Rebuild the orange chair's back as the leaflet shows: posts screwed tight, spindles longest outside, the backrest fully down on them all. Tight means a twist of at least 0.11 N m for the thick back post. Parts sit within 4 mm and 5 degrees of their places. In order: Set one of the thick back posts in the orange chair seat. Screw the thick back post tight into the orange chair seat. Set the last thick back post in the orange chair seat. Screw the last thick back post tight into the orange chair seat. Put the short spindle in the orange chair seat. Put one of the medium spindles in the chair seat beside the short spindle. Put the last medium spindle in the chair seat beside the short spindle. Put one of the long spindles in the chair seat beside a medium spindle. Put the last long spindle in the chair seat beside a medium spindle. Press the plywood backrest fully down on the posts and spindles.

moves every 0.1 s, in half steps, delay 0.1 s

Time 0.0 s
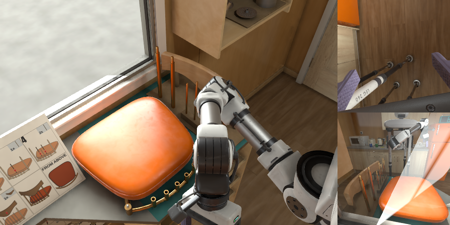C549 R518667297501590457424529558110e532656402

hold
R500496500
R500486500e500486500
R500478500e500476500
R500482500e500480500
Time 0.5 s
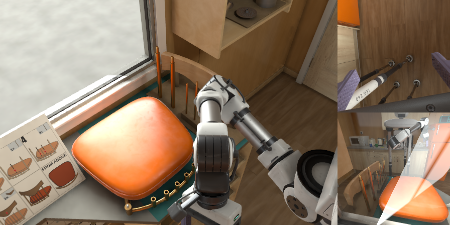C549 R518665297501590457424529558110e532655402

hold
hold
R500500500
B503501494
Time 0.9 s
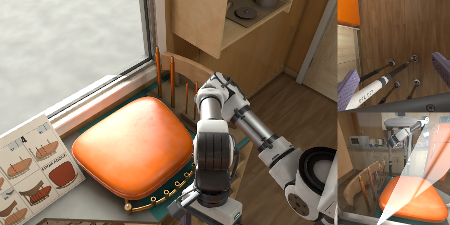C549 R518664297501590457424529558110e532652403

B509503481
B517505466
B524507452
B529508442
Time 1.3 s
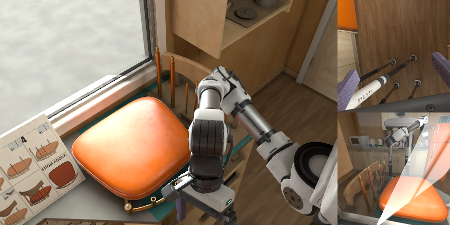C549 R513664307498590457428529564110e534652409

B531508435
B533508433
B532508435
B529508440
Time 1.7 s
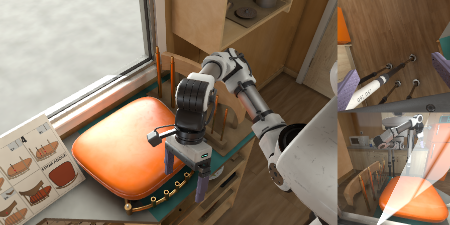C549 R504664336489590458442529577110e544652431

B524507449
B519505461
B512503476
hold
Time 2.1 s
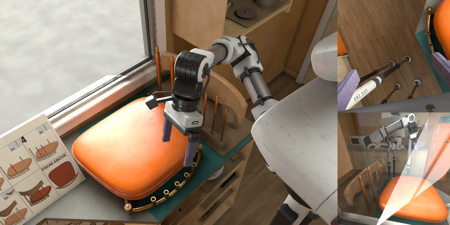C549 R500664358484590460454529584110e555652448

hold
R500500500500498500460 B500500500
R500502523503492503460
R499504550507486504460
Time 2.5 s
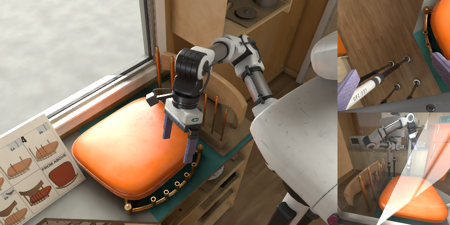C549 R500664360484590460453528584110e556653449

R499504573512478507500
R499504587515470508460
R498506598517466508467e546510508
R497506602516466506500e572476505
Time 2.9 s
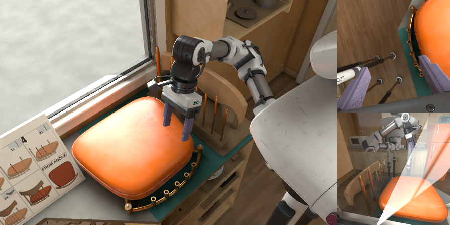C549 R500665376485593465437518575067e560660452

R499504602516466506500e579458499
R500504599516466506500e573456494
R499506600516466506500e566456490
R499506600514466506500e555458487
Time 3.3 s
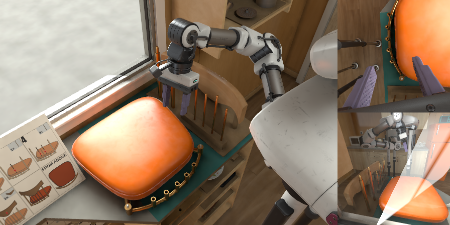C549 R499666399489596473419507558056e576653452

R499506600514466506500e540464487
R499506600516464504500e528470488
R496506599516464504500e520472488
R498504598513464503500e509484493
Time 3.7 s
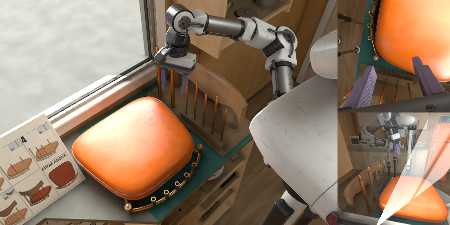C549 R498667420492598480406499535056e585645449

R499504600513464503500e501488496
R497506601513464503500e499486496
R498506598513464501500e492496500
R497506596515464500500e487488497
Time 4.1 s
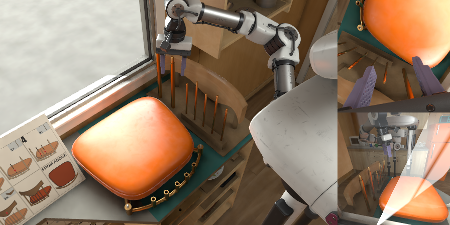C549 R498668443495599487400496508056e586642448

R496506599514464498500e484482494
R496504599512464499500e479488498
R497506596512466499500e474506505
R498506590512468497500e471510506
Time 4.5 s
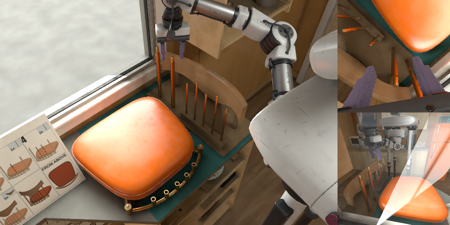C549 R497669464498600494402497481056e583640448

R496506569508474498500e474504503
R496504547506482498500
R496500524504490499500
hold
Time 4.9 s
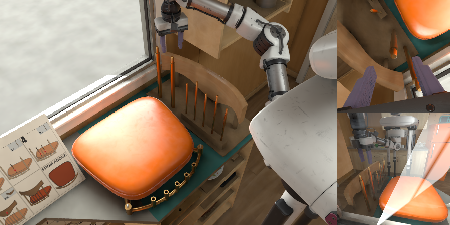C549 R497670478500600499407500464056e578641448

hold
hold
R500522492502500501486
R503544487
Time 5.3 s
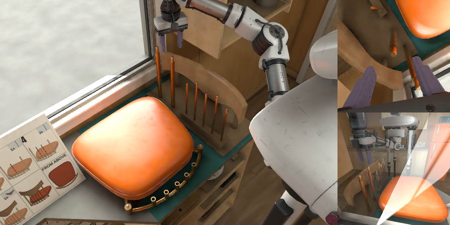C549 R496670478500600500407500464056e577641448

R503560489500500500500
R500568494
R499572496
R500568500
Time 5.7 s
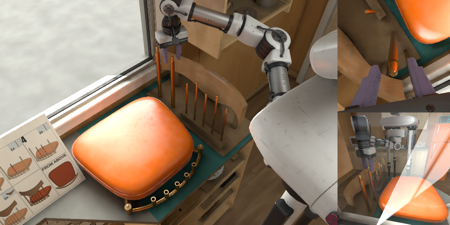C549 R497684476500600500407500463042e581647450

R500556500
R500542500
R500522500
R500506500
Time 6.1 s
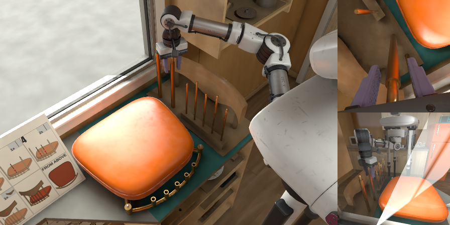C549 R497695476500600500407500464042e583653452

hold
R500500500500500500460
R500500500500500500460
R500500500500500500460
hold
R500500500500500500469
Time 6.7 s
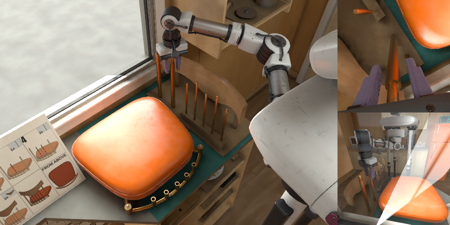C549 R497695476500600500407500464031e583654452

hold
hold
hold
R500486500
R500462500
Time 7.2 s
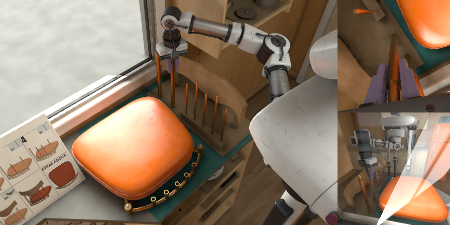C549 R497695476500600500407500464018e583654452

R499434498
R499414498
R497406490500496500500
R493408475500490500500
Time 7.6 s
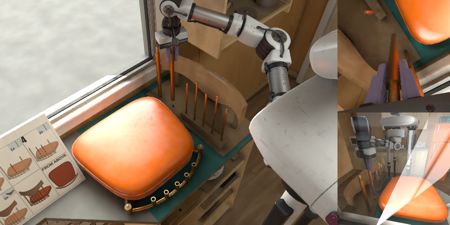C549 R496680475500600500407500463018e581647450

R484428448500480500500
R477460423500470500500
R473486408500464500500
R472496404500462500500
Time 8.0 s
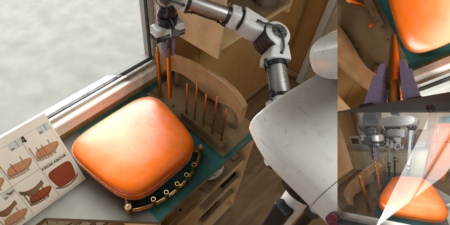C549 R493667462500600500415500447018e578640448

R472498404500462500500
R472500404498462501500
R471500402498462501500
R471500402500464500500
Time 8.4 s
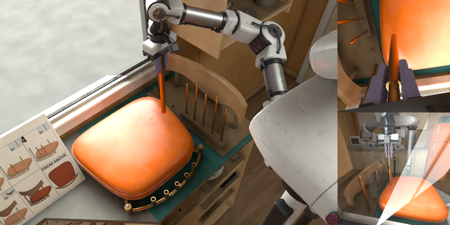C549 R487667441500600500434500425018e574640448

R472498404500464500500
R472498404498462501500
R472498404498462501500
R472500404500462500500
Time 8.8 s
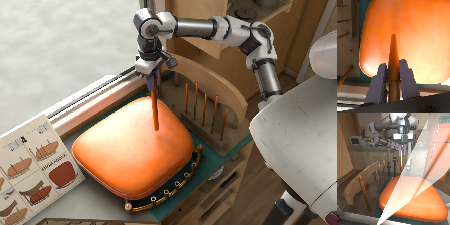C549 R481667420500600500457500410018e564639447

R472498404500462500500
R472498404500462500500
R472500404500464500500
R471500402500464500500
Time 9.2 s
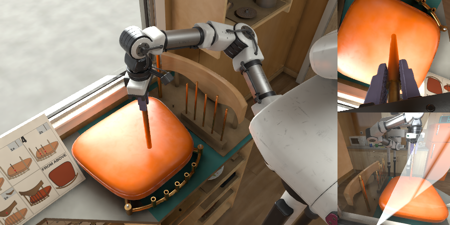C549 R475667398500600500485500401018e551638444

R473500404498462501500
R473498404498462501500
R472498404500464500500e433490458
R472500404500462500500e430488451
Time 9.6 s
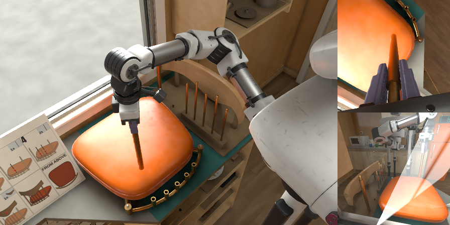C549 R470667377500600500513500401018e535637437

R472500404500462500500
R472500404498464501500
R473508410498466501500
R478526421501470502500
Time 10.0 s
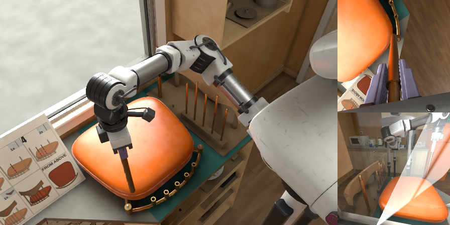C549 R464667356501600500541500409018e520636425

R485538446501478502500
R494544477
R499534496
hold
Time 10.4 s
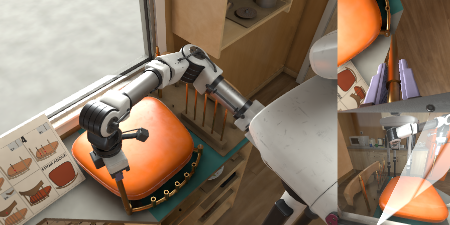C549 R461676346500600500552500415018e512639419

R500502500
hold
hold
R497506511500494500500
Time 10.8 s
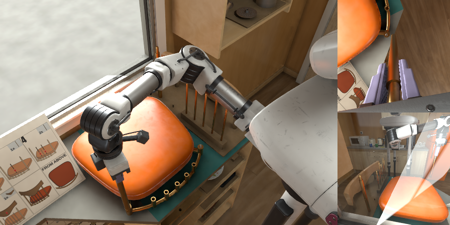C549 R461677346500600500552500415018e512640419

R494512522500486500500
R491518527500484500500
R491522527500486500500
R495522518500492500500
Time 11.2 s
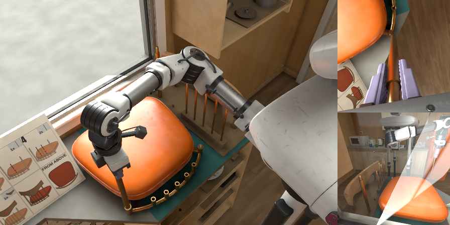C549 R460680351500600500560500420018e512643422

R498522507500496500500
R500520500
R500518500
R500510500
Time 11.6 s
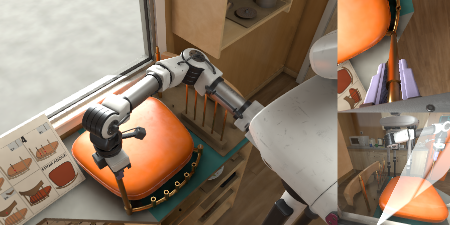C549 R459685353500600500562500422018e513646423

hold
hold
R500508500500546500500
R500508500500590500500
R500508500500606500500
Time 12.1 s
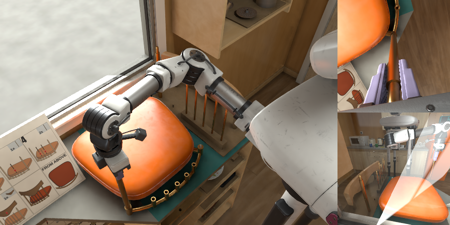C549 R459685353500600500551500414018e513645423

R500506500500606500500e516464498
R500506500500608500500
R500506500500608500500e508482498
R499506502500608500500e502498501
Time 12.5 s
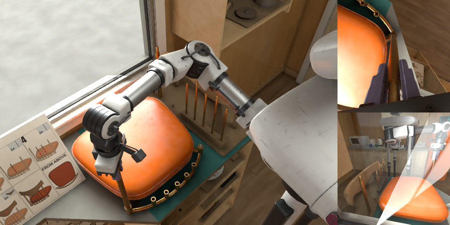C549 R459685352500600500474500403018e516638423

R499506502500608500500e499506502
R501506502500608500500e498504501
R501506502500608500500e502496499
R501506502500608500500e501504502
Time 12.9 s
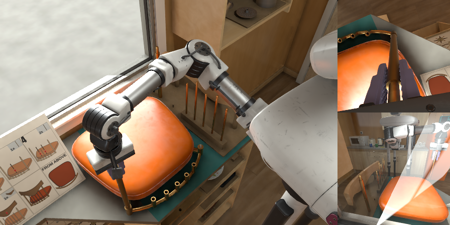C549 R459685352500600500413500451018e516638423

R501506504499608498500
R501506504499608498500e501502502
R503504503500608500500e501502502
R503504503500608500500e497512503
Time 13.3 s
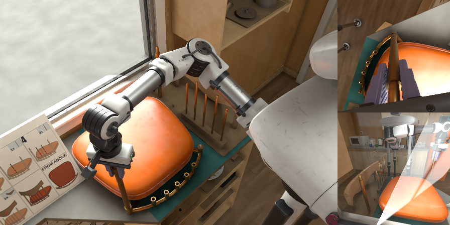C549 R459685352500600500404500529018e516637422

R503504503499608498500
R503504503499608498500e501502502
R503504503499608498500e499504502
R505504503499608498500e502498501
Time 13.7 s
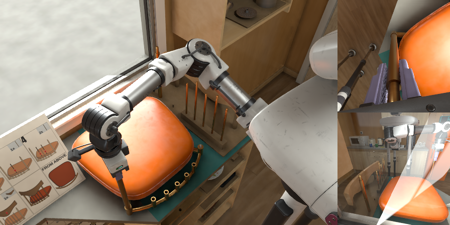C549 R458685352500600500455500589018e516637422

R504504501499608498500e501504502
R504504501499608498500
R504504501499608498500e499504502
R504504501499608498500e499506502
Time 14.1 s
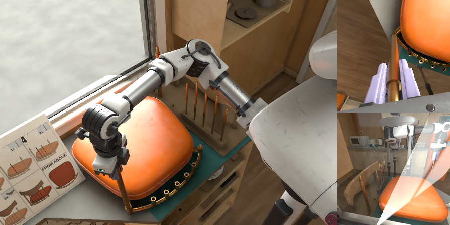C549 R458685353499600500533500594018e517636422

R504504501499606498500e497510503
R504502499499606498500e500502500
R504502499499608498500e500502500
R504502499499608498500e501502502
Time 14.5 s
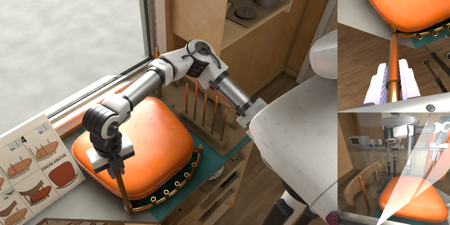C549 R459685353499600500591500542018e516637423

R502504499499600498515
R502502499499562498508
R502502499499522498500
hold
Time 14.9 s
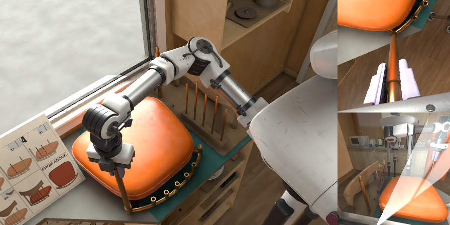C549 R459685353500600500597500477018e517635422

hold
R502502499500500500500
hold
hold
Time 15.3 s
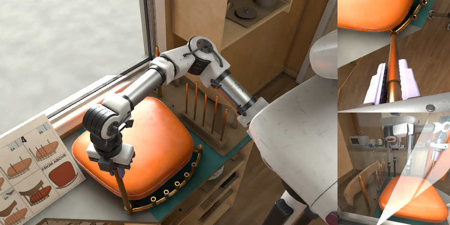C549 R459685353500600500597500475022e517635422

R500502500500492500500
R500500500500454500500
R499500498500414500500e485536506
R498500501500396500500
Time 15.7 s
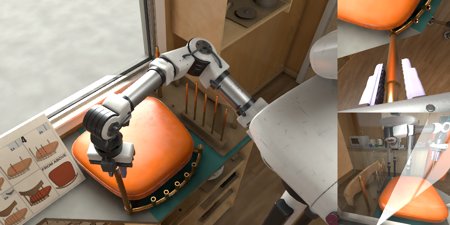C549 R459685353500600500600500498026e517636423

R498502501500394500500
R500500500500392500500
R502500499500392500500
R500500500500392500500e496508499
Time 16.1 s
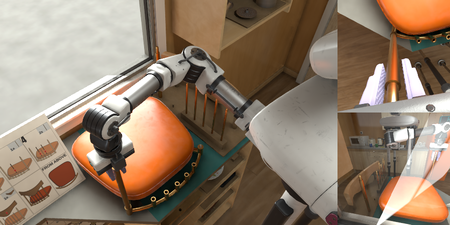C549 R459685353500600500570500571026e514644424

R500500500500392500500
R500500500500392500500e498506501
R500500500500392500500e502494499
R500500500500392500500
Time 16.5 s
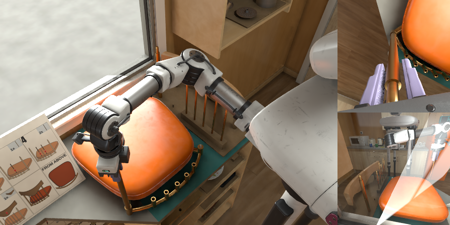C549 R459686353500600500496500600026e513646424

R500500500500392500500e500500500
R500500500498392501500e502498501
R500500500498392501500
R500500500500392500500e500500500
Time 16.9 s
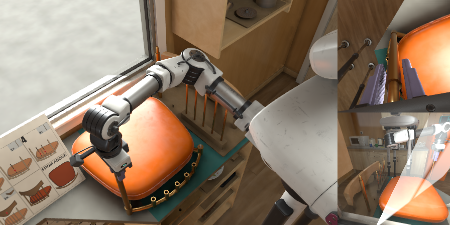C549 R459685353500600500424500565026e513646424

R500500500500392500500e502494499
R500500500500392500500e500500500
R500500500500392500500e502496499
R500500500500392500500
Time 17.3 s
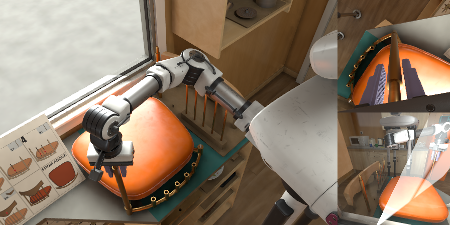C549 R459685353500600500401500489026e513646424

R500500500500392500500e501502502
R500500500498392501500e502496501
R500500500500392500500e501502502
R500500500500392500500e502494499
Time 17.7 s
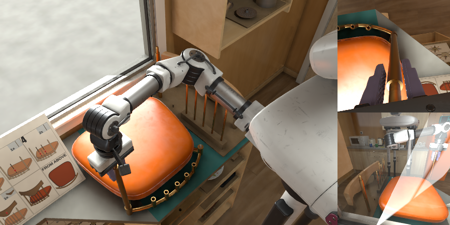C549 R459685353500600500440500420026e513646424

R500500500500392500500
R500500500500392500500e500500500
R500500500500392500500e502494499
R500500500500394500500
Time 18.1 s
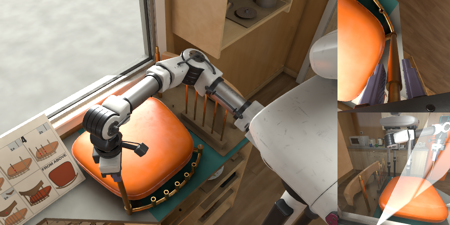C549 R459685352500600500518500402026e513646424

R500500500500400500500
R500502500500436500500
hold
hold
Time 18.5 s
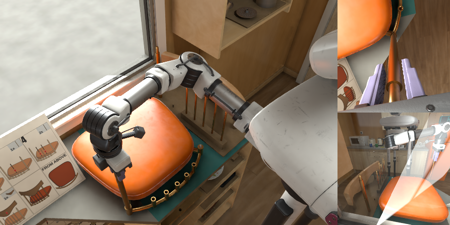C549 R459686353500600500569500428026e512649424

R500500500500500500474
hold
hold
hold
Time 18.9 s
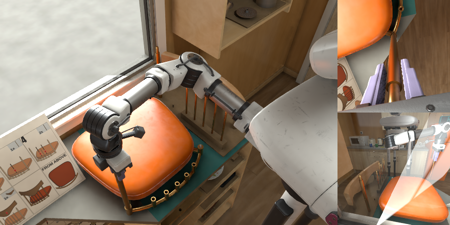C549 R459686353500600500569500428018e512649424

hold
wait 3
R500500500500546500500
R500500500500592500500
R500500500500606500500
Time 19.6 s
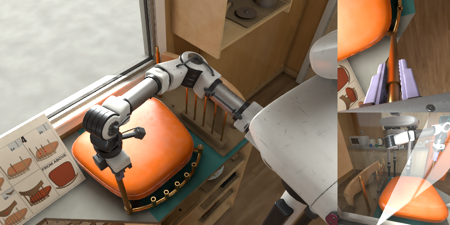C549 R459686353500600500559500419018e512648424

R500498500500606500500
R500498500500608500500
R500498500500608500500e515460496
R498498501500608500500
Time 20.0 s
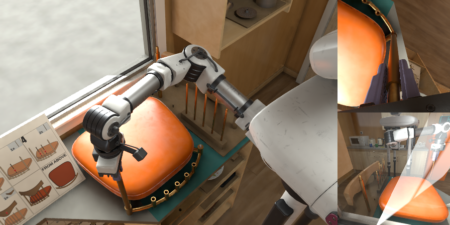C549 R459686352500600500482500402018e515642423

R499498502500608500500e506486498
R501498502500608500500e502496499
R501498502500608500500e498506501
R501498502500608500500
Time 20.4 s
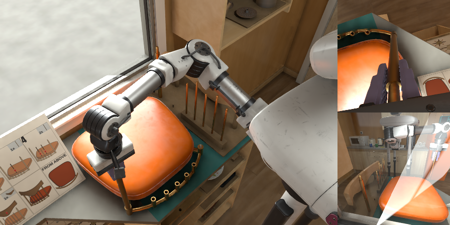C549 R459686352500600500416500446018e516637423

R501498504500608500500e500500500
R501498504500608500500e499504502
R501498504500608500500e499508502
R503498503500608500500e500502500
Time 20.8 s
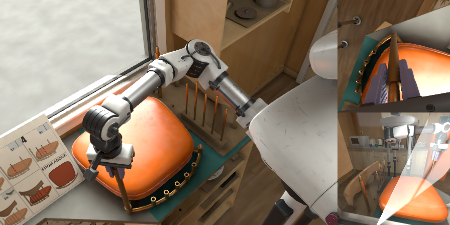C549 R459686352500600500403500524018e516638423

R503498503500608500500e501494498
R503498503499608498500e501500502
R503498503499608498500
R505498503499608498500e501502502
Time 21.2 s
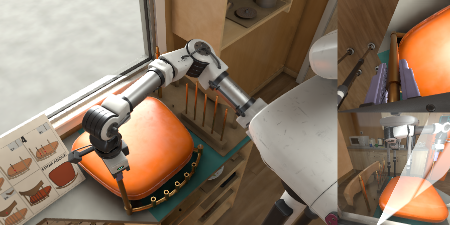C549 R458686352500600500452500587018e516638423

R504498501499608498500e501504502
R504500501499606498500e496510501
R504500501499606498500e500502500
R504500501499608498500e501502502
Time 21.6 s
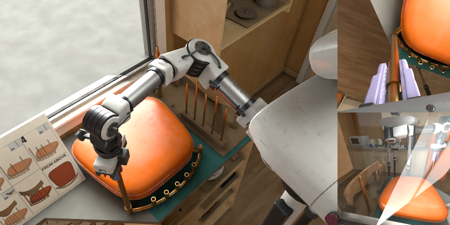C549 R459686353500600500530500595018e516637423

R504500499499608498500e498502501
R504500499499608498500e502496499
R502500499499608498500e500502500
R502500499499608498500e502496499
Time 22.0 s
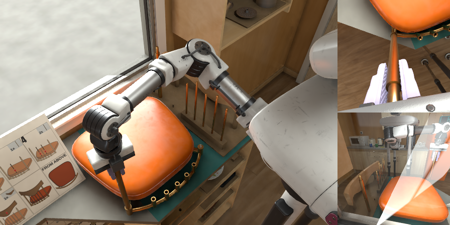C549 R459686353500600500590500543018e517637423

R502498499500600500514
R502498499500562500508
hold
hold
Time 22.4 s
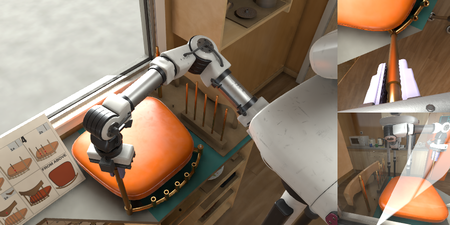C549 R459686353500600500597500477018e518634422

R500500500500492500500
R500500500500456500500
R500500500500414500500
R500502500500396500504e483542507
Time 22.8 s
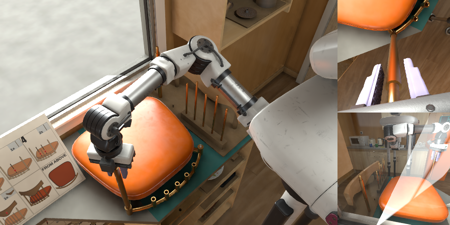C549 R459686353500600500599500490032e517635422

R500502500500392500500
R500502500500392500500
R500500500500392500500
R500500500500392500500
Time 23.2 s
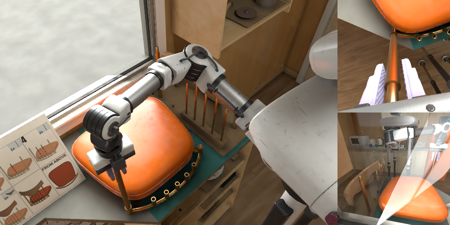C549 R459686353500600500576500565026e514643424

R500500500500392500500e496506499
R500500500500394500500
R500500500500394500500e498506501
R500500500500392500500e502494499
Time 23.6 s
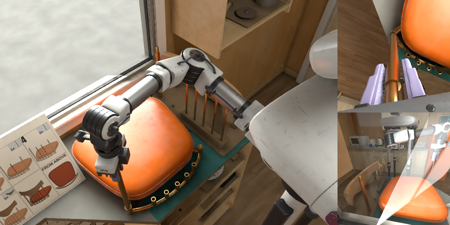C549 R459686353500600500505500600026e513646424

R500500500500392500500
R500500500498392501500e502498501
R500500500498392501500e502496499
R500498500500392500500
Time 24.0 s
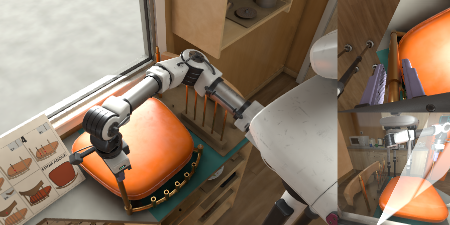C549 R459686352500600500431500572026e513646424

R500500500500392500500e500498500
R500502500500392500500
R500500500500392500500e501504502
R500500500498392501500e504494501
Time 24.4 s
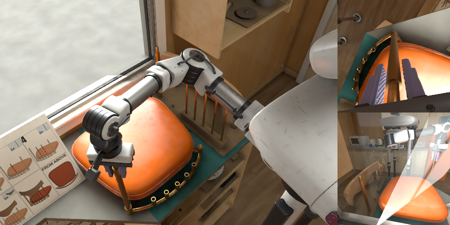C549 R459686353500600500400500499026e513647424

R500500500498394501500
R500500500500394500500e500500500
R500500500500392500500e499496498
R500500500500392500500
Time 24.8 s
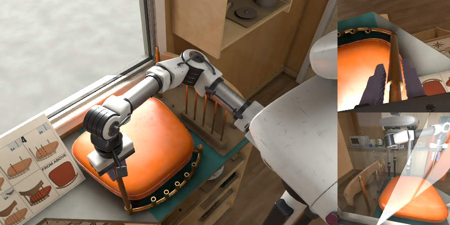C549 R459686352500600500432500426026e513647424

R500500500500392500500e502494499
R500500500500392500500
R500498500500392500500
R500500500500392500500
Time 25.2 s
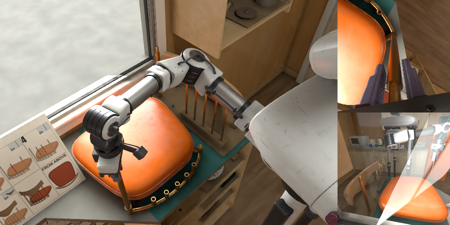C549 R459686353500600500507500400026e513647424

R498502501500400500500
R500500500500438500500
R502500499500478500500
hold
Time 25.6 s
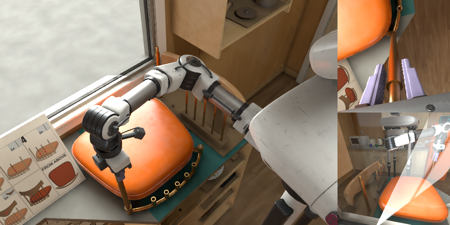C549 R459686353500600500568500427026e511652423

R500500500500500500474
hold
hold
hold
hold
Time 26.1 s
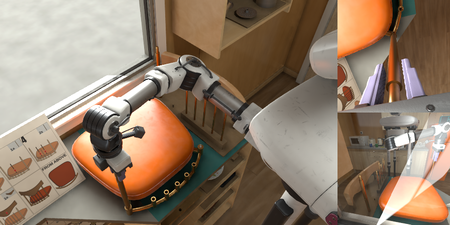C549 R459686353500600500569500428022e511652424

hold
hold
hold
R500500500500546500500
R500500500500592500500
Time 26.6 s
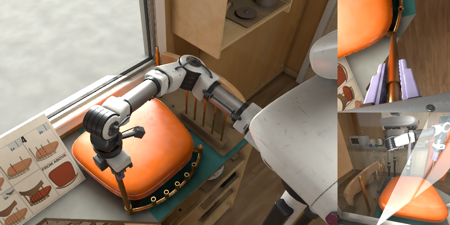C549 R459686353500600500566500425018e511652423

R500500500500606500500
R498500501500606500500e512464499
R498500501500608500500
R498500501500608500500
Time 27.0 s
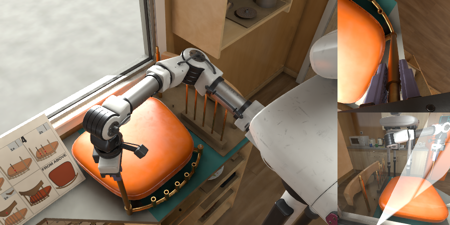C549 R459686352500600500492500400018e513646424

R499500502500608500500
R499500502500608500500
R499500502500608500500e507482496
R499500502500608500500e504494499
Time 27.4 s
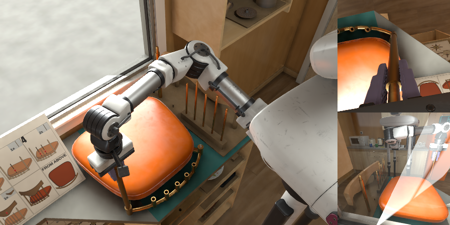C549 R459686352500600500422500437018e516639423

R499500502500608500500e504492499
R501500504500608500500e500500500
R501500504500608500500
R501500504499608498500e498502501
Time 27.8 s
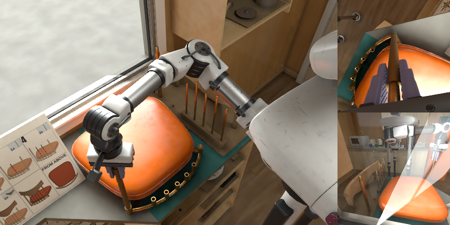C549 R459686352499600500401499514018e516638423

R501500504499608498500e498504501
R503500503499608498500e497510503
R503500503500608500500e500502500
R503500503499608498500e500502500
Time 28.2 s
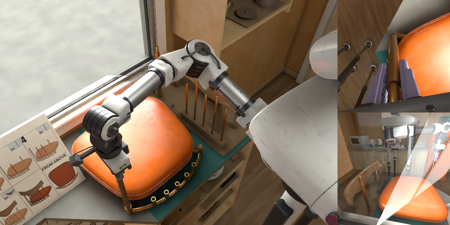C549 R459686352499600500442500582018e516638423

R503500503499608498500e500500500
R502500501499608498500e502494499
R504500501499608498500e498502501
R504500501499606498500e498504501
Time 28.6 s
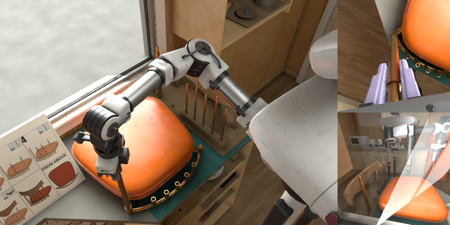C549 R459686353499600500520500598018e517637423

R504500501499606498500e499508502
R504500499499608498500
R504500499499608498500e498504501
R502500499499608498500e499506502
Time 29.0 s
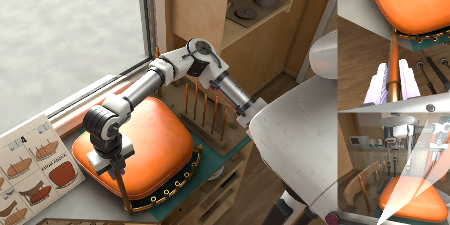C549 R459686353500600500585500552018e517637423

R502500499499606498500
R502500499500600500515e507482496
R502500499500562500508
R500500500499522498500
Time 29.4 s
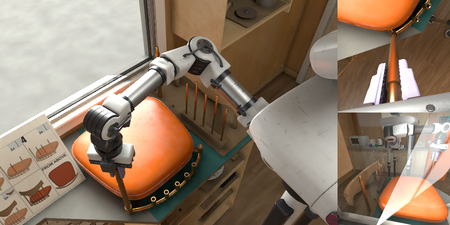C549 R459686353500600500598500481018e517635422

hold
hold
hold
R500500500500492500500
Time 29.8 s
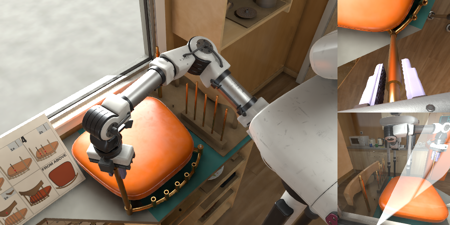C549 R459686353500600500597500477026e517635422

R500500500500458500500
R502500499500420500500e488532508
R500502500500404500500
R500502500500400500500
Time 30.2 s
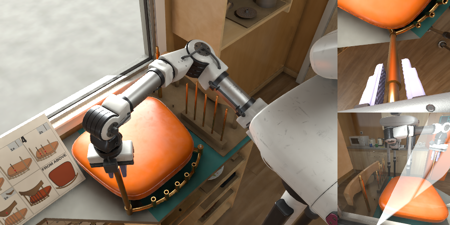C549 R459686353500600500599500517026e516638423

R500500500500400500500
R500500500500400500500
R499500498498400501500
R500500500498400501500e498508501
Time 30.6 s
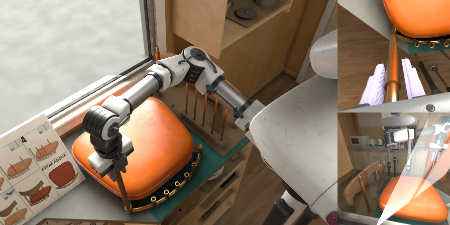C549 R459686353500600500560500580026e514644424

R500500500500400500500
R500500500501402502500
R500500500500400500500e502496501
R500500500500400500500
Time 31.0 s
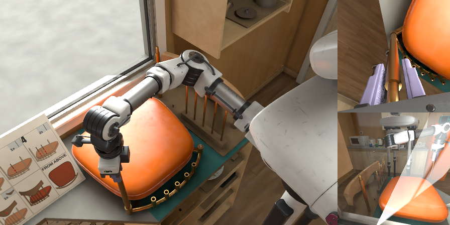C549 R459686352500600500489500599026e512648424

R500498500500400500500e500500500
R500500500500400500500e504492501
R500500500500402500500
R500500500500400500500e499508502
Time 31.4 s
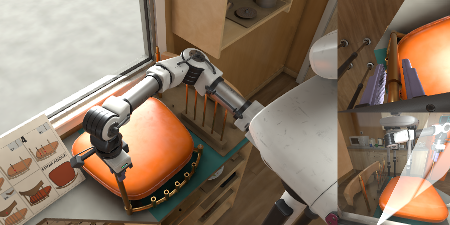C549 R459686353500600500424500564026e513646424

R500500500498400501500e502494499
R500500500500408500500
R500500500500442500500
hold
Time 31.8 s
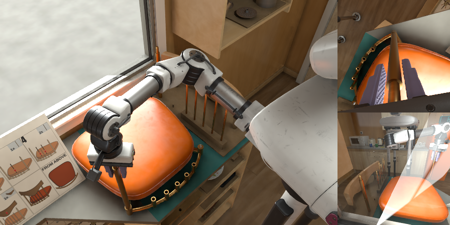C549 R459686352500600500400500501026e513646424

hold
R500500500500500500474
hold
hold
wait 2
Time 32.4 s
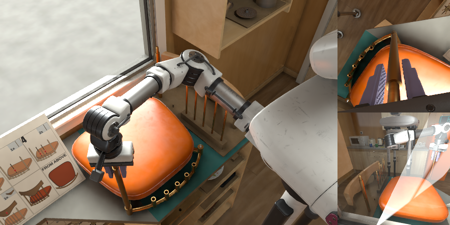C549 R459686352500600500400500497020e513647424

hold
R501500502500508500500
R500500500500544500500
R500500500500584500500
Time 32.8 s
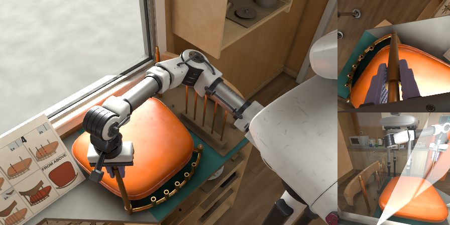C549 R459686353500600500400500499018e513647424

R500500500500604500500
R500500500500606500500
R500500500500606500500
R500500500500606500500
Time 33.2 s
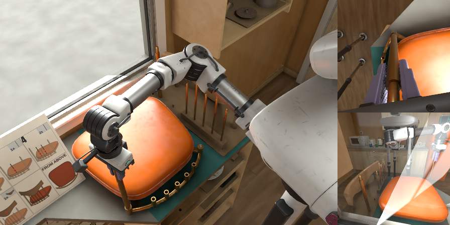C549 R459686352500600500424500565018e515641423

R501500502502606499500e501492498
R501500502501606498500e498504501
R501500502499606498500e496508501
R500500500500604500500
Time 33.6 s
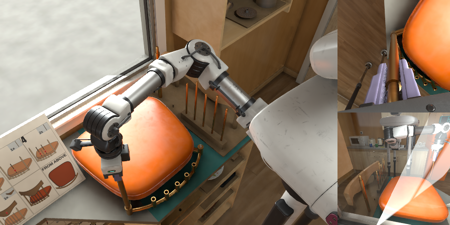C549 R459686352500600500493500600018e516638423

R500500500500590500500e500502500
R501500502500574500500e494514502
R501500502500558500500
R501500502500544500500
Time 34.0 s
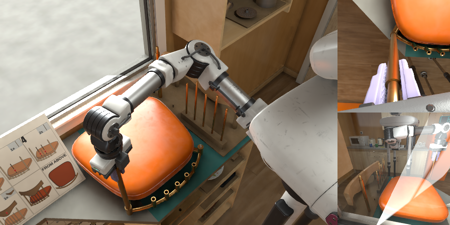C549 R459686352500600500557500582018e516639423

R501500502500526500500
hold
hold
R501500502500502500518
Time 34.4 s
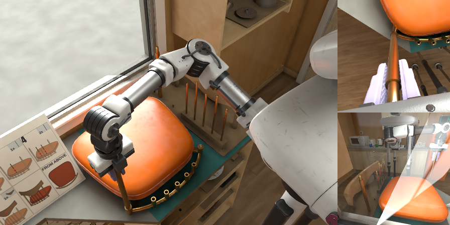C549 R459686352500600500572500569018e516637423

hold
hold
hold
hold
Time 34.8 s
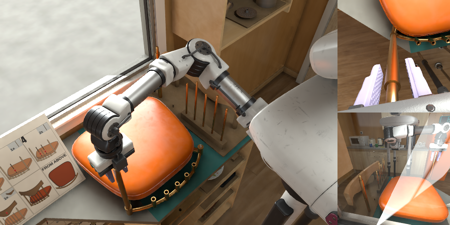C549 R459686353500600500573500568036e517637423

hold
R500496500500498500512
R500476500500492500500
R500454500500482500500
R500430500500474500500
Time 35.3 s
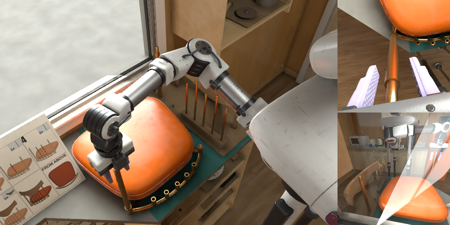C549 R459684353500600500571500570048e517636423

R501418504500468500500
R503430520500466500500e506490498
R507450542500464500500e515504517
R511476570499464498500
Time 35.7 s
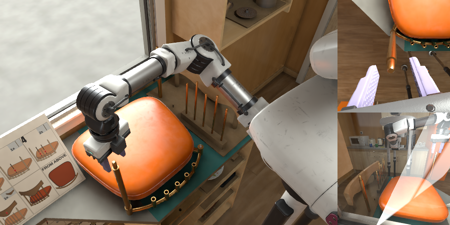C549 R459668354500600500553500585048e518632421

R516494587500464500500
R518500595500464500500
R518500595502462499500
R516500595502462499500e556504538
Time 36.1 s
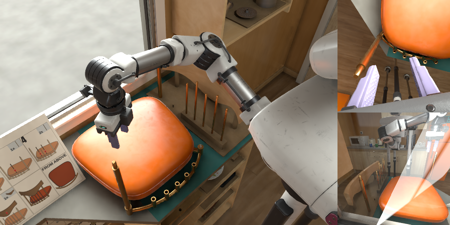C549 R462665372500600500528500596048e526637430

R516500595500464500500e558502536
R518500595500464500500e558500532
R517502593500462500500e557496526
R515500593500462500500e552500523
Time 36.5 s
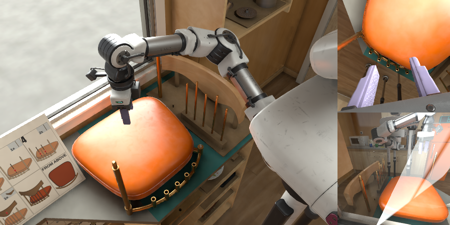C549 R466665393500600500500500600048e538638439

R516500595500462500500e553494519
R518500595500464500500e548498516
R517500593502464499500e540508516
R517500593502462499500e538498510
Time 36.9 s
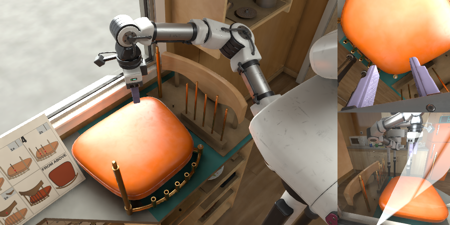C549 R469665413500600499472501596048e549638443

R516502595500462500500e538496508
R518500595501462502500
R517500593500462500500e529504507
R515500593500462500500e523494502
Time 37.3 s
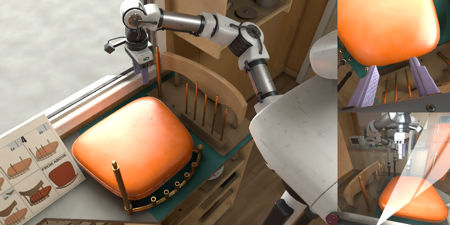C549 R472665434500600500446500584048e557639446

R517500593502464499500e517498502
R517500593502464499500
R516502595500462500500
R516502595500462500500
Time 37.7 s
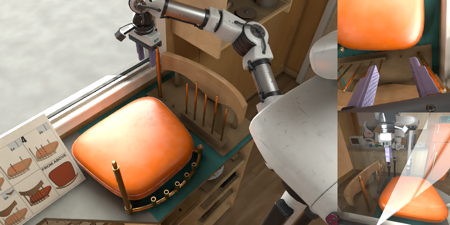C549 R475665455500600500425500566048e560639446

R517502593501462502500
R517500593502462501500
R517502591502462499500
R515510583502464499500
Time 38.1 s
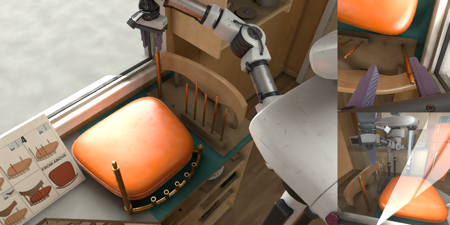C549 R479665476500600499409500542048e558641447

R511520572502468499500
R506530546502474499500
R502534522500482500500
R500522508
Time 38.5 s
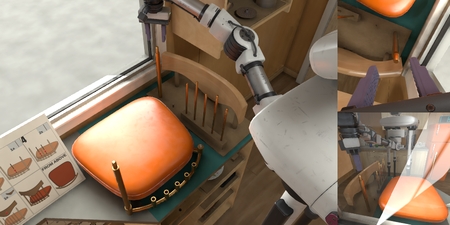C549 R481669491500600500402500519048e553643446

hold
hold
hold
hold
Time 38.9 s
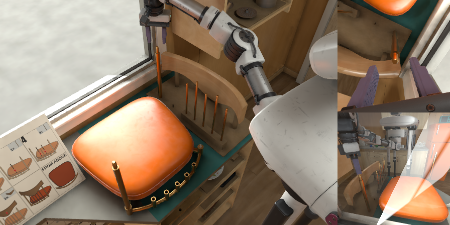C549 R482672492500600500401500516048e554644447

R498520501500500500494
R498540501
R499556502
R499562502500500500504
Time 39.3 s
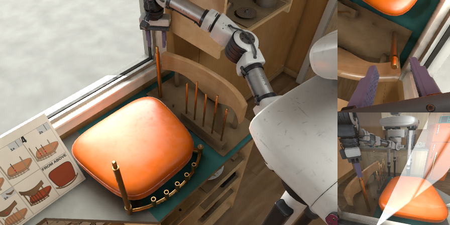C549 R481678492500600500401500516048e555647448

R500566500
R500562500
R500552500
R499538498
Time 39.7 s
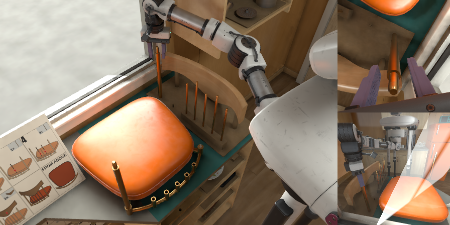C549 R481691492500600499401500516042e558654450

R500520500
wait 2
R500500500500500500460
R500500500500500500460
R500500500500500500460
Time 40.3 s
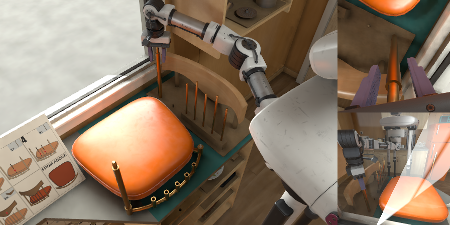C549 R481695492500600500401500516042e560656451

hold
R500500500500500500474
hold
R500496500
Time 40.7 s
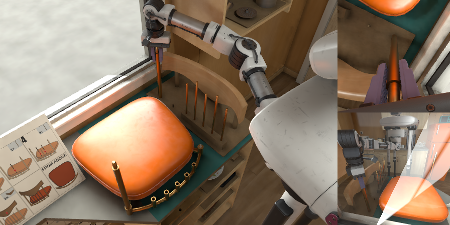C549 R481695492500600500401500516018e560656451

R500474500
R500448500
R499422498
R501406496502498501500
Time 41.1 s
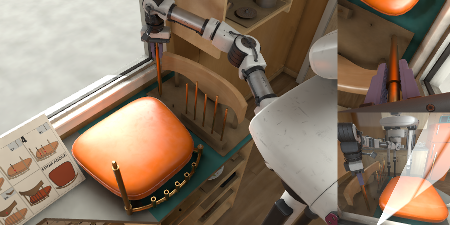C549 R481688492500600499401500516018e558653450

R505404486502492501500
R512414474500484500500
R517442458500474500500
R522474446500466500500e550476501
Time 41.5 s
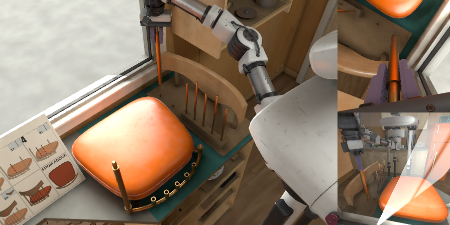C549 R483668488500600500400500507018e557643447

R523494442500464500500e557484503
R525500439498464501500e551492505
R524500437498462501500e547502506
R525500439498462501500
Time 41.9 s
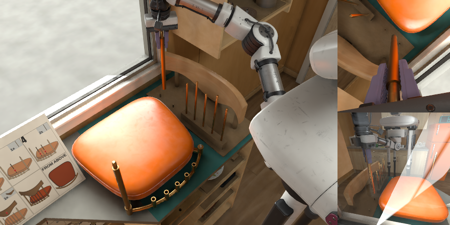C549 R488667475500600500402500480018e568640448

R525500439500462500500e540500501
R525500439499462498500e542482493
R525498439499462498500e539482491
R527498439498462501500e538496496
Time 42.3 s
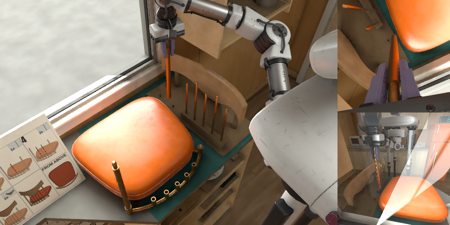C549 R494667462500600501412500452018e578639448

R530500442498464501500
R533500445498464501500
R535500445500462500500
R539500446500462500500e539494491
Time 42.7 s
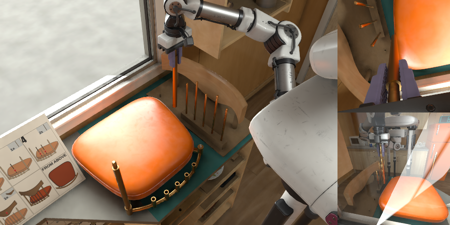C549 R501667450500600500429500430018e586639447

R542498449499462498500e546484485
R542498451500462500500e542492488
R542500451498464501500e538508494
R542500451498464501500
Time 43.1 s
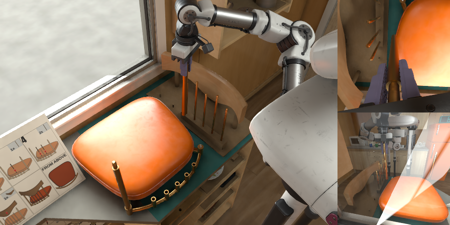C549 R510667438500600501452500412018e595638445

R542498451500462500500
R544498450499462498500e530514496
R544498450499464498500e539494485
R541502451500464500500e541492483
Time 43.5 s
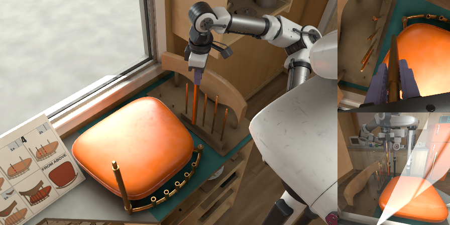C549 R520667428500600500478500402018e602642444

R538516456500466500500e533510491
R532532464498472499500
R517542481498484499500
R507542494
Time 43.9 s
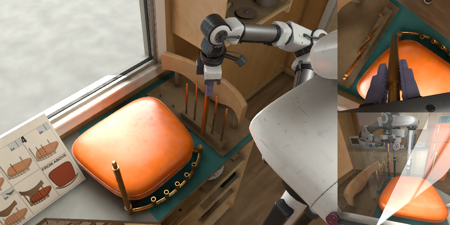C549 R528672419500600500501500400018e609644442

R501524498
R499506498
hold
hold
R490512488500494500500
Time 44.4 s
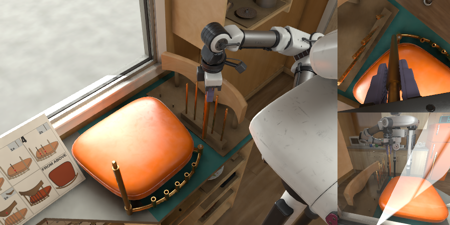C549 R528677419500600500502500400018e610647443

R483524476500486500500
R486528479500488500500
R492528488500494500500
R496526495e501506502
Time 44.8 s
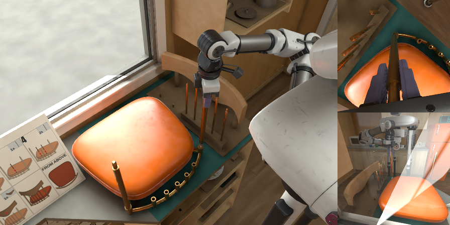C549 R525681415500600500509500400018e607649445

R499522498
hold
R500502500
hold
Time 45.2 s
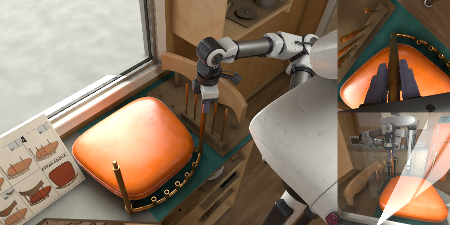C549 R525685414500600500510500400018e607650445

hold
R501502502500544500500
R501502502500590500500
R501502502500606500500e528438467
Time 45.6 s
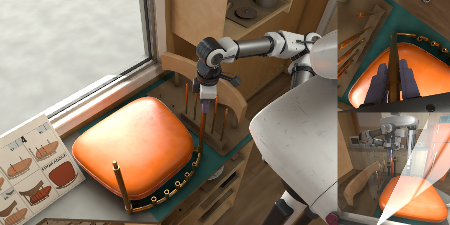C549 R525685414500600500487500401018e608648445

R501500504500606500500
R501500504500608500500e515462477
R501500504500608500500e506488492
R502500506500608500500e503498497
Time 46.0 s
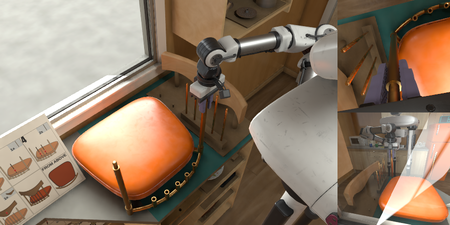C549 R525685414500600500420500440018e612637438

R502500506500608500500e504500499
R504500505500608500500e502504501
R504500505500608500500e502506501
R504500505500608500500e507494494
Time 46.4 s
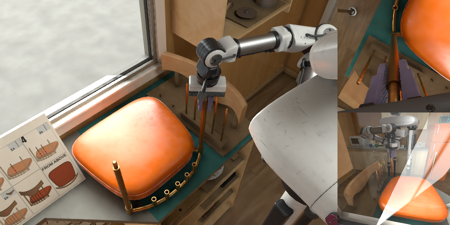C549 R524685414500600500401500516018e612637438

R504500505500608500500e507494494
R505500505500608500500e506502498
R505500505500608500500e506500498
R505500505500608500500e505498496
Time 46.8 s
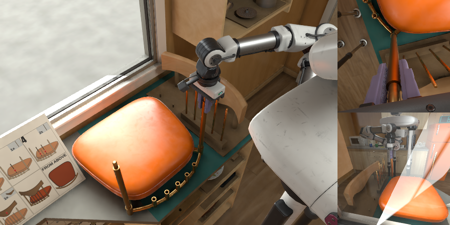C549 R524685414500600500443500582018e612636438

R505500503500608500500e504504501
R507500502500608500500e504506501
R507500502500608500500e506502498
R507500502500608500500e505500496
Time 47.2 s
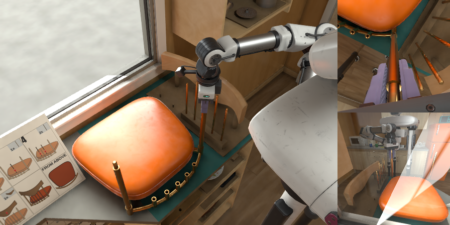C549 R524685414500600500520500598018e612636438

R506500500500608500500e504504501
R506500500500608500500e502506501
R506500500500606500500e504502499
R506500498500606500500e503498497
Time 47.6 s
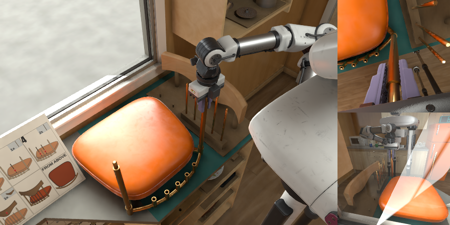C549 R524685414500600500584500554018e612636438

R504500499498608501500e502504501
R504500499498608501500e501506502
R503498497498608501500e502502499
R503498497498608501500e503500497
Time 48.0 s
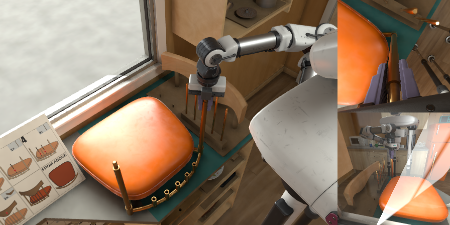C549 R525686414500600500597500477018e612636438

R501500498498600501515
R501500498498562501508e508476483
R502500499500522500500
hold
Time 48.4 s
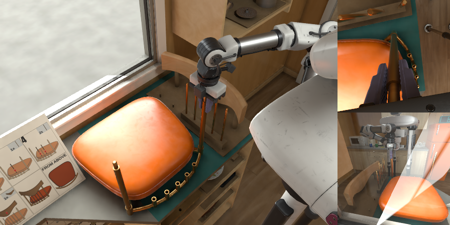C549 R525686414500600500569500427020e613633436

hold
hold
R499500498500492500500
R500500500500454500500
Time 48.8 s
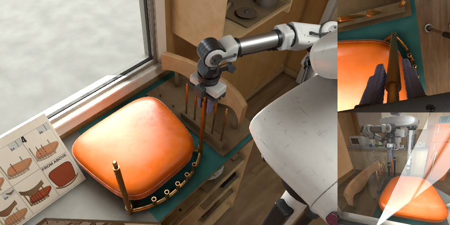C549 R525686414500600500569500428026e613633436

R500500500500414500500e484556533
R498500501500396500500
R498500501500394500500
R500500500500392500500e486532516
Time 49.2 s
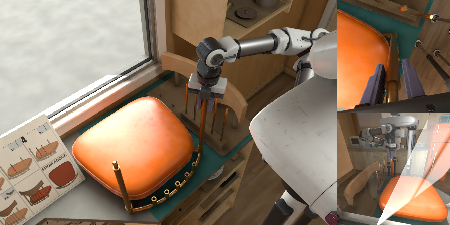C549 R525685414500600500599500483026e611642441

R500500500500392500500e498500501
R500500500500392500500e503488495
R500500500500392500500e502498499
R500500500500392500500e499504502
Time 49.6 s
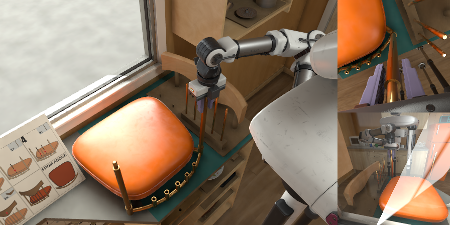C549 R525685414500600500580500560026e609645443

R500500500501392502500e503498497
R500500500501392502500e505492495
R502500499500392500500e499506502
R500500500500392500500e497508505
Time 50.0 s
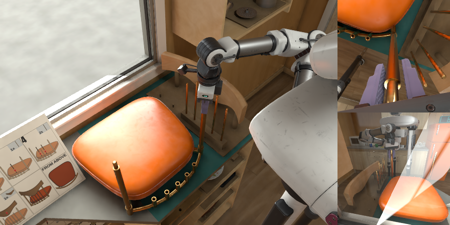C549 R525685414500600500511500599026e610645443

R498500501500392500500e498498501
R500500500500392500500e500500500
R502500499501392502500e502504499
R500500500501392502500e503496497
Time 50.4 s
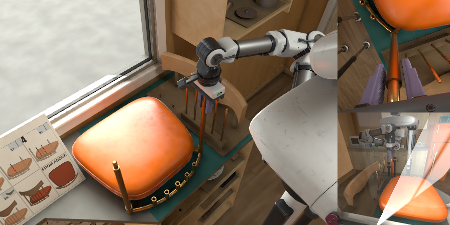C549 R525686414500600500435500576026e609646443

R500500500500392500500e501494498
R500500500500392500500e502500499
R500500500500392500500e498502501
R500500500500392500500e501502502
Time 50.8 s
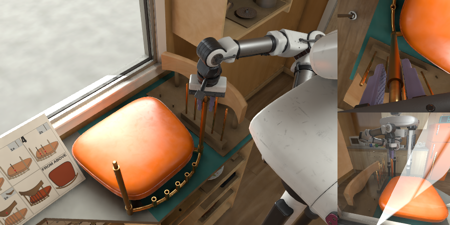C549 R525685414500600500400500504026e609646443

R500500500500392500500e497504503
R500500500500392500500e499504502
R500500500500392500500e499496498
R500500500500392500500e503492497
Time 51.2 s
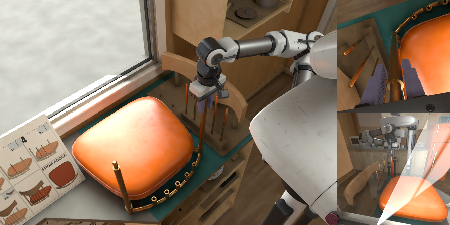C549 R525686414500600500429500430026e609647444

R500500500501392502500e497508503
R500500500501392502500
R500500500500400500500e475552523
R500502500502438499500
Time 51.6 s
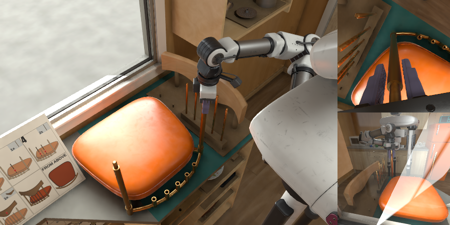C549 R525685414499600499502499400026e608650445

hold
R499500498500498500500
R500500500499500498474
hold
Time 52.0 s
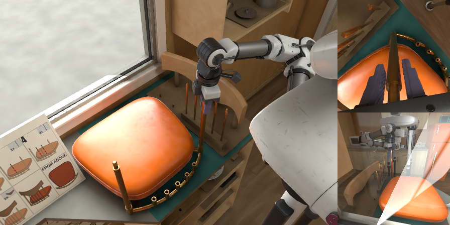C549 R525686414500600500520500402026e606654447

R500500500500500500500
hold
hold
hold
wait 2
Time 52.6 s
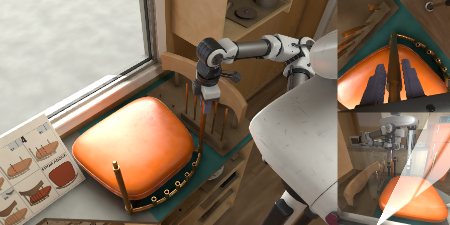C549 R525686414500600500520500402019e605654447

hold
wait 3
R500500500500546500500
R500500500500590500500e525446477
R500500500500606500500
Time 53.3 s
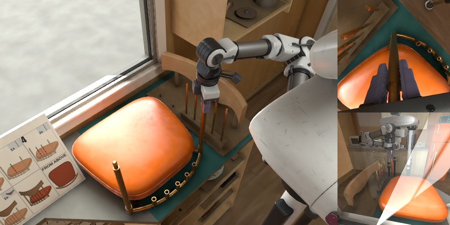C549 R525686414500600500507500400018e606652446

R501500502500608500500e526434466
R501500502500608500500
R501500502500608500500e511464478
R501500502500608500500e502490493
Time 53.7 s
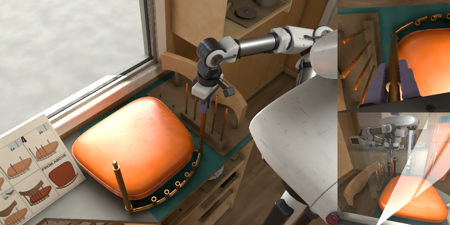C549 R525686414500600500432500426018e612638439

R501500504500608500500e501496498
R501500504500606500500e501496498
R501500504500606500500e500502500
R503500503500608500500e501508502
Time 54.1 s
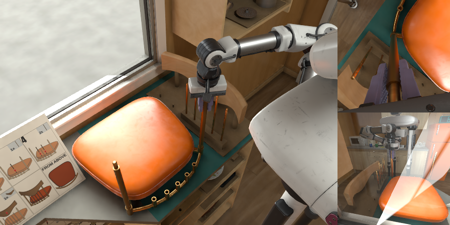C549 R525686414500600500400500498018e612636438

R503500503498608501500e504502499
R503500503498608501500e504500499
R505500503500608500500e502506501
R505500503500608500500e502508501
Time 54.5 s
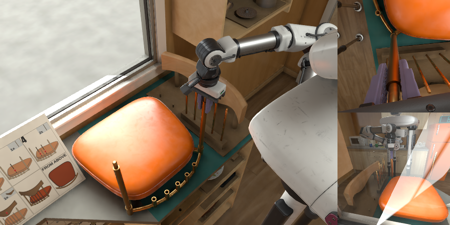C549 R524686414500600500430500572018e612636438

R505500503500608500500e504502499
R507500502500608500500e506500498
R507500502500608500500e504504501
R506500500500608500500e502506501
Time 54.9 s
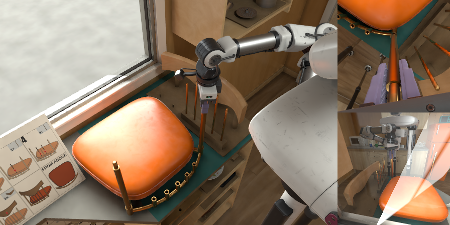C549 R524686414500600500505500600018e612636438

R506500500500606500500e504502499
R506500500498606501500e505500496
R506500498498608501500e504506501
R506500498500608500500e501508502
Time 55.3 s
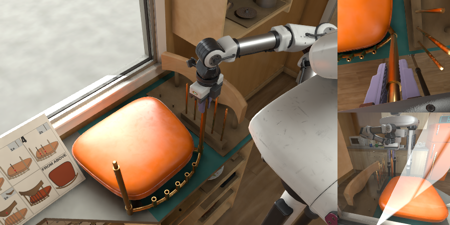C549 R524686414500600500576500565018e612636438

R506500498498608501500e503502497
R503500497498608501500e503500497
R503500497498606501500e501506502
R503500497498606501500e504488491
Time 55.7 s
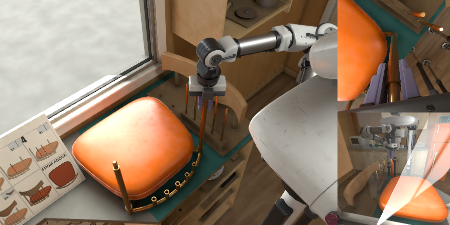C549 R525686414500600501599500489018e612636438

R501500498498600501514e504490493
R501500498498562501508e501506502
R501500498498522501500
hold
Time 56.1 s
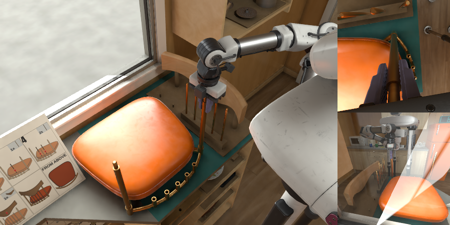C549 R525686414500600500571500430018e613635437

hold
R500500500500498500500
R499500502500492500500
R500500500500454500500
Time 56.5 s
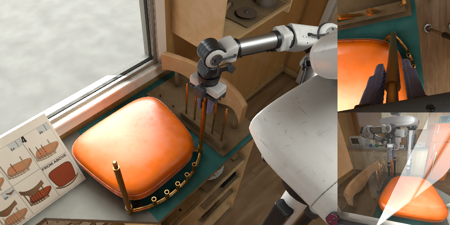C549 R525686414500600500570500429026e613635437

R500500500500414500500e482558534
R500500500500396500500
R500500500500392500500e486534518
R500500500502392499500e497504503
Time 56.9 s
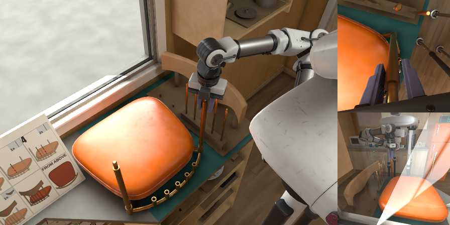C549 R525686414500600500597500475026e610645443

R500500500502394499500e500498500
R500500500500394500500e502502501
R500500500500392500500e501504502
R500500500500392500500e499504502
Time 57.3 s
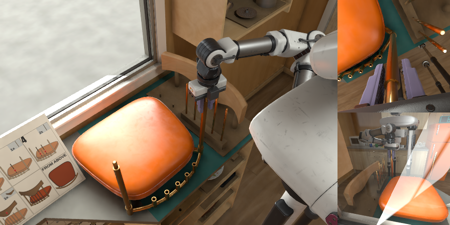C549 R525686414500600500585500553026e609646443

R500500500500392500500e501502502
R500500500500392500500e506496498
R500500500500392500500e505494496
R500500500500394500500e502500499
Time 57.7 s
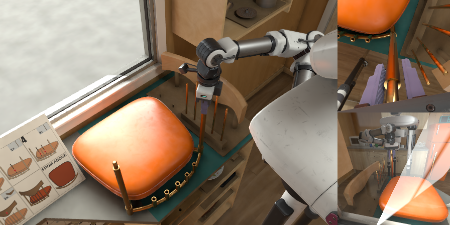C549 R525686414500600500519500598026e609646443

R500500500500394500500e501502502
R500500500500392500500e501504502
R500500500500392500500e499506502
R498500501500392500500e499504502
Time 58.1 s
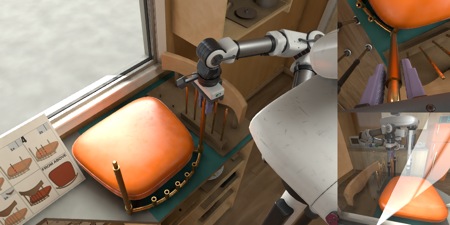C549 R525686414500600500442500581026e609646443

R498500501500392500500e503492497
R500500500500392500500e507492496
R502500499500394500500e502500499
R500500500500394500500e501504502
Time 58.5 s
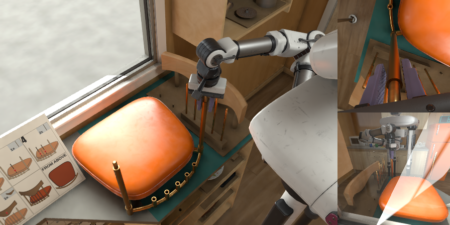C549 R525686414500600500401500513026e609646443

R500500500500392500500e498502501
R500500500500392500500e499506502
R500500500500392500500e501504502
R500500500500392500500e501494498
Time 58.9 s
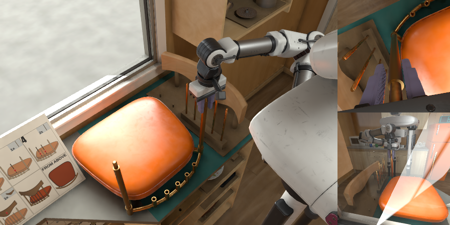C549 R525686414500600500422500437026e609647443

R500500500500392500500e493512506
R500500500500392500500
R500500500500400500500
R500502500500438500500
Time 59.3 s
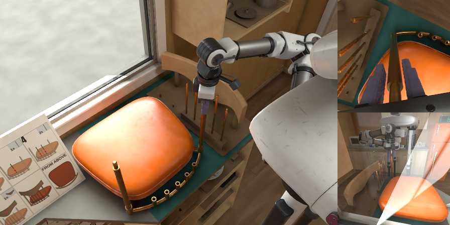C549 R525686414500600500493500400026e607651445

hold
hold
R500500500502500499474
hold
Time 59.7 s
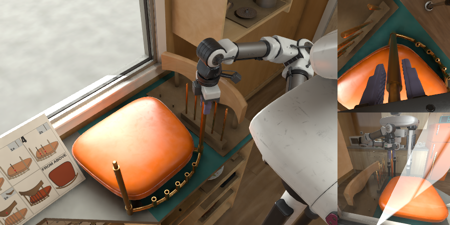C549 R525686414500600500520500402026e605656447

hold
hold
hold
hold
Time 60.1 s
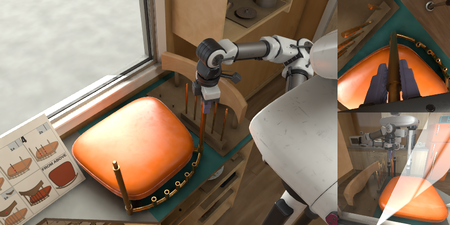C549 R525686414500600500520500402018e605656448

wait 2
R500500500500546500500e515468488
R500500500500592500500
R500500500500606500500e529432469
R501498502500606500500
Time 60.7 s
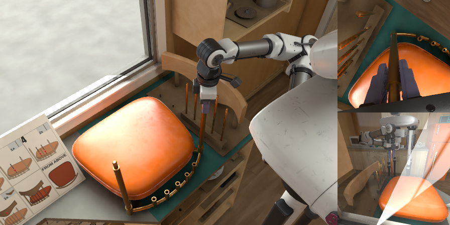C549 R525686414500600500487500401018e608650445

R501498502500608500500
R501498502500608500500e514456475
R501498502500608500500e506476486
R501498504498606501500e502492493
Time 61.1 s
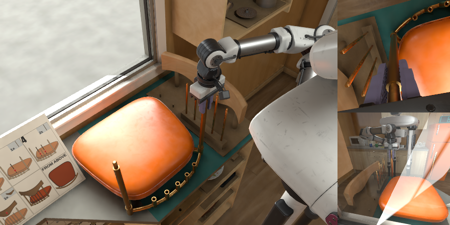C549 R525686414500600500419500441018e612638439

R501498504498606501500e500502500
R501498504500608500500e501506504
R503498503500608500500e502502499
R503498503500608500500e504500499
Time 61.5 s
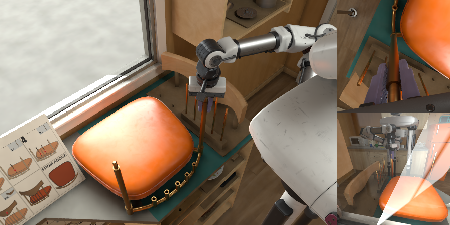C549 R524686414500600500402500518018e612637438

R503498503500608500500e503506503
R505498503500608500500e503508503
R505498503500608500500e506502498
R505498503500608500500e505498496
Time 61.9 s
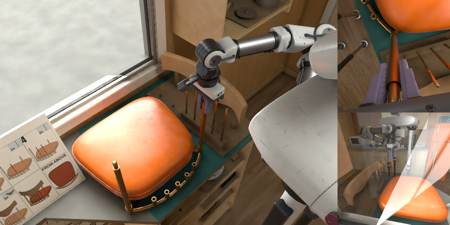C549 R524686414500600500446500584018e612637439

R505500503500608500500e504504501
R507500502500606500500e503508503
R506500500500606500500e504502499
R506500500500608500500e505500496
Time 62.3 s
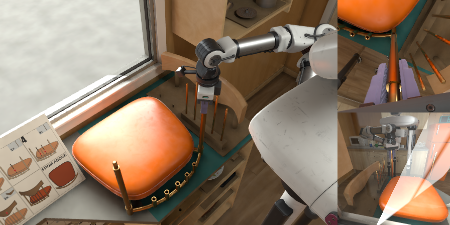C549 R524686414500600500524500597018e612637439

R506500500500608500500e502506501
R506500498500606500500e505496496
R506500498500606500500e506490492
R504500499498608501500e503500497
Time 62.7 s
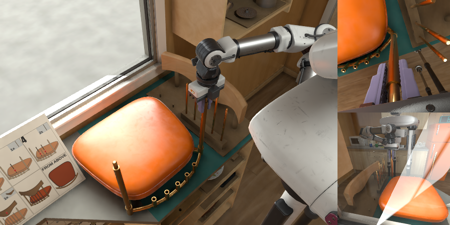C549 R524686414500600500587500549018e612636438

R504500499498608501500e501508502
R503500497498606501500e502502499
R503500497498606501500e503498497
R501500498498600501515e506480486
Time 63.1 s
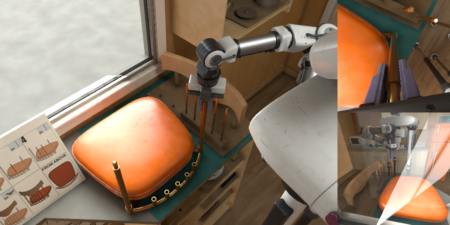C549 R525686414500600500596500471018e612636438

R501498498498562501508
R501498498500522500500
hold
R500500500
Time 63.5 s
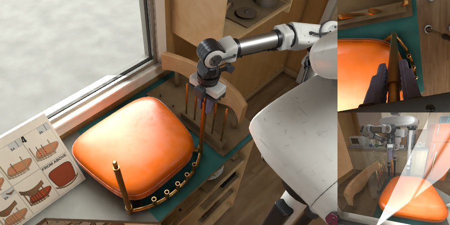C549 R525686414500600500571500430025e613632435

hold
R500500500498492501500
R500500500500456500500
R500500500500416500500e485556535
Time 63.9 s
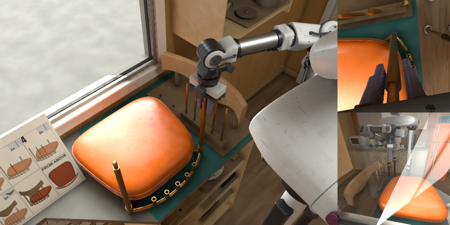C549 R525686414500600500573500431026e613632435

R500500500500398500500
R501500502500394500500
R500500500500394500500e486536518
R499500498500396500500e495506504
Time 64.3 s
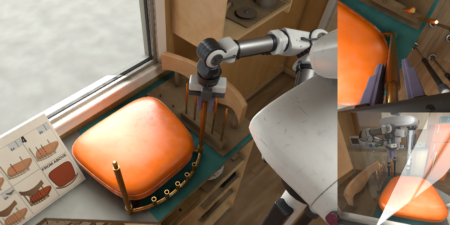C549 R525686414500600500600500495026e610645443

R500500500502396499500e502496499
R500500500500394500500e502498499
R500500500500394500500e503494497
R500500500501396502500e500502500
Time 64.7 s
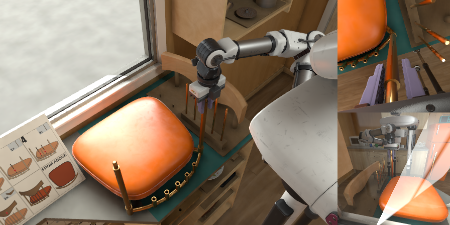C549 R525686414500600500573500568026e609646443

R500500500501396502500e499508502
R500502500500394500500e498498499
R500500500500394500500e503490495
R500500500500394500500e499504502
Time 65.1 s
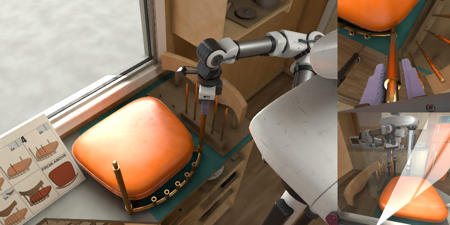C549 R525686414500600500503500600026e609646443

R500500500500394500500e499506502
R500500500500394500500e501496498
R500500500500396500500e499496498
R500500500500396500500e498500501
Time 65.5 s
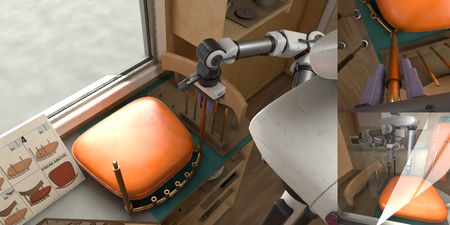C549 R525686414500600500430500571026e609646443

R500500500500394500500e501504502
R500500500500402500500e499510504
R500500500500440500500
R500500500500478500500
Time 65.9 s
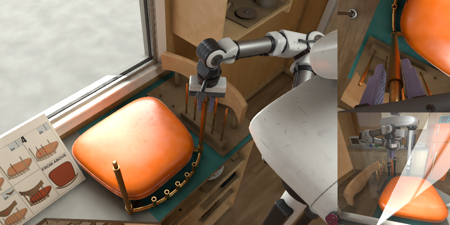C549 R525686414500600500400500502026e609647444

hold
R500500500500500500474
hold
hold
hold
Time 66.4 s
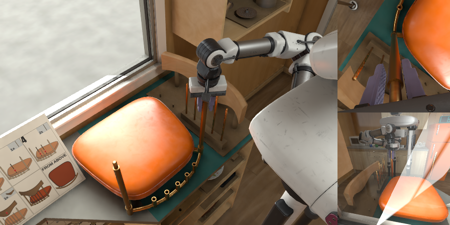C549 R525686414500600500400500492026e608648444

hold
hold
R502500499500508500500
R502500499500546500500
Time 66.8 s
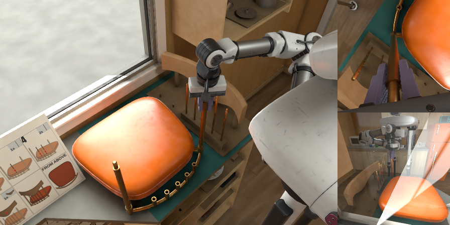C549 R525686414500600500400500493018e608648444

R502500499500586500500e523444471
R502500499500606500500
R502500501500610500500e515460477
R502500501500610500500e505492495
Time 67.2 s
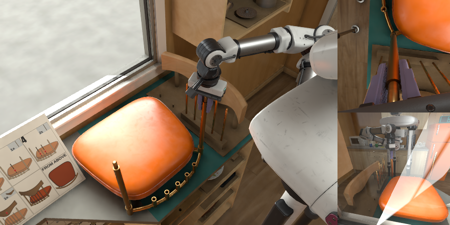C549 R525686414500600500416500554018e612638439

R502500501499610498500e501496498
R502500499499610498500e501494498
R502500499499610498500e500498500
R502500501499610498500e499504502
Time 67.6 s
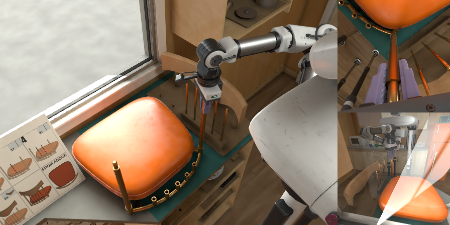C549 R525686414500600500481500598018e612637438

R502500501499608498500e500498500
R500500500500592500500e499504502
R501500502500574500500e501496498
R501500502500558500500e503492495
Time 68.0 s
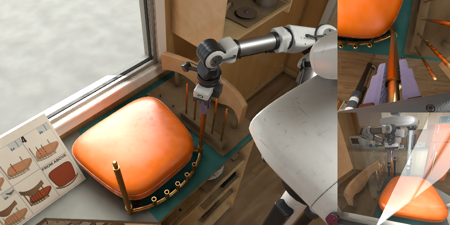C549 R525686414500600500551500586018e612637439

R501500502500546500500e499508504
R501500502500526500500
hold
hold
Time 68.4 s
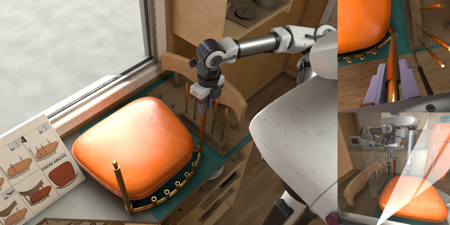C549 R525686414500600500572500570018e612638439

R501500502500502500514
R501500502500502500510
hold
hold
hold
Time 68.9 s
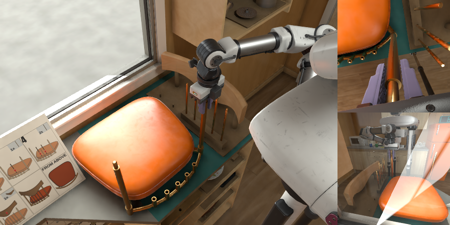C549 R525686414500600500573500569029e612638439

hold
R500496500
R500476500
R500452500
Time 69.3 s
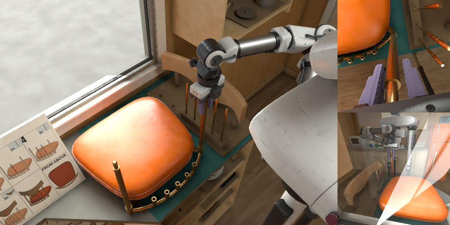C549 R525686414500600500573500569028e612637439

R500432500e494480493
R499422504500498500500
R495430520499490504500
R489448536500480506500
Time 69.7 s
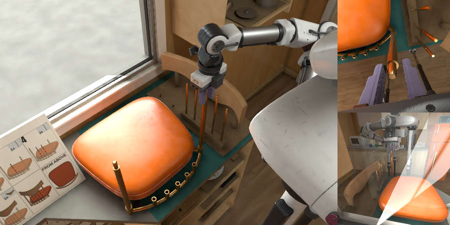C549 R525672414500600500572500569028e611633437

R483474552501472510500
R480494562503468512500
R481506565504468513500e499544519
R479512566504468513500e510524506
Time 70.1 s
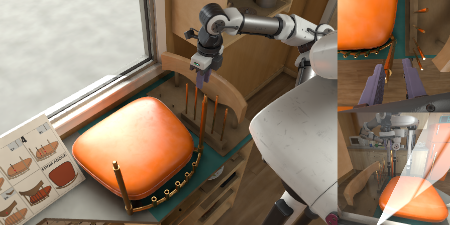C549 R521665425493600500557504582028e610638440

R479518566506466513500e510526506
R481524565508466512500
R479532566508468514500
R479540566508468514500
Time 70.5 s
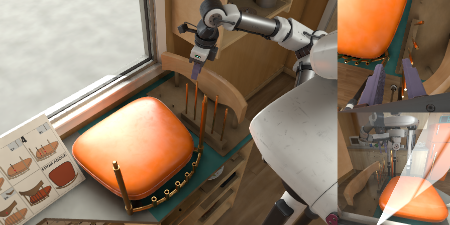C549 R517669439483599500534506594028e611646443

R480544564510468514500
R482548561510470512500
R483560550507476511500
R487570537506482507500
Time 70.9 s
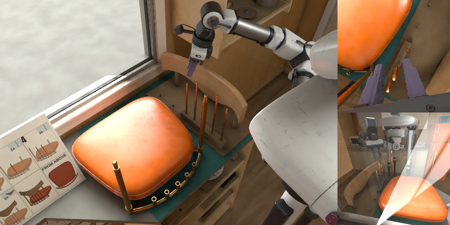C549 R512678453473596500510503599028e611659446

R495562520505490505500
R499546504
R499524498
R500508500
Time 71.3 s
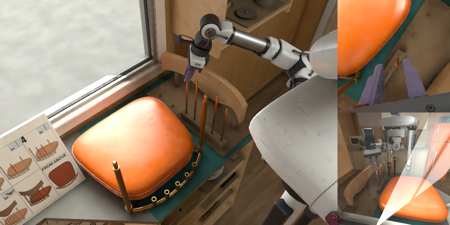C549 R510691458469595501501500600028e612669446

hold
hold
R501518502
R501538504
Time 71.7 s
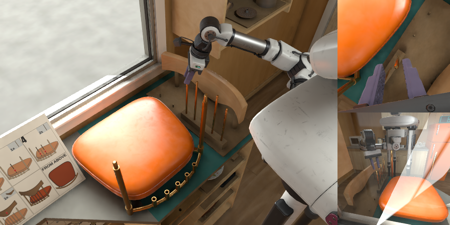C549 R510693458469595501502500600028e613669446

R501544504
R501536502
R500520500
hold
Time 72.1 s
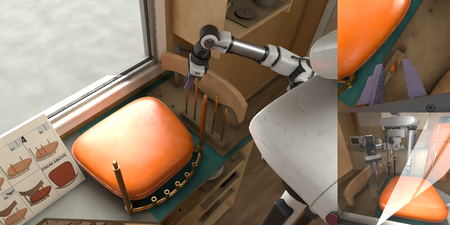C549 R510701459469595501502500600028e614674445

hold
R500500500500500500472
hold
hold
hold
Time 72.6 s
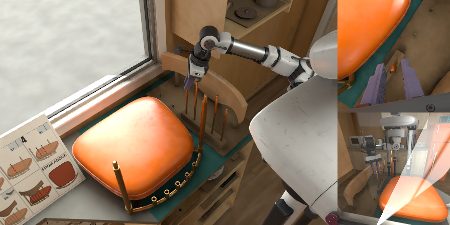C549 R510701459469595501502500600017e614674445

hold
hold
R500496500
R500474500
R499448502
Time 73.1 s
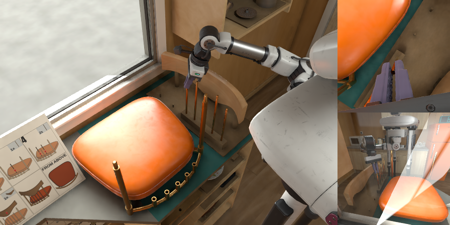C549 R510701459469595501502500600007e614674445

R500426500
R499414498
R497408497500502500500
R490412488
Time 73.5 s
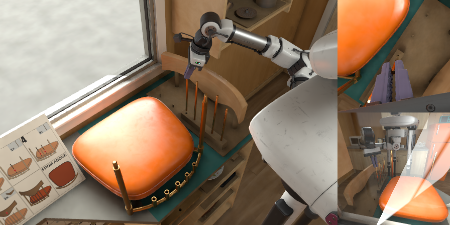C549 R510686459469595501502500600007e612665446

R472434460500506500500
R457458433500514500500e465462508
R446480417500516500500
R440494411500516500500
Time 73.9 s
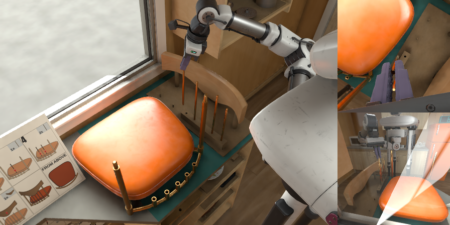C549 R505672451470595503508500600007e605655447

R440500409500518500500
R440500409500518500500
R440500409498518501500
R442500408498518501500
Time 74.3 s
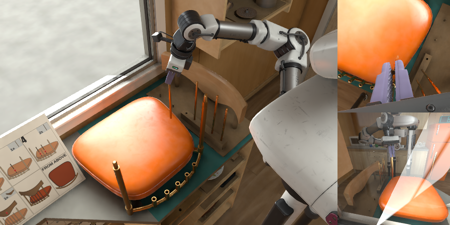C549 R492671431471595507521499598007e593645448

R443500412500516500500e419460493
R446500417500516500500e408486498
R457500435501512502500e423496498
R471500456501508502500
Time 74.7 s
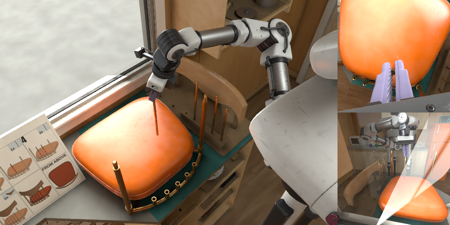C549 R480671411472595510533500594007e575637447

R486500479
R496500493
hold
hold
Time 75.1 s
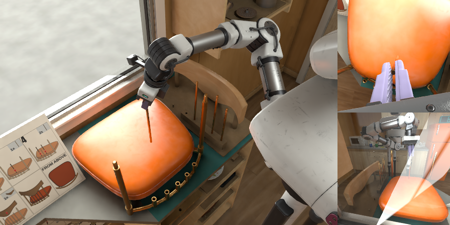C549 R476671405471595512537500593007e568635446

B499500500
B492499500
B479497500
B464495499
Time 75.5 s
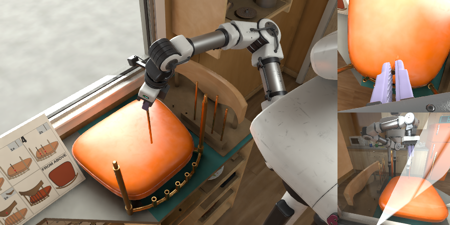C549 R477672404472595511537500593007e569635445

B452493499
B445492499
B444491499
B447492499
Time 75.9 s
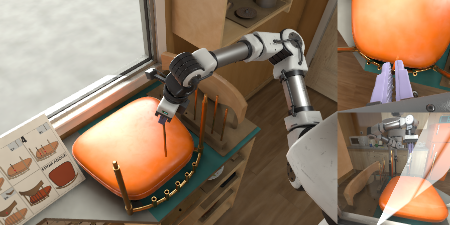C549 R492671388471595512537500593007e582635431

B454493500
B466495500
B480497500
hold
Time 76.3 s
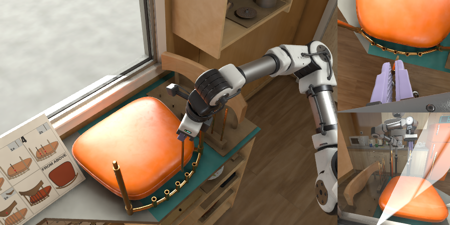C549 R505671373471595512537499593007e596635415

hold
hold
hold
hold
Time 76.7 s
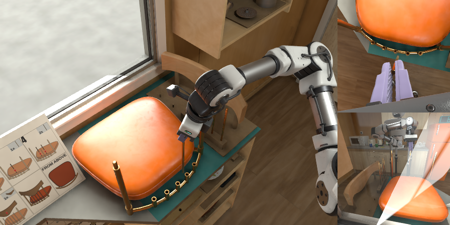C549 R504671374472595512537500593007e597635414

hold
hold
hold
hold
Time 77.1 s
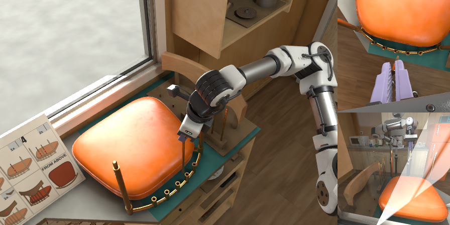C549 R505671374471595512537500593007e597635414

R500514500
R500532500
R500544500
R499546498
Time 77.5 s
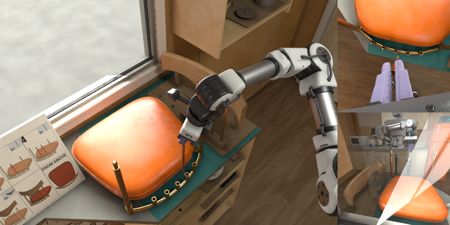C549 R505676373471595512537500593007e597637414

R498540499
R500528500
R500514500
R500504500
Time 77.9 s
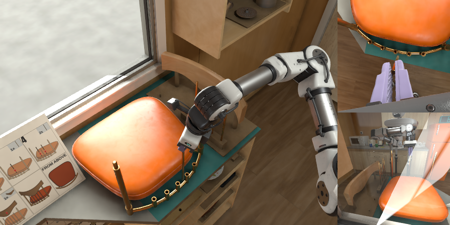C549 R505684373471595512537500593007e597640416

hold
hold
R485512500
R473526499
R477532500
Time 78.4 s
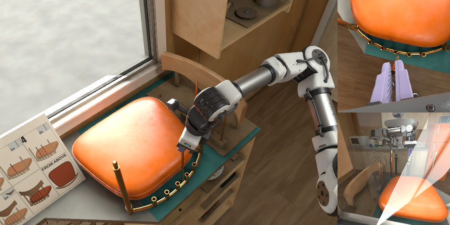C549 R503685373471595512537500593007e596640416

R489530499
R498532499
R500536500
R500538500
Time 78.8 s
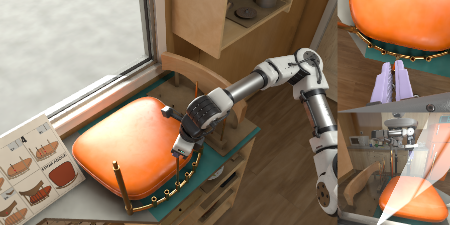C549 R500692373471595512537500593007e593643416

R500534500
R500520500
hold
hold
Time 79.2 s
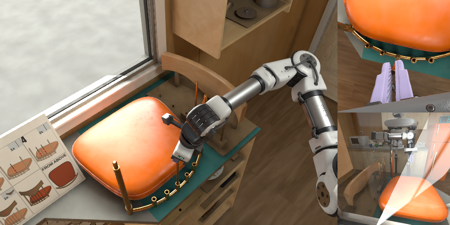C549 R500698373471595512537500593007e593645417

R500502500500500500521
hold
hold
hold
R500500500
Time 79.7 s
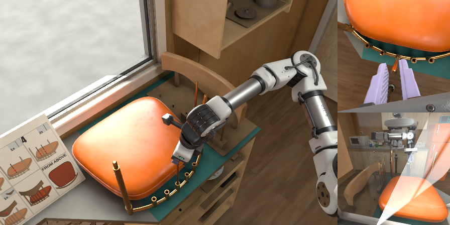C549 R500699373471595512537500593025e593646417

hold
R500486500
R500462500
R513446509500502500500
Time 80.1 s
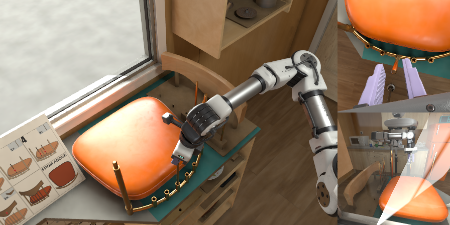C549 R500697373471595512537500593028e593645417

R538444525500504500500e546490500
R562456543500506500500
R580474557499506498500
R586486565499508498500
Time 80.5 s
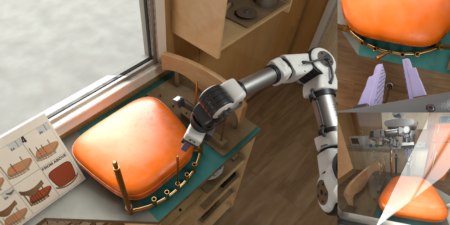C549 R510686380471595513540500592028e602643417

R585492568500510500500
R578492574500510500500
R574492581499508498500
R568492587499508498500
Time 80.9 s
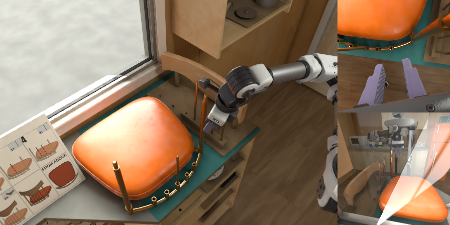C549 R528684396472595514546500589028e626647415

R560492589499508498500e564530484
R554496589500508500500
R549508586500508500500
R539522568501508498500
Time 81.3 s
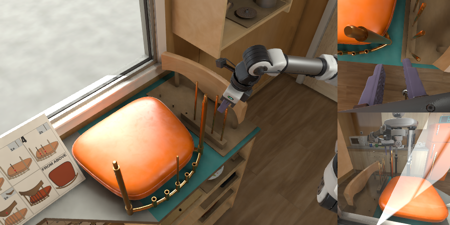C549 R540683415473595515551501586028e641654412

R520532536
R506530513
R502516501500500500500
R502504499
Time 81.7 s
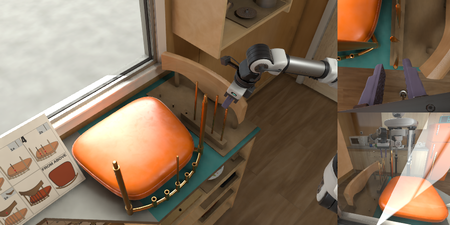C549 R544688423475595516553500585028e646658410

hold
hold
R498524501
R498548501
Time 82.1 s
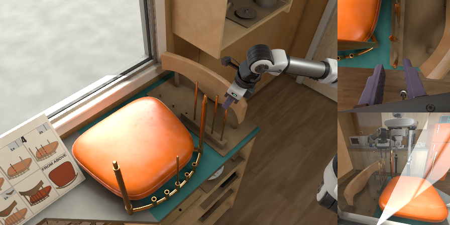C549 R544689423475595516553500585028e647659410

R498554501
R498546501
R500528500
hold
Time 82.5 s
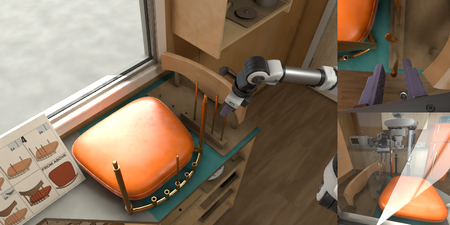C549 R544700423475595516553500585028e647664410

R500500500
R500498500500500500472
hold
hold
hold
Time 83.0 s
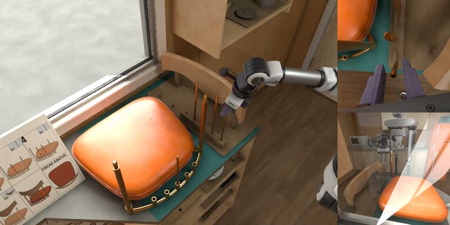C549 R544700423475595516553500585018e648664410

hold
hold
R500496500
R500478500
R500454500
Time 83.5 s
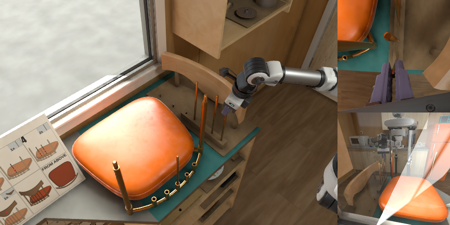C549 R544700423475595516553500585007e648664410

R500434500
R498420499
R495416489e484462502
R491422475500498500500
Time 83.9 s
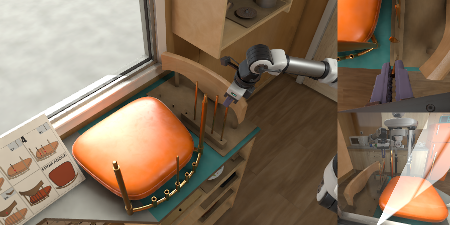C549 R544686423475595516553500585007e646657410

R480444450500494500500
R469468424500492500500
R464488408500490500500
R463496404500490500500
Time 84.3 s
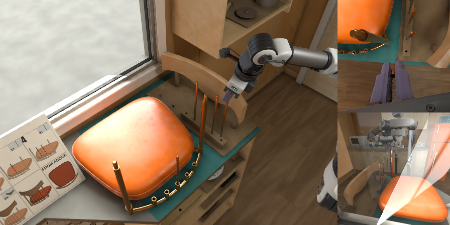C549 R540674412474595515550500586007e640649411

R463500404498490501500
R461500405498490501500
R461500405500488500500
R461500403500488500500
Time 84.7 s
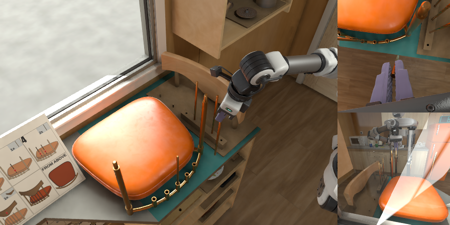C549 R532673391473595513544500590007e631642413

R456500406498490501500e423472507
R449500412498490501500e398496516
R433500429500490500500e389498512
R416500451500490500500e385504505
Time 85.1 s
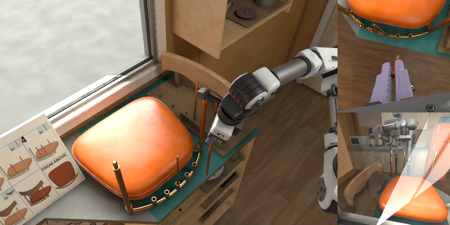C549 R523673370472595511536500593007e613637414

R406500476501492502500e390518501
R404504497501494502500e408518498
R415520509500494500500
R436536509
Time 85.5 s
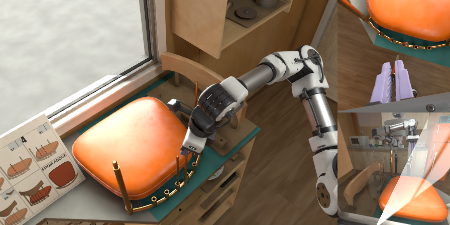C549 R503674364472595509530500595007e589639414

R465542508501498502500
R489538505
R501522502
hold
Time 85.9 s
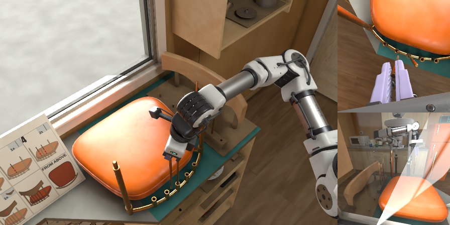C549 R494682365471595509528500596007e583642414

hold
R486514502
R474528503
R478532502
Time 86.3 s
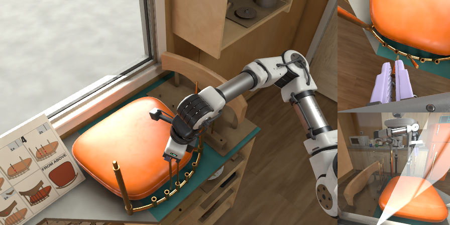C549 R493684365471595509528500596007e582643414

R488530503
R496532501
R500536500
R500538500
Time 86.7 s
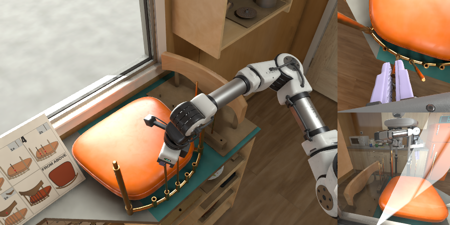C549 R490691365471595508528500596007e579646415

R500534500
R500520500
hold
hold
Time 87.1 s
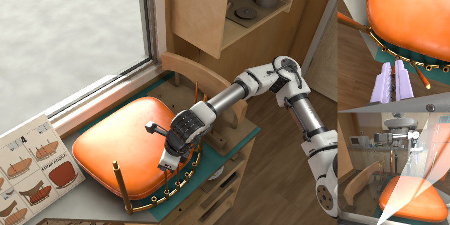C549 R490697365471595509528500596007e579649415

R500506500499500498521
hold
hold
hold
hold
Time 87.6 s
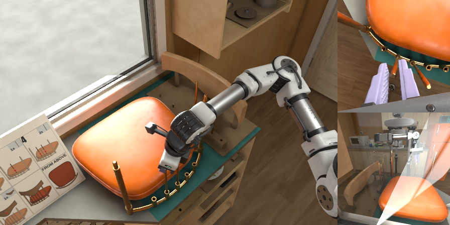C549 R490698365471595509528500596024e579649415

hold
R500494500
R500476500
R501454504
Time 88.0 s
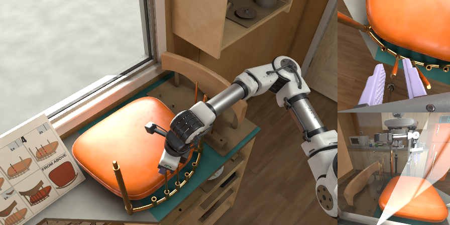C549 R490697365472595508528500596028e579649415

R509440525500502500500
R515438548500504500500
R527454574500506500500
R531472591500508500500e562514516
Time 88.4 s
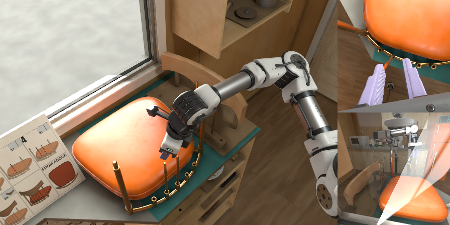C549 R492684372471595509530500595028e584644415

R533482599500510500500e562518514
R533482599500508500500
R535480598500508500500
R537482598501510502500
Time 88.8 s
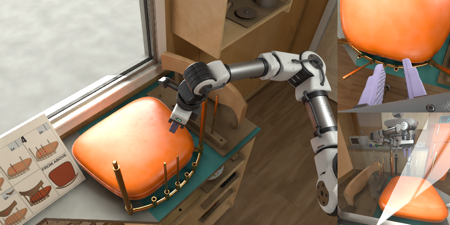C549 R499680394472595511536500593028e597647418

R539486597502510501500
R542490598502508499500
R549496594500508500500
R556502590500510500500
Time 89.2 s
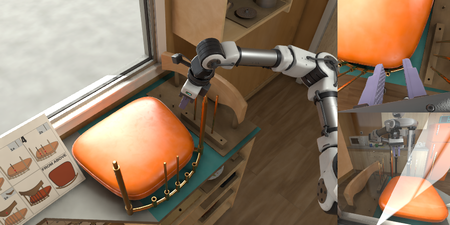C549 R508677415472595513542500591028e609648418

R561510585502510501500
R564518580502508501500
R561530572500508500500
R552538560500506500500e545536496
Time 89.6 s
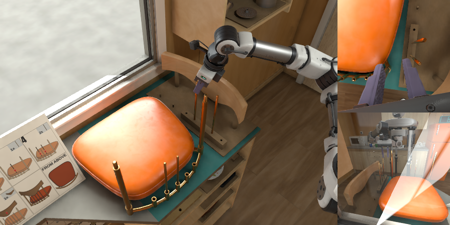C549 R521680434472595515548500588028e622652418

R533542539500504500500
R514540515
R503524503
R500508500502500499500
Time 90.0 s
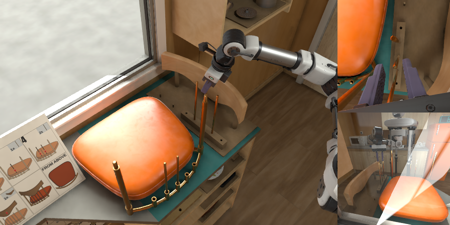C549 R527688441472595515550501586028e629659417

hold
hold
R498522501
R498544501
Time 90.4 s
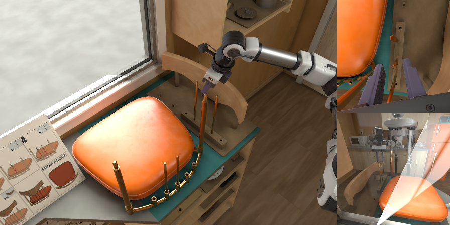C549 R527689441472595516550500586028e629660417

R498550501
R500540500
R500524500
R500508500
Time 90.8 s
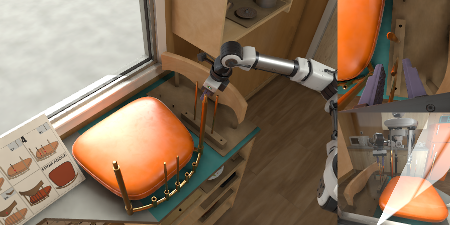C549 R527699441473595516550500586028e630664417

hold
R500500500500500500472
hold
hold
hold
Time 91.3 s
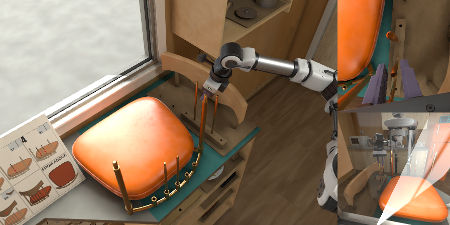C549 R527699441472595516550500586014e631665417

hold
hold
R500496500
R500476500
R500452500
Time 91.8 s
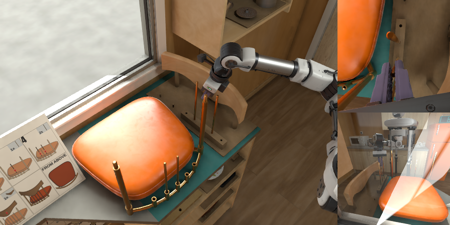C549 R527699441472595516550500586007e630665417

R500432500
R499422498
R493416491
R482420480
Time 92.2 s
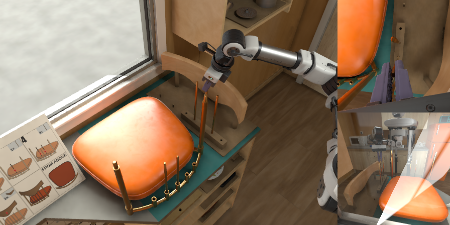C549 R527685441472595516550500586007e629657417

R464444458
R445470436500498500500e452476505
R438488424e448484506
R440496419500498500500
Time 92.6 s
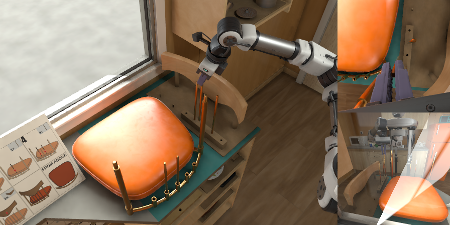C549 R519673432472595516550500587007e621649417

R453500411
R466500406500498500500
R481500401
R497498399498498501500
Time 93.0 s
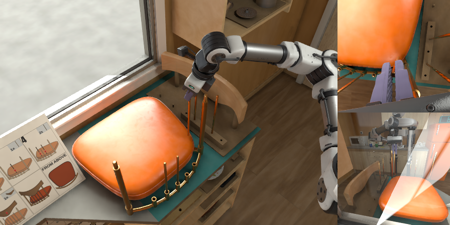C549 R509672413472595516549499587007e611645417

R510498400498496501500
R517502402
R516518417500498500500e492496500
R514534436
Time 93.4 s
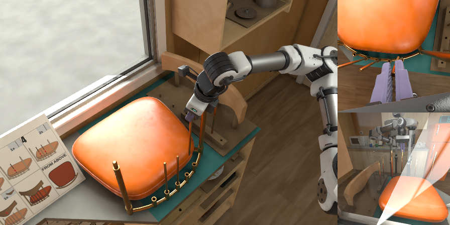C549 R511673391472595515547500588007e609641416

R507542465
R503540489
R502524499
hold
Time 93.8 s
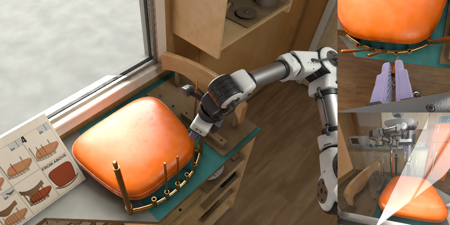C549 R513681382472595515547500588007e607643417

R500500500
hold
R496502501
R486512502
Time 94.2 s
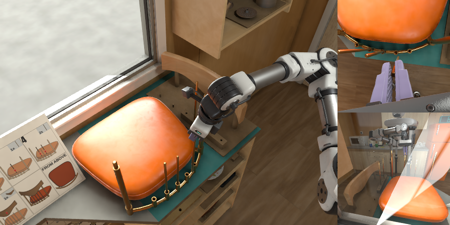C549 R513682382472595515547500588007e608643417

R474524503
R478530502
R488530501
R496532499
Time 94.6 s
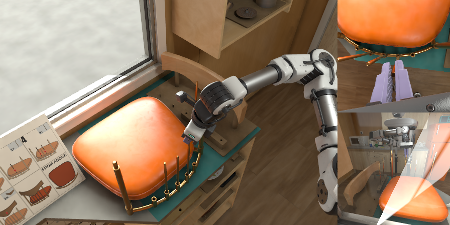C549 R509687382472595515547500588007e604644418

R499536498
R500536500
R500534500
R500520500
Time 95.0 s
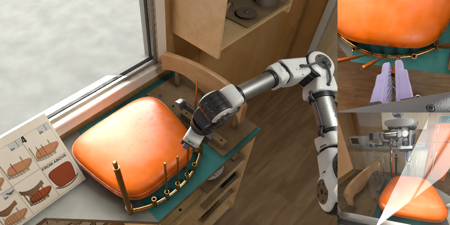C549 R508695382472595515547500588007e604647418

hold
hold
R500500500500500500522
hold
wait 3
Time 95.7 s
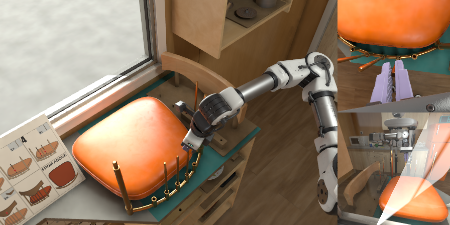C549 R508696382472595515547500588007e604648419

hold
hold
hold
R500488500
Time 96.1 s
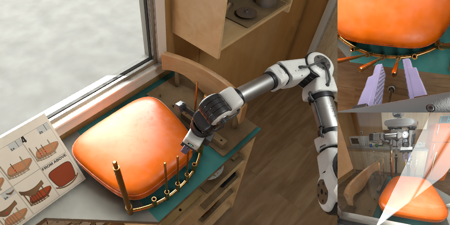C549 R508696382472595515547500588029e604648419

R500468500
R512450507
R530440519
R553448533500502500500e559498494
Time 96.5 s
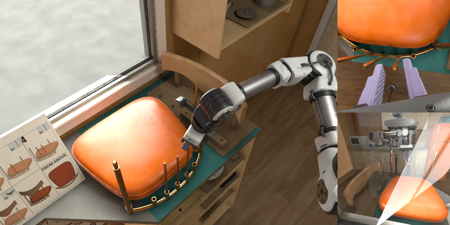C549 R509690383472595515547500588029e605646418

R572466544
R579480555499502498500
R576482564499504498500
R566482573
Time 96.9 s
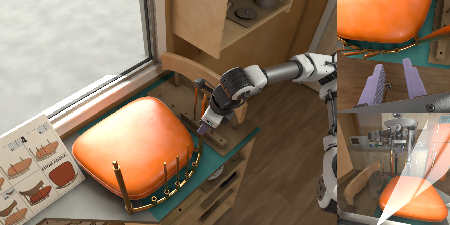C549 R523682392472595515548500588029e622647416

R554482583499504498500
R538482591
R520484596500504500500
R510490597
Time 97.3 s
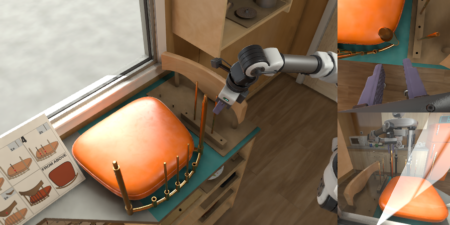C549 R535677410473595516550500587029e636652413

R505496592500502500500e495516505
R501508572
R501526541
R500526516502502499500
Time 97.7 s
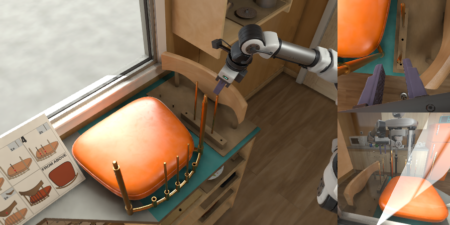C549 R536677429473595515551501586029e636655414

R499512504
hold
hold
R499526496
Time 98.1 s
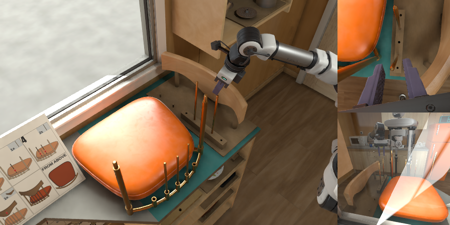C549 R536680432473595516552500585029e637657414

R496548495
R496554495
R496546495
R499526496
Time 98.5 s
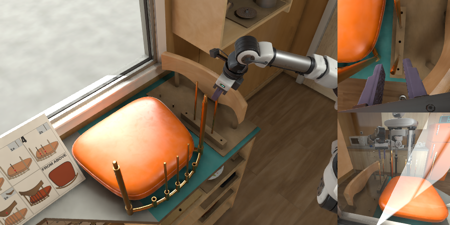C549 R535688431473595516552500585029e638661414

R499508498
hold
R500500500500500500471
hold
hold
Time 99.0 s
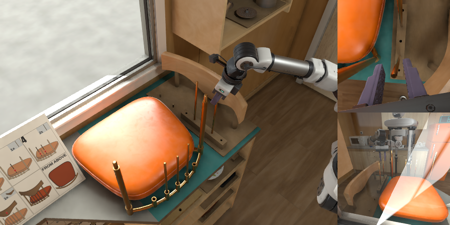C549 R535692430473595516552500585029e638662414

hold
hold
hold
R500496500
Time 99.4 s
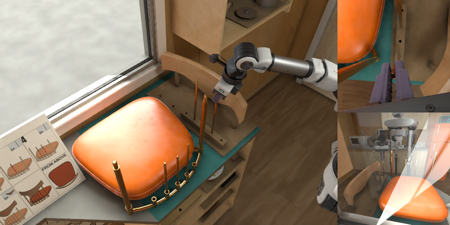C549 R535692430473595517552500585007e638662414

R500476500
R499450498
R499428498
R499416498
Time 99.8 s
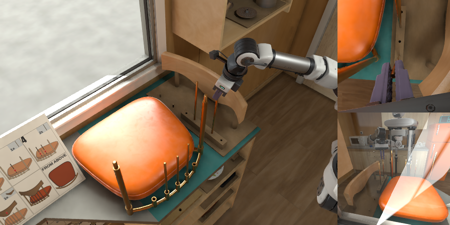C549 R535686431474595517552499585007e637659414

R508412490
R518418474
R534436451500498500500e519472485
R549456430500496500500e544472471
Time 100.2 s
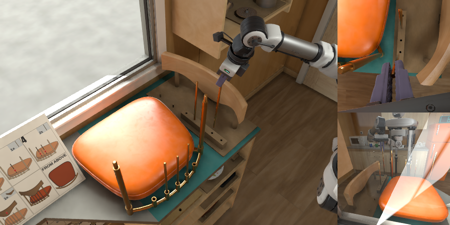C549 R537668428473595516552500585007e636649413

R554472417500496500500e559464459
R549480408499494498500e550472463
R529484401498492499500
R505488397498492499500
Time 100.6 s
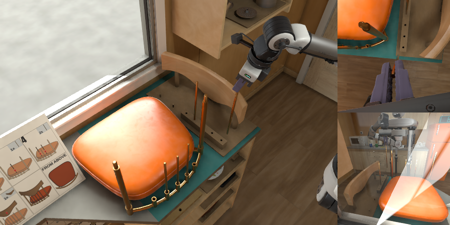C549 R548660410473595516549499587007e647643406

R476494399498490499500
R454498403500488500500e445470517
R442500408500488500500e425468523
R436500412498488501500e421460515
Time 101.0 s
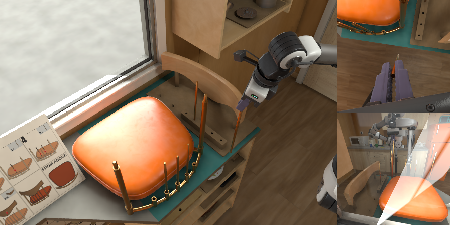C549 R545659389473595514543499590007e642637406

R434500412498488501500e411464514
R434500412500488500500e392480522
R433500415500488500500e377490521
R430502418499488502500e370502517
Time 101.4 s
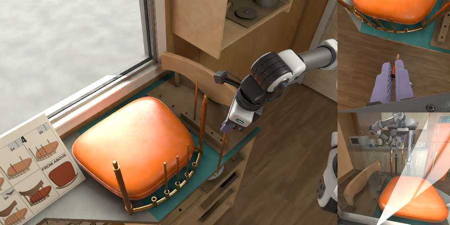C549 R531659369472595511535499594007e621630410

R420504429499488502500e366510510
R410508446500490500500e371510498
R403512473500492500500e397506489
R398516497501492502500
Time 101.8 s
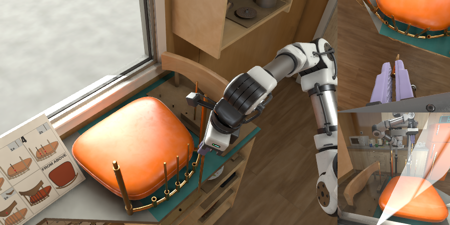C549 R514660354471595508526500596007e592631411

R397518518e433514489
R403522531501496502500e429540499
R415534532e438550502
R435548526500498500500
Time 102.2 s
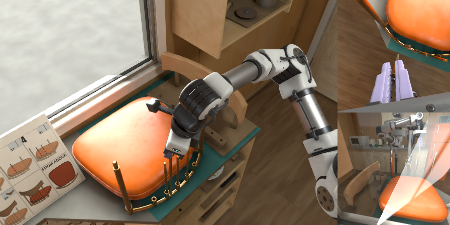C549 R492663355470595507522500598007e575635409

R465548516
R489540507
R501524504
hold
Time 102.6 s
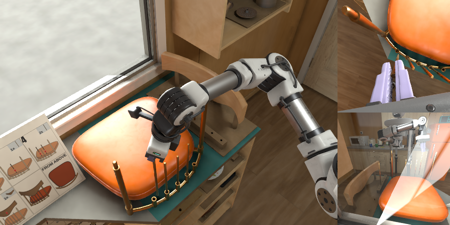C549 R483673358470595507521500598007e569641409

hold
R500500500
R498502501
R485514500
R473526501
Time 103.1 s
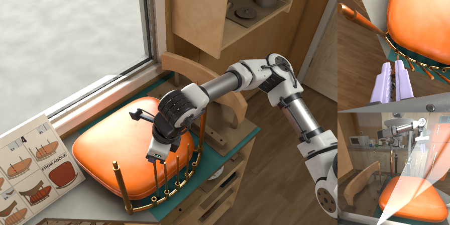C549 R483674358470595507521500598007e570642410

R478530502499500498500
R490530501
R498532499
R500536500
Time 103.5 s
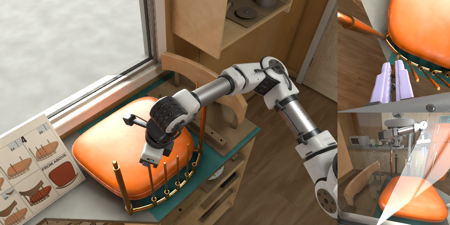C549 R479681359471595506521500598007e567644409

R500538500
R500534500
R500520500
hold
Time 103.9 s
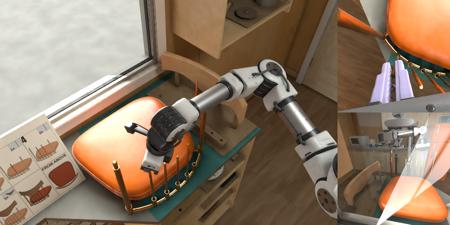C549 R479688358471595506521500598007e567648410

hold
hold
R500504500500500500521
hold
hold
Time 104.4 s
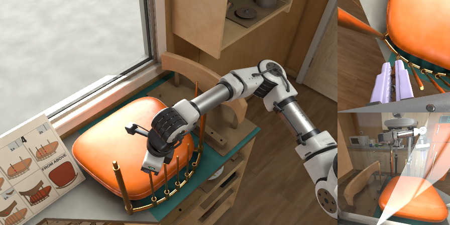C549 R479689358470595506521500598007e567648410

hold
hold
hold
R501488502
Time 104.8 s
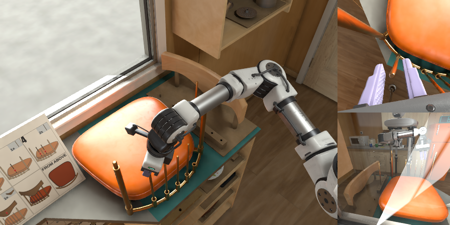C549 R479689358471595506521500598028e567648410

R501466502
R508448512
R515442533500502500500
R527456561500506500500
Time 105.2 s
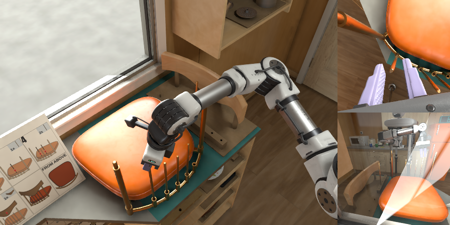C549 R480681360471595506521500598028e568645410

R537478581500508500500e558506523
R543492594500510500500e568518527
R544498598500510500500
R543498596500510500500
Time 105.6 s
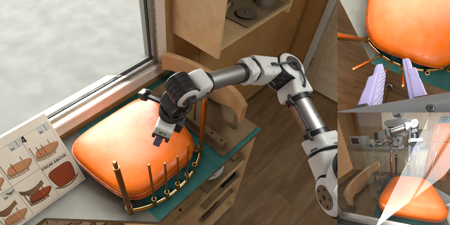C549 R488676379471595508528500596028e580646415

R545498595500510500500
R545496595502510501500
R543496596502510501500
R543496596500510500500
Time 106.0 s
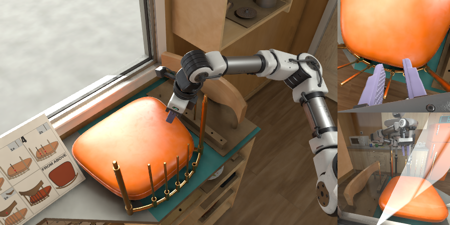C549 R497676400471595511535500594028e595649418

R543498596500508500500
R543498596500508500500e545518504
R545496595500510500500
R543496596502510501500
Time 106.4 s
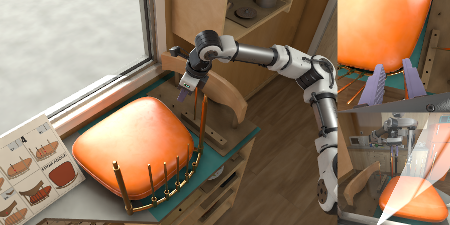C549 R506675421471595512541501591028e607652419

R543498596502510501500
R542502592500510500500
R540508586500508500500
R531518568502506501500
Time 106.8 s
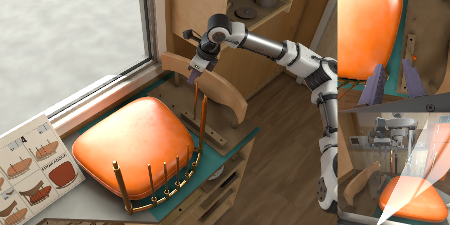C549 R515675442472595515547500588028e614654419

R516530537502504501500
R506528515
R501514504
hold
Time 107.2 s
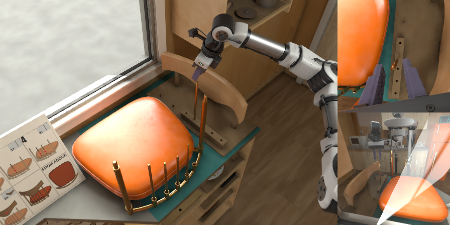C549 R519680450471594516549500587028e618657419

hold
R499524498
R497548497
R497554497
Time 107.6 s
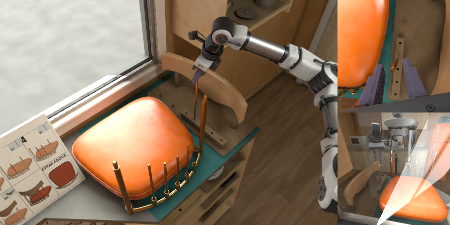C549 R518684449471594516549500587028e618658420

R497546497
R499528498
hold
R500500500
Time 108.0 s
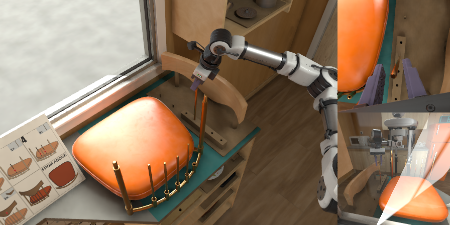C549 R518692449471594516549500587028e620663420

R500500500500500500472
hold
R500500500
hold
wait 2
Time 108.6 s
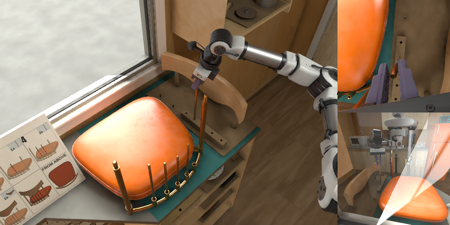C549 R518692449471594516549500587009e620663420

hold
hold
R499496498e496506501
R499474498
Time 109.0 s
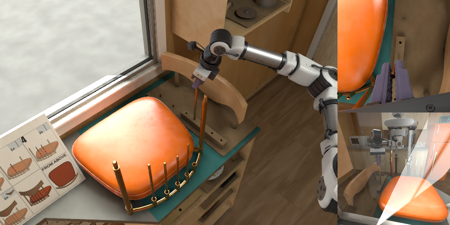C549 R518691449472594517549499587007e620663420

R500448500
R500424500
R497414497
R491412482498502501500
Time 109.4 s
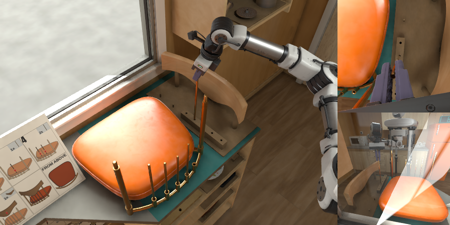C549 R518679449472594516549500587007e618658420

R482422465
R468450438500502500500
R458478414502504499500
R460494401502504499500
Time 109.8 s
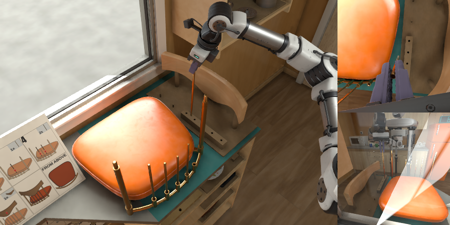C549 R513665438472595516551500586007e613648418

R471498396500504500500e479490500
R492498394498504501500
R511500395498504501500
R532500398500506500500
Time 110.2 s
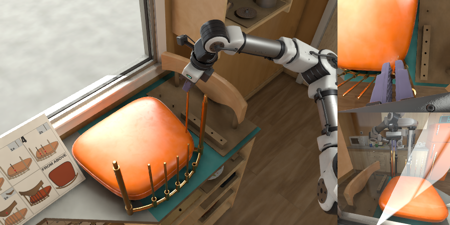C549 R509665415472594518554500584007e608645418

R546502402
R546514417498504501500
R538530436
R523542463
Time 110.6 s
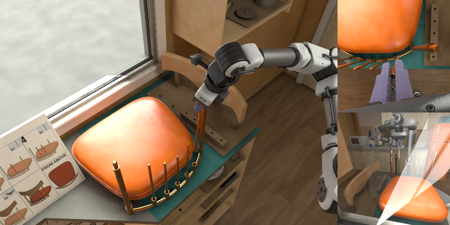C549 R518667396472594519557500582007e614642416

R509542487499500498500e502522506
R502526499
R498508501
hold
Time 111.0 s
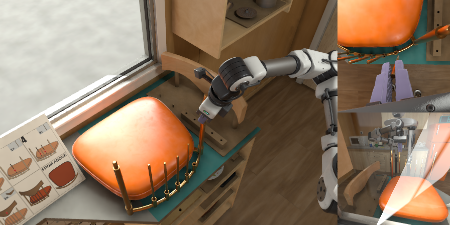C549 R520674393473595519557500582007e616646417

hold
R485514504
R472526506498500499500
R476532503
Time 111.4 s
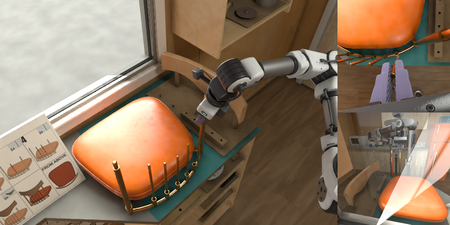C549 R518676393473595518557500582007e614646417

R488530501
R498532501
R500536500
R500538500
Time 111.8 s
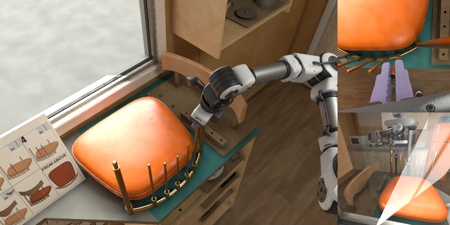C549 R516683393474595518557500582007e612649418

R500534500
R500520500
hold
hold
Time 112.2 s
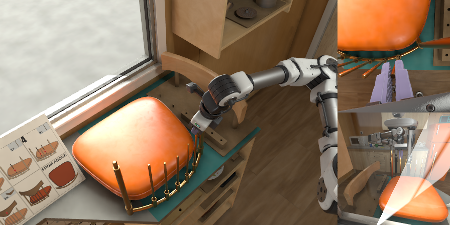C549 R515689393474595518557500582007e613652419

R500502500500500500521
hold
hold
hold
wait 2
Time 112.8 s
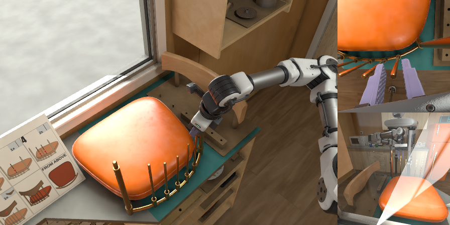C549 R516689393474595518557500582028e613652419

R500486500
R500462500
R509448502501494498522
R523450508503484495500
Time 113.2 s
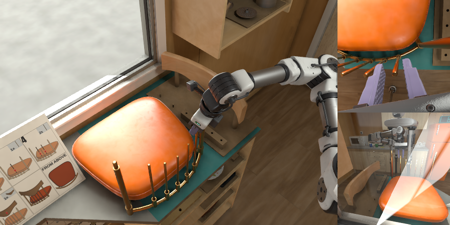C549 R516686393474595518557500582028e612650419

R537466515504474493500
R544488517506468490500
R548502518506466490500
R548506518506466490500
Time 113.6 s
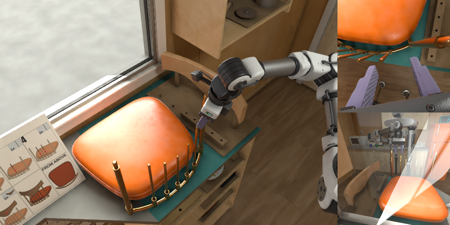C549 R523678396476596517541495591050e618649418

R547504520506464490500e551502488
R542504524506464490500e550492484
R536504525506464490500e537504490
R528506527506464490500e524514496
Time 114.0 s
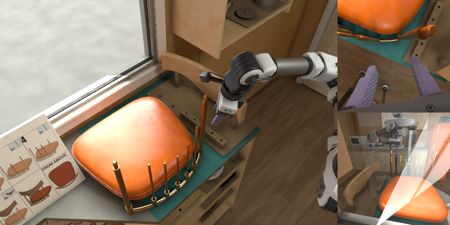C549 R533679401478597515515489598050e629650415

R521506532506466490500e528494490
R516506535504466493500e520488488
R512504536504464493500
R511504539504464491500
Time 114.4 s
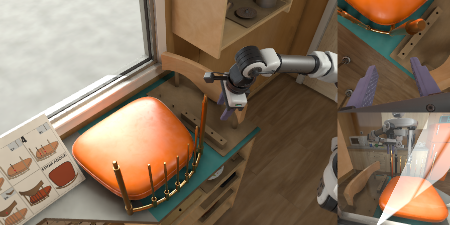C549 R538680408481597513487485598050e635651414

R509506539504464491500e506500498
R508506537504464493500e510482491
R510504537504464493500e509488493
R510504537504464493500
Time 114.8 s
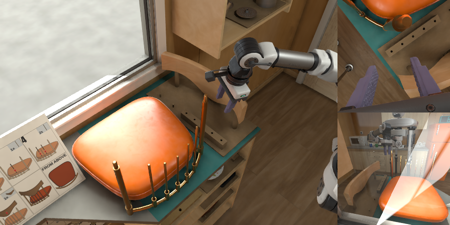C549 R539681416484598511460484590050e636651413

R508504537504464493500
R508506537502464493500
R510504537502462493500e503486495
R511504539502462493500e504478493
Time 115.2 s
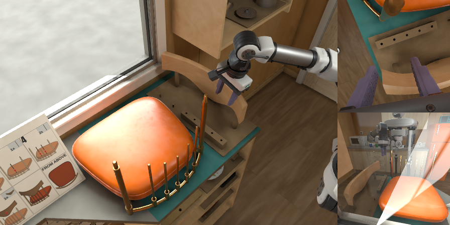C549 R541682424487599509436484575050e636653414

R510504537502464493500
R508506537502464493500
R509506539502464493500
R508504537502464493500e496490499
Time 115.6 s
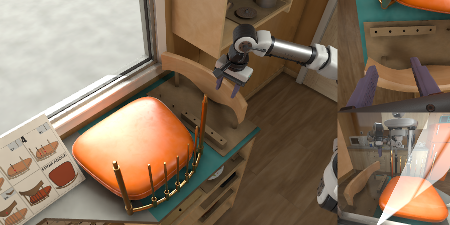C549 R543683432490599507417487554050e636651413

R510504537501464496500e500476494
R510502537501464496500e496490499
R511504539500464494500
R509506539500462494500
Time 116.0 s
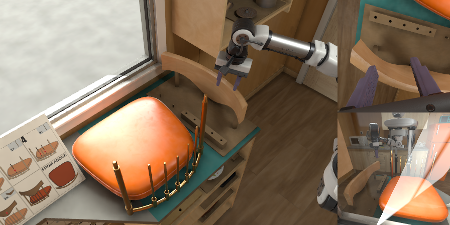C549 R545684441492600505405491529050e635649413

R508506537501462496500
R508506535501464496500
R510504537498464494500e489482499
R511504539498464494500e489476497
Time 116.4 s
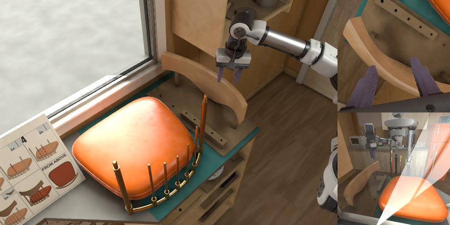C549 R547685449495600503400495501050e632651415

R510504537501464496500
R508504537499462496500
R509508539499462496500
R507516542499464496500
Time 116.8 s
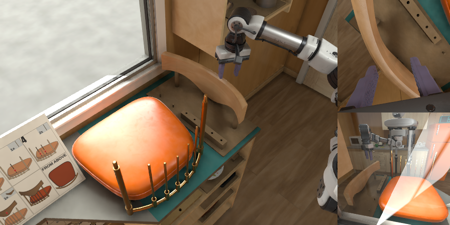C549 R549686457498600501404498473050e628649415

R504528545499468498500
R502544551499474498500
R500556552499480498500
R497558549502484499500
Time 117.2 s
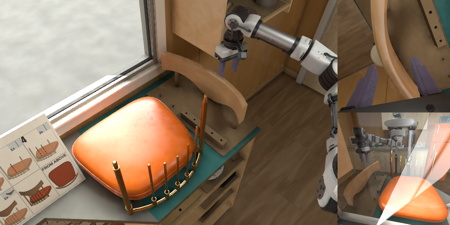C549 R550692467500600500413500451050e624653417

R495552541502488499500
R497542534500490500500
R498528521
R501512510
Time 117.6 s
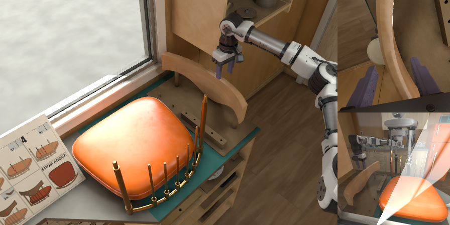C549 R549703477500600499419500442050e618658420

hold
hold
hold
R499518502
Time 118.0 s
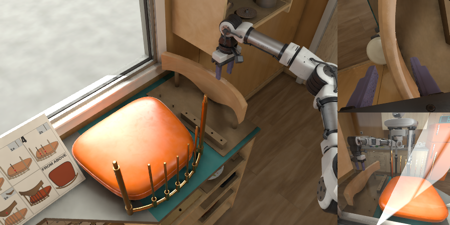C549 R549705478500600500419500442050e617659420

R500538506
R500552506500498500500
R501556504
R500558500
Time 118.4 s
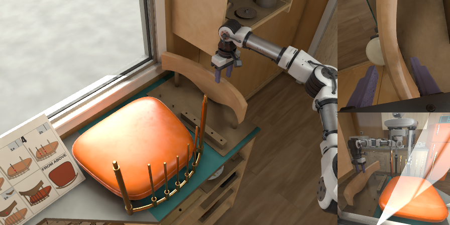C549 R549712479500600500419500441050e617663420

R500556500
R500548500
R500538500
R500520500
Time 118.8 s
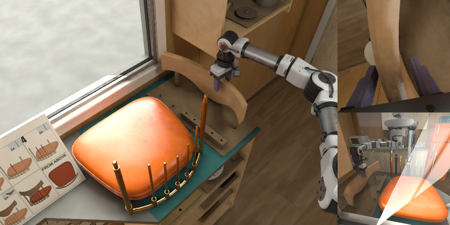C549 R549724479500600500419500441050e618669420

R500506500
hold
R500500500500500500460
R500500500500500500460
R500500500500500500460
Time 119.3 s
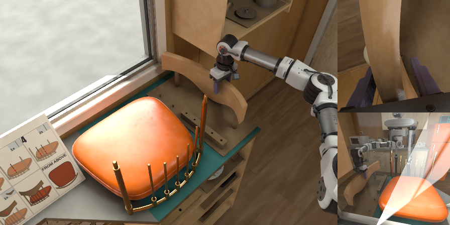C549 R549727479500600500419500441050e618670420

R500498500500500500460
R500498500500500500469
hold
R500490500
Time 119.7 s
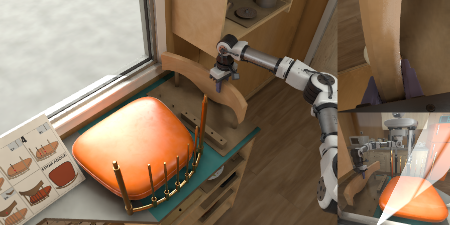C549 R549727479500600500419500441023e618670420

R500476500
R496456495501502502500
R492442486502506501500
R489426476502510501500
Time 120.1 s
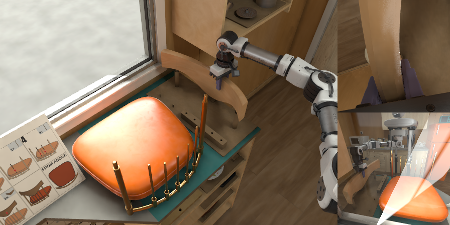C549 R549721478501600500419500442023e618668420

R488416472501512504500
R488410470501512504500
R490410472501512502500
R488408472501512502500
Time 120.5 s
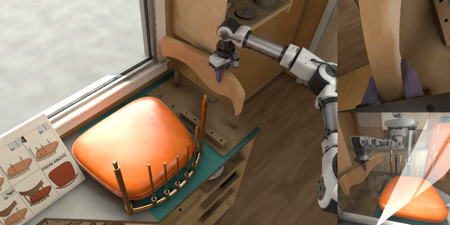C549 R546703472501600500413501450023e619659419

R486410473501514502500
R484410473501514502500
R482410474501516502500
R477414471501518502500
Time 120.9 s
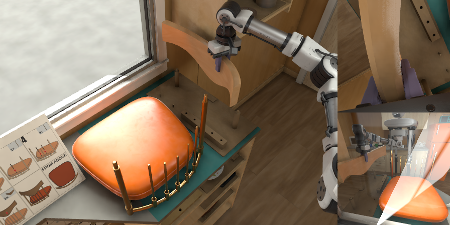C549 R543684466501600499408500460023e617649418

R472416466502520501500
R466422460502522501500
R456430454503524503500
R451444449501526502500
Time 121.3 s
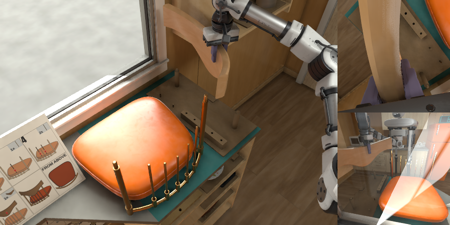C549 R537667458501600500403501476023e612640415

R443458443501526502500
R439470438502528501500
R438480434502528501500
R438488434501526502500
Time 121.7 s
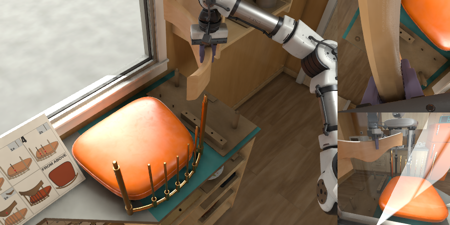C549 R525660445501600500400501498023e604633413

R440494432501526502500
R441496429502526501500
R445496428502524501500
R448496425501524502500
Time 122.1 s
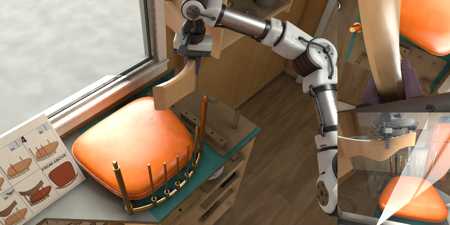C549 R512660429501600500402501519023e597631411

R450498425501524502500
R452498424502524501500
R455496421502524501500
R459494418502524501500e461502494
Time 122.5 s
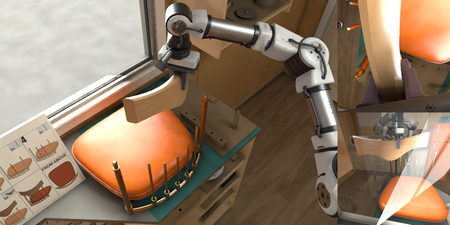C549 R501660413500600500407500538023e589628409

R463494417502524499500e459506495
R466494416500526500500e465492485
R472494412501526502500e465494485
R478494413502526501500e464502489
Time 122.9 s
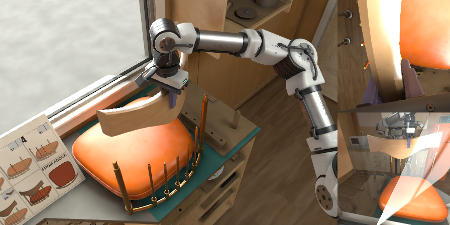C549 R493660394500600499417501556023e581627407

R484498411502528499500
R491506413502528499500e472498489
R498512418502528499500e474510495
R502516433500524500500e481508497
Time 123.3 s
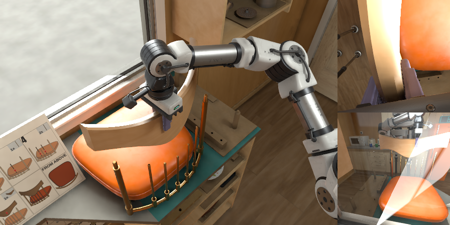C549 R491661374500600500431500573023e574627404

R506518453500518500500
R505512474502512499500
R504502491
hold
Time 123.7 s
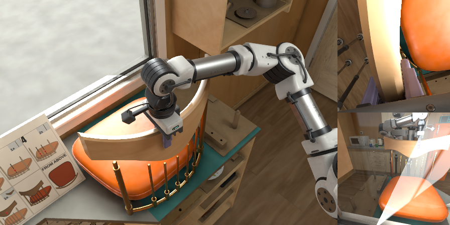C549 R492665365500600499441500581023e572628404

R500496500
hold
R502502501504500499500
R506514500505500496500
R506520500505498496500
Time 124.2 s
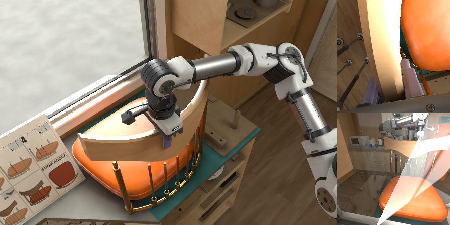C549 R492665365500600500441500581023e572628404

R504520499
R502520499
R502522501
R500526500
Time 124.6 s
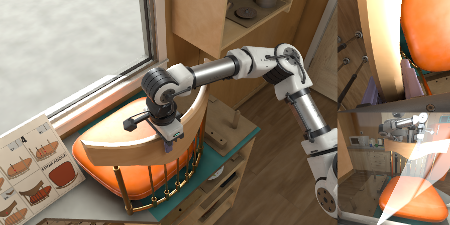C549 R493671365501600502441499581023e572630405

R500524500
R501516498
hold
hold
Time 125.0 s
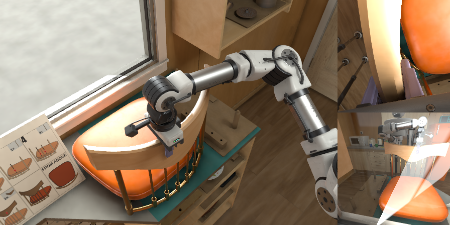C549 R493676366501600502441499581023e572632406

hold
hold
R500502500499500498523
hold
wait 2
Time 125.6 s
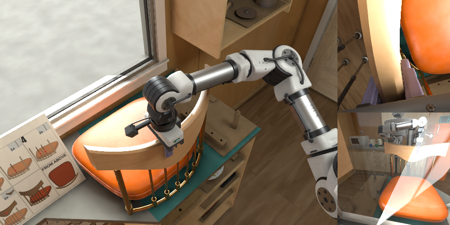C549 R493676365501600502441499581027e572632406

hold
R500500500
R500490500500500500514
R500470500
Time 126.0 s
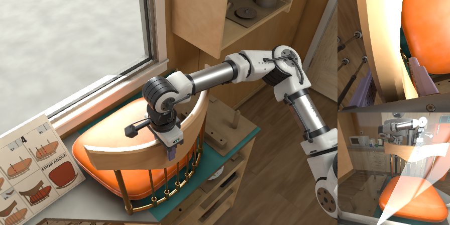C549 R493676365502600502441500581046e571632406

R500446500498500501500
R500430500
R507426496500500506500e504482491
R519432493503500512500e514498505
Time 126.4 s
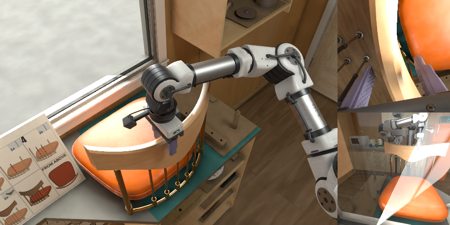C549 R493666366502600501441500581060e572628404

R533446491505500517500e532498512
R544466488506500521500
R550478484507500525500
R550482484507500527500
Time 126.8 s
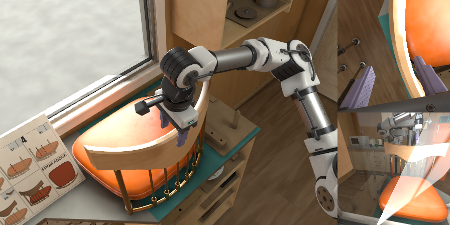C549 R499654363489599504441490580060e579627406

R542486486506500523500
R532488489504500515500
R519492493502500508500
R508498498501500504500
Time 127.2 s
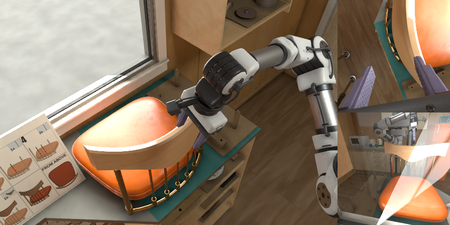C549 R508651360472596509444476580060e592627409

hold
R500500500
hold
hold
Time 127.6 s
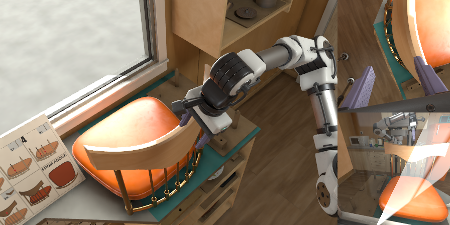C549 R509651360470595509445475579060e593627409

hold
hold
hold
hold
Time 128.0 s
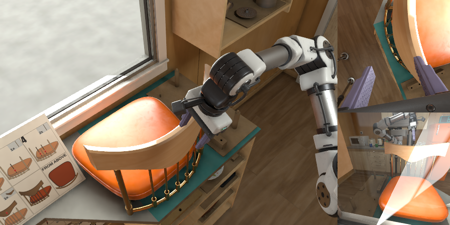C549 R509651360470595509445475579060e593627409

hold
hold
hold
hold
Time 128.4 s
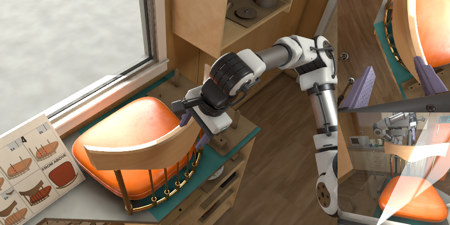C549 R509651360470595509445475579060e593627409

done
